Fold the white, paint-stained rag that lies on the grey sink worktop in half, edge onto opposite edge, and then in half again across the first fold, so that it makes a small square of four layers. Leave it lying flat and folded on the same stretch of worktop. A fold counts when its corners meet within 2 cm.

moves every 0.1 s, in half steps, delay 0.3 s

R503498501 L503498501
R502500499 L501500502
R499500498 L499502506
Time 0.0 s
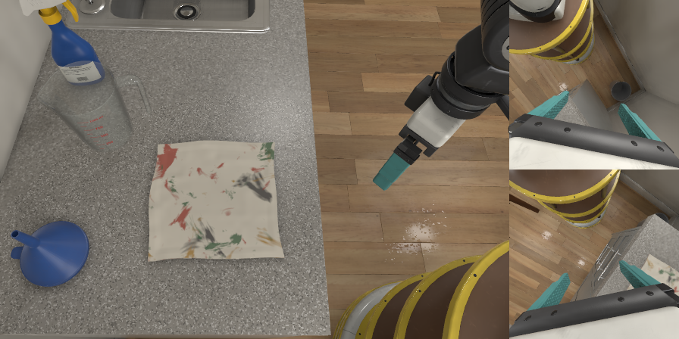C564 R561619317500600500429500430110e641520294 L527615223500600500429500430110e607514204

R494502499501496502500 L495502511501496502500
R492504498501494502500 L490502514501494502500
R487506499501494502500 L484506523501494502500
R483508499499492503495 L478508529501492502495
R480510499499490503500 L473510535499490503500
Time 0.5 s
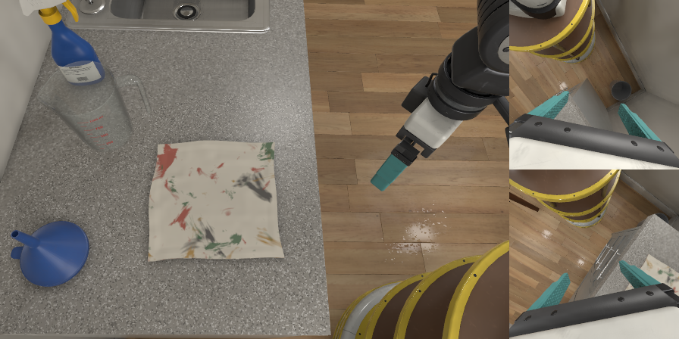C564 R560619316500600500430500428110e640520294 L526616225500600500430500428110e605514204

R478512500502490503500 L470512542499490503500
R474514501502488503500 L467514548502488503500
R471514503501486504494 L463514553502486503494
R466516503501484504500 L460518558502486503500
R463518498502484503500 L457522562502484503500
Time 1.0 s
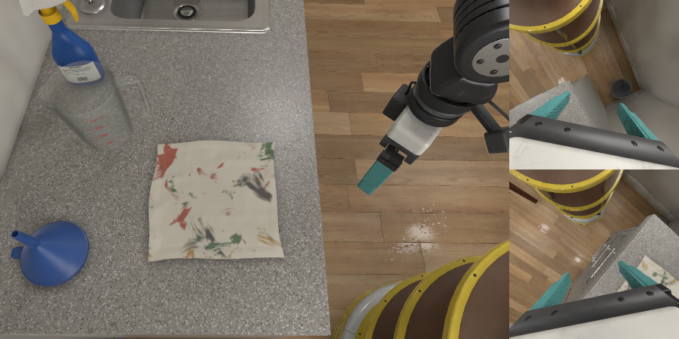C564 R554622316498600501437499422105e636522295 L518619234498600500437499422105e597515207

R460520498503484505500 L454522564502482506500
R460522498502482506493 L452522568502482506493
R458522502502482506500 L451524571503482505500
R457522504502480506496 L448526573503480505496
R455522501502480506500 L446526574502480506500
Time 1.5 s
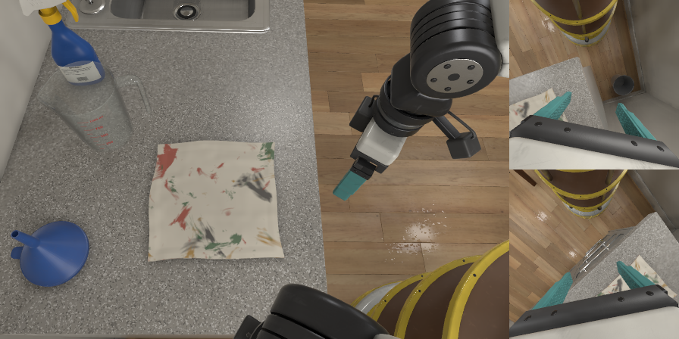C564 R543628316494600502450498414092e628526297 L505625251495600501450498413092e581518213

R456522498502480506496 L445526576502482506496
R455522497502480506500 L446524574503480505500
R453522498502480506500 L447520572503480505500
R453522498503482505500 L447520569502482506500
R457520500503482505494 L449524568502482506494
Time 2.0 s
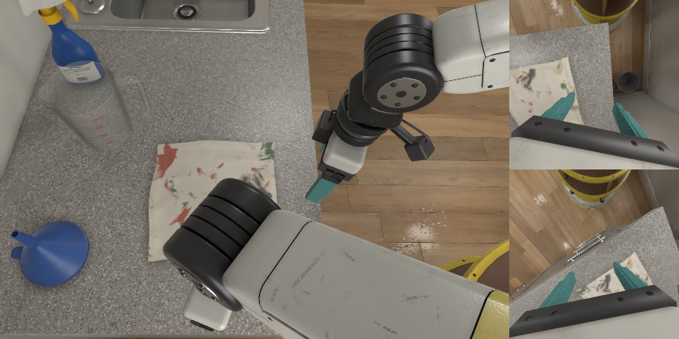C564 R530634317489599501467498405084e619532301 L489633272491600501467498406084e564527225

R460518498502482506500 L451524567501482504500
R461516499501482504500 L451522564501482504500
R464516500501484504500 L453520560503484505500
R468518499502486506492 L456520556503486505492
R470516498502486506500 L460518551502486506500
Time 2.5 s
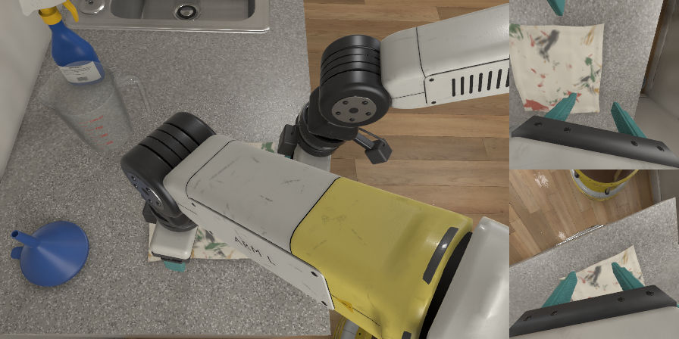C564 R517641316484599501485498401078e610539303 L474640291487599500485498401078e551539241

R473514499502486503500 L465516548501486504500
R477512501502488503500 L470512544502490503500
R480510499499490503500 L473510539502492503500
R484504501499492503500 L478508532501492504500
R488504501501494502500 L483506526499494503500
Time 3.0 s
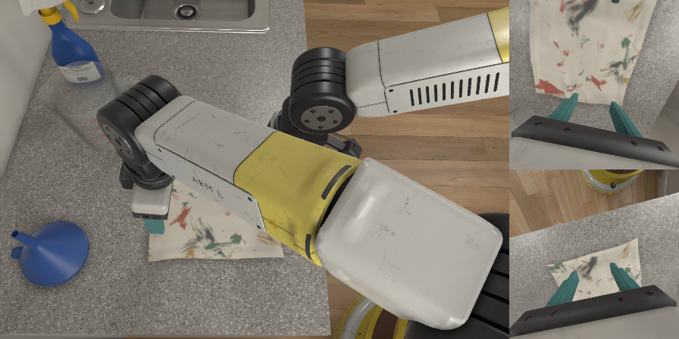C564 R508646316481598500499499400070e603546305 L462645306484599499499499400070e543555254

R491502501501496502500 L488504518501494502500
R494502499 L495502511
L501500504
hold
hold
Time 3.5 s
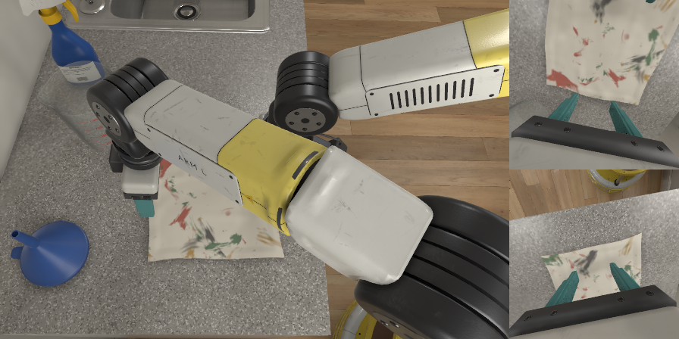C564 R503647316480598499505500400070e600550306 L456648313483599499506500400070e539567262

hold
hold
R504496499 L504496499
L506496498
L506496498
R504498499
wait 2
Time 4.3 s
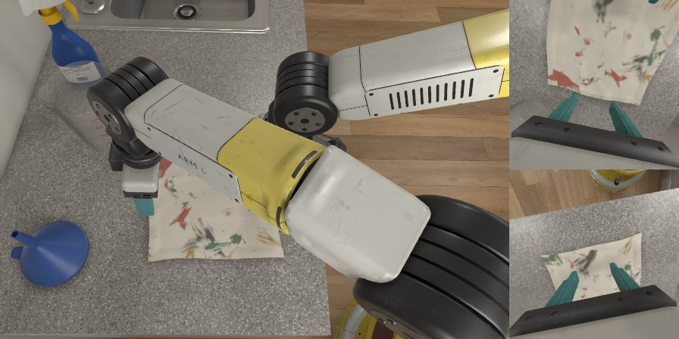C564 R503647316480598499505500400070e600550306 L456647313483598499506500400070e539567262

R506500501 L507500500
R507504500 L509504499
R509508499501500497500 L512506499501500497500
R511510498501500494500 L514508500499500496500
R515512497501500494500 L514512500499500496500
R518512498499500496500 L517514501501502494500
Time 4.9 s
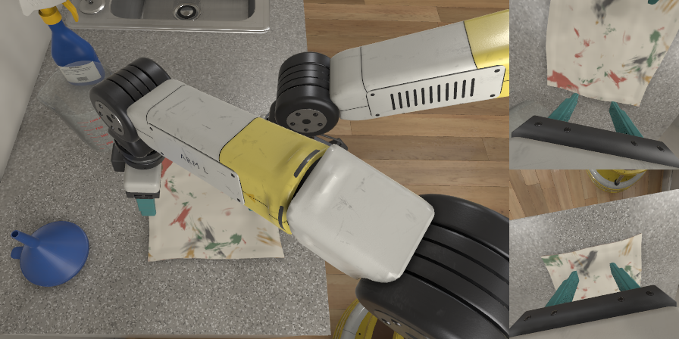C564 R504648316480598499505500400070e600550306 L457648313483598499506500400070e539566262

R518514498500500493500 L519514499501502494500
R517516496500502493500 L518514498499500496500
R516514494501502494500 L515512497499500496500
R515510497499500496500 L514510500499502496500
R512506499499500496500 L512508499501502497500
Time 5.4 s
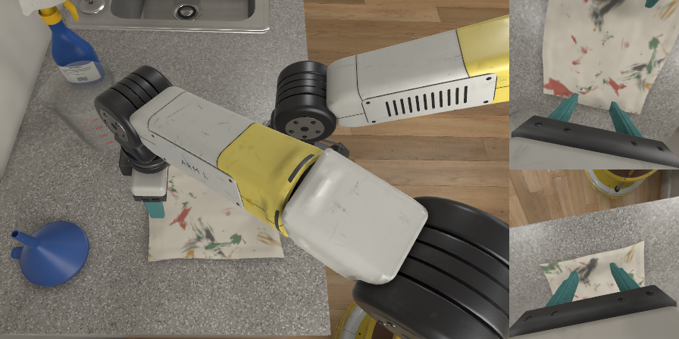C564 R507652316485599499505500400070e599551306 L460652314488599499505500400070e538567262

R508504502 L508504502
hold
hold
L504498499
hold
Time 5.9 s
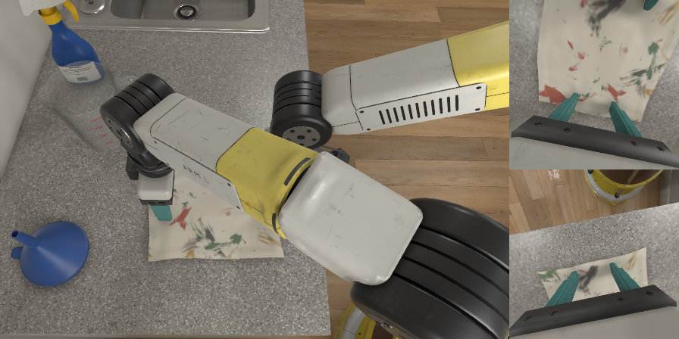C564 R510655315490599499504500400070e598552305 L462655314491600499504500400070e538567262

hold
R502500499 L503500498
R502504499 L503502498
R503506501 L503504501
R503506501 L503504501
R503504501 L503504501
R503504501 L503506498
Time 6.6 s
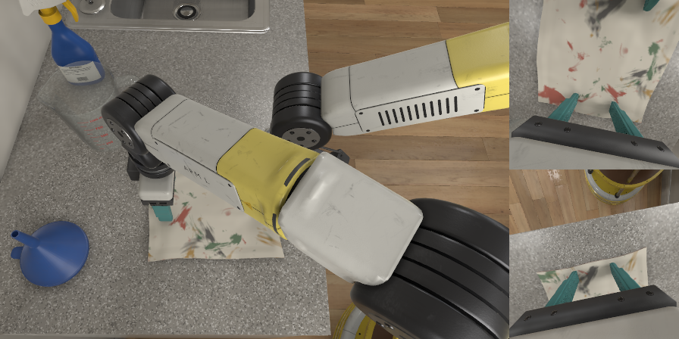C564 R509655315490599499504500400070e598552305 L463655313491600500504500400070e538567262

R503506501 L503506498
L502506499
hold
hold
hold
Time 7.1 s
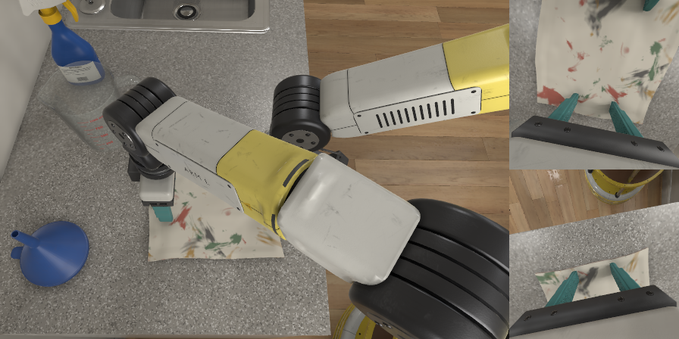C564 R509656315489599499504500400070e597553306 L463657314491600500504500400070e538568262

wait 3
R502504499500500500493 L503506498500500500493
hold
hold
R503506501500500500504 L503506498500500500504
R503504501
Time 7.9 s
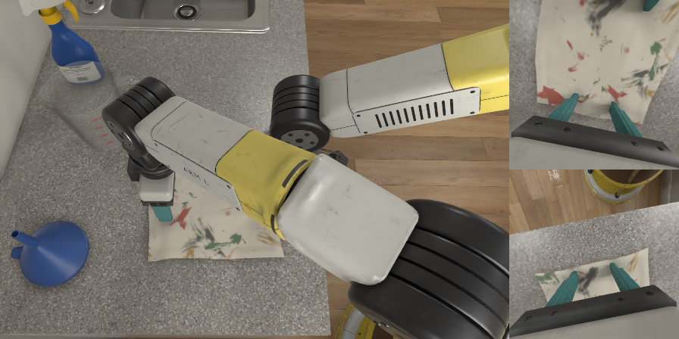C564 R509656315490599499504500400070e597553306 L462657314491600500504500400070e538569262

hold
hold
L504506499500500500514
R504506499501500502495 L504506499500500500494
L504504499500500500490
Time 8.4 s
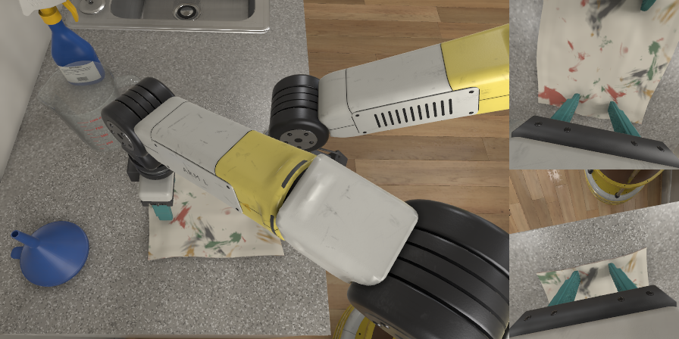C564 R509656315490599499504500400064e597553306 L462657314491600500504500400064e538569262

R504504499500500500500 L504506499500500500490
L504506499500500500490
L504506499500500500490
L503506498500500500490
L503506498500500500490
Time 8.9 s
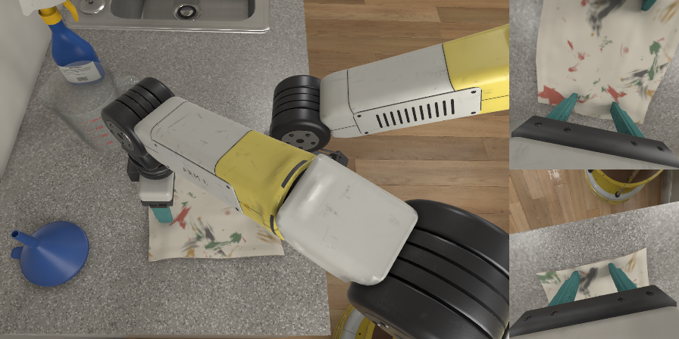C564 R509656315489599499504500400062e597553305 L462657314491600500504500400067e538569262

L504506499500500500490
R503506498
R504506499500500500504
R504504499500500500495 L504506499500500500496
hold
hold
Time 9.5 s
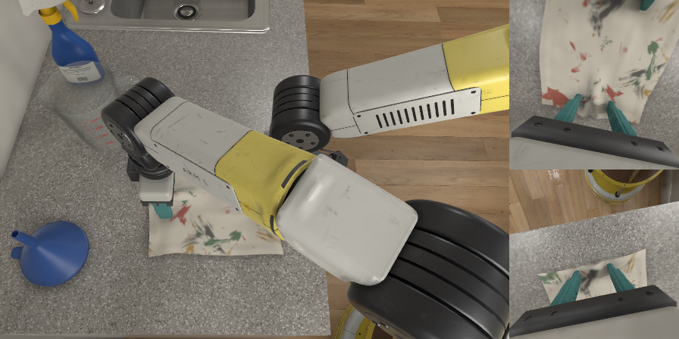C564 R509656315489599499504500400059e597553305 L462657314491600500504500400058e538569262

hold
R504506499
hold
R504504499500500500494 L503506498500500500495
hold
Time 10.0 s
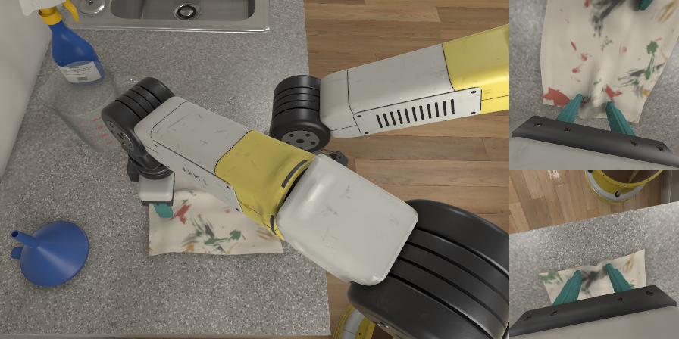C564 R509656315489599499504500400054e597553305 L462657314491600500504500400054e538569262

R503506501
hold
R504504499500500500495 L504506499500500500494
hold
R504506499500500500495 L504506499500500500495
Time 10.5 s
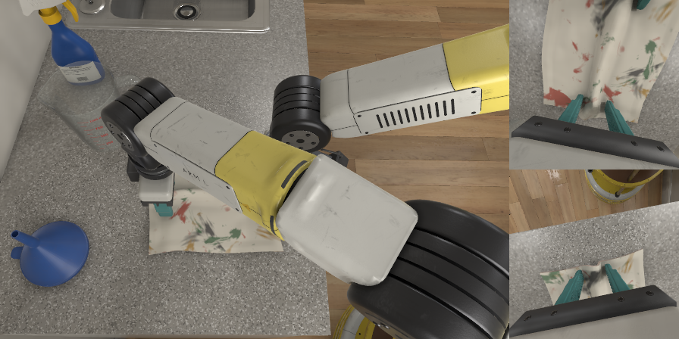C564 R509656315489599499504500400049e597553306 L462657314491600500504500400049e538569262

hold
R504504499500500500494 L504506499500500500494
hold
R504506499500500500495 L504506499500500500495
hold
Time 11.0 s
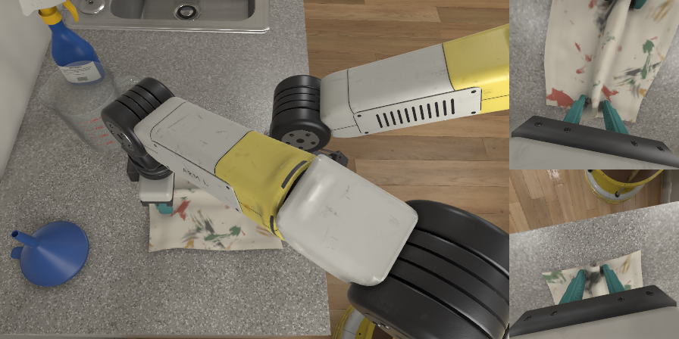C564 R509656315489599499504500400039e597553306 L462657314491600500504500400039e538569262

R504504499500500500494 L504506499500500500495
hold
R504506499500500500495 L503506498500500500494
hold
R504504499501500497495 L504506499500500500495
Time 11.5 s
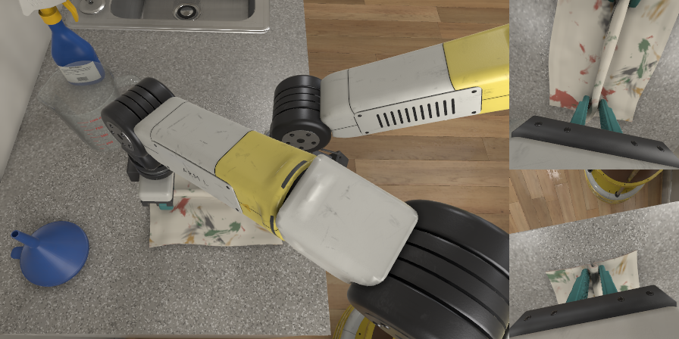C564 R509656315489599499504500400023e597553306 L462657314491600500504500400024e538569262

hold
R504506499500500500495 L504506499500500500495
hold
R504504499500500500497 L505504497498500501497
hold
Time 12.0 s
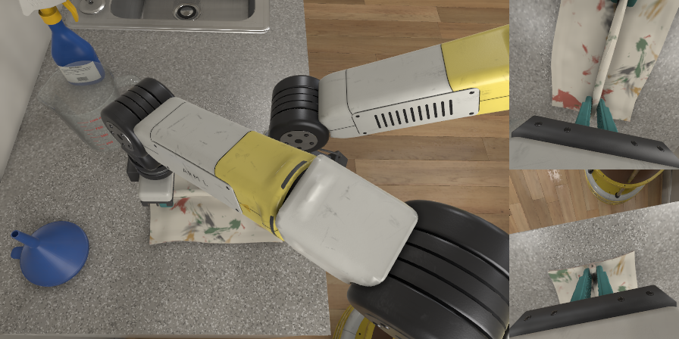C564 R509656315490599499504500400014e597553305 L462657314491600500504501400014e538568262

L504506499499500498500
R504506499
hold
hold
R504504499
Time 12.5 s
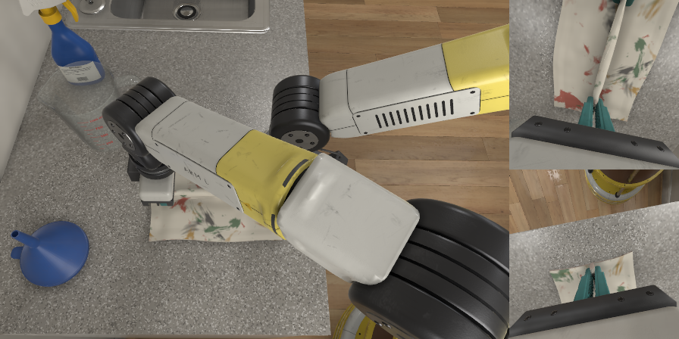C564 R509656315489599499504500400007e597553305 L462657314491600500504500400008e538569262

hold
hold
R504506499
hold
hold
hold
R504504499
hold
hold
R504506499
hold
hold
hold
R504504499
hold
hold
R504506499
hold
hold
hold
R504504499
hold
hold
R504506499
hold
hold
hold
R504504499
hold
hold
R504506499
hold
hold
hold
R504504499
hold
hold
R504506499
hold
hold
hold
R504504499
hold
hold
R504506499
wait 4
R503504501
R503500501 L503502498
R503494501 L503496498
R503488501 L503490498
R503480501 L502482499
R504476499 L503474501
R503474498 L504470499
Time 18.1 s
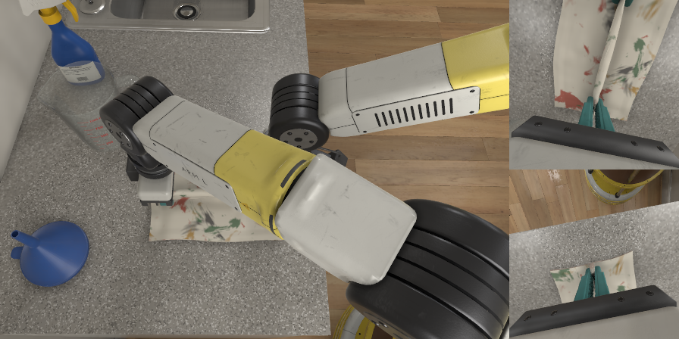C564 R509656315490599499504500400006e597553305 L462656314492600499504500400008e538569262

R502470499 L504468499
R503466501 L504466499
R506466501 L504466499
R504466499 L504468499
R504466499 L503470498
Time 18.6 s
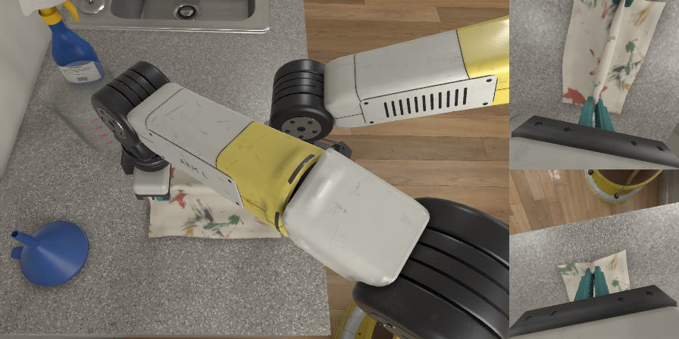C564 R509649315490599499504500400006e599551305 L462649314492600500504500400008e538567262

R502468499 L503470498
R502470499 L503470498
R503474501 L503472501
R503476501 L503474501
R504480499 L503480501
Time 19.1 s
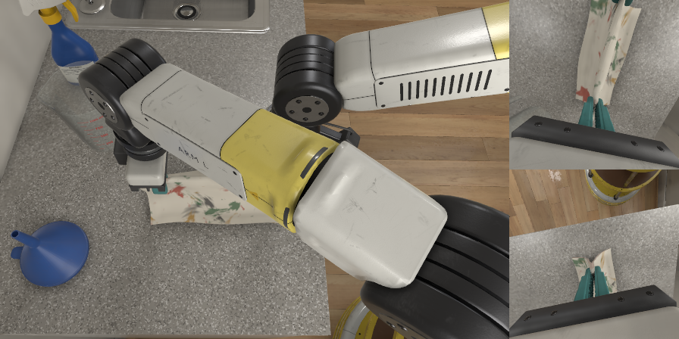C564 R509640315490599499504500400006e601548304 L462641314491600500504500400008e539565261

R504484499 L504484499
R504488499 L504488499
R504492499 L504492499
hold
hold
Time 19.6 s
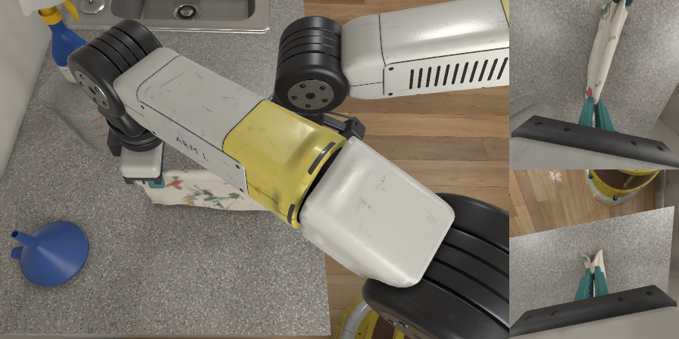C564 R509635315490599499504500400006e602547303 L462635314492600500504500400008e540565262

hold
hold
hold
hold
R502498499503500501500 L503496498503500501500
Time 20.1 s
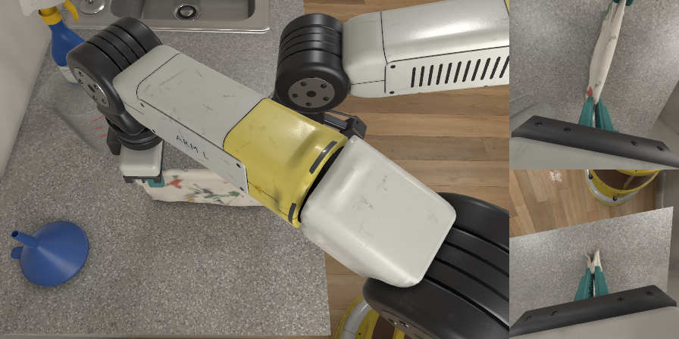C564 R509635315490599499504500400006e602546303 L462635314492600499504500400008e540565262

R503498501506500501500 L503496498506500501500
R504498499508500502500 L502498499508500502500
R504498502513500501500 L503500501513500501500
R502498503517500501500 L503498501517500501500
R503500501520500501500 L504496499520500501500
R504500502524502501500 L503496501523500502500
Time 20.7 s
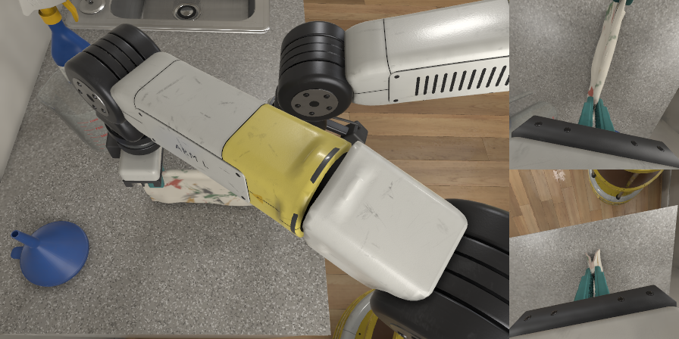C564 R509635315489599504504505400006e602545302 L462635314491599504504505400008e540562259

R503498501526500499500 L501498502526500502500
R503498501527500501500 L501498502527500501500
R502498503527500501500 L504496502527500501500
R503496505527500501500 L504496502528500503500
R503498505527500501500 L504496502527500501500
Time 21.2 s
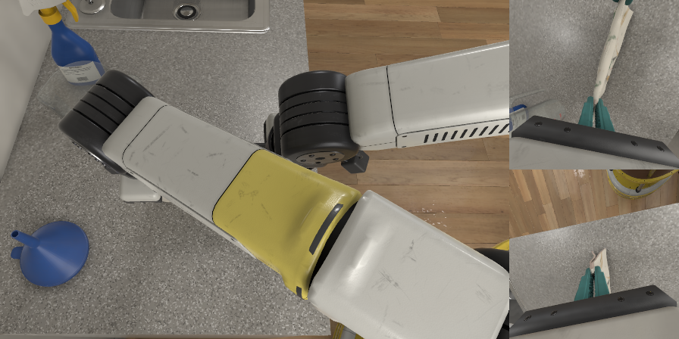C564 R509635316489596525504526404006e601543293 L462635314490596525504526403007e541553249

R502496503524500501500 L503496501524500501500
R504496502522500500500 L503496501523500502500
R504496502518500502500 L504496502518500502500
R504498502516500502500 L504496502514500500500
R504498502510500501500 L504496502512500499500
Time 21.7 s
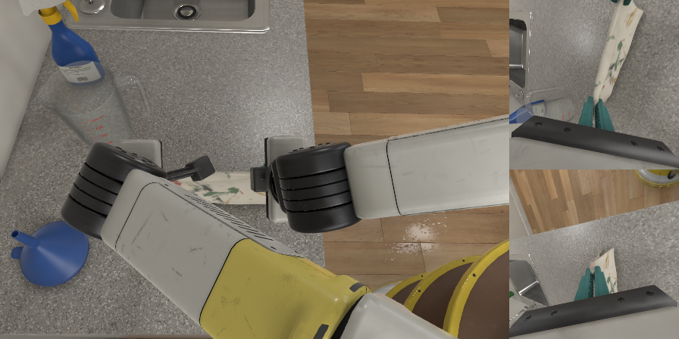C564 R509635317488587548504548413006e600542281 L462635315489587548504548413007e540549235

R504498499507500500500 L503498501507500500500
L503496501
hold
hold
hold
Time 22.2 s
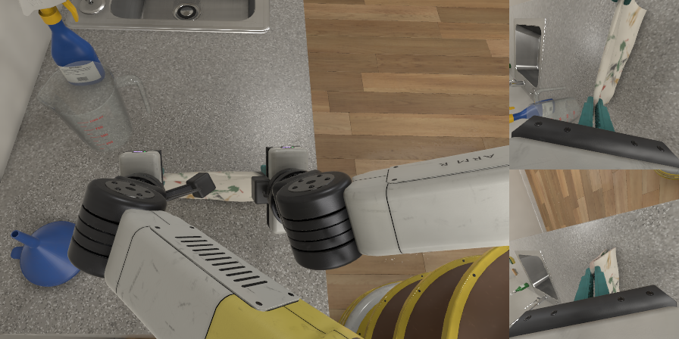C564 R509634317487581557504557418006e599542276 L462634315488581557504558418007e539549229

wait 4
R503498498
R502498496 L503496498
R503496493 L504496495
R504496492 L503496493
R503494491 L502494489
R504494488 L504494485503500501500
R504496485503500501500 L504494485
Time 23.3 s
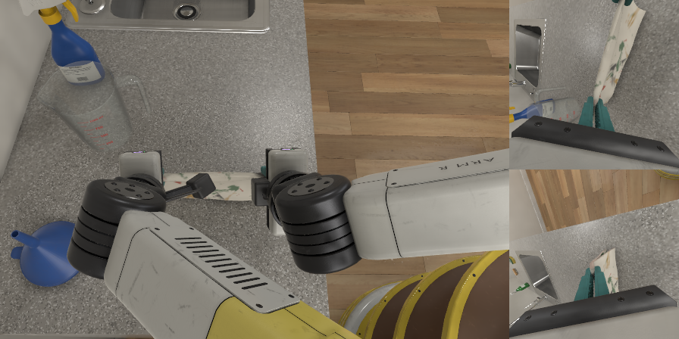C564 R509634316487581557504558418006e599542275 L462634315488582557504557418007e539548228

R504496485 L503494483
R503498483503500501500 L504498481
R503498479503500501500 L504500478503500501500
R501500476503500501500 L503502476
R501502476503500501500 L502502474504500499500
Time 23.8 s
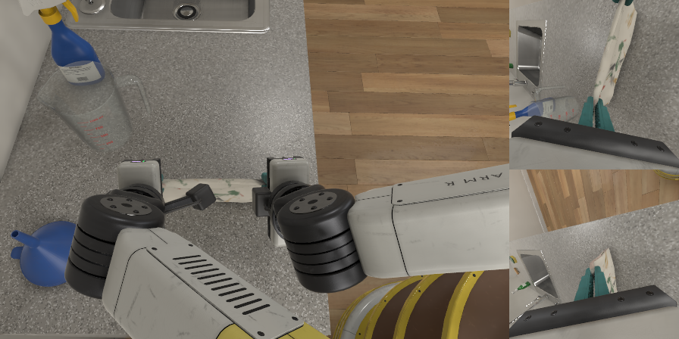C564 R509633313487581558504558419006e599542273 L462633311488581558503558419007e540547225

R505504475504500499500 L502502474504500499500
R507506474504500499500 L503504472506500501500
R505508475506500501500 L506510477
R502512474506500501500 L504514478504500499500
R504518478506500501500 L504518481506500501500
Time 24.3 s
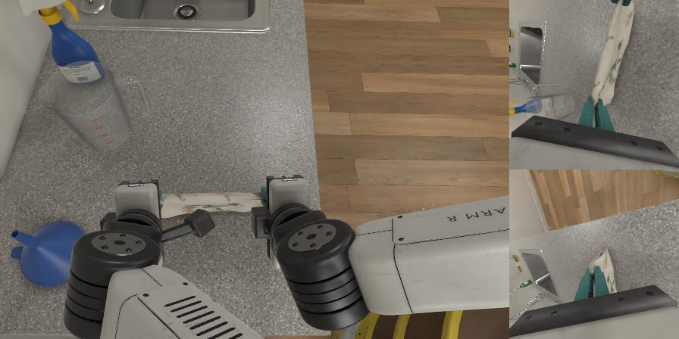C564 R509634306487579560504561421006e598542268 L462634304488579560504561421007e540546219

R506520479506500501500 L503522479506500501500
R507520478504500499500 L504520478504500499500
R506520477504500499500 L506518477504500499500
R507522478506500501500 L506520477506500501500
R507522481506500501500 L504520478506500501500
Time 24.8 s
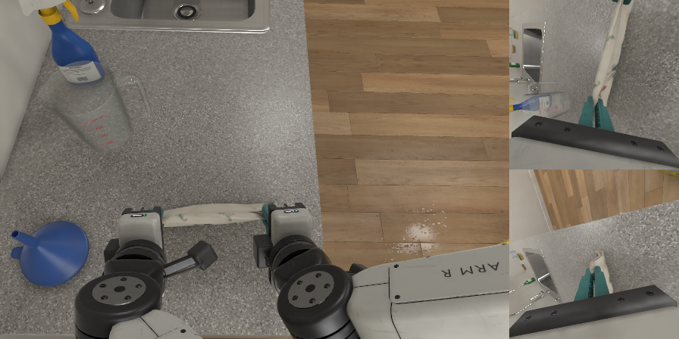C564 R510639300486576564503565424006e597544262 L463639298488576564503565424007e538548212

R505520482504500499500 L504520478506500501500
R506518484504502499500 L504516481506500501500
R503516483 L502516482504500499500
R502516482503500501500 L504516485
R502516484503500501500 L504516485503500501500
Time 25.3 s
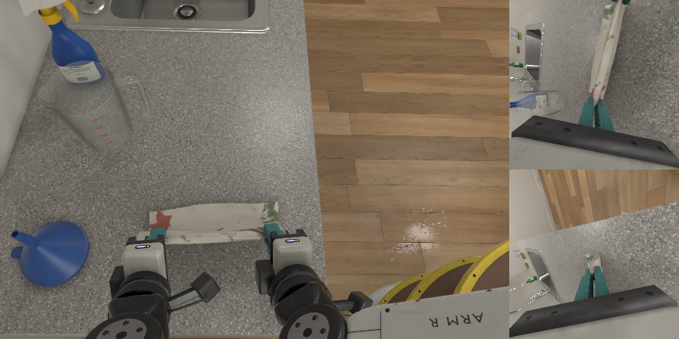C564 R511645294487573567503568427006e594548256 L464645292487573567503568427007e537551205

R502514484503500501500 L503512486
R503512486 L504510488
R504510488 L504510488
R504508488 L501508487
R502508489 L502506489502500499500
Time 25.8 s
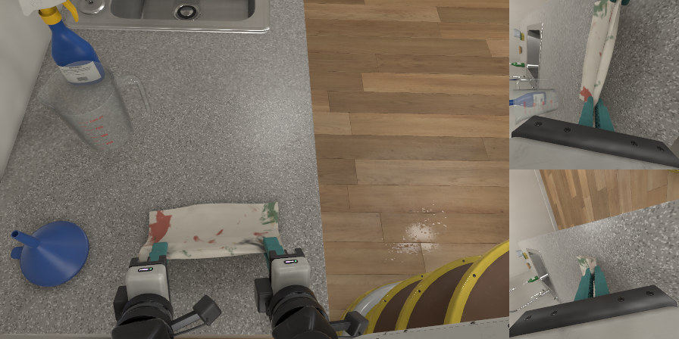C564 R511650289487571569503570429006e592552252 L464650287487571570503570429007e535554199

R503506491503500501500 L503506493
R504504492 L503504493
R502502496 L504502495
R502500499 L502500496
R502500499
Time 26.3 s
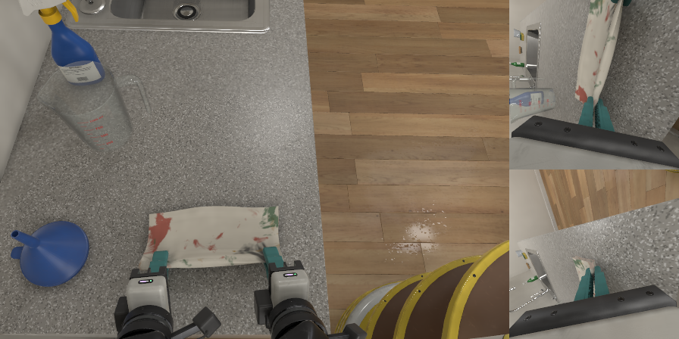C564 R511653286487570570503571429006e591554250 L464653285488570570503571429007e534556197

hold
hold
hold
hold
R503498501500500500518 L503498501501500502517
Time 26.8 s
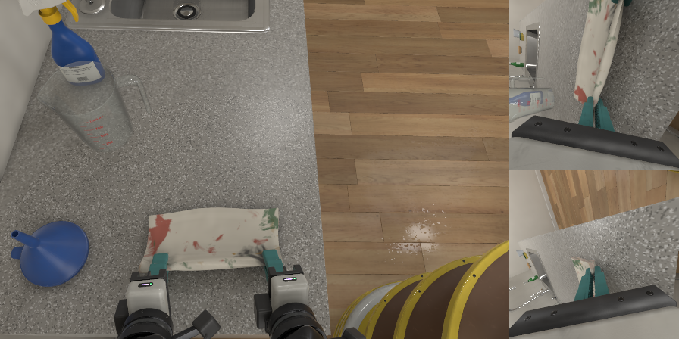C564 R510653286487570570503571430006e591555249 L464654284488570570503571429007e534556197

L503496501
hold
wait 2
R504498499
L504498499
R504496502 L504496499
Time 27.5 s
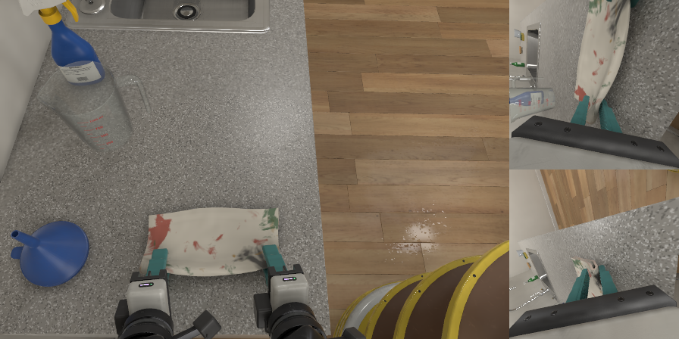C564 R510653286487570570503571430024e591555249 L464653284487570570503571430024e534556196

L503494501
R504496502 L502494503
R504494502 L504494502
L503492501
R503494498 L503492498
R503492493 L503492493
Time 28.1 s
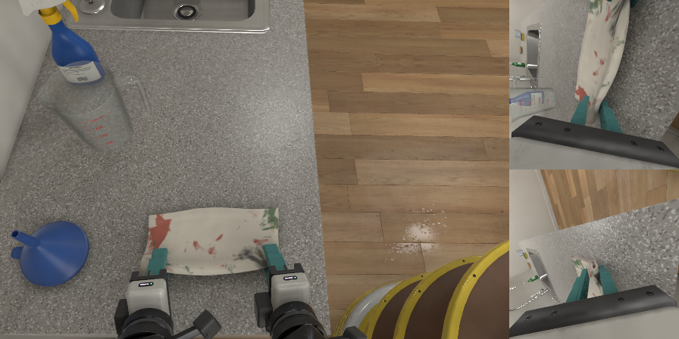C564 R511653286487570570503571430024e591554249 L464653284488570570503571430024e535556196

R503490486 L502490489
R504488481 L503488486
R503486479 L504486481
R503484479 L504484478
R504482481498500501500 L503482476
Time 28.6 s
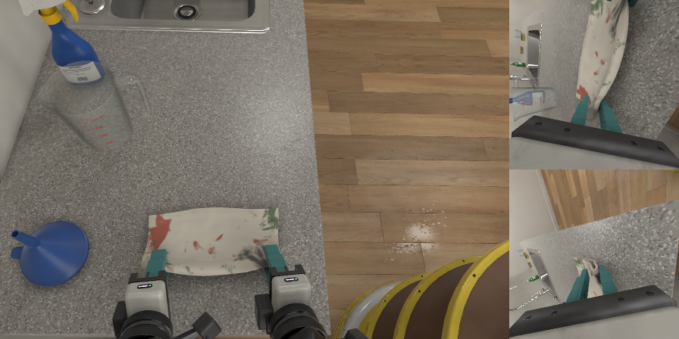C564 R511651285487570570503571430024e592553249 L464651283487570570503571430024e536555196

R502480482 L502478477497500499500
R503476483497500499500 L503476476
R506474484494500499500 L503474476496500501500
R506472487493500500500 L504476478496500501500
R504474492493500500500 L504478485493500500500
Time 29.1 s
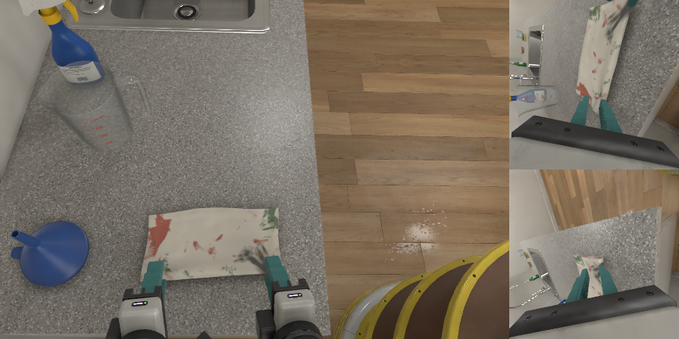C564 R511647279487570570502571429024e594552247 L464647277488571570503571429024e539552194

R506476498491500501500 L503482491492500498500
R506478506488500501500 L504486499493498497500
R507480514488498501511 L507488503492494496506
R509480525487498502500 L509488503492490491500
R512480535485498503522 L511488505489488488512
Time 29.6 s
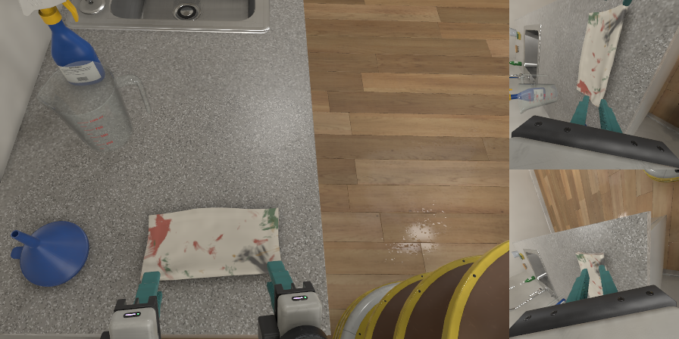C564 R512640276487575565503566425024e597547250 L464641272488574566504567426024e543546195

R507480543485498503500 L510490508488484486500
R507480550483498504511 L509492511489480483506
R511482555483496504500 L509490511488478482500
R516482559483496507511 L511490509488476482506
R518484560483498507500 L514492510488474482500
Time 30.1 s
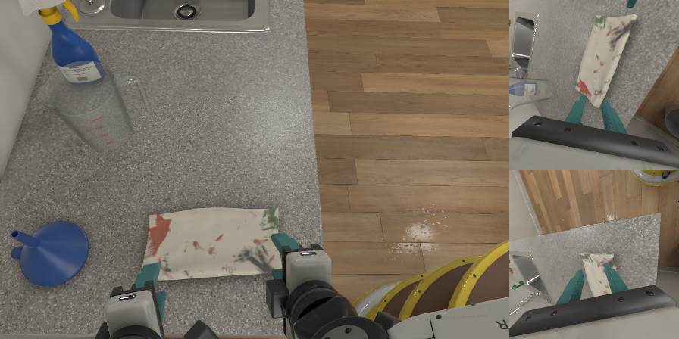C564 R513635284484583554503555417046e602539261 L466639273489581558517559421036e545542203

R518488560482498505511 L514492510486472483506
R518492563484496506500 L515492512486470483500
R515492562484496506511 L516494513486470483506
R516492557484498506500 L517496511486470483500
R517494554487498506510 L515498512487472487506
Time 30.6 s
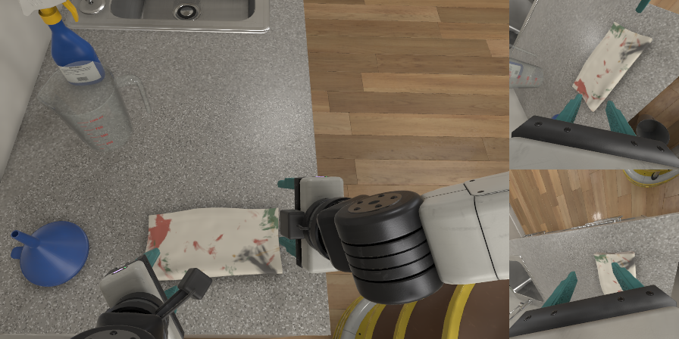C564 R516631300479590539503541409079e610532277 L468637276492589546546544423054e548538214

R519494554487498506500 L517498511488474489500
R522496558487498506510 L518498509488474489506
R521496560488498508500 L518502509488474489500e501504526
R525500563487498509500 L518504512489472491500
R528502563487498509500 L521504513489472491500
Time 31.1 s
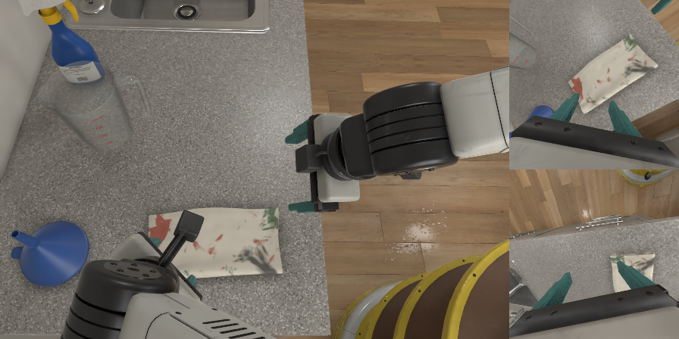C564 R520630317474593526504528404100e618529291 L472636279494594532571527435066e550536224

R528500563487500509500 L522504514487470492500
R526500564487500509500 L522506514487468492500
R526502567489498509500 L524508515488470493500
R524500565489498509500 L526508514487470494500
R524498561489500509500 L528508513487470494500
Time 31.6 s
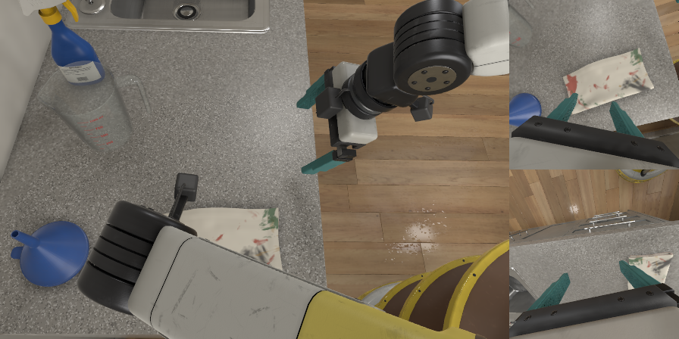C564 R526630334466593515504517401110e627529304 L477638283496598520589512455072e552536232

R523498557489500509500 L526510514489470495500
R522498550491498508500 L522510514491472497500
R519498547492500506500 L519510514489476498500
R518496541493500504500 L518510512491478497500
R516496535494500506500 L516510509493482497500
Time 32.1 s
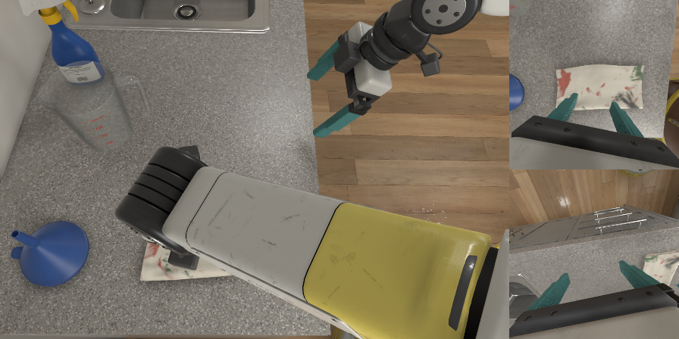C564 R532630352458591505504507400110e635532318 L483641287498600508598503483072e554537241

R513496527496500505500 L513506506496486501500
R509498518497500502500 L509504503496490501500
R506500508 L507502503
hold
hold
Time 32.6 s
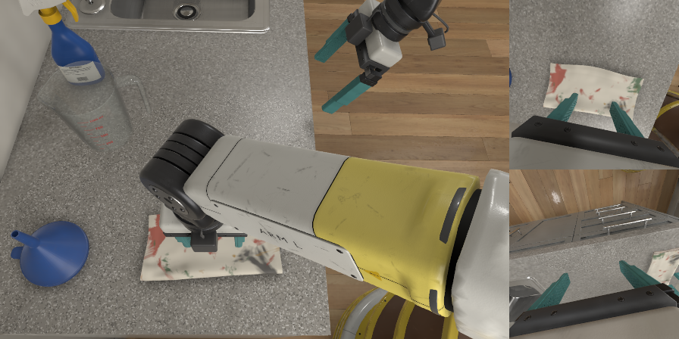C564 R536630363454589499504501400110e640535326 L487644290500600500600500502072e556538248

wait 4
R501498497
hold
hold
hold
L501502497
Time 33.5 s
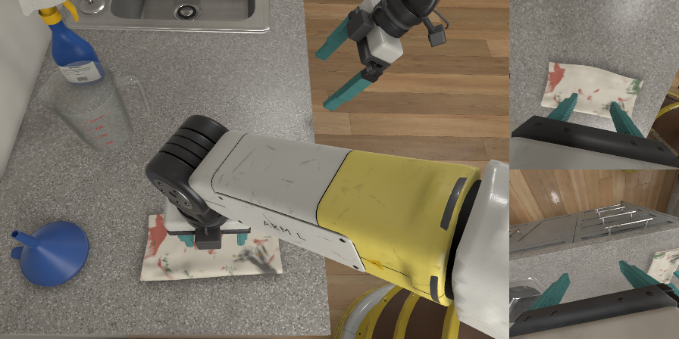C564 R536630364454589498504500400110e640535327 L488644291500600499600500504072e556538249

L499504498500500500504
L501508497500498500500
L501512497
L499516496
L498518497
L498518497
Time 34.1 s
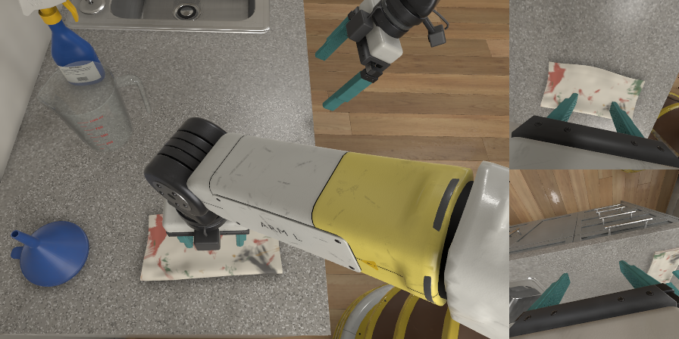C564 R536630364454589498504500400110e640535327 L487645290500600499600500504072e556539249

L499518496500498500500
L499518496
L499516496
L501510497
L501504497
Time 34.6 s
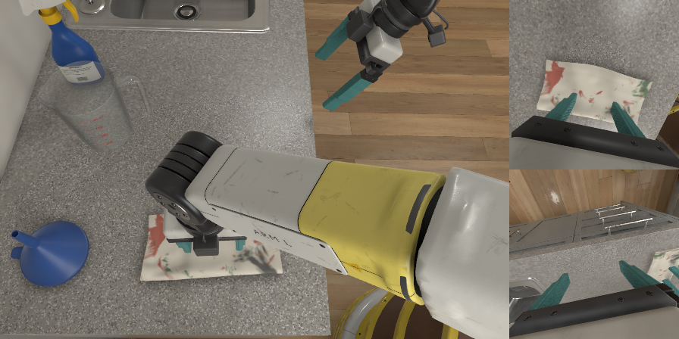C564 R536630364454589498504500400110e640535327 L486651290500600499600500505076e554541250

hold
L502500499
hold
hold
hold
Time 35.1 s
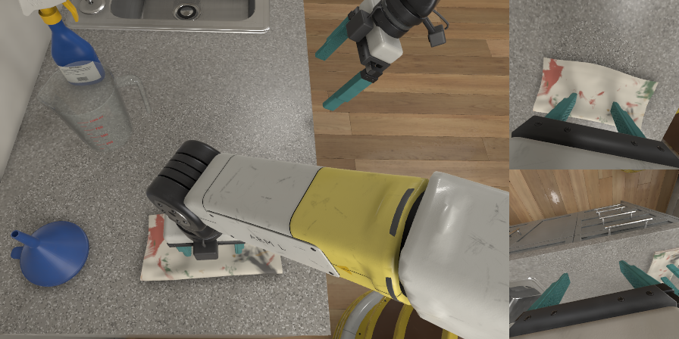C564 R536630364454589498504500400110e640535327 L486654289500600499600500505076e553542251

L502500499
L502504499
L502506499
L503506498
L503506498
L502506499
L502506499
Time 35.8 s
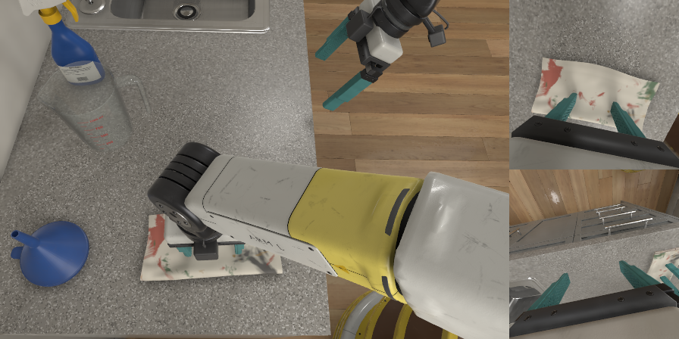C564 R536630364454589498504500400110e640535327 L486655289500600499600500505076e552542251

L502506499
hold
hold
hold
hold
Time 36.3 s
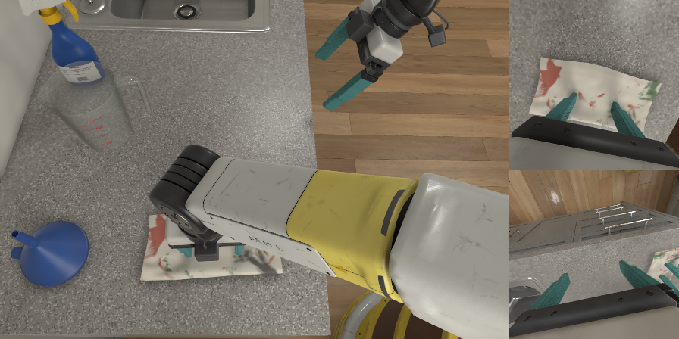C564 R536630364454589498504500400110e640535327 L486656289500600499600500505076e552543251

L502506499
L502506499500500500493
hold
hold
L502504499501500502504
hold
L503506498500500500500
L503506498500500500495
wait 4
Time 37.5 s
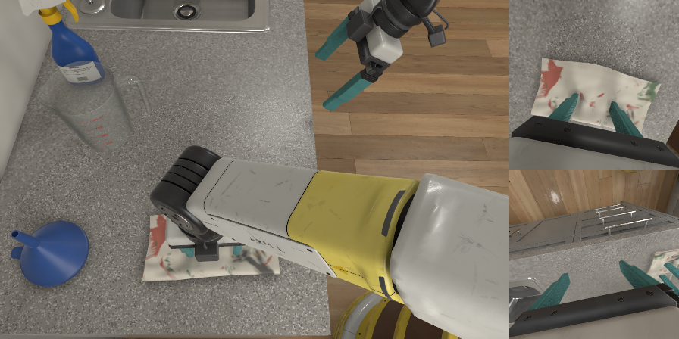C564 R536630364454589498504500400110e640535327 L486656289500600499600500506070e552543251

hold
L503506498500500500495
hold
hold
hold
L502506499500500500494
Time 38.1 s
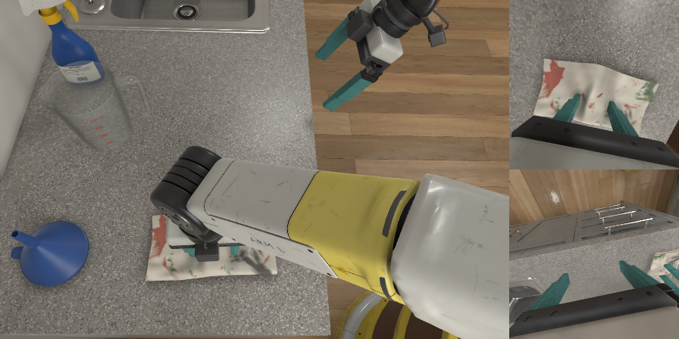C564 R536630364454589498504500400110e640535327 L486656289500600500600500506060e552543251

hold
hold
hold
L503504498500500500495
L503506498
hold
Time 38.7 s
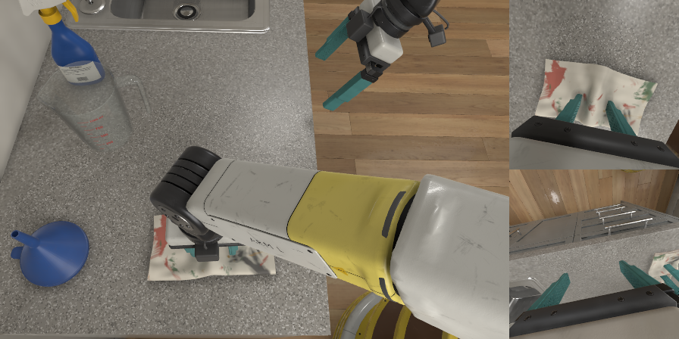C564 R536630364454589498504500400110e640535327 L486656289500600500600500506055e552543251

hold
L503506498500500500494
hold
hold
hold
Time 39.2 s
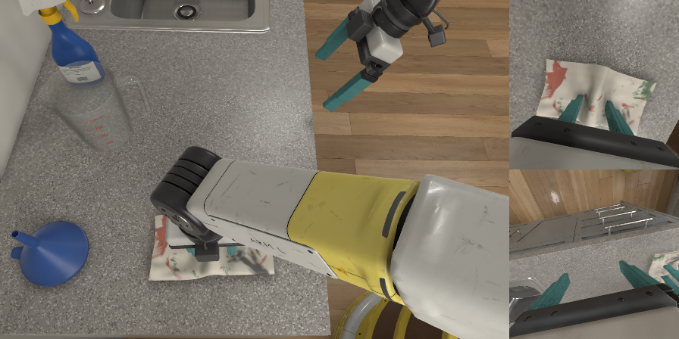C564 R536630364454589498504500400110e640535327 L486656289500600500600500506045e552543251

hold
hold
L502506499499500498495
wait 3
L503504498
L503506498
L503506498500500500495
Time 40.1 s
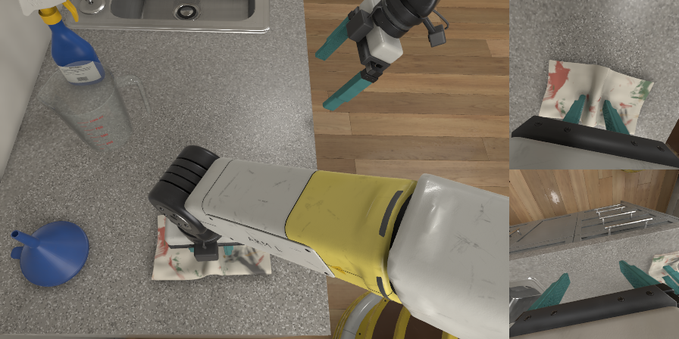C564 R536630364454589498504500400110e640535327 L486656289500600499600500506040e552543251

hold
hold
hold
L503506498500500500494
hold
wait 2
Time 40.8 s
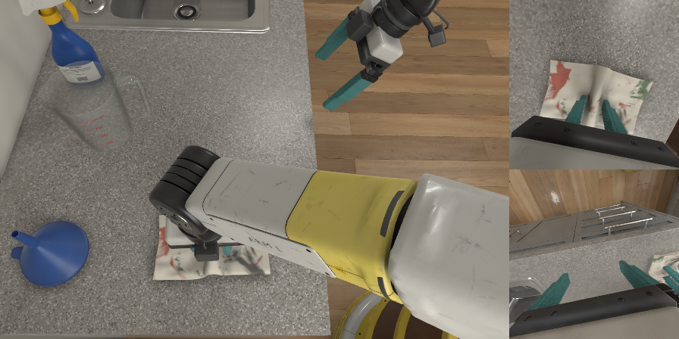C564 R536630364454589498504500400110e640535327 L486656289500600500600500506036e552543251

L503506498500500500495
hold
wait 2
L502504496500500500494
hold
L503506498
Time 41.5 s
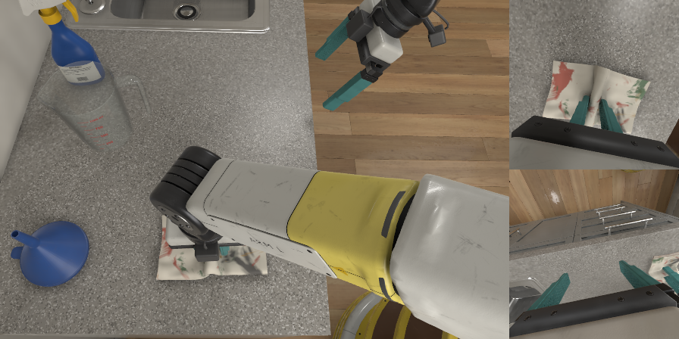C564 R536630364454589498504500400110e640535327 L486656289500600500600500506026e552543251

hold
L503506498498500501495
hold
hold
hold
L502506499499500498493
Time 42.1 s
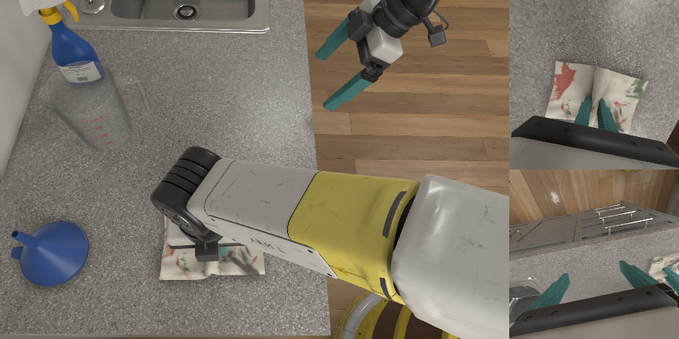C564 R536630364454589498504500400110e640535327 L486656289499600499600501506016e552543251

hold
hold
hold
L503506498500500500494
hold
hold
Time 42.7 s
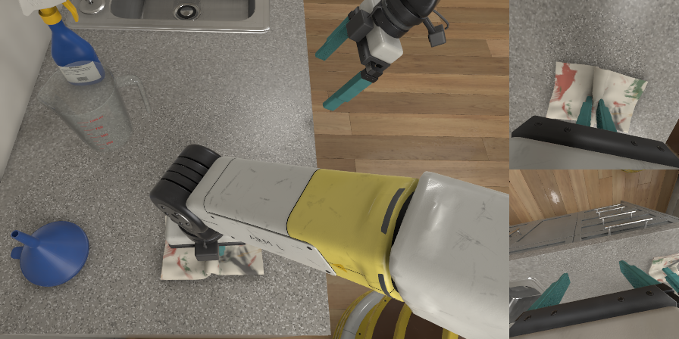C564 R536630364454589498504500400110e640535327 L486656289500600499600500506012e552543252

hold
L503504498500500500495
hold
L502506499
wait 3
L502502496502500499500
L502500496
L503496498
L503492498
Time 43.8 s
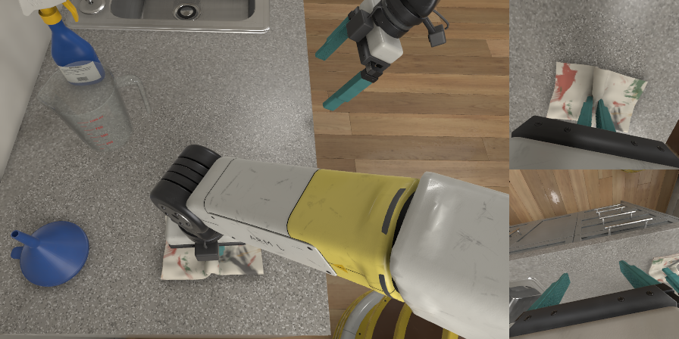C564 R536630364454589498504500400110e640535327 L486656289500600499600500506010e552543252

L503488498
L503482501501500502500
L502476499
L502474499
L502474499499500503500
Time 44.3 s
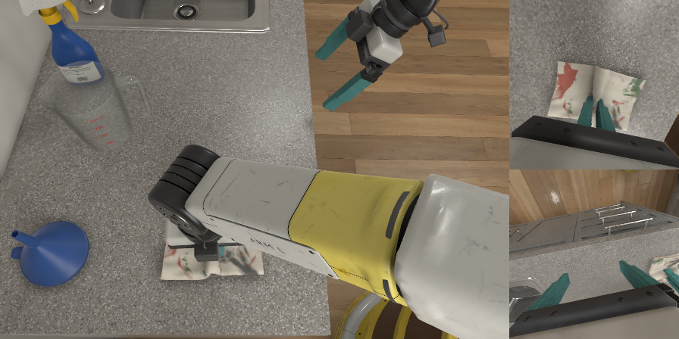C564 R536630364454589498504500400110e640535327 L486655289500600500600500506010e553542251

L502472499
L501472497499500503500
L498474497499500503500
L499474498501500504500
L498474501501500504500
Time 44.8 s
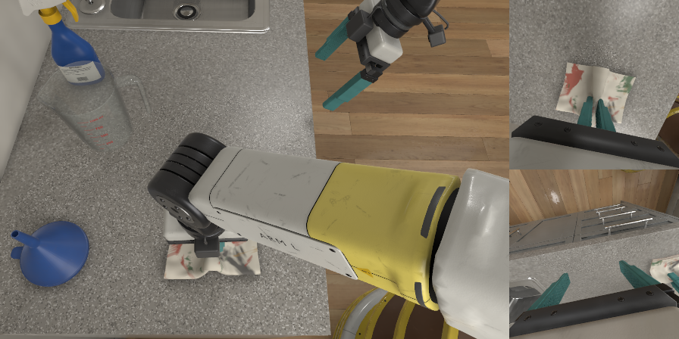C564 R536630364454589498504500400110e640535327 L486648289498600500600502506010e555539249

L497476499500500507500
L496480498499500510500
L494478499499500513500
L492476498499500517500
L492478498501500519500
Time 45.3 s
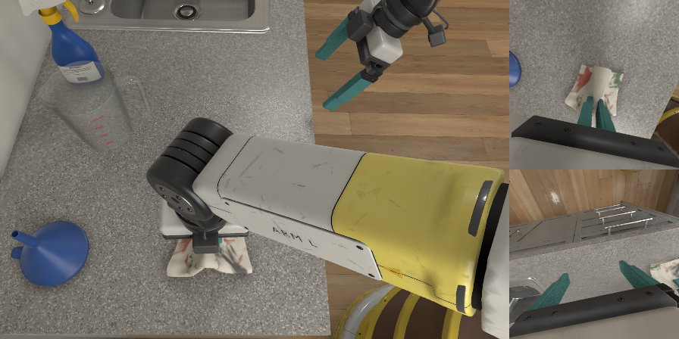C564 R536630364454589498504500400110e640535327 L485641289494600500600506506010e559536248

L492480498499500520500
L492482498499500520500
L494486499498500518500
L493488497498500518500
L492490498501500519500
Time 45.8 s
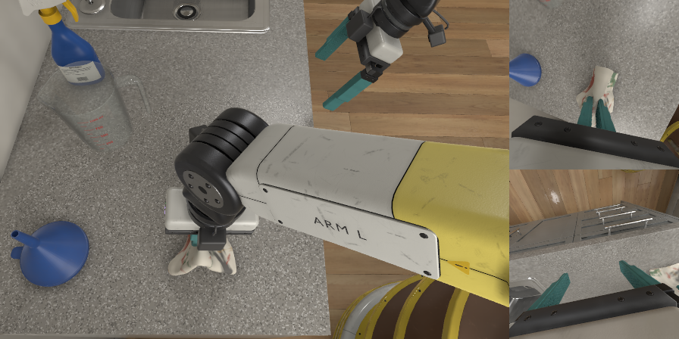C564 R536630364454589498504500400110e640535327 L482636289479598499598521506010e565531247

L493492500501500519500
L493492500499500520500
L493492500499500520500
L493494497499500517500
L495496496499500513500
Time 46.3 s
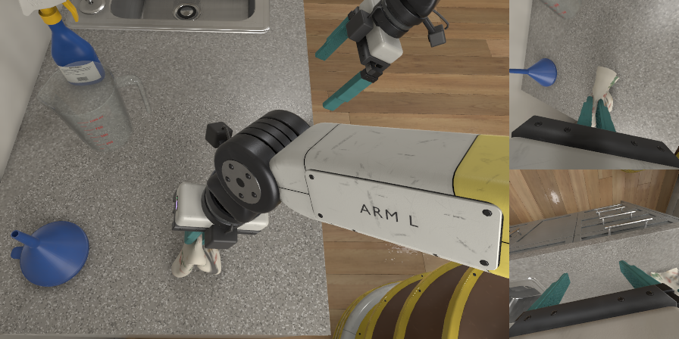C564 R536630364454589498504500400110e640535327 L480633289463593499593537505010e572528248

L499496498500500507500
L500496500501500504500
hold
hold
hold
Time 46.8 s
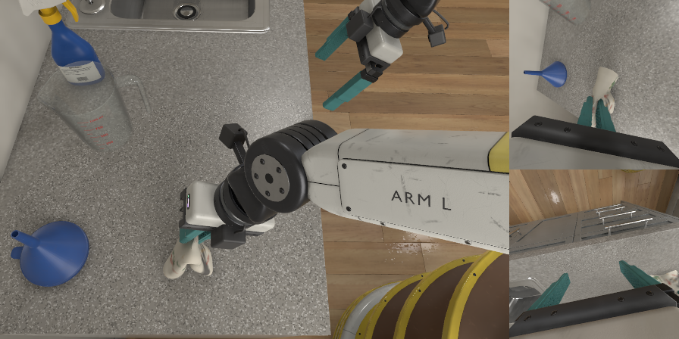C564 R536630364454589498504500400110e640535327 L478632289451587498587549505010e576527250

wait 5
L497498499499500503500
L492496498499498506500
L484496498501498509500
L478496500501500512500
L473498496499500513500
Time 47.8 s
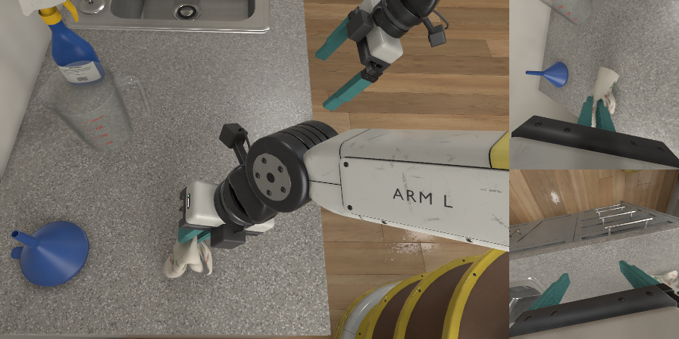C564 R536630364454589498504500400110e640535327 L477632289450586498586550505010e577527251

L471498496500500514500
L470496498500500514500
L472496497500500514500
L473496499500500514500e509520542
L476496499500500514500
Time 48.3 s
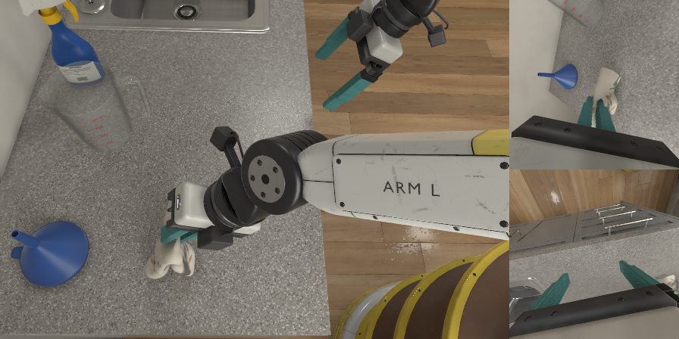C564 R536630364454589498504500400110e640535327 L470632288441581497580559506010e577529256

L483494499501500512500e510518537
L492496498498500508500
L499500498499500506500e508512526
L504502499
L511504498499500503500e512510521
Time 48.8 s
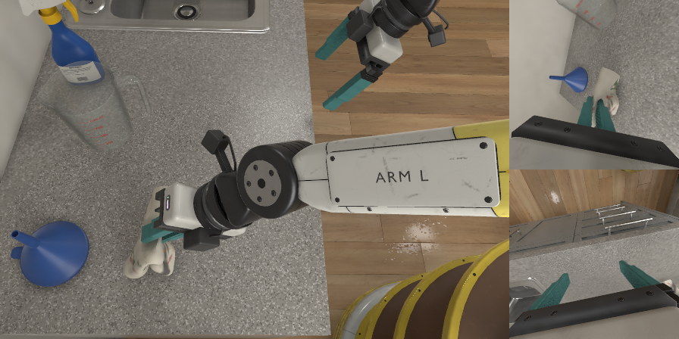C564 R536630364454589498504500400110e640535327 L464631288433574497574568505010e579532264

L518506498
L521508498499500503500e518510524
L521508498e518510524
L522506500499500503500
L522506500
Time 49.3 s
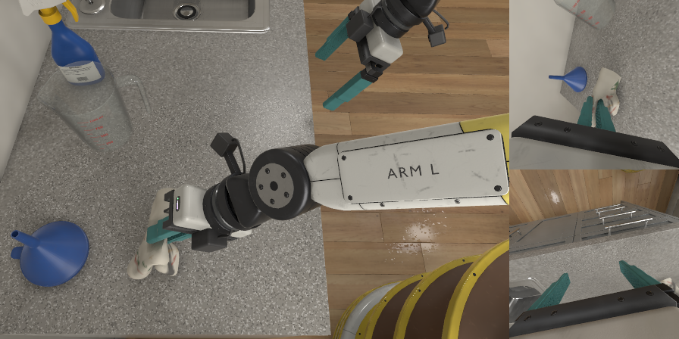C564 R536630364454589498504500400110e640535327 L466633288431572497572569505010e583534269

L524506501e522510522
L525504498501500502500
L523502499501500504500
L523504499
L523504502
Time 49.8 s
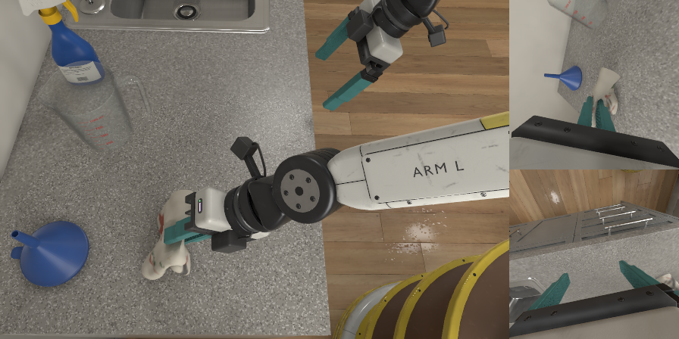C564 R536630364454589498504500400110e640535327 L472635289430571497571570505010e590535274

L524502501
L524502501
L524504501
L523502499e519506511
L523502499
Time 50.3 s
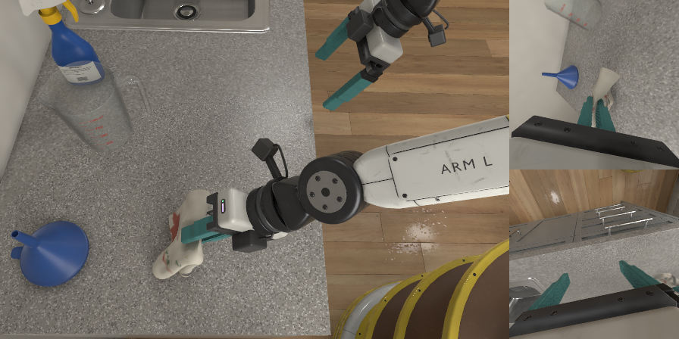C564 R536630364454589498504500400110e640535327 L478636289429570497570571505010e596536277

L521502498
L518504498
L519504497
L521504498
L519504497
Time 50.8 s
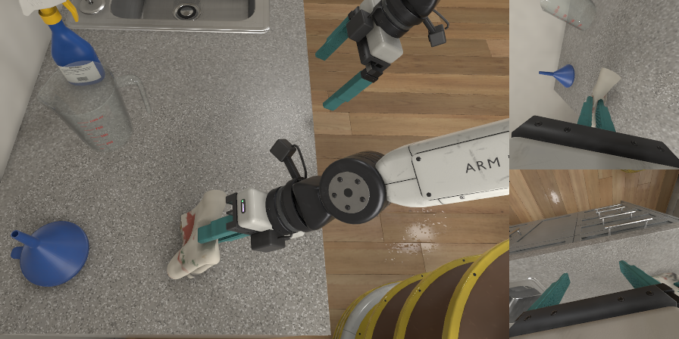C564 R536630364454589498504500400110e640535327 L484637290429570497570571505010e602536279

L517506496
L512504499
L506502498
L503500498
hold
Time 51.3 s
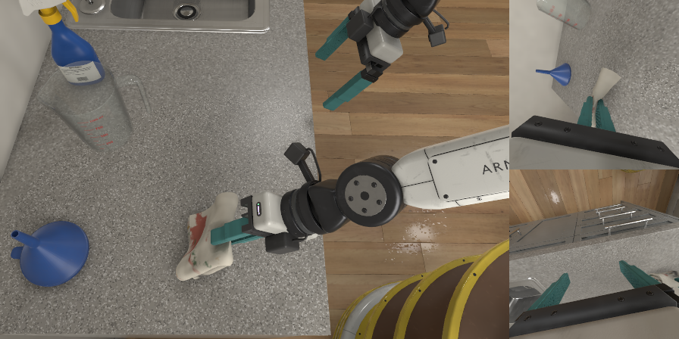C564 R536630364454589498504500400110e640535327 L489639290429570497570571505010e606537280

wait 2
L503498498
L505500497
L506502498
L507502500
L510504501
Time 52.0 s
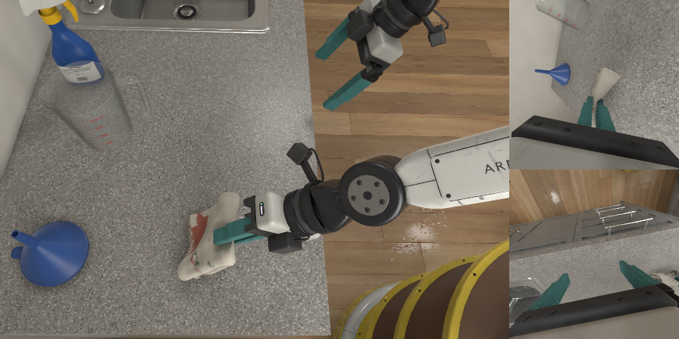C564 R536630364454589498504500400110e640535327 L490639290429570497570571505010e607537280

L512508499
L515510497
L519512497
L519512497
L519512499
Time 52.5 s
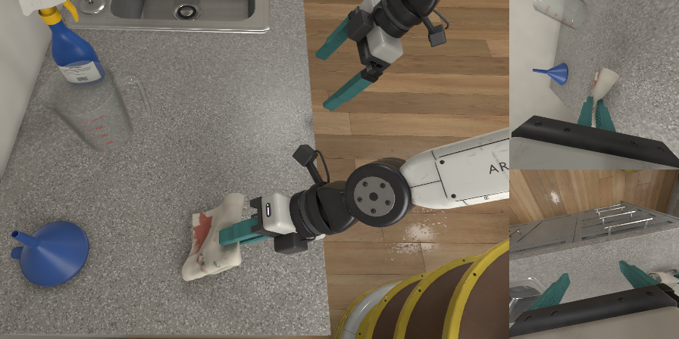C564 R536630364454589498504500400110e640535327 L492641290429570497570571505010e609538282

L521516498
L521518496
L522518497
L523516499
L522514500
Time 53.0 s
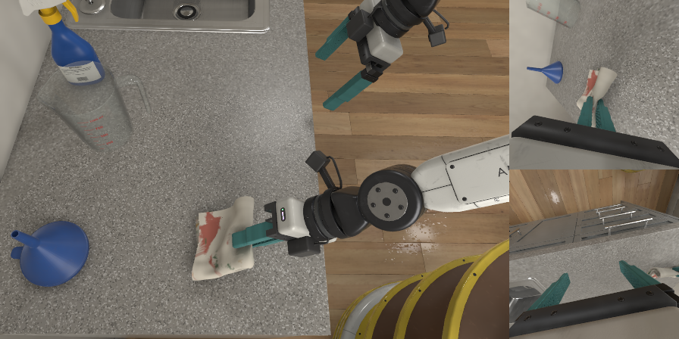C564 R536630364454589498504500400110e640535327 L498645290429570497570571505010e613540284

L521514498
L519512499
L517510501
L514508500
L513508501
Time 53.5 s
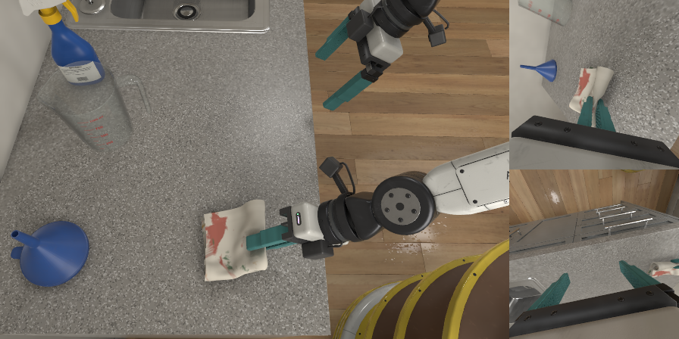C564 R536630364454589498504500400110e640535327 L503650290429570497570571505010e617543287

L512506499
L509504496
L507504496
L504502499
hold
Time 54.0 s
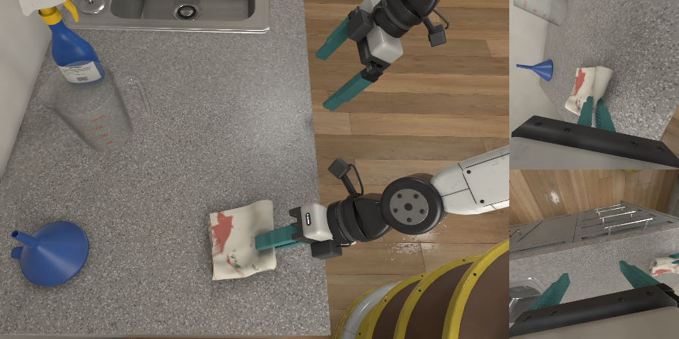C564 R536630364454589498504500400110e640535327 L507652291429570497570571505010e621545289

hold
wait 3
L498500497
hold
hold
hold
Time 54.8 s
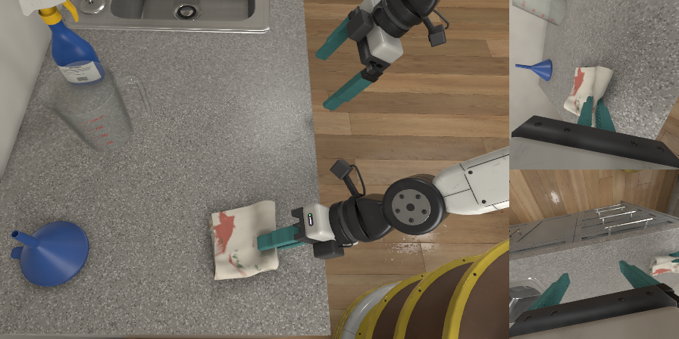C564 R536630364454589498504500400110e640535327 L508653291429570497570571505010e621546289

hold
hold
L501498497
hold
Le491494497
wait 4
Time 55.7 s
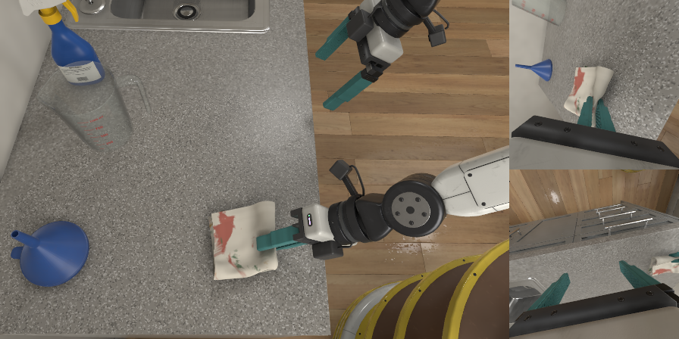C564 R536630364454589498504500400110e640535327 L507653291429570497570571505010e621545289

Le491496497
hold
L502498496499500503500
L503500498500500507500
L506500498501500512500
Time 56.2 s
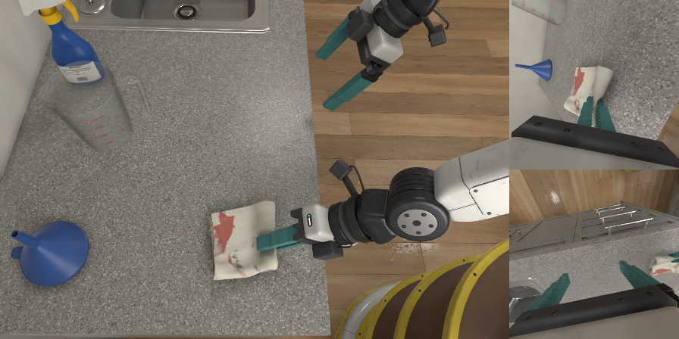C564 R536630364454589498504500400110e640535327 L507653291429570497570571505010e620544288

L507502500500500514500
L509502499500500514500
L508502497500500514500
L506502498500500514500e516522516
L506502498499500513500
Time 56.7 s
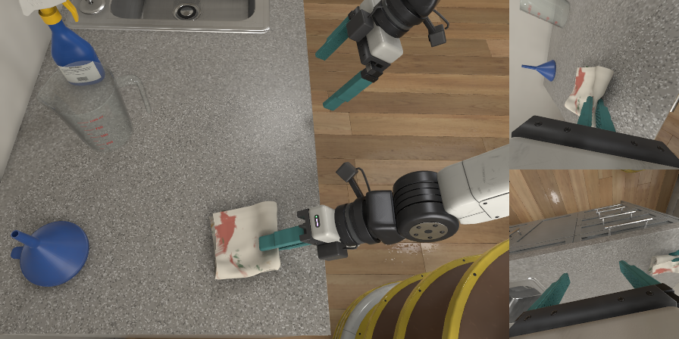C564 R536630364454589498504500400110e640535327 L509653291424565497565576505010e622546290

L505500497498500508500e504512509
L503500498501500504500
L501500497
hold
hold
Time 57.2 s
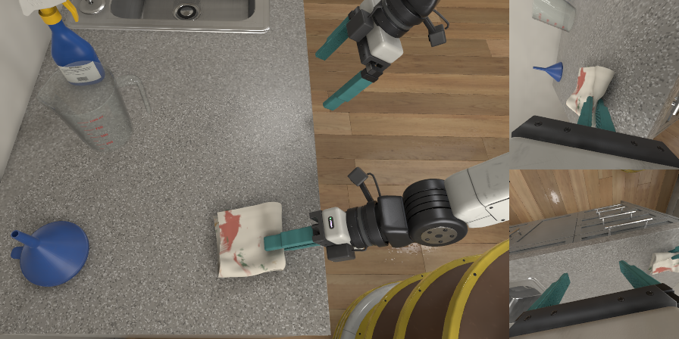C564 R536630364453589498504500400110e640535327 L510654291417556496556583504010e626551293

L498498497500500500514
L498494497500500500516
L498492497
L497492499
Le488494496
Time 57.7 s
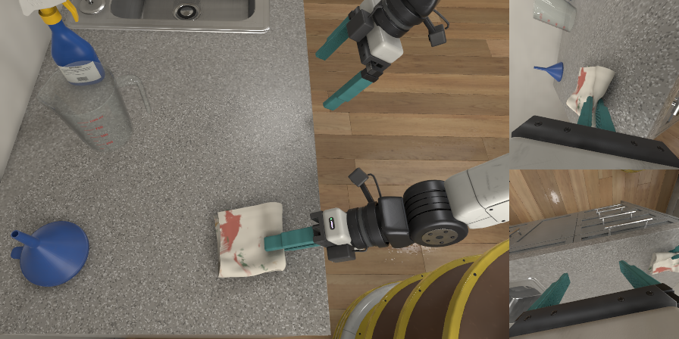C564 R536630364453589498504500400110e640535327 L510654291417556496556583504010e625550292

Le467478486
Le451468477
Le443464473
Le436464468
Le432466466
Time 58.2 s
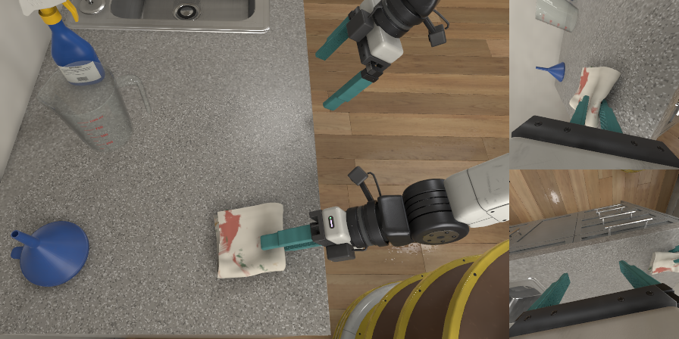C564 R536630364453589498504500400110e640536327 L510653291417556496555583504025e623547290

Le431470465
Le431476465
Le432480466
Le432486466
Le435490467
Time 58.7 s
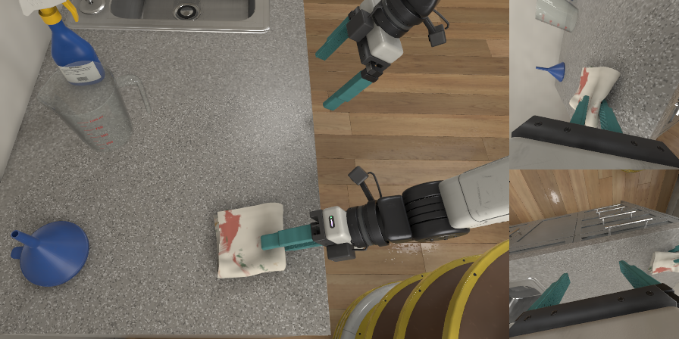C564 R536630364453589498504500400110e640536327 L510653291417556496555583504025e607537281

Le436494468
L499502498e438498469
Le441500472
Le442504471
Le443506473
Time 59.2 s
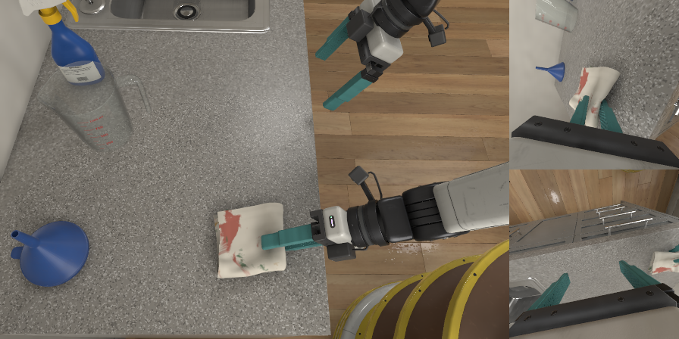C564 R536630364453589498504500400110e640535327 L510653291417556496556583504025e590533271

Le443510473
Le443512473
Le444514475
Le444516475
Le444520475
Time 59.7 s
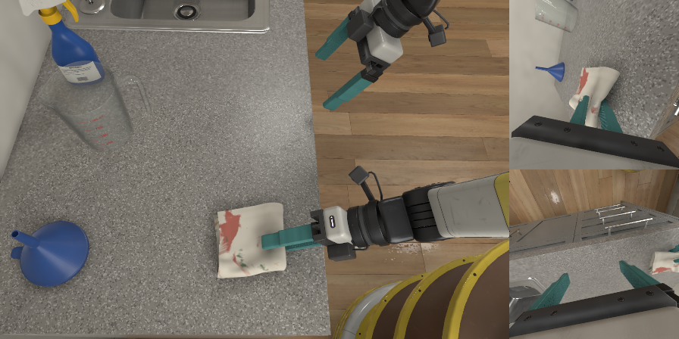C564 R536630364453589498504500400110e640535327 L510653291417556496556583504025e576533262

Le443522473
Le443526473
Le443528473
Le442532471
L496500498501500502507e450530476
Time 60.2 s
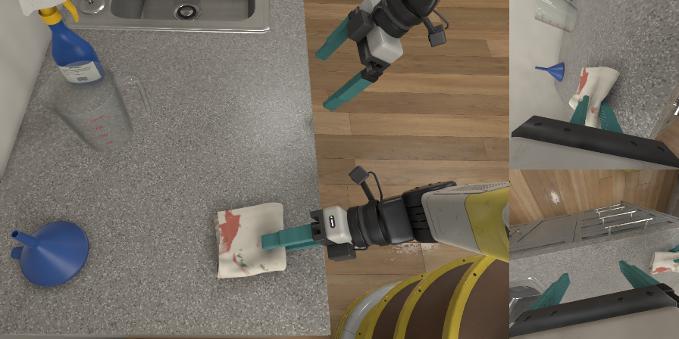C564 R536630364454589498504500400110e640535327 L510653291417556496556583504025e562536253

hold
L498496497
L496494498
L502496499
L503496498
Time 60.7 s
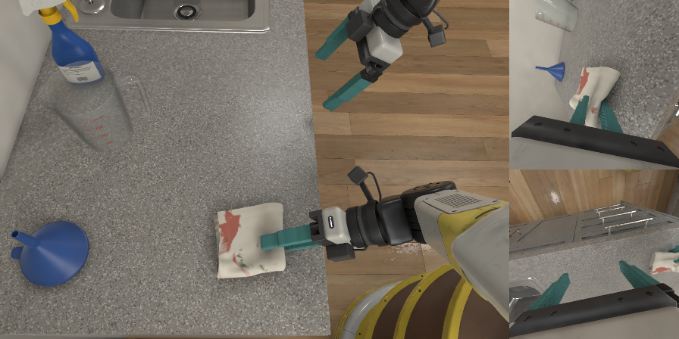C564 R536630364454589498504500400110e640535327 L509652291417556496556583505026e551542246

L509494499
L514494500
L519496499499500498500
L522496500
L523494502
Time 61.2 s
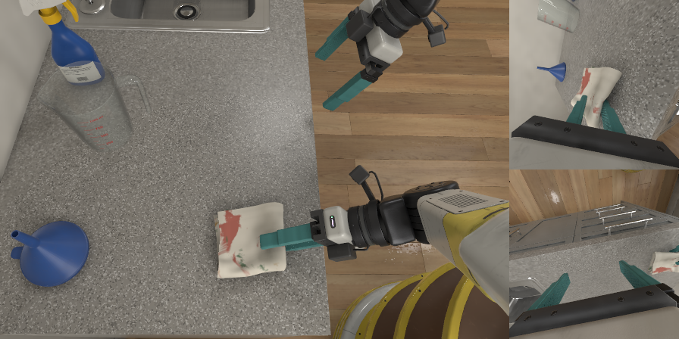C564 R536630364454589498504500400110e640535327 L510651291417556496555583505033e552541245

L523492499501500497500
L523490499
L526486499501500497500
L526486499499500496500
L526484499500500493500e510486486
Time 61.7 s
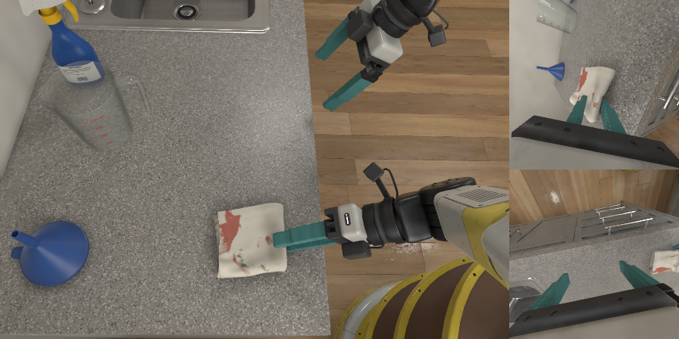C564 R536630364454589498504500400110e640535327 L516650291418557496557582504033e554539246

L523480499502500492500
L518480498501500490500
L512478499501500490500
L504476499499500488500
L498476497499500488500
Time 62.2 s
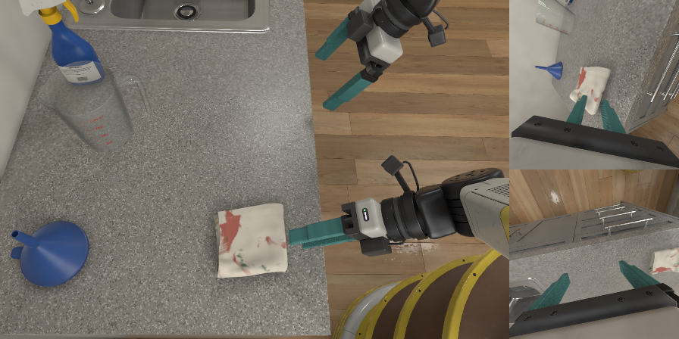C564 R536630364454589498504500400110e640535327 L522645291422562497562579505033e558534243

L493472497500500486500
L489472498502498484500
L487472499501500483500
L487476499501500483500
L485482496501500483500
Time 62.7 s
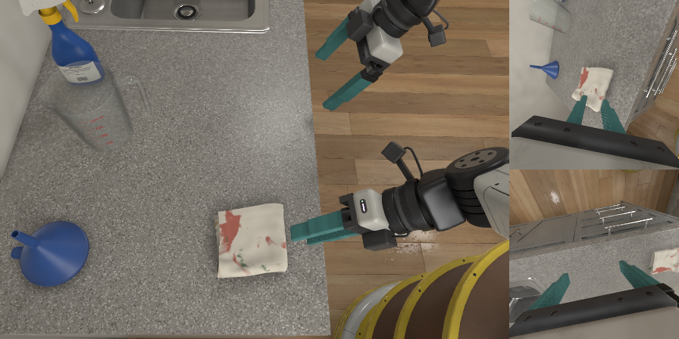C564 R536630364454589498504500400110e640536327 L522639291430571497571570505033e565527234

L482488495502500482500
L480490499501500480500
L478494500501500480500
L474496498502500477500
L471496496501500476500
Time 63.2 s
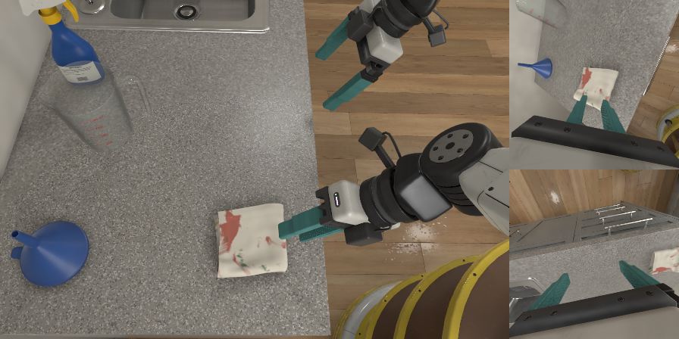C564 R536630364454589498504500400110e640536327 L517634291443582497582557505033e570524225

L468496495501500476500
L471496496502500474500
L472496497502500474500
L474496498500500478500
L477498498499500481500
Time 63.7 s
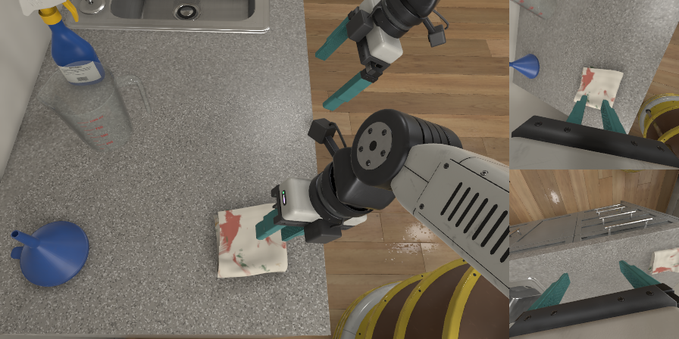C564 R536630364454589498504500400110e640535327 L509633290463593498593537506033e564526220

L482498498500500486500
L486498497501500490500
L492498498501500494500
hold
hold
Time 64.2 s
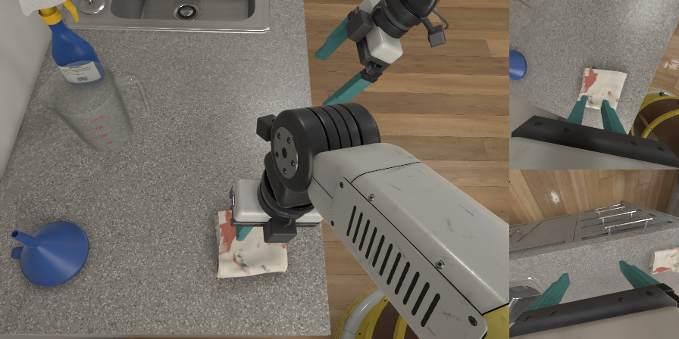C564 R536630364454589498504500400110e640535327 L502632290481598499598519506033e554533218

hold
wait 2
L504498499
hold
L503498501
hold
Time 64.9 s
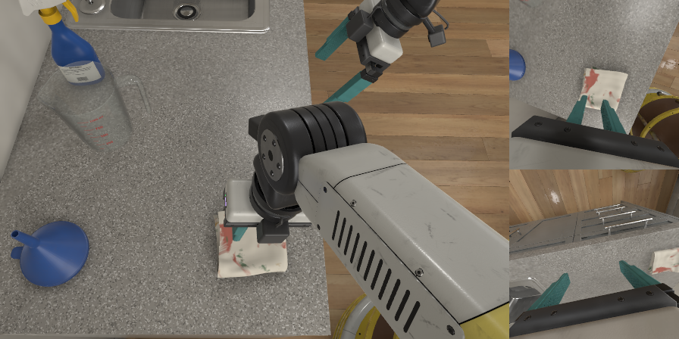C564 R536630364454589498504500400110e640535327 L502632290482598499598518506033e553534218

hold
L501502502500498500500
L499504503501496497500
L496508508499494496500
L492512513498492497500
L489516517498488497500
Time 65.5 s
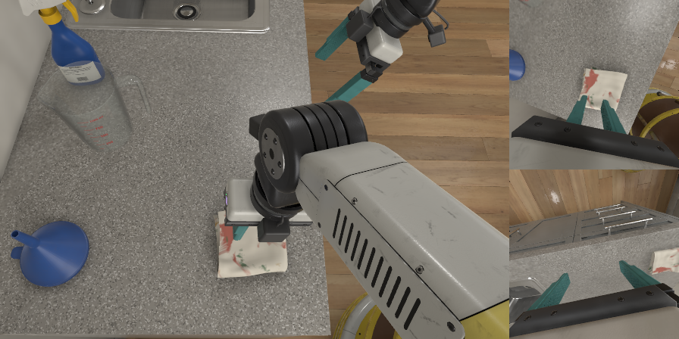C564 R536630364454589498504500400110e640535327 L502633291482598499598518507033e553534218

L486518519498486494500
L481522522498484494500
L481524525498482494492
L482526527499480491500
L480526528499480491500
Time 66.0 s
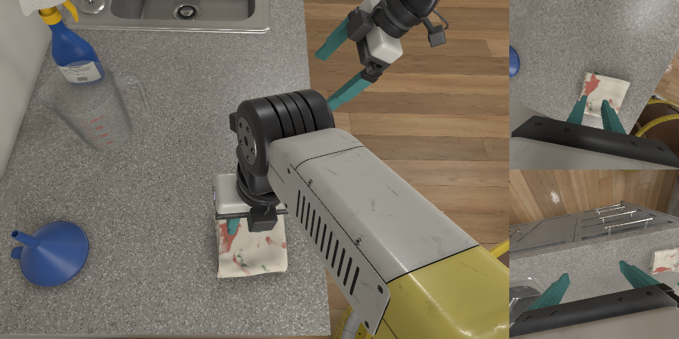C564 R536630364454589498504500400110e640535327 L499637294488599496598513516033e546540223

L479526526497482492500
L480524523497482492500
L482522524498482494500
L484520520498484494500
L489516517499488496500
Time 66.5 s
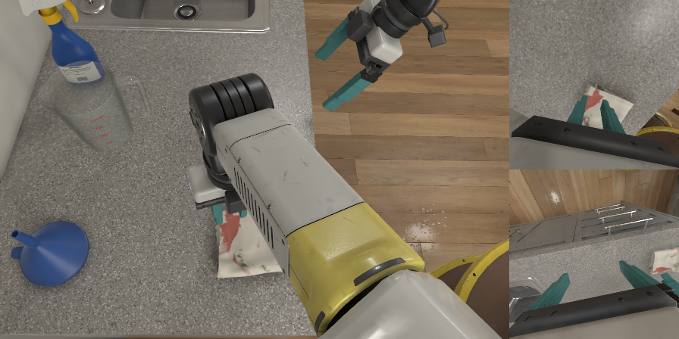C564 R536630364454589498504500400110e640535327 L492644302497600492594505533024e537551234

L493514514498490497500
L495508511499494498500
L497504507500496500500
hold
hold
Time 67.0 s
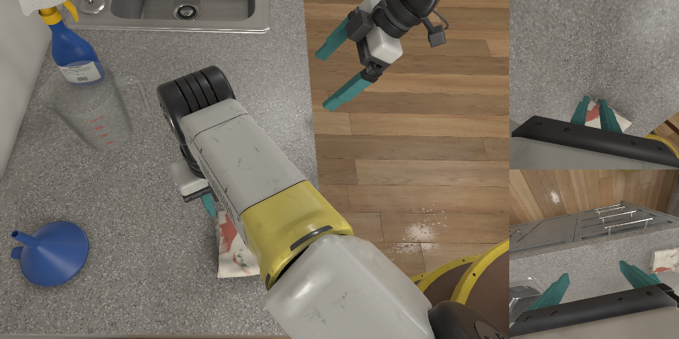C564 R536630364454589498504500400110e640535327 L488650308504599490589501546025e533561242

hold
L500500500
L500504500
L503506501
L504508499
L503512498
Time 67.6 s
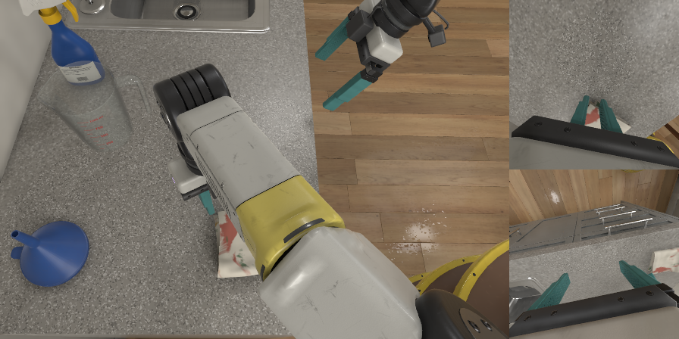C564 R536630364454589498504500400110e640535327 L487651309505599490588500548025e532563243

L502514496
L502512496
L502512496
L503508498
L503504498
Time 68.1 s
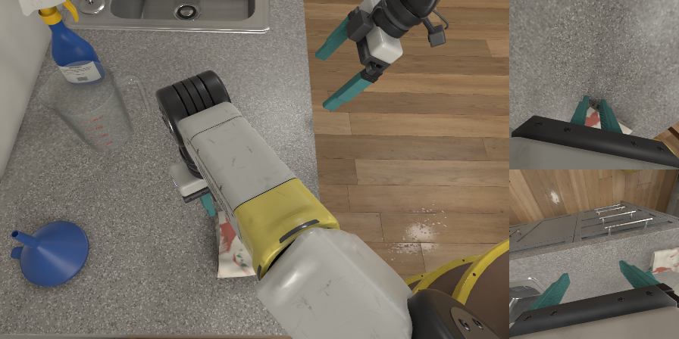C564 R536630364454589498504500400110e640535327 L488654309505599490588501548025e532564243

hold
L502500499
hold
hold
hold
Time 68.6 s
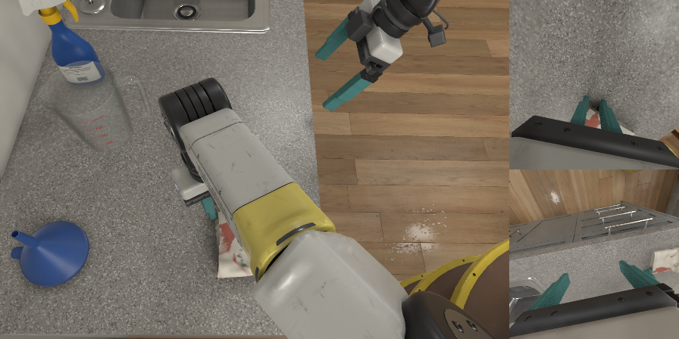C564 R536630364454589498504500400110e640535327 L488656308505599490588501548025e531564243

L502500499
L502504499
L502506499
L503504498
L503504498
hold
L503506498
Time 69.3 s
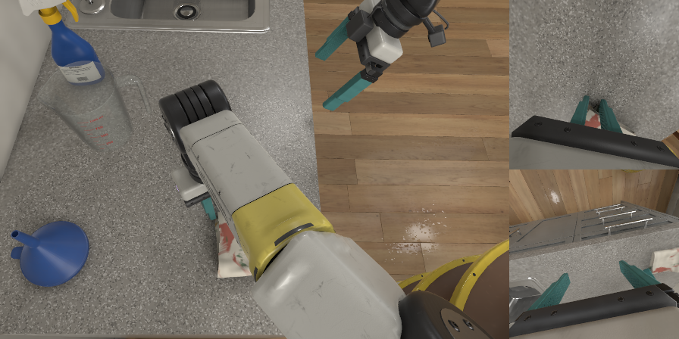C564 R536630364454589498504500400110e640535327 L488657308505599490588501548024e531565243

hold
hold
L503504498500500500496
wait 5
L502506499500500500497
hold
L502504499
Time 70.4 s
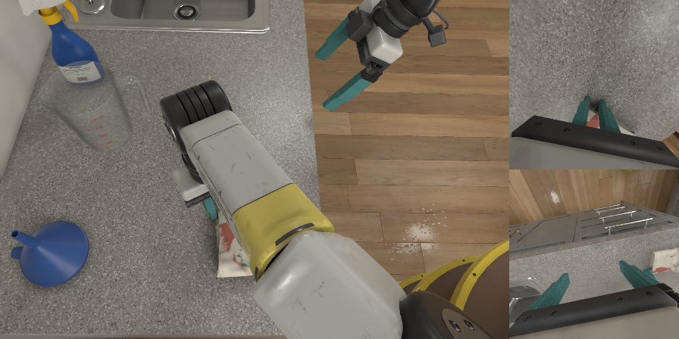C564 R536630364454589498504500400110e640535327 L488657308504599490588501548021e531565243

hold
L503504498502500499496
hold
hold
hold
hold
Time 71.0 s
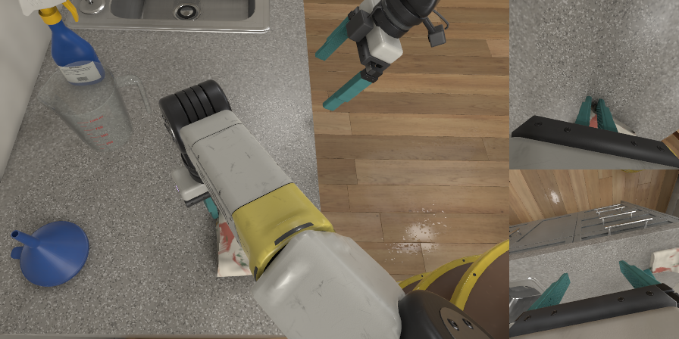C564 R536630364454589498504500400110e640535327 L488657308505599491588500548015e531565243

hold
L503502498500500500504
L503500498
L500496500
L499492503
L500490507500500500495
L499486510500500500506
L496484512
L494480513501500502520
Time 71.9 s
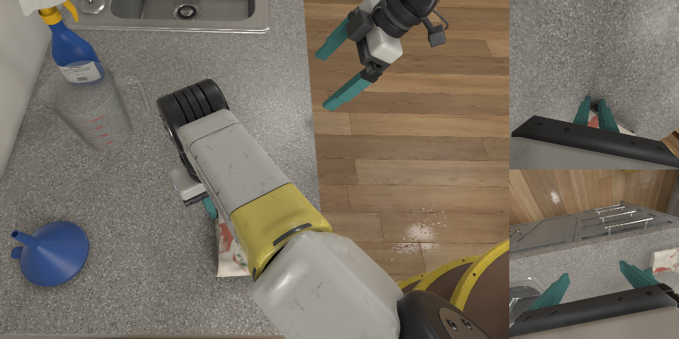C564 R536630364454589498504500400110e640535327 L487656309505599491588500548018e531565243

L495480511
L496480508498500501510
L496484505
L499488503
hold
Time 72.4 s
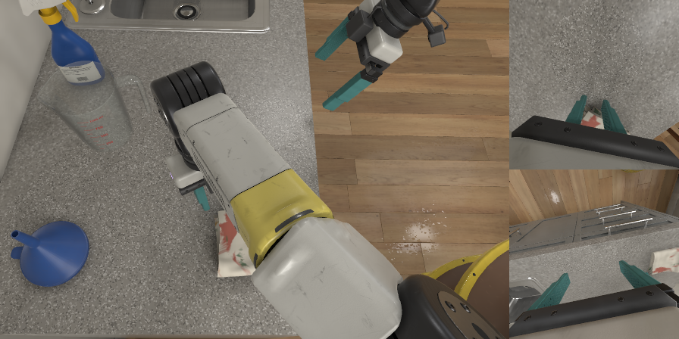C564 R536630364454589498504500400110e640535327 L486652312505599491588500548034e532566246

hold
L502498499
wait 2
L502500496
L506502494499498503500
L508502490498494504500
L508502487497492507491
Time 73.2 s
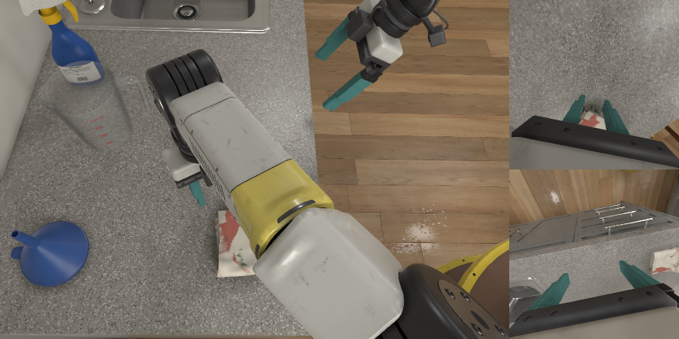C564 R536630364454589498504500400110e640535327 L485650313505599490588501548040e532566248

L510504486497490507500
L512504485497490507500
L512504485496492508500
L508502487494492506500
L506502491498494504500
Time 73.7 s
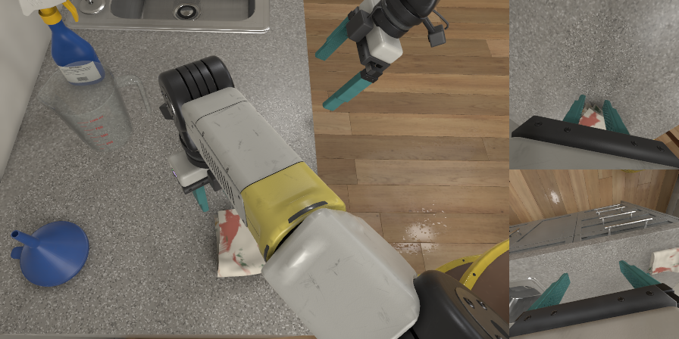C564 R536630364454589498504500400110e640535327 L486651311501599488585505553032e533563246

L504500492499496503500
L504498495
hold
hold
hold
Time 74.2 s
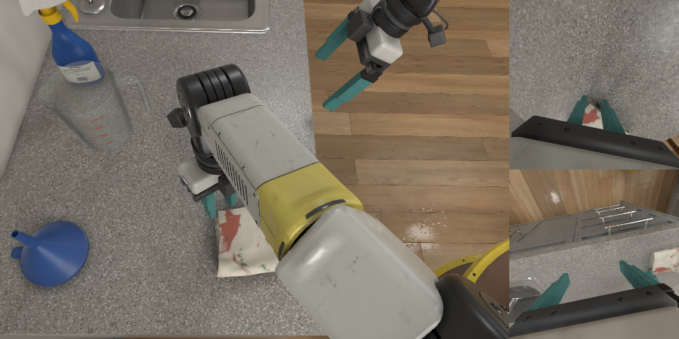C564 R536630364454589498504500400110e640535327 L488652308497599485581511558031e535560245

L502502499
L502504499
L502506496
L502508496
L502510496
L502510496
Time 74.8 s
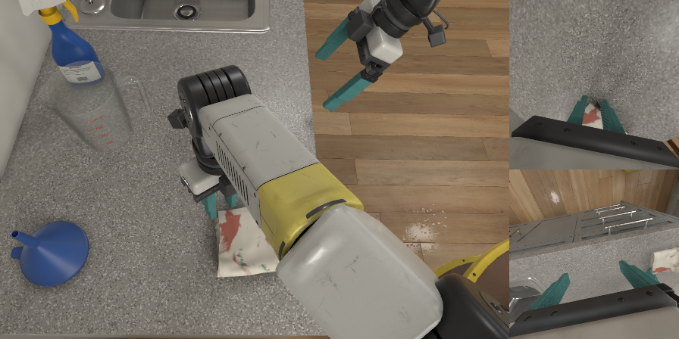C564 R536630364454589498504500400110e640535327 L488653308497599485581511558031e535560245

L501506497
L502502499
L502500499
hold
hold
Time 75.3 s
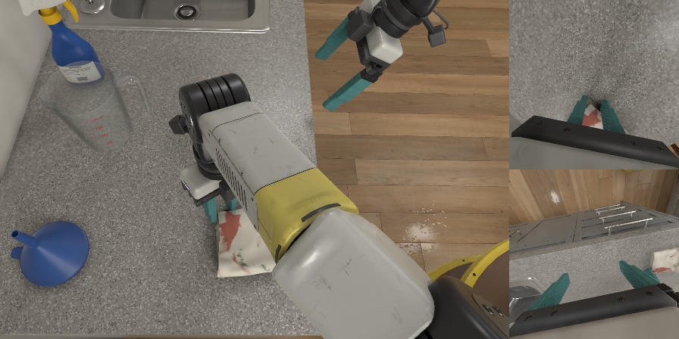C564 R536630364454589498504500400110e640535327 L488656307497599485581511558031e534561245

L502500499
L502502499
L502506499
L503506498
L502506496
L502508496
hold
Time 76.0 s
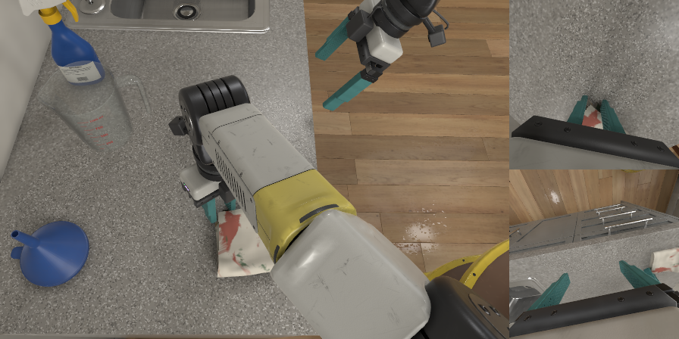C564 R536630364454589498504500400110e640535327 L488657307497599485581511558031e534561245

hold
L502506496501500502500
L502506496505500504500
L502504496506500506500
hold
L501506497
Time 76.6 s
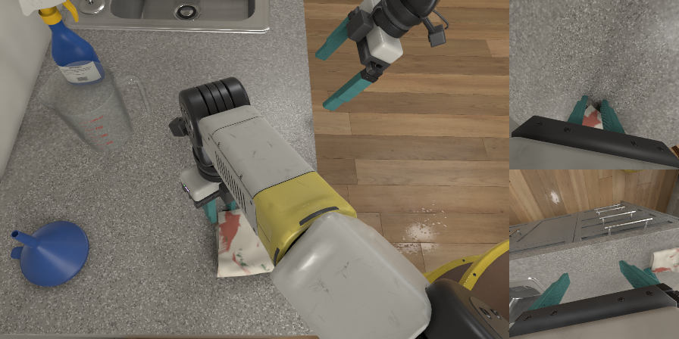C564 R536630364454589498504500400110e640535327 L488657307497599487581510558031e534561244

hold
hold
hold
L502506496502500499500
L502506496504500495500
L501506497504500495500
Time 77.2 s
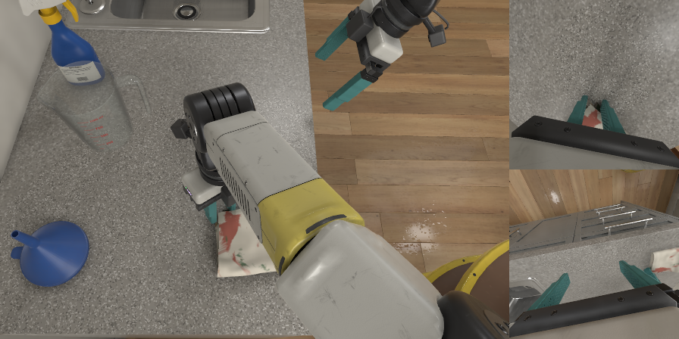C564 R536630364454589498504500400110e640535327 L488657307495599489580510559031e534559243

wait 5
L502506496500500500496
hold
L501504497499500503492
hold
L503506498498500501497
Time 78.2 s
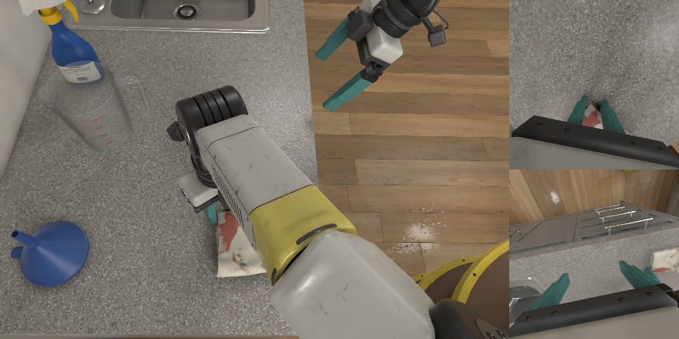C564 R536630364454589498504500400110e640535327 L488657307498600491581507559031e533560241

L503506498498500501500
L503506498499500503497
L503506498499500503500
hold
L503506498498500501500
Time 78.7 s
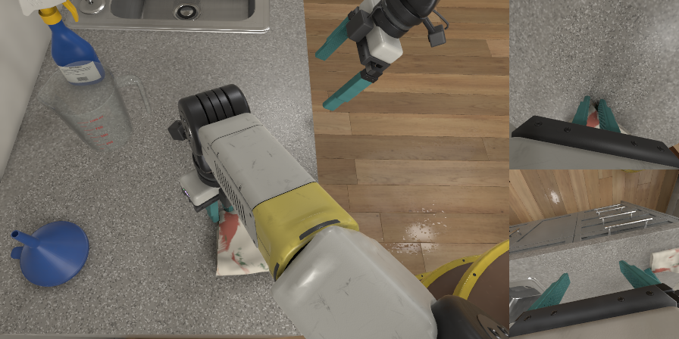C564 R536630364454589498504500400110e640535327 L488657307496599490581509559018e534560242

hold
hold
L501502497
L502500499
L500496500
L500492500500500500506
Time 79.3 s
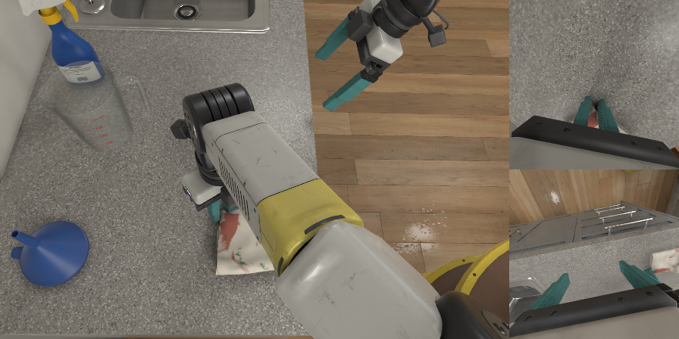C564 R536630364454589498504500400110e640535327 L488657307495599489580510558018e534559242

L498490504
L496488508501500502514
L492484510
L492480513500500500522
L495480511
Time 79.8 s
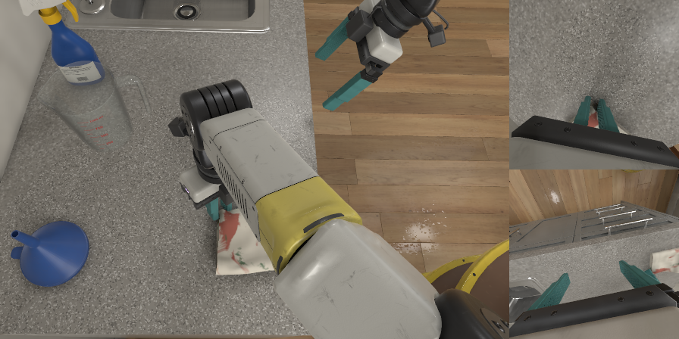C564 R536630364454589498504500400110e640535327 L487655308495599489581510558018e534560243

L498480508500500500506
L499480506
L498486504
L498492501
hold
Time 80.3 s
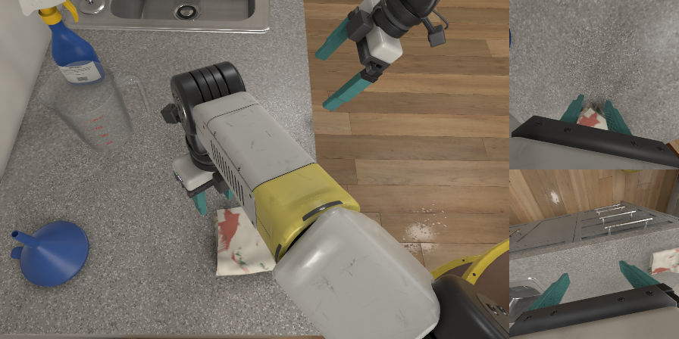C564 R536630364454589498504500400110e640535327 L485651311495599490580510559046e534560245

hold
L502498496502502499503
L500498493
L495498489503506493500
L494498484505510489496
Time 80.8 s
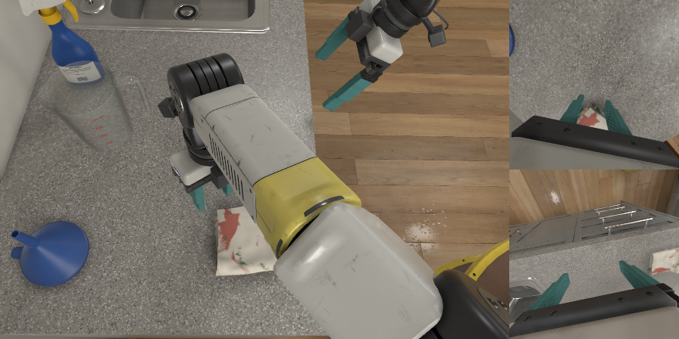C564 R536630364454589498504500400110e640535327 L485649311495599490581510558046e535561246

L491498479507512488500
L492496477507514486500
L492496477508518483505
L491496472508520480500
L492496470508520480500
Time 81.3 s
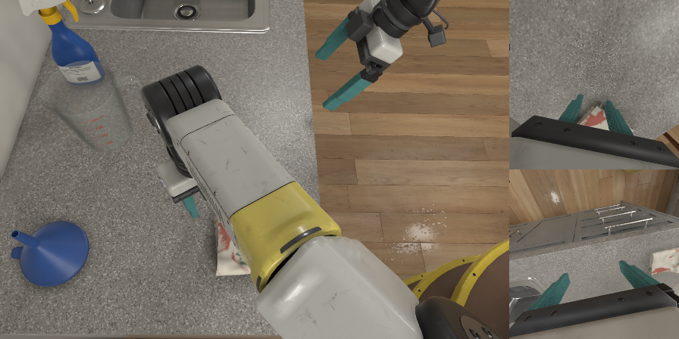C564 R536630364454589498504500400110e640535327 L483649308503600494586501551045e532562242

L493494468510522479500
L491494468510522479500
L488494467510522479500
L491494468510522479500
L492494470508520480500
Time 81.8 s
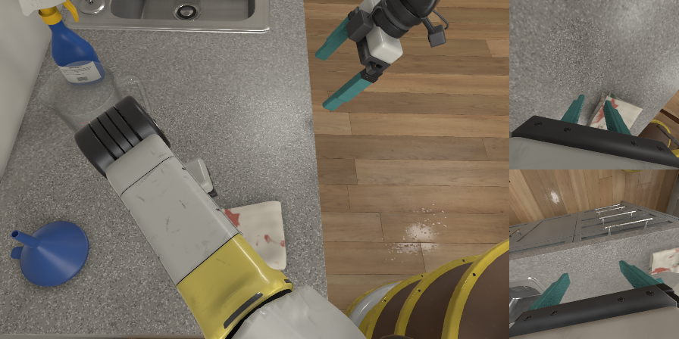C564 R536630364454589498504500400110e640535327 L480648300521598500592480533044e527570236

L493496471507518481500
L495496474506516484500
L497494478504512488500
L499494484503510491500
L501498487503508493500
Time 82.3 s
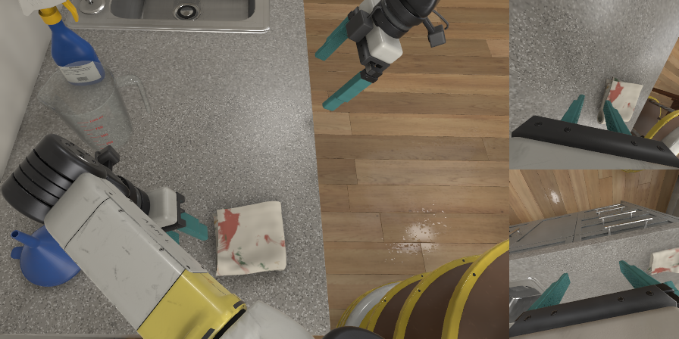C564 R536630364454589498504500400110e640535327 L476647292540592503591460512044e522582238

L506500491501506494500
L507498493
hold
hold
hold
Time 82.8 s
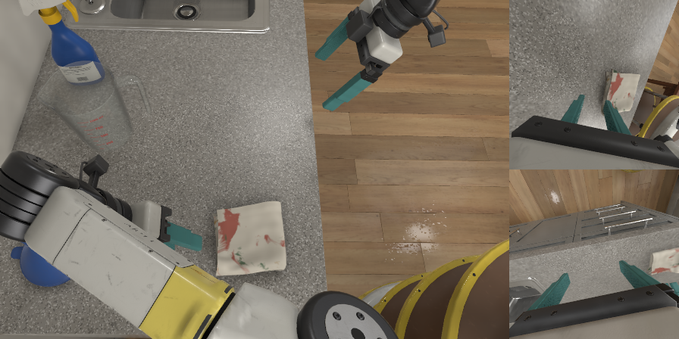C564 R536630364454589498504500400110e640535327 L475646288547588503588453504044e522592247

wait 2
L509500499499500503500
L510502501501500504500
L513500501500500507500
L518500505501500509500
L523498509502500513500
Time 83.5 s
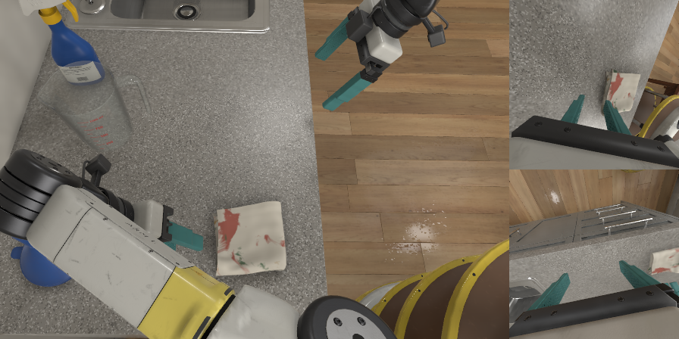C564 R536630364454589498504500400110e640535327 L475646288546589502589454504044e522591245

L527498511500500514500
L528498513500498514500
L526498514501498516500
L525498512499500517500
L526498509499500517500
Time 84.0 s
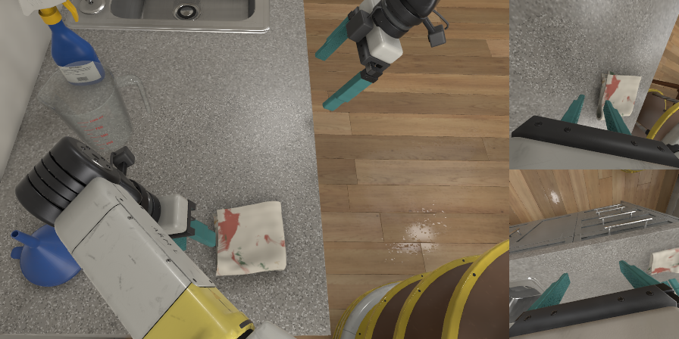C564 R536630364454589498504500400110e640535327 L481647291536593501593464504044e522578233

L526498509501500516500
L523496509500500514500
L519498507501500512500
L516500506501500509500
L514504503501500509500
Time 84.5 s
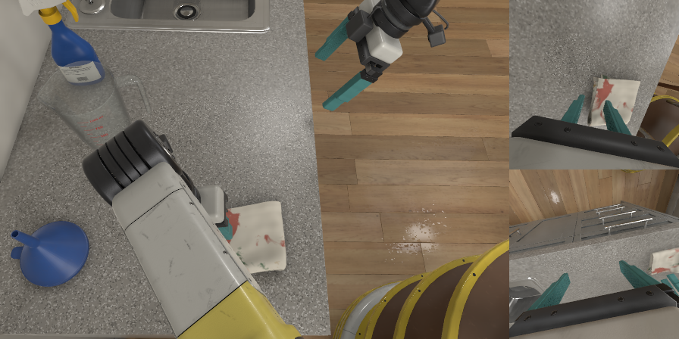C564 R536630364454589498504500400110e640535327 L487647294521598501598479505044e527565226

L511506502500500507500
L508510502499500506500
L507512503499500506500
L506510501
L503508501501500502500
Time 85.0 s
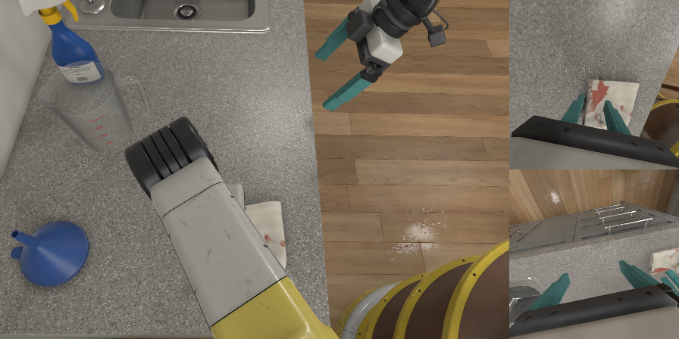C564 R536630364454589498504500400110e640535327 L490648295513599501599487505044e530560224

L502510499501500502500
L503510498
L502506499
L502504499
hold
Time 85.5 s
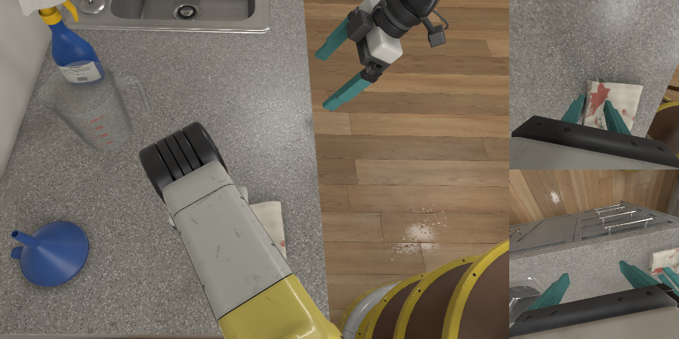C564 R536630364454589498504500400110e640535327 L491652296511599501599489504044e530559224

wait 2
L503500501
L503502501
L502506499
L503506498
L504506499
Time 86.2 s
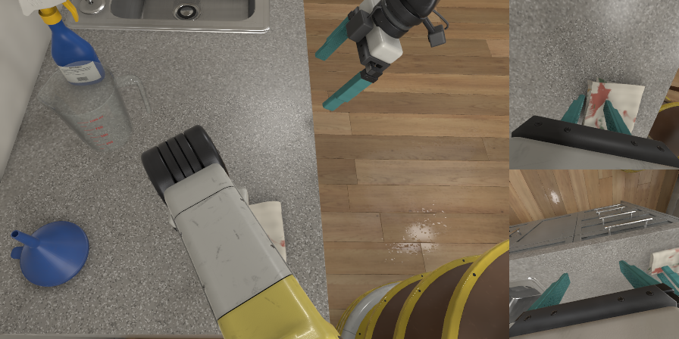C564 R536630364454589498504500400110e640535327 L491653296510599501599489505044e530560224

L504506499
L504506499
L502504499
L502504499
hold
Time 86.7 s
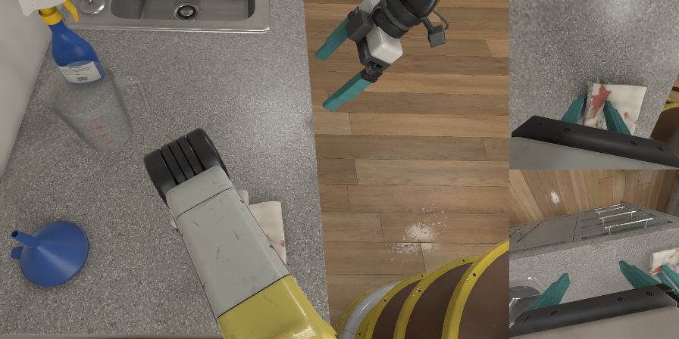C564 R536630364454589498504500400110e640535327 L491655296510599501599489505044e529561224

hold
hold
L503502498500500507500
L503500498498500516500
L504500499497500517500
L503504501499502510500
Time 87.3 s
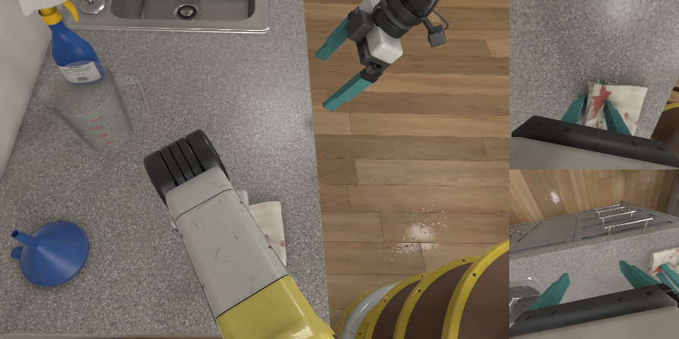C564 R536630364454589498504500400110e640535327 L491655296511599501599489505044e529561224

L502504499
hold
hold
hold
L502502499498500501496
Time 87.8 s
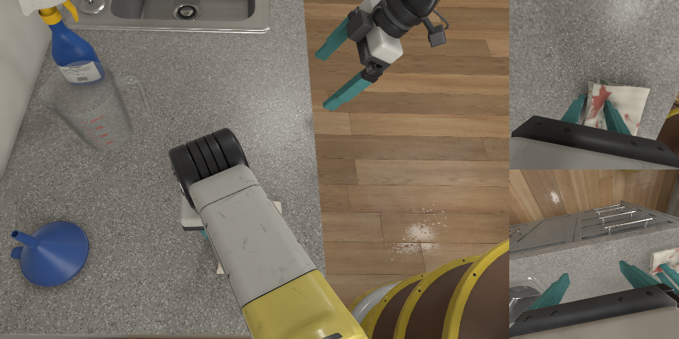C564 R536630364454589498504500400110e640535327 L491655296502600500600498504044e532557224

hold
L502504499501500502492
hold
L501502497
L501502497
L501502497499498503495
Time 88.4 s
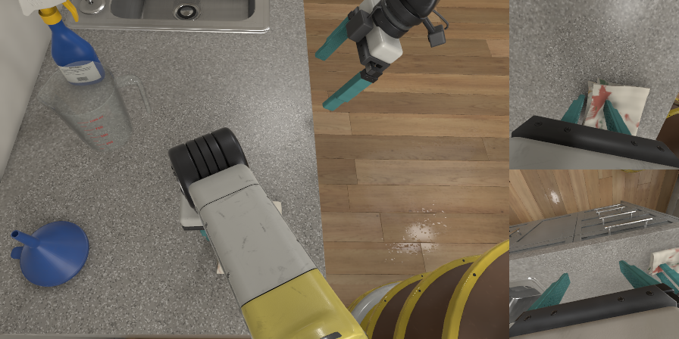C564 R536630364454589498504500400110e640535327 L491655296502600500600498504042e532557224

hold
hold
hold
L499502498500500500495
hold
hold
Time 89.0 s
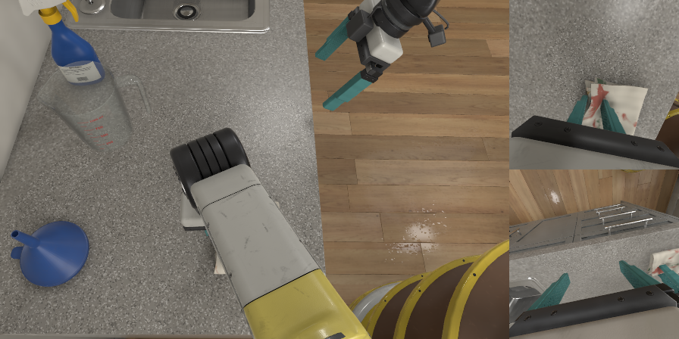C564 R536630364454589498504500400110e640535327 L491655296501600500600499505032e532556224

hold
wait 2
L501502497500502500496
L501504497499502498500
L501504497501500497490
L502502499501500494490
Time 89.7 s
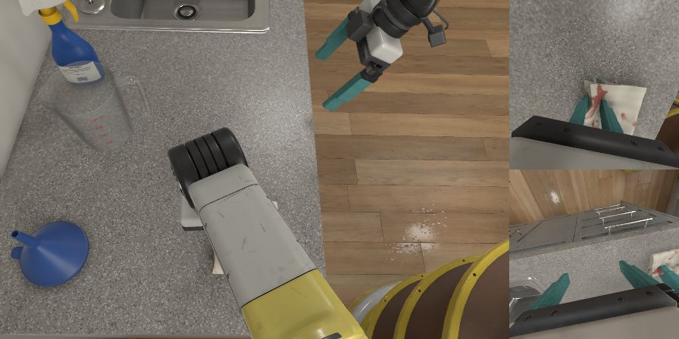C564 R536630364454589498504500400110e640535327 L491655296502600500600498504027e532557224

L501502497501500494497
L501504497499500496500
L502504499499500498493
L502502499
L501502497500500500500
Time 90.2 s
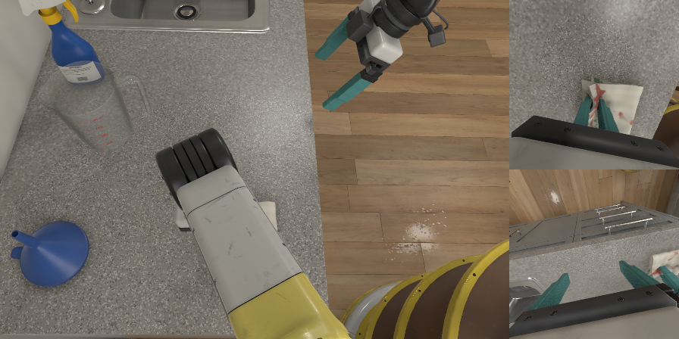C564 R536630364454589498504500400110e640535327 L491655296507600501600493504017e531559224

hold
L502502499500500500496
hold
hold
hold
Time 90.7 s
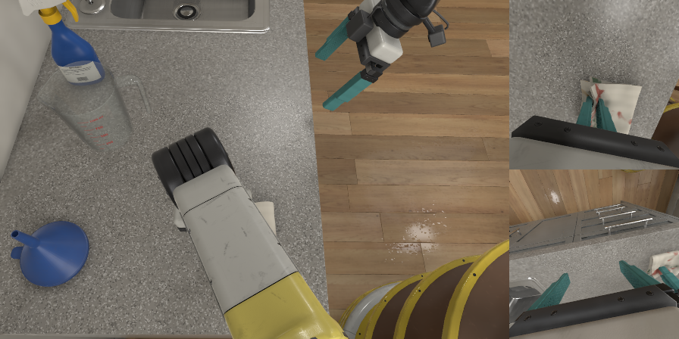C564 R536630364454589498504500400110e640535327 L491655296508600500600492504009e530560224

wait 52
L502500499
L502494499
L503486501501498502500
L504480499
L506476498499500503500
L506476498
L507476500499500503500
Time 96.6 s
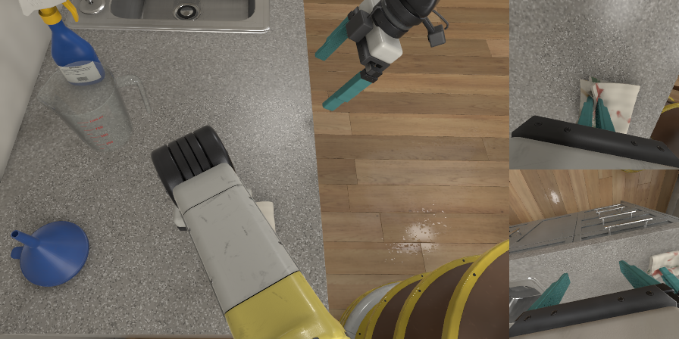C564 R536630364454589498504500400110e640535327 L491654296508600500600492504008e531559224

L509476499
L512476499501500504500
L513474498501500504500
L517472501501500504500
L520474501501500504500
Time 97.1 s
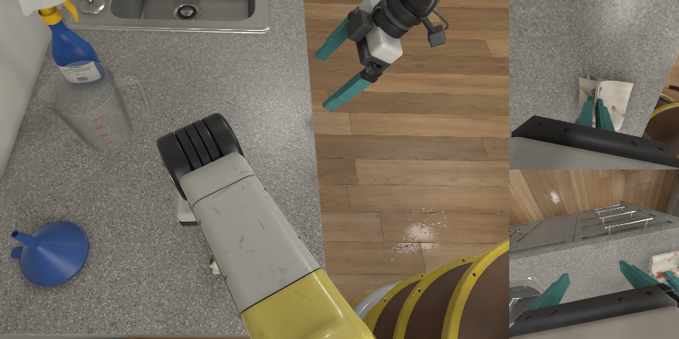C564 R536630364454589498504500400110e640535327 L493648296506600500600494504008e533555223

L520474501501500504500
L522478500499500503500
L523478499499500503500
L525480498
L523482499
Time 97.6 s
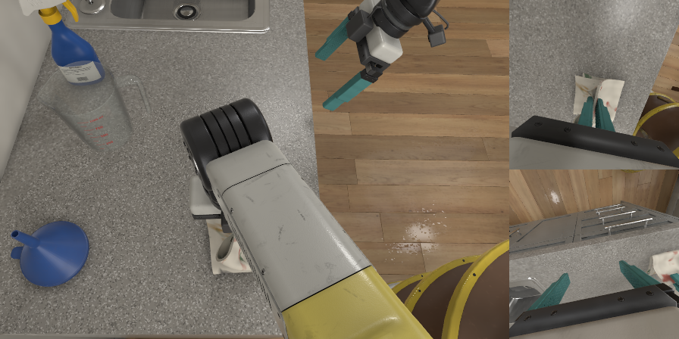C564 R536630364454589498504500400110e640535327 L497641296501600501600499504008e538548222

L523484502
L523484502
L524484501
L523484499
L522486500
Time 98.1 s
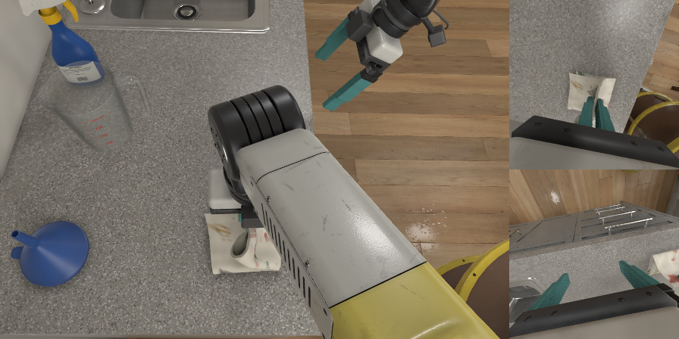C564 R536630364454589498504500400110e640535327 L503636296500600500600500504008e542544221

L522488500
L522490500
L519490499
L517490501
L516490499
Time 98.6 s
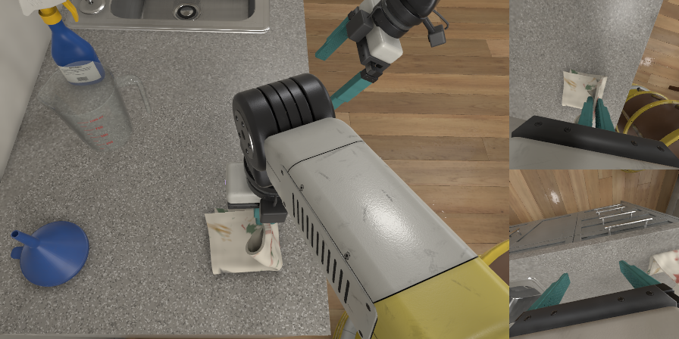C564 R536630364454589498504500400110e640535327 L508632297500600500600500504008e546540220

L514492500
L514494500
L514494500
L511494498
L508496497
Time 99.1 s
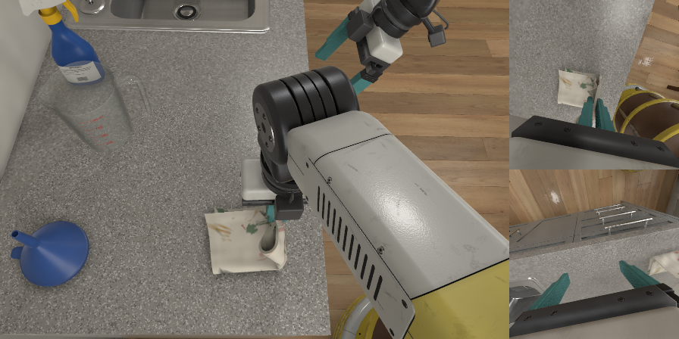C564 R536630364454589498504500400110e640535327 L512630297500600500600500505008e548538220

hold
hold
hold
hold
L502496499
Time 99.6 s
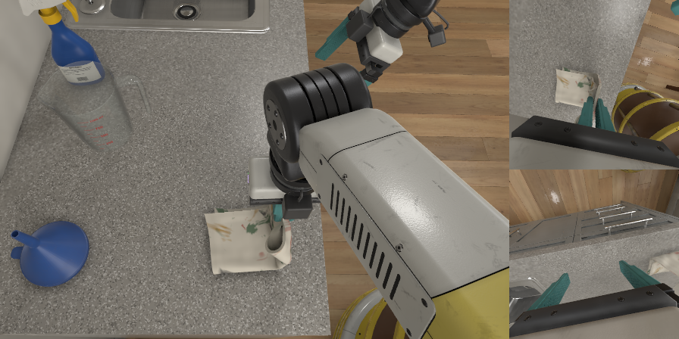C564 R536630364454589498504500400110e640535327 L515630297500600500600500505008e549537219

L501494497
L498492497
L493490497
L492486498
L491484497
L488480496
L484476498
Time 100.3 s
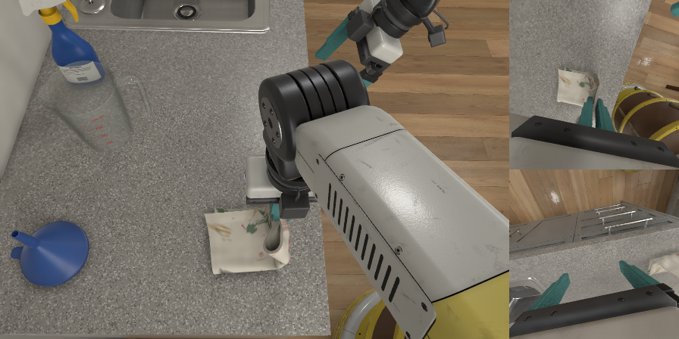C564 R536630364454589498504500400110e640535327 L513628297500600500600500504008e549537219

L483474499
L484474498
L486474497498502501500
L484474498
L484474498
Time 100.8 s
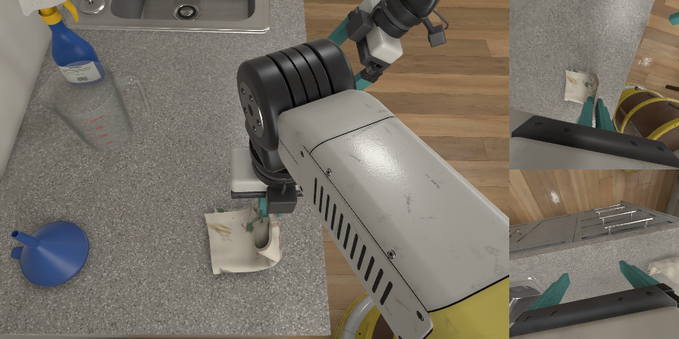C564 R536630364454589498504500400110e640535327 L509622296500600500600500505008e549537219

L484472498
L483474499
L484478498
L484480498
L486482497
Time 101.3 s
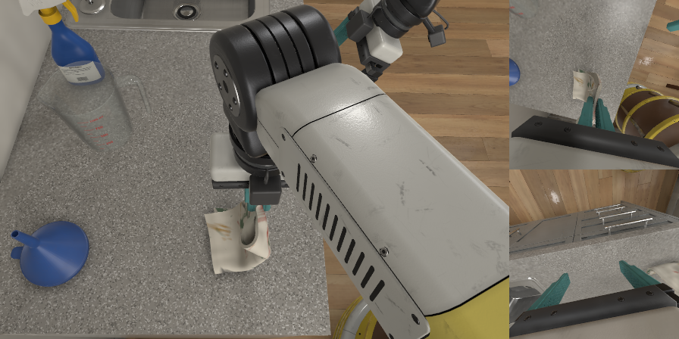C564 R536630364454589498504500400110e640535327 L504615296500600500600500504008e548537220

L491484497
L493488497
L496490498
L499494498
hold
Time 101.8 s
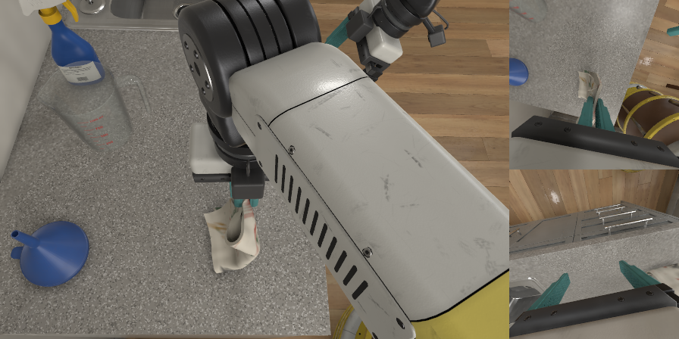C564 R536630364454589498504500400110e640535327 L500610296500600500600500504008e547538221

L502498499
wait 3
L502496499
L499492498
L497490499
L494488499
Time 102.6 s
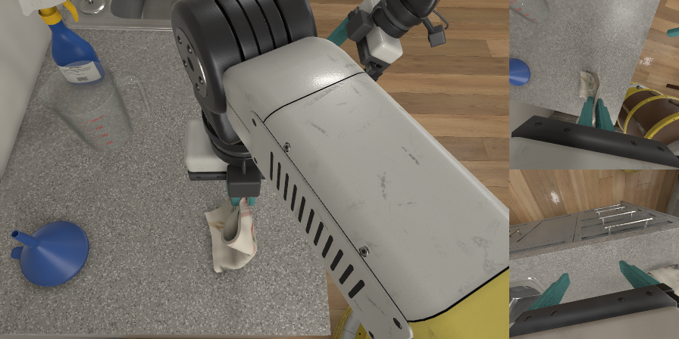C564 R536630364454589498504500400110e640535327 L499609296500600500600500504008e547539222

L490484499
L488482501
L487482499
L486482497
L488486496
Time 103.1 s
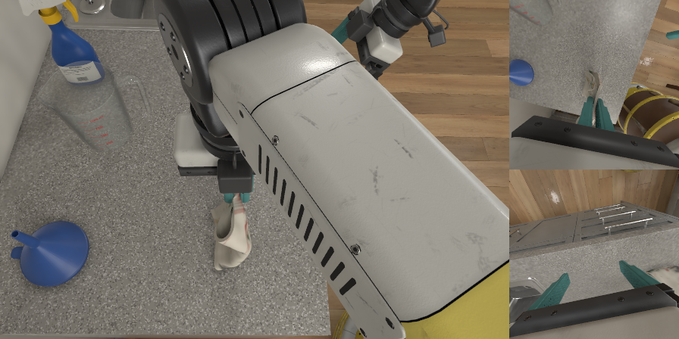C564 R536630364454589498504500400110e640535327 L496606296500600500600500504008e547539223

L489488498
L494490499
L497494499
L499496498
hold
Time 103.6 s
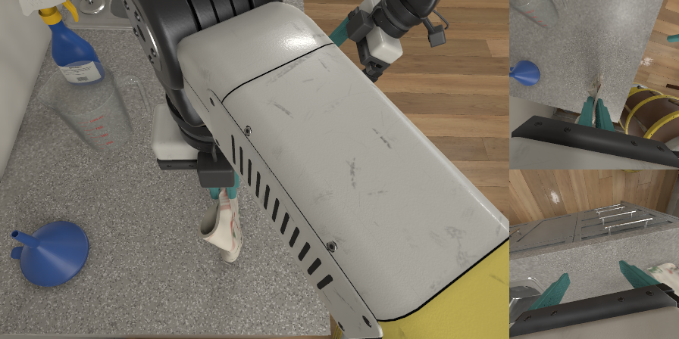C564 R536630364454589498504500400110e640535327 L492602296500600500600500504008e545541225

hold
hold
hold
hold
hold
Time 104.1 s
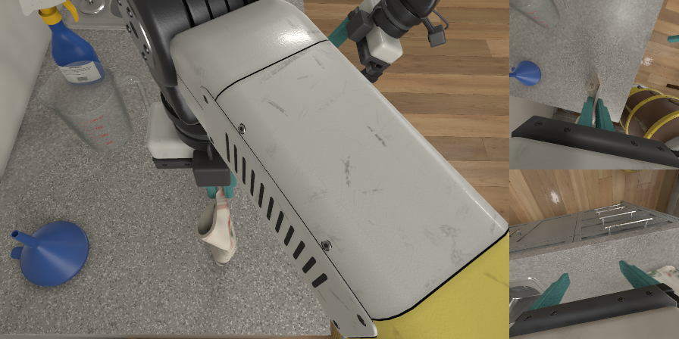C564 R536630364454589498504500400110e640535327 L492602296500600500600500504008e545541225

hold
hold
hold
hold
hold
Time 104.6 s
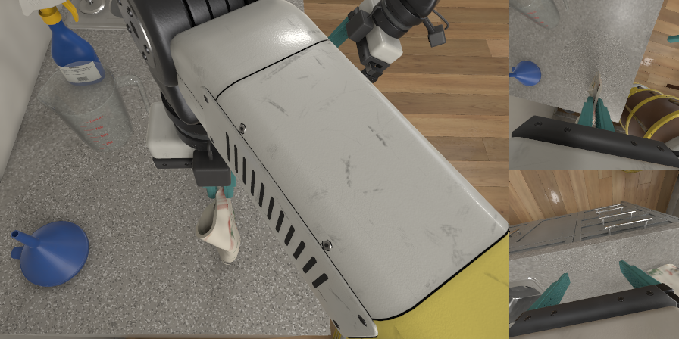C564 R536630364454589498504500400110e640535327 L492602296500600500600500504008e545541225

hold
hold
hold
hold
hold
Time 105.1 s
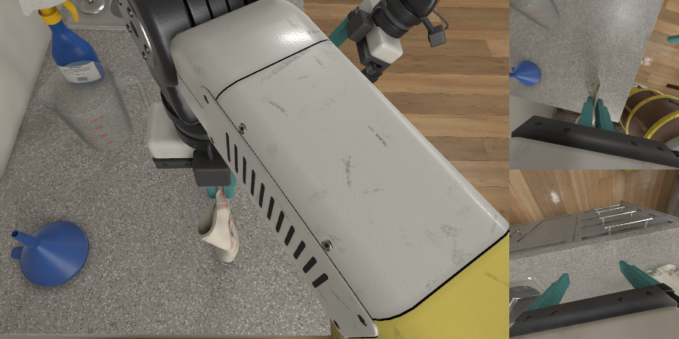C564 R536630364454589498504500400110e640535327 L492602296500600500600500504008e545541225

hold
hold
hold
hold
hold
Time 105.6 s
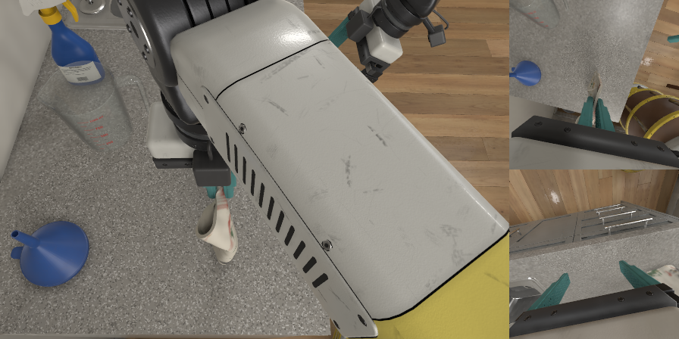C564 R536630364454589498504500400110e640535327 L492602296500600500600500504008e545541225

hold
hold
hold
hold
hold
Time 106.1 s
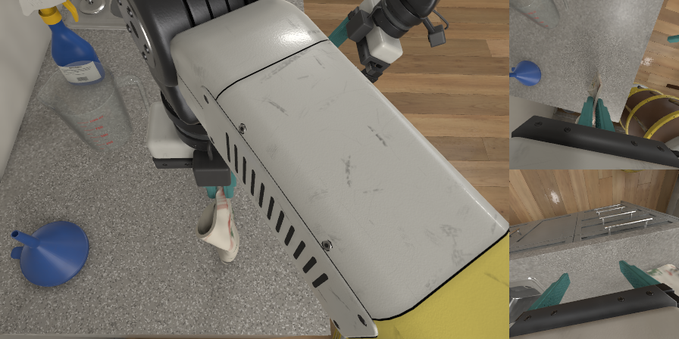C564 R536630364454589498504500400110e640535327 L492602296500600500600500504008e545541225

hold
hold
hold
hold
hold
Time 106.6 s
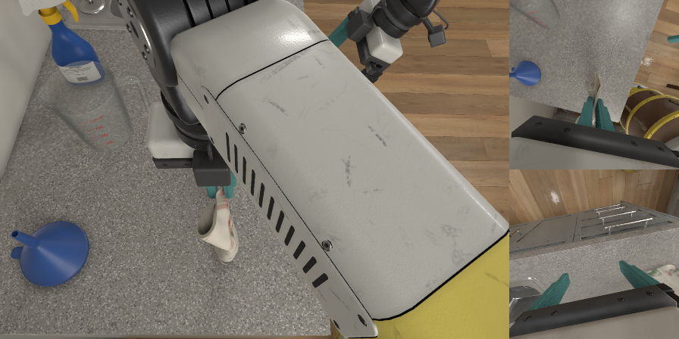C564 R536630364454589498504500400110e640535327 L492602296500600500600500504008e545541225

L499498498
L492498498
L483498497
L478498496
L472500497
L467498501
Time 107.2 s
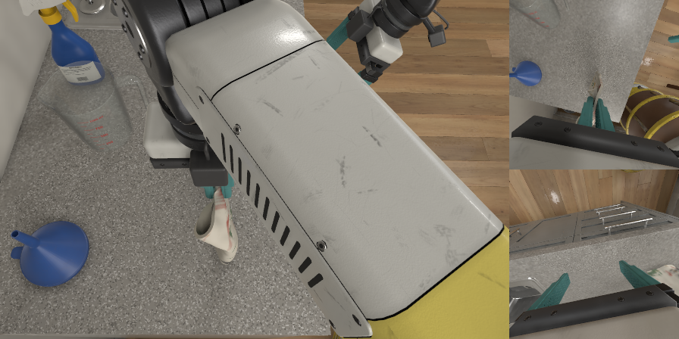C564 R536630364454589498504500400110e640535327 L491602296500600500600500504008e544542226

L467498501
L468498499
L472496497
L474494498
L482496498
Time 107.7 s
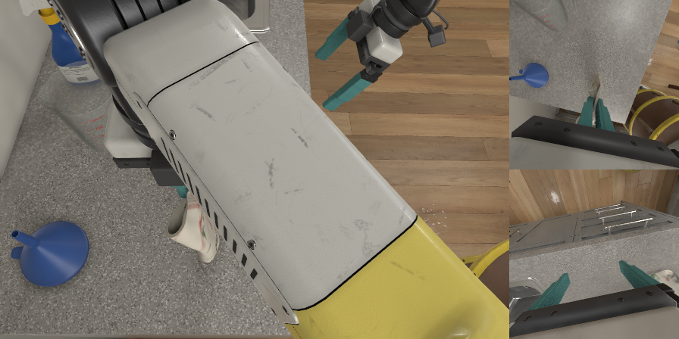C564 R536630364454589498504500400110e640535327 L482602296500600500600500504008e540547230

L490498499
L500502500
L509504499
L518506498
L523510499
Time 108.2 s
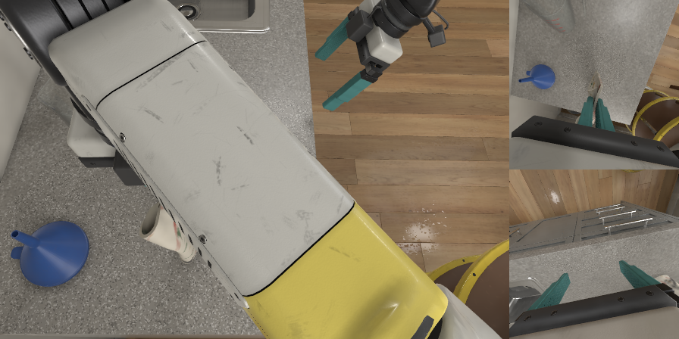C564 R536630364454589498504500400110e640535327 L475601295500600500600500504008e537552235

L525512498
L523510499
L524506501
L524504501
L523504499
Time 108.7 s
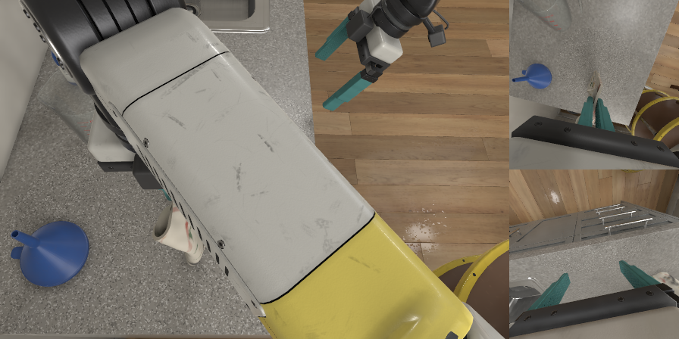C564 R536630364454589498504500400110e640535327 L479604295500600499600500504008e539549231

L523504499
L523504499
L523506499
L523510499
L523510499
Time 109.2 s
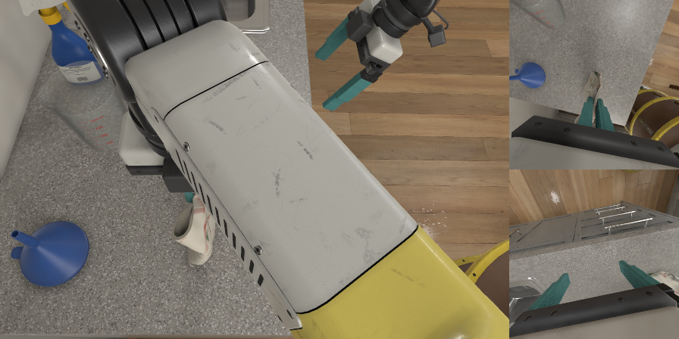C564 R536630364454589498504500400110e640535327 L485606296500600500600500504008e541546227

L523512499
L523514499
L524514501
L528512498
L529514500
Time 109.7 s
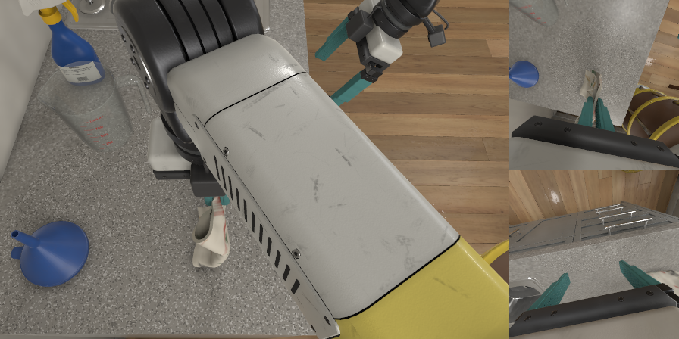C564 R536630364454589498504500400110e640535327 L491609296500600499600500504008e543543224

L526514499
L522516500
L522516500
L522516500
L521518498
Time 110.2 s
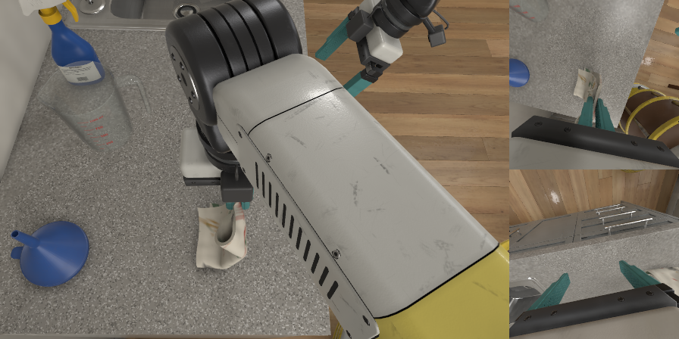C564 R536630364454589498504500400110e640535327 L498614296499600500600501504008e546540222

L521518498
L521518498
L519516499
L516514499
L514514500
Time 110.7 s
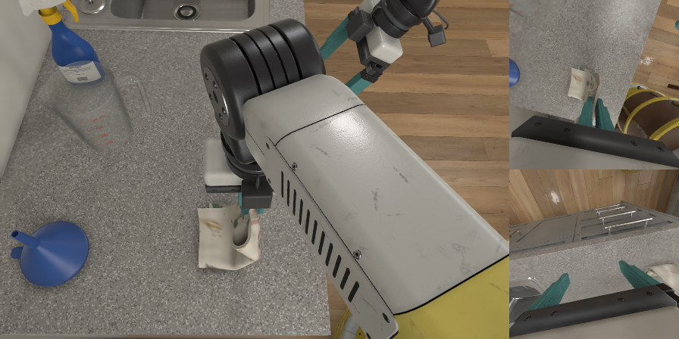C564 R536630364454589498504500400110e640535327 L503619296500600499600500504008e547539220

L517516501
L517516501
L516514499
L513510498
L512508499
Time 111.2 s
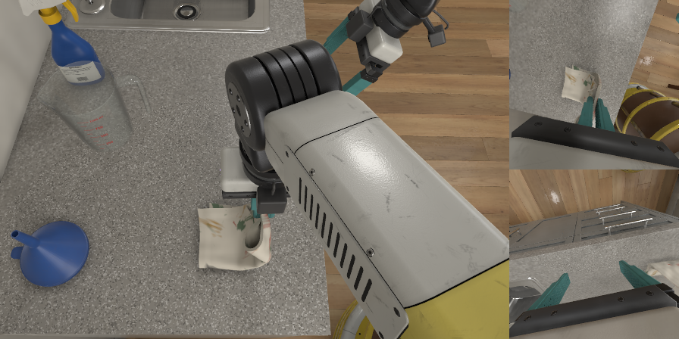C564 R536630364454589498504500400110e640535327 L507624296500600499600500504008e548538220

L507506500
L505504497
hold
hold
hold
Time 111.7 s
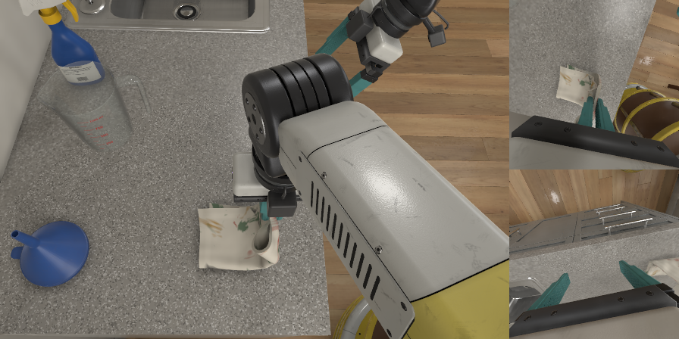C564 R536630364454589498504500400110e640535327 L510627297500600500600500504008e548538220

hold
R501500497498500501500
R496502493498500501496
R492502488496500501500
R485504481493500500491
R481506475492500498500
R476508468490500499485
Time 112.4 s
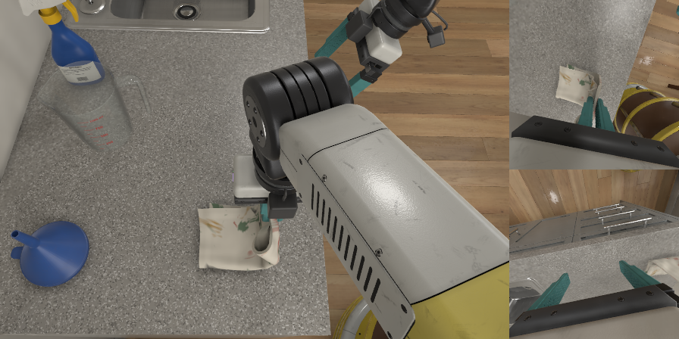C564 R536630364453588498504499400110e640536327 L510628296500600500600500504008e548538219

R471508464487498499500
R466512460484498498492
R463516455484500498500
R459516450483500499492
R454516446481500501500
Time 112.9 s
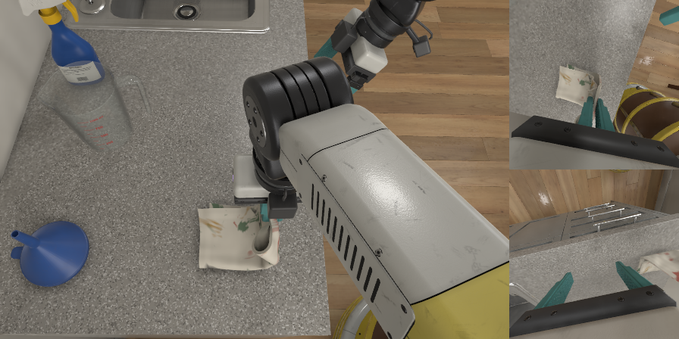C564 R529632356454588489504490401095e635539329 L510628296500600500600500504008e548538219

R452518446480500499491
R449518442480500499500
R449516442480498499491
R448514441480498499500
R448514441480500499492
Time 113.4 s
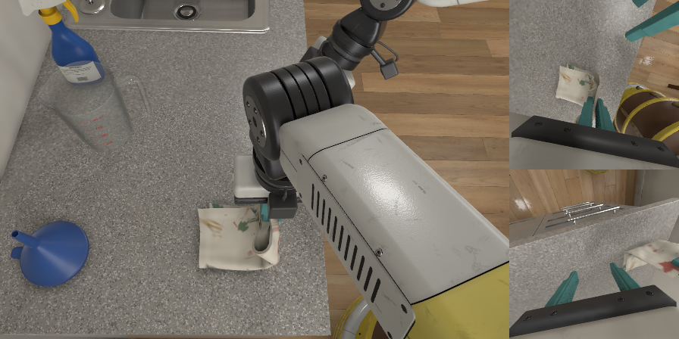C564 R517637342456586474504473404070e625547332 L510628296500600500600500504008e548538219

R448514441480500499500
R451516444480500499492
R455516451480500499500
R458514456481500501494
R461512459483500499500
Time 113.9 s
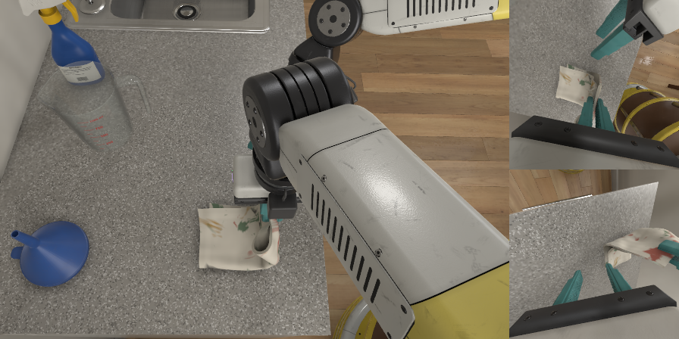C564 R502642326458580457504455411053e611560332 L510628296500600500600500504008e548538219

R463510460484500498495
R466508463488500501500
R471508467488500501496
R478506471490500499500
R486506478493500500500
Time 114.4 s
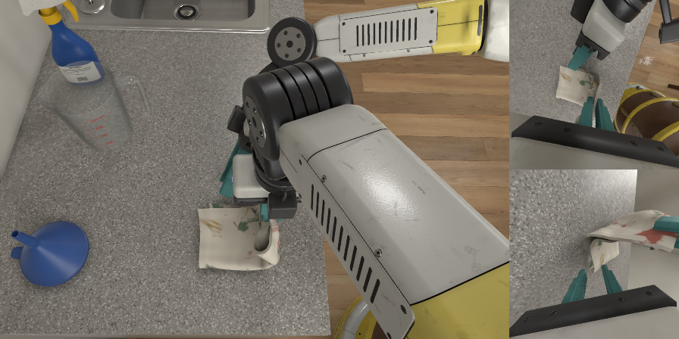C564 R490646314460573444503440420034e600573330 L510628296500600500600500504008e548538219

R492502484494500502500
R496500493
hold
R503498498
hold
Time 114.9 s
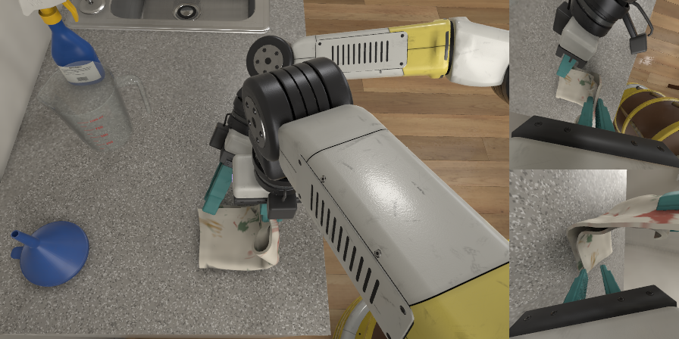C564 R483648307460568438503434425030e594581328 L510628296500600500600500504008e548538219

hold
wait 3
R506498501
hold
hold
hold
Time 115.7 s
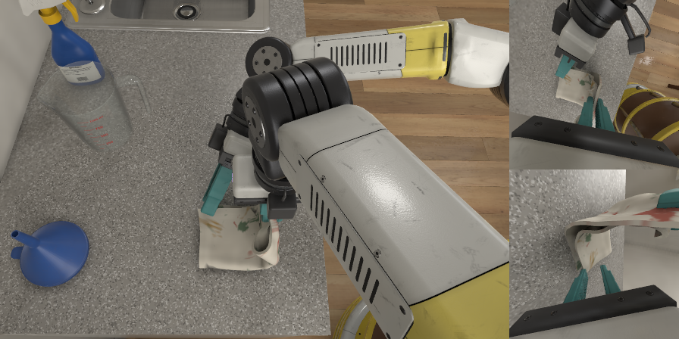C564 R483648306460567438503433425030e594582328 L510628296500600500600500504008e548538219

R502500499
R502502499
R503506501
R503508501
R503508501
R502508499
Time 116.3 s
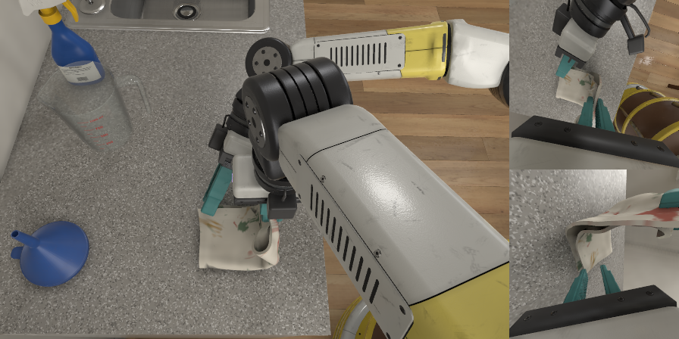C564 R483649306460567438503433425030e594582328 L510628296500600500600500504008e548538219

hold
R503502501
R503500501
hold
hold
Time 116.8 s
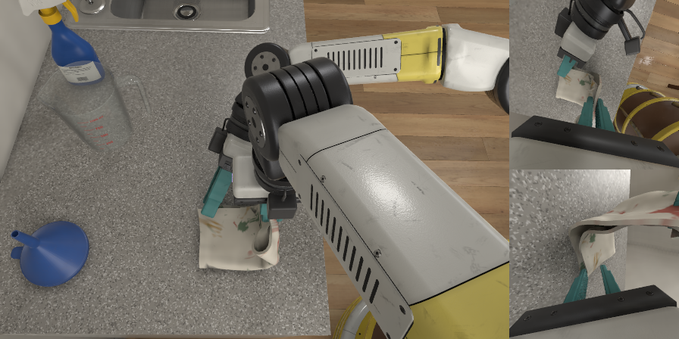C564 R483651307460567438503433426030e593584328 L510628296500600500600500504008e548538219

hold
hold
R504502499
hold
R503500501
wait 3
R503502498
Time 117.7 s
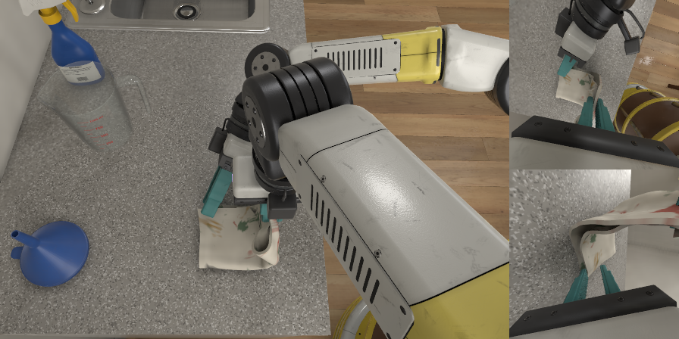C564 R482652307460567438503433426029e593584328 L510628296500600500600500504008e548538219

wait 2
L506500501
hold
L508498502
L511498502
L514498503
L514498503
L512498504
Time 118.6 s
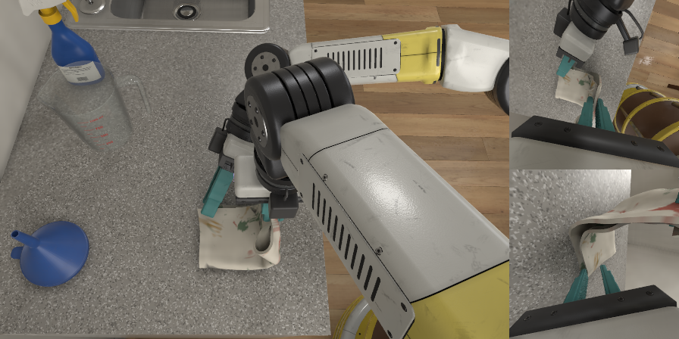C564 R482652307460567438503433425029e593584328 L511628297500600500600500504008e548538220

L511498502
L510498501
L509500499
hold
L503498501
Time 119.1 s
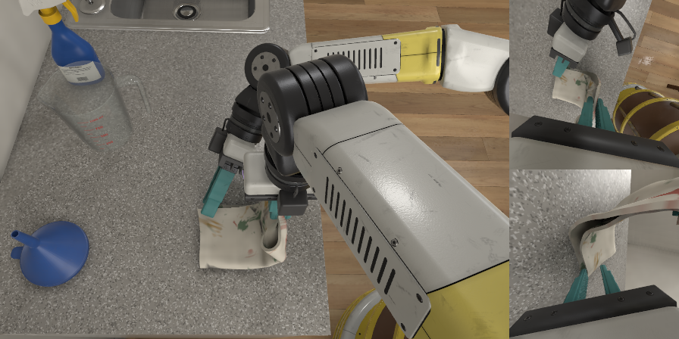C564 R482652307460567438503433425029e593584328 L513628297500600500600500504008e549537220

hold
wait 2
L504500499
L506500498
L509500499
L512500499
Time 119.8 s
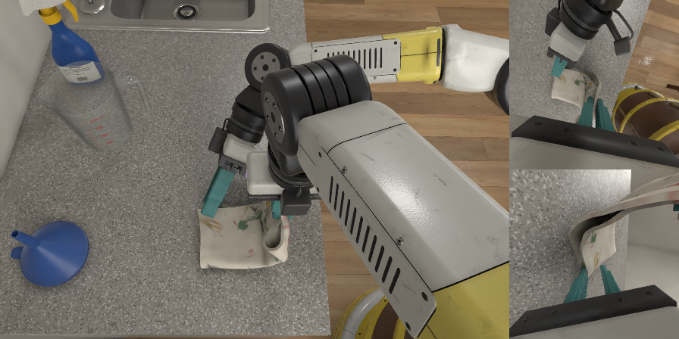C564 R483652307460567438503433425029e593584328 L514628298500600500600500504008e549537220

L512500499
L512500499
L514500500
L514498500
L514498500
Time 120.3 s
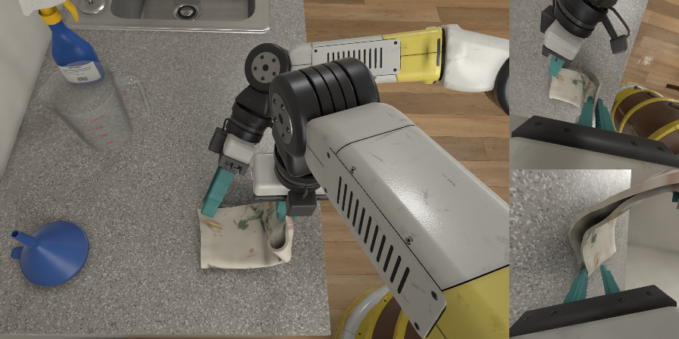C564 R483652307460567438503433425029e593584328 L516629298500600500600500504008e550536220

L513500501
L510500501
L507498500
hold
hold
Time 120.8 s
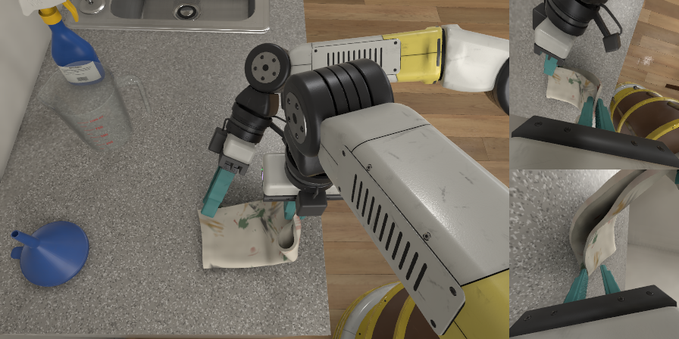C564 R483652307460567438503433425029e593584328 L519629298500600500600500504008e551535220

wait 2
L506500498
L508500497
L511498498
L513496498
L515498497
L515498497
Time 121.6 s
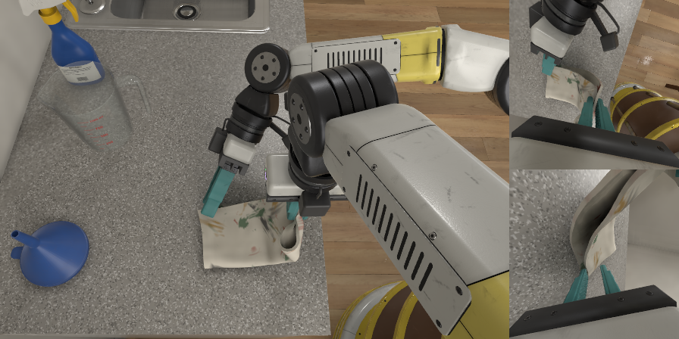C564 R483652307460567438503433425029e593584328 L520629298500600500600500504008e552535219

L515498497
L513498498
L509498499
L507498500
hold
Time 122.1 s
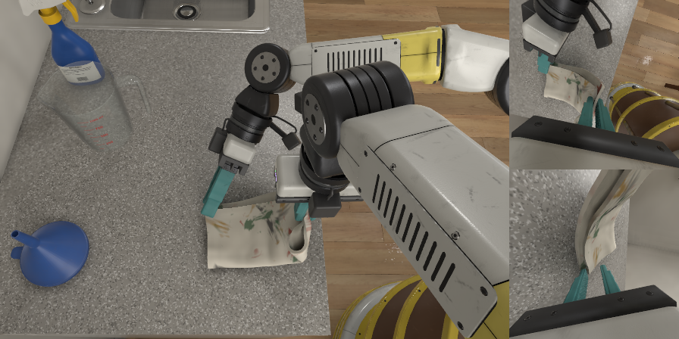C564 R483652307460567438503433425029e593584328 L523629297500600500600500504008e554533219

hold
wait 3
L503498501499500503500
L503500501500500507500
L503500501501500509500
L503500501500500514500
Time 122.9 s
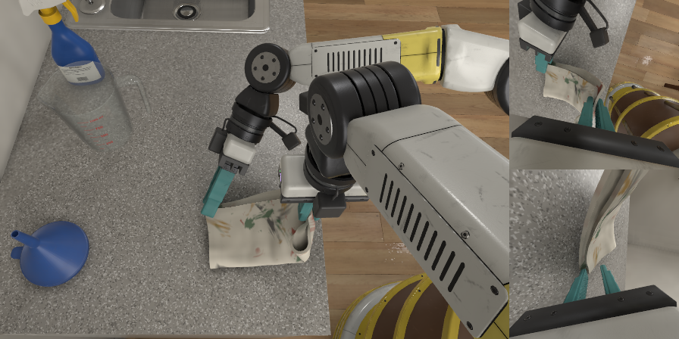C564 R483652307460567438503433425029e593584328 L524629297500600500600500504008e554533219

L507500503499500517500
L507500503499500520500
L504500502499500524500
L505498504501500526500
L505498504501500526500
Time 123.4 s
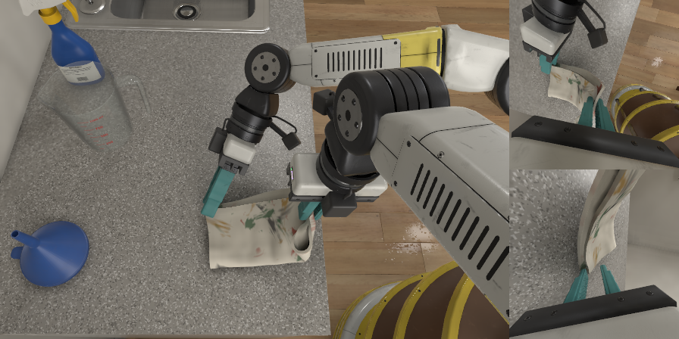C564 R483652307460567438503433425029e593584328 L525629298489599499599511504008e558530220

L505500504498500526500
L505500504498500526500
L505498504498500526500
L505498504501500526500
L505498504501500526500
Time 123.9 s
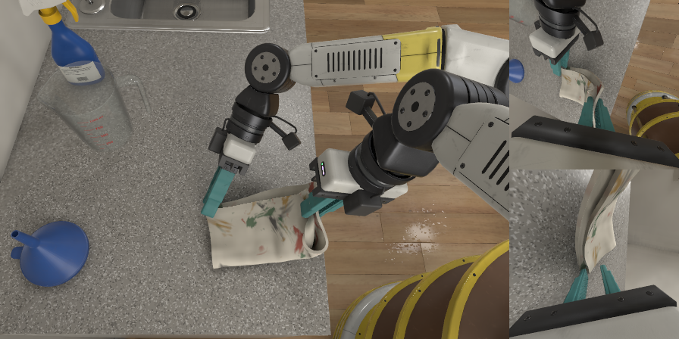C564 R483652307460567438503433425029e593584328 L525630299466594498594534503008e566525223

L507498503499500524500
L507498503499500520500
L506496501499500517500
L506496501500500514500
L504498499499500510500
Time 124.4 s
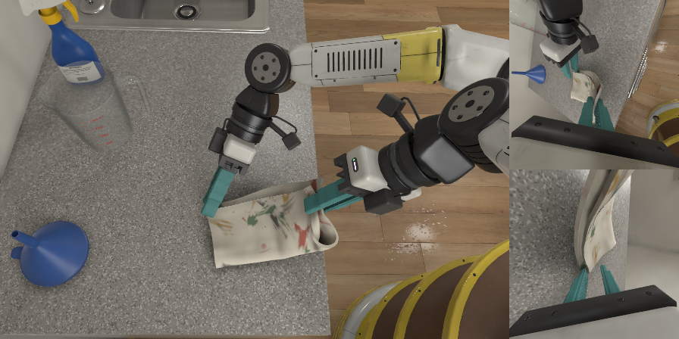C564 R483652307460567438503433426029e593584328 L526630300445583498583555503008e570524229

L503498501499500506500
hold
hold
L502498499
hold
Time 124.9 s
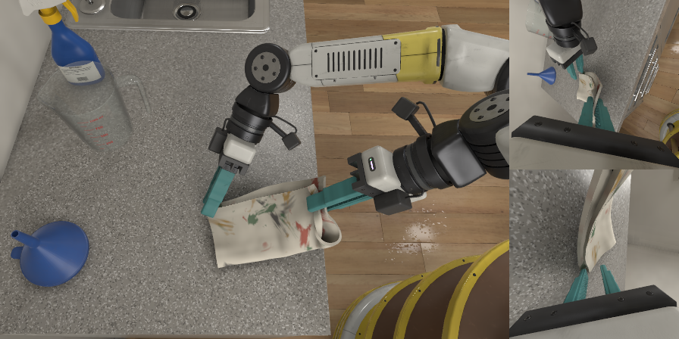C564 R483652307460567438503433426029e593584328 L526630301436577497577564503008e570524232

hold
L500498500
L496500501501500497500
L492500498502500492500
L489498498499500488500
L483500497500500486500
L481500496501500483500
L481500496502500482500
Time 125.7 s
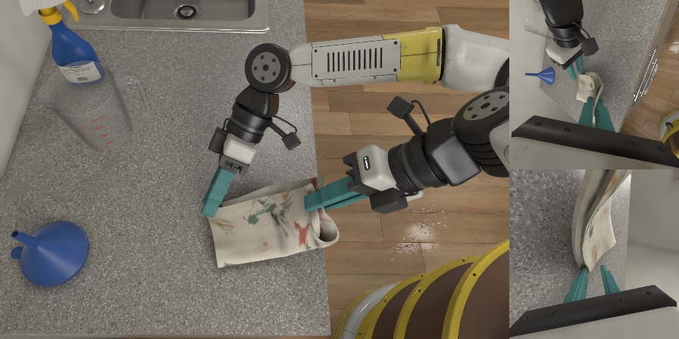C564 R483652307460567438503433426029e593584328 L525630301438579497578562503008e570524231

L482500498501500480500
L481498496501500480500
L481498496501500483500
L484498498502500484500
L488500501501500487500
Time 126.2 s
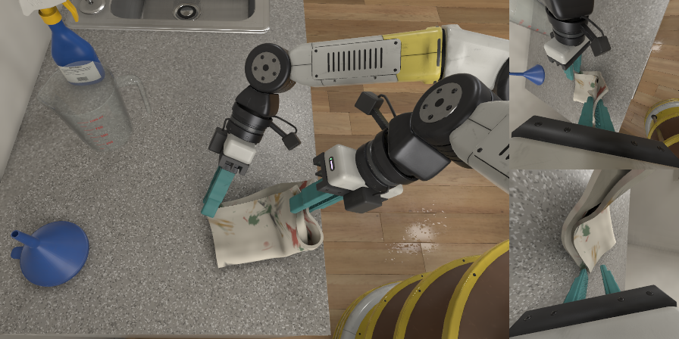C564 R483652307460567438503433426029e593584328 L520630300452588498588548503008e567525227

L492500498500500493500
L494500499499500496500
L497498499501500497500
hold
hold
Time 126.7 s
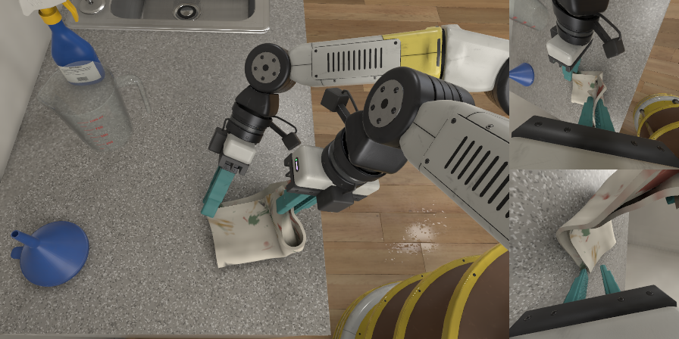C564 R482652307460567438503433426029e593584328 L515630300464593498593536503008e562528225

hold
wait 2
R503494498
R504486499499500498500
R506478506
R509472513
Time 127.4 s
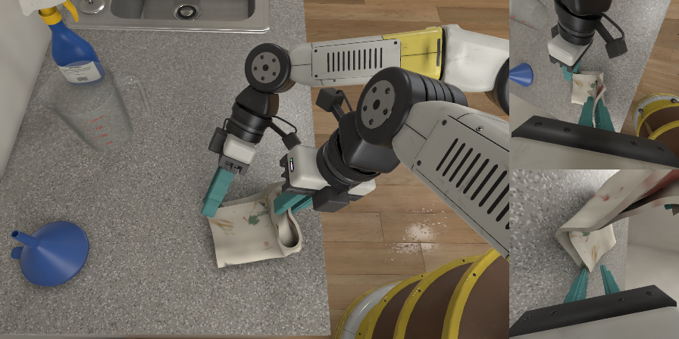C564 R483652307460567438503433426030e593584328 L514630300465594499594535504008e562528224

R513474520
R518478524
R516482521
R513484516
R510490508
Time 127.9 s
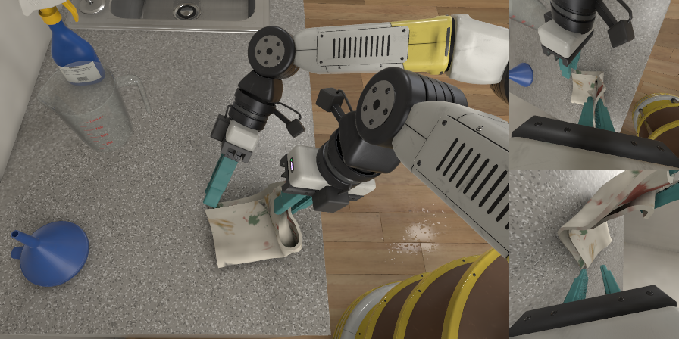C564 R484646310460567438503433426030e594582328 L514630300465594499594535504008e562528224

hold
hold
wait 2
R505498504501500502500
R508498512504500502500 L498500501500498500500
R512498521507500503500 L494500502
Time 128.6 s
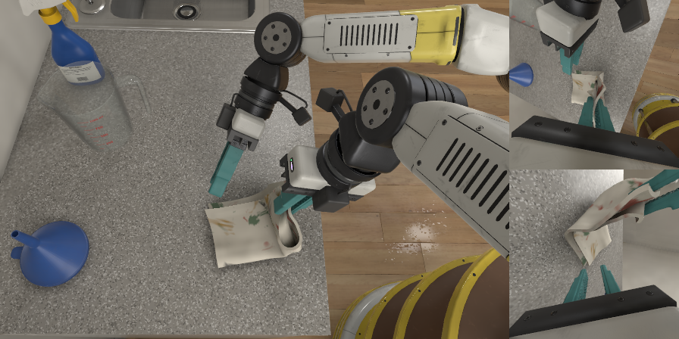C564 R486644313460567438503433426030e596580330 L514630300465594499594535504008e562528224

R516496530508502504500 L490502499501498497500
R519494540511504505500 L488504501501496497500
R522492548512504504500 L488504503502496499500
R526494553513504506500 L487504502502496499500
R528496556513504506500 L483504499503496498500
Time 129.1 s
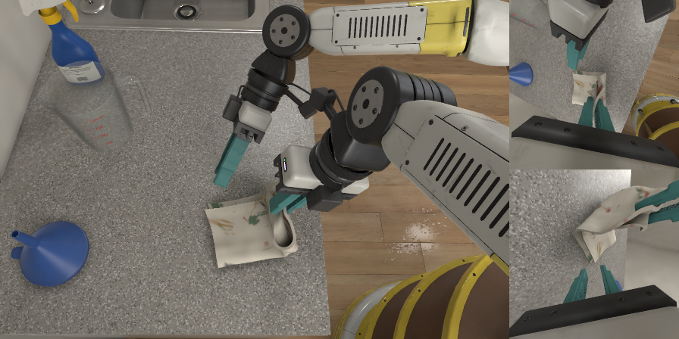C564 R488643319458569442504437422030e599578332 L512631300467594498594533505008e560529225

R527494554513504506500 L484504501503496498500e475518502
R523494549512504507500 L485506503501494497500
R518494541511502505500 L482508502501494497500
R515496533509502503500 L482510502503496498500
R511494524507502503500 L481514501503494498500
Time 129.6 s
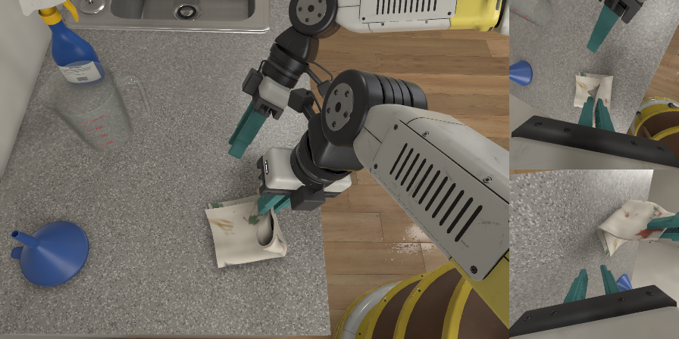C564 R495642334452574452504447415030e607571336 L508633301469595499594531510008e556532225

R508494516504502502500 L481516501502494499500
L479516502502494499500
L479516502503494498500
R503498498 L481518501502494496500
L484520501502496496500
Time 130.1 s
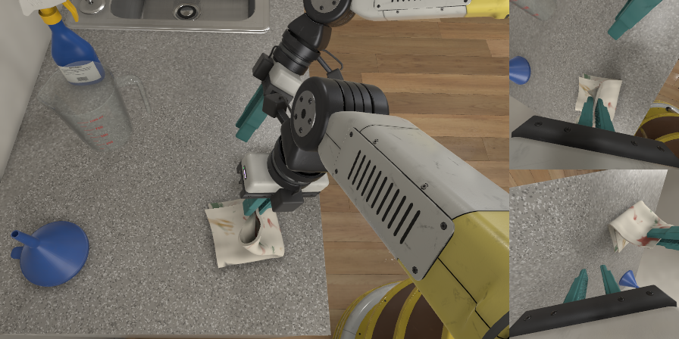C564 R497641342449575458504453412030e611568338 L502637302471596498594529515008e551536227

L485522503502496496500
L486524500501496497500
L488520501501498497500
L490516499
L490514499501500497500
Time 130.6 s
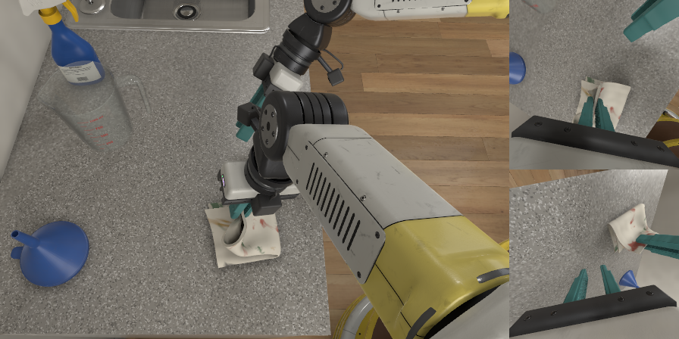C564 R497641342449575458504453412030e612567338 L496643302475597499595525520008e546541228

L491514501501500497500
R503500501 L493514500501500497500
L496512498501500497500
L499508498
L500504500
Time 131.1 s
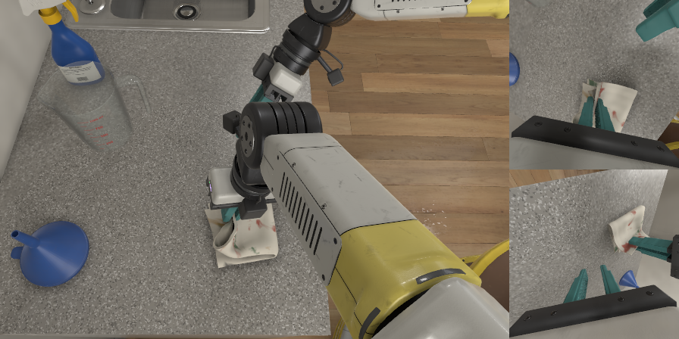C564 R497641341449575458504453412030e612567338 L493648303477597499595522521008e542545229

hold
hold
hold
L502498496502496499500
L501496494502494499500
L500494493502492499500
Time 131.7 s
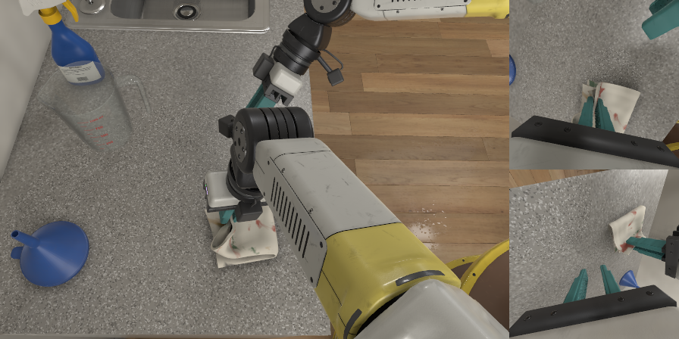C564 R497642342449575458504453412030e612568338 L492650303478598499595521521008e540547229

L498494494500492500500
L498494494500494500500
L501496497501496502540
L502496499501498502540
L503498501500500500540
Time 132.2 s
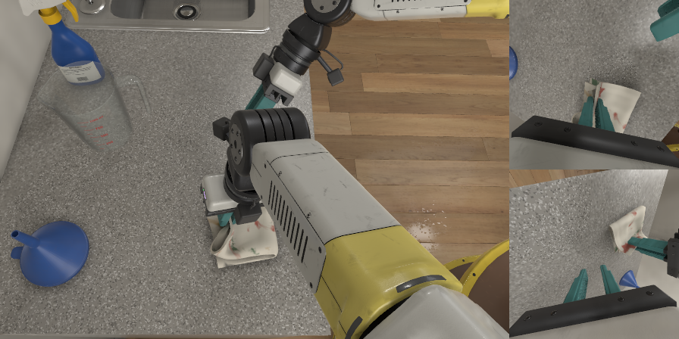C564 R497642342449575458504453412030e612568338 L491649301479598499594521527008e540546229

L503498501500500500540
L502498499500500500540
L502498499500500500540
L503498498500500500528
L504498499
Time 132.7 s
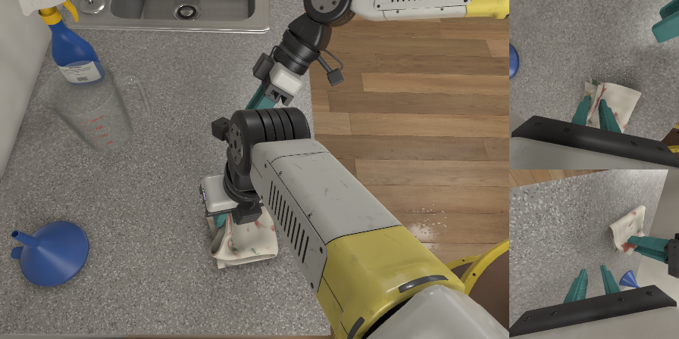C564 R497642342449575458504453412030e612568338 L491649301479598499594521528033e541546229

hold
hold
hold
hold
hold
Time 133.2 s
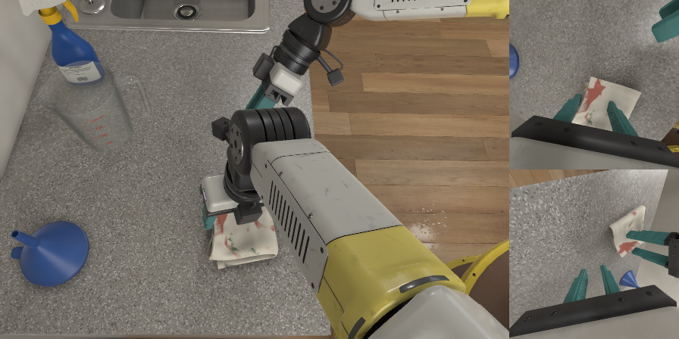C564 R497642342449575458504453412030e612568338 L491649301479598499594521528070e541546229

L502498499
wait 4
L504490495501502497500
L506482491501502494494
L508480487499502491500
L510480486499502488486
L511486483499504488500
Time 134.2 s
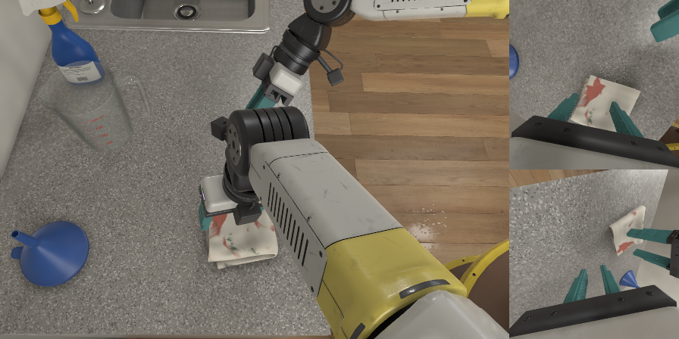C564 R497642342449575458504453412030e612568338 L492647301480598499594519527072e541546228

L510492479499504488500
L513496477501504487500
L511498473501506487500
L509498474501506490500
L508500480500504493500
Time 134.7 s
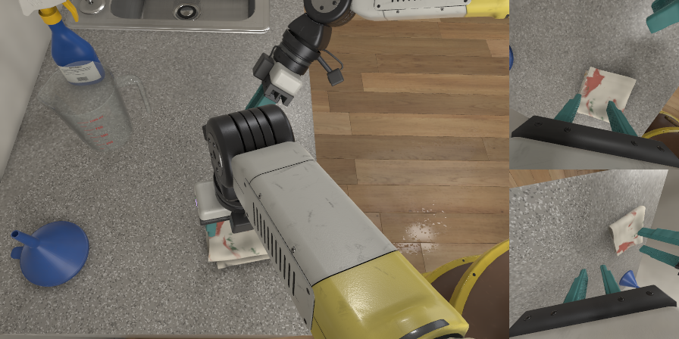C564 R497642342449575458504453412030e612568338 L494644296491600499597509524058e540546224

L507504486499502496500
L505512489499500496500
L504516492
L503518493
L503518493
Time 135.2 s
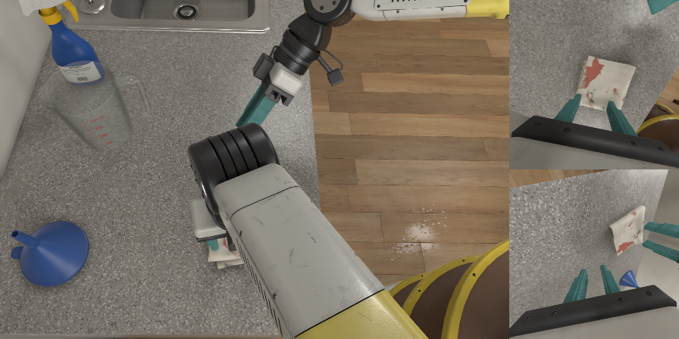C564 R497642342449575458504453412030e612568338 L496645291498600500598502521058e539547219

L503516493
L503514493
L504514492
L506512494
L502508496
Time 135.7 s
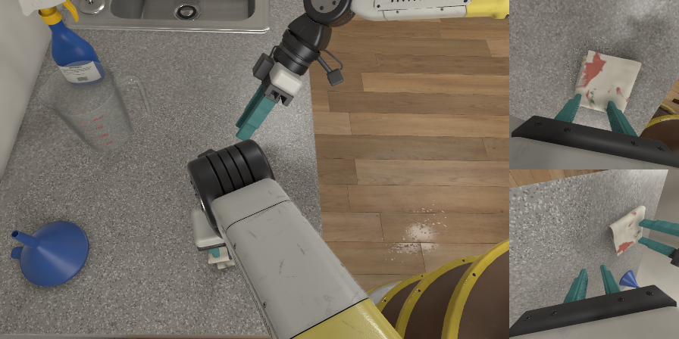C564 R497642342449575458504453412030e612568338 L496650289499600500598501521058e538548218

hold
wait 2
L503500498
L503504498
L503506498
L503504498
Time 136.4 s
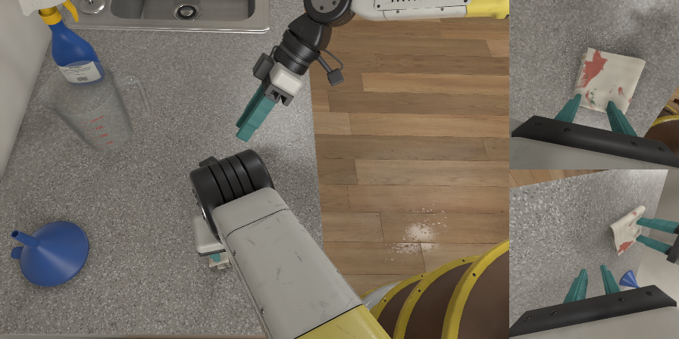C564 R497642342449575458504453412030e612568338 L496653288499600500598501521058e537549218

L502502496
hold
L503502498
hold
hold
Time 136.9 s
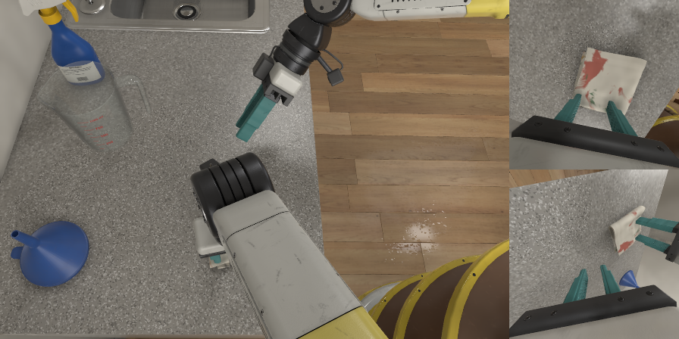C564 R497642342449575458504453412030e612568338 L496654287499600500598501521057e537549217

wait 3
L501492502499500498500
L499484503
L498478501
L500470500500498500500
L502466499
L500466500
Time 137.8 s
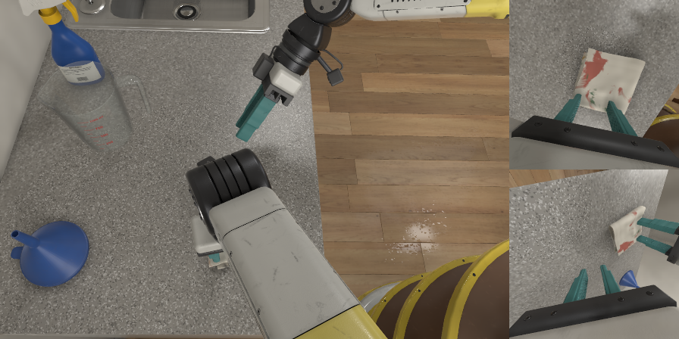C564 R497642342449575458504453412030e612568338 L496652288500600499598500521058e537549218

L494466502
L491470504
L491478504
L493484504
hold
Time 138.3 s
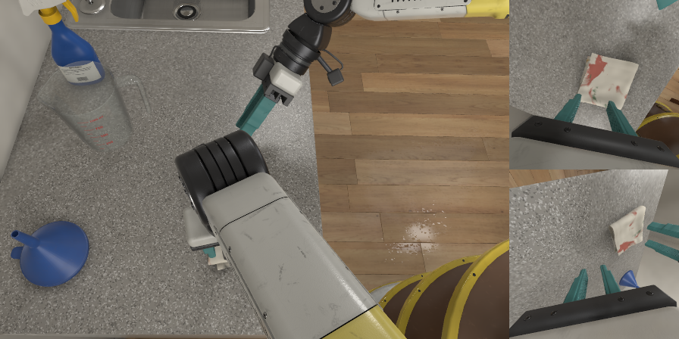C564 R497642342449575458504453412030e612568338 L494643288500600500598500522058e539547217

hold
L503498498
hold
hold
L504504502
L506510506501502502500
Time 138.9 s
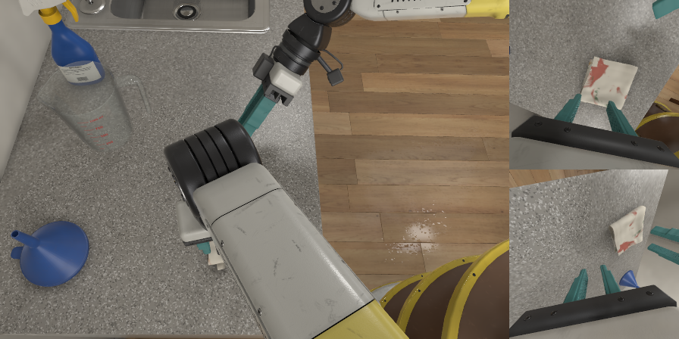C564 R497642342449575458504453412030e612568338 L493641289500600499598500522058e539547218

L506516506
L507520503
L506524501
L504524499
L504522495
L504518492
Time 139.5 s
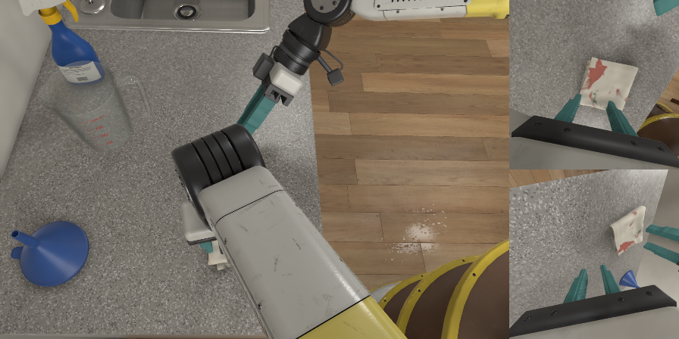C564 R497642342449575458504453412030e612568338 L493644290500600500598500521058e538548219

L506514491
L506512491
L503510493
L503508493
L504504495
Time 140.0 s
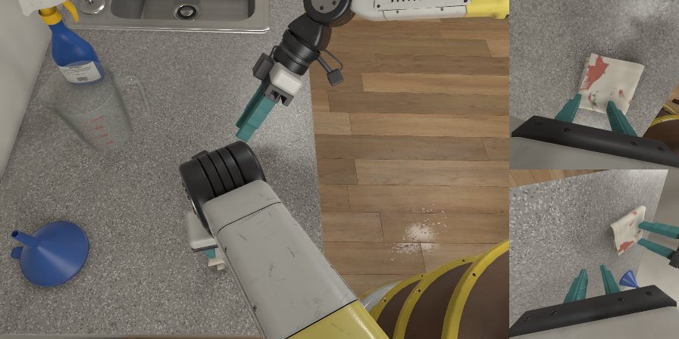C564 R497642342449575458504453412030e612568338 L494650289500600500598500521058e537549218

L503502498
hold
hold
hold
L503500498
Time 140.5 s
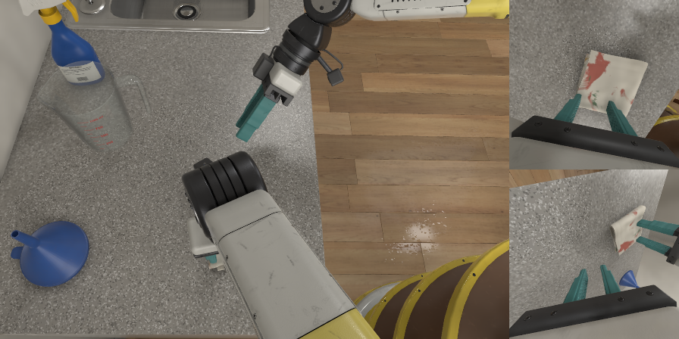C564 R497642342449575458504453412030e612568338 L494653287500600500598500521058e537550217

L503504498
L502508499
L502506499
hold
L503502498
hold
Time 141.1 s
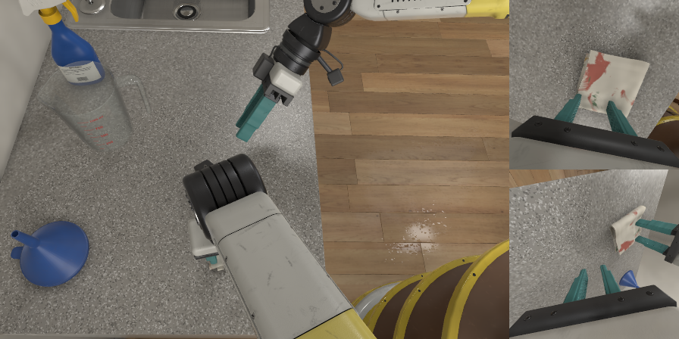C564 R497642342449575458504453412030e612568338 L494654287500600500598500521057e536550217

L502502499
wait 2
L504490499
L504480499
L504472499
L504466502500500500508
L505462504
L507462503501500504522
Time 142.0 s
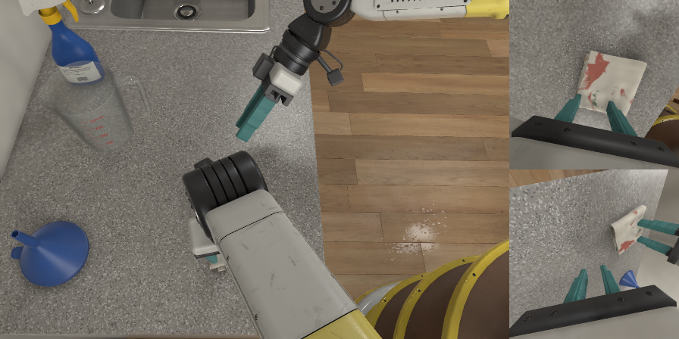C564 R497642342449575458504453412030e612568338 L495652287500600500598500521058e537549217

L508460502500500507500
L513462501498500508522
L511466502499500510500
L508470504501500509514
L508478504500500507500
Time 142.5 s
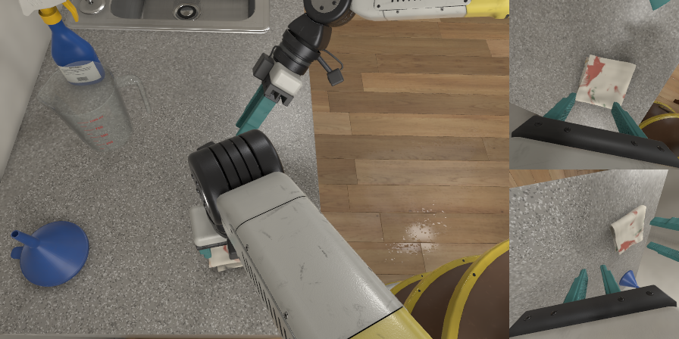C564 R497642342449575458504453412030e612568338 L496641288496600500598504521090e541544217

L508486504
hold
hold
hold
R508496502503500501500 L504496499499500503500
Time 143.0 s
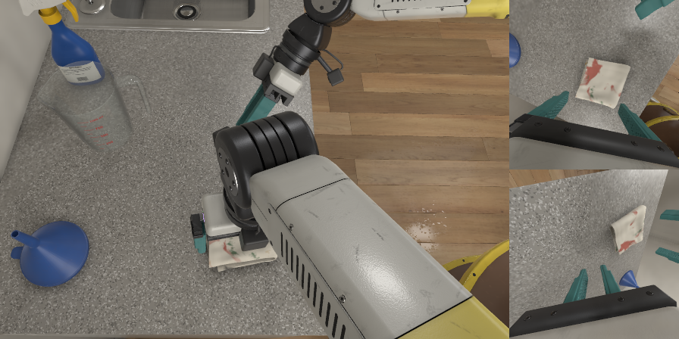C564 R497642342449575458504453412030e612568338 L497636289490600500597510521110e547539217

R513494506504500499509 L507492500
R522490512507500500500 L513490501501498504500
R530486516510500501520 L517490501501498504500
R539484522513498498500 L524486501500500507500
R546480525518498498532 L527482501499500510500
R551480526518500498500 L533480502499500510500
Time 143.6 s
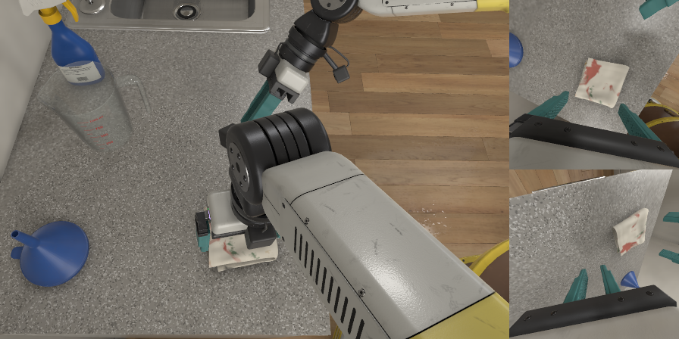C564 R500640344449577461504457410030e614565338 L499635289488599500597512522110e548537217

R556480530521500498514 L537480504499500510500
R556480533522500497500 L537478504499500510500
R557476534522498497513 L536478500499500510500
R555476535522498497500 L536480500499500510500
R554478534521500498510 L534480504499500510500
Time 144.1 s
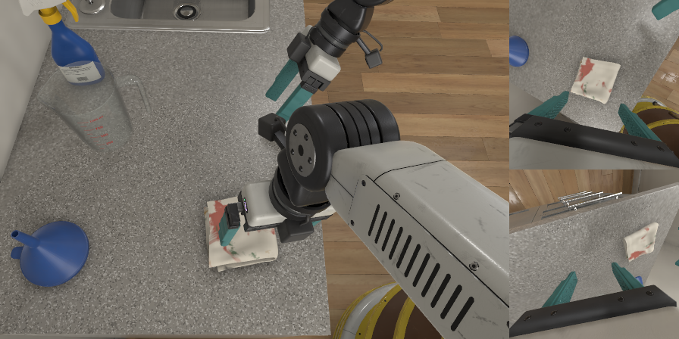C564 R513635351450583475504473404077e623553336 L507630290479598499595521522110e557531217

R551480529518500498500 L529482504499500510500
R548484528517500496510 L527484501501500509500
R542486523515500497500 L523486499500500507500
R534486515513498498500 L519488499499500506500
R524490508509500499500 L514492500499500503500
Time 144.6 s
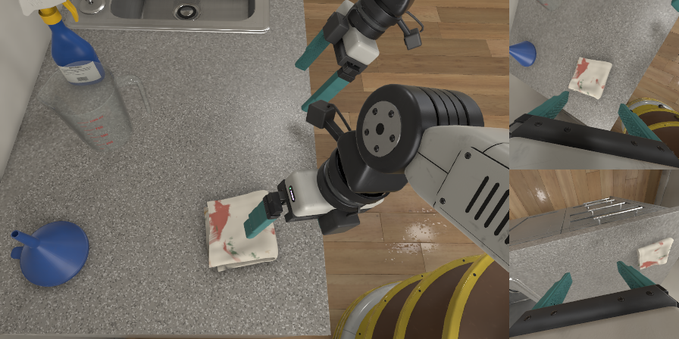C564 R527630361452587491504492400109e634541330 L516625291469595499593530522110e567524218

R515492504504500499500 L509492499499500503500
hold
hold
hold
hold
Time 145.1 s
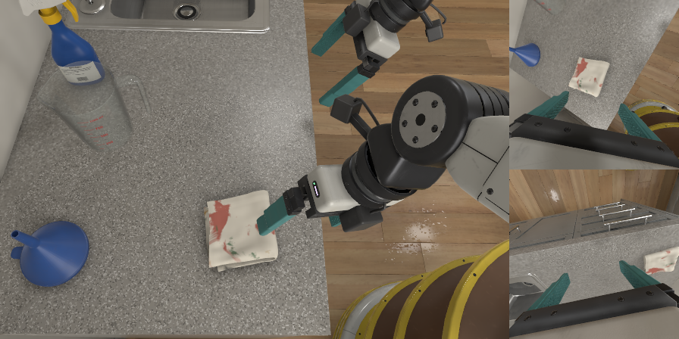C564 R534627365453588498505500400110e639536327 L519622291465594498591534522110e572522218

hold
R501498497
hold
hold
hold
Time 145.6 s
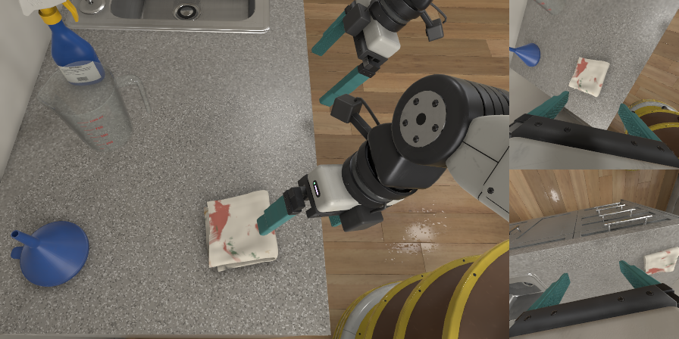C564 R534627365453588498505500400110e639536327 L519623291465594498591534522110e572522218

hold
hold
hold
hold
hold
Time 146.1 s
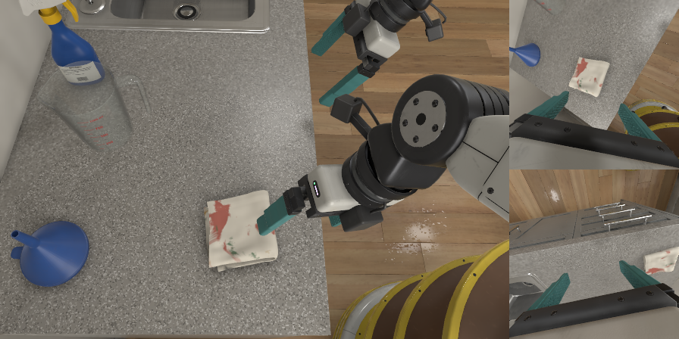C564 R534627364453588498505500400110e639536327 L519623291465594498591534522110e572522218

done
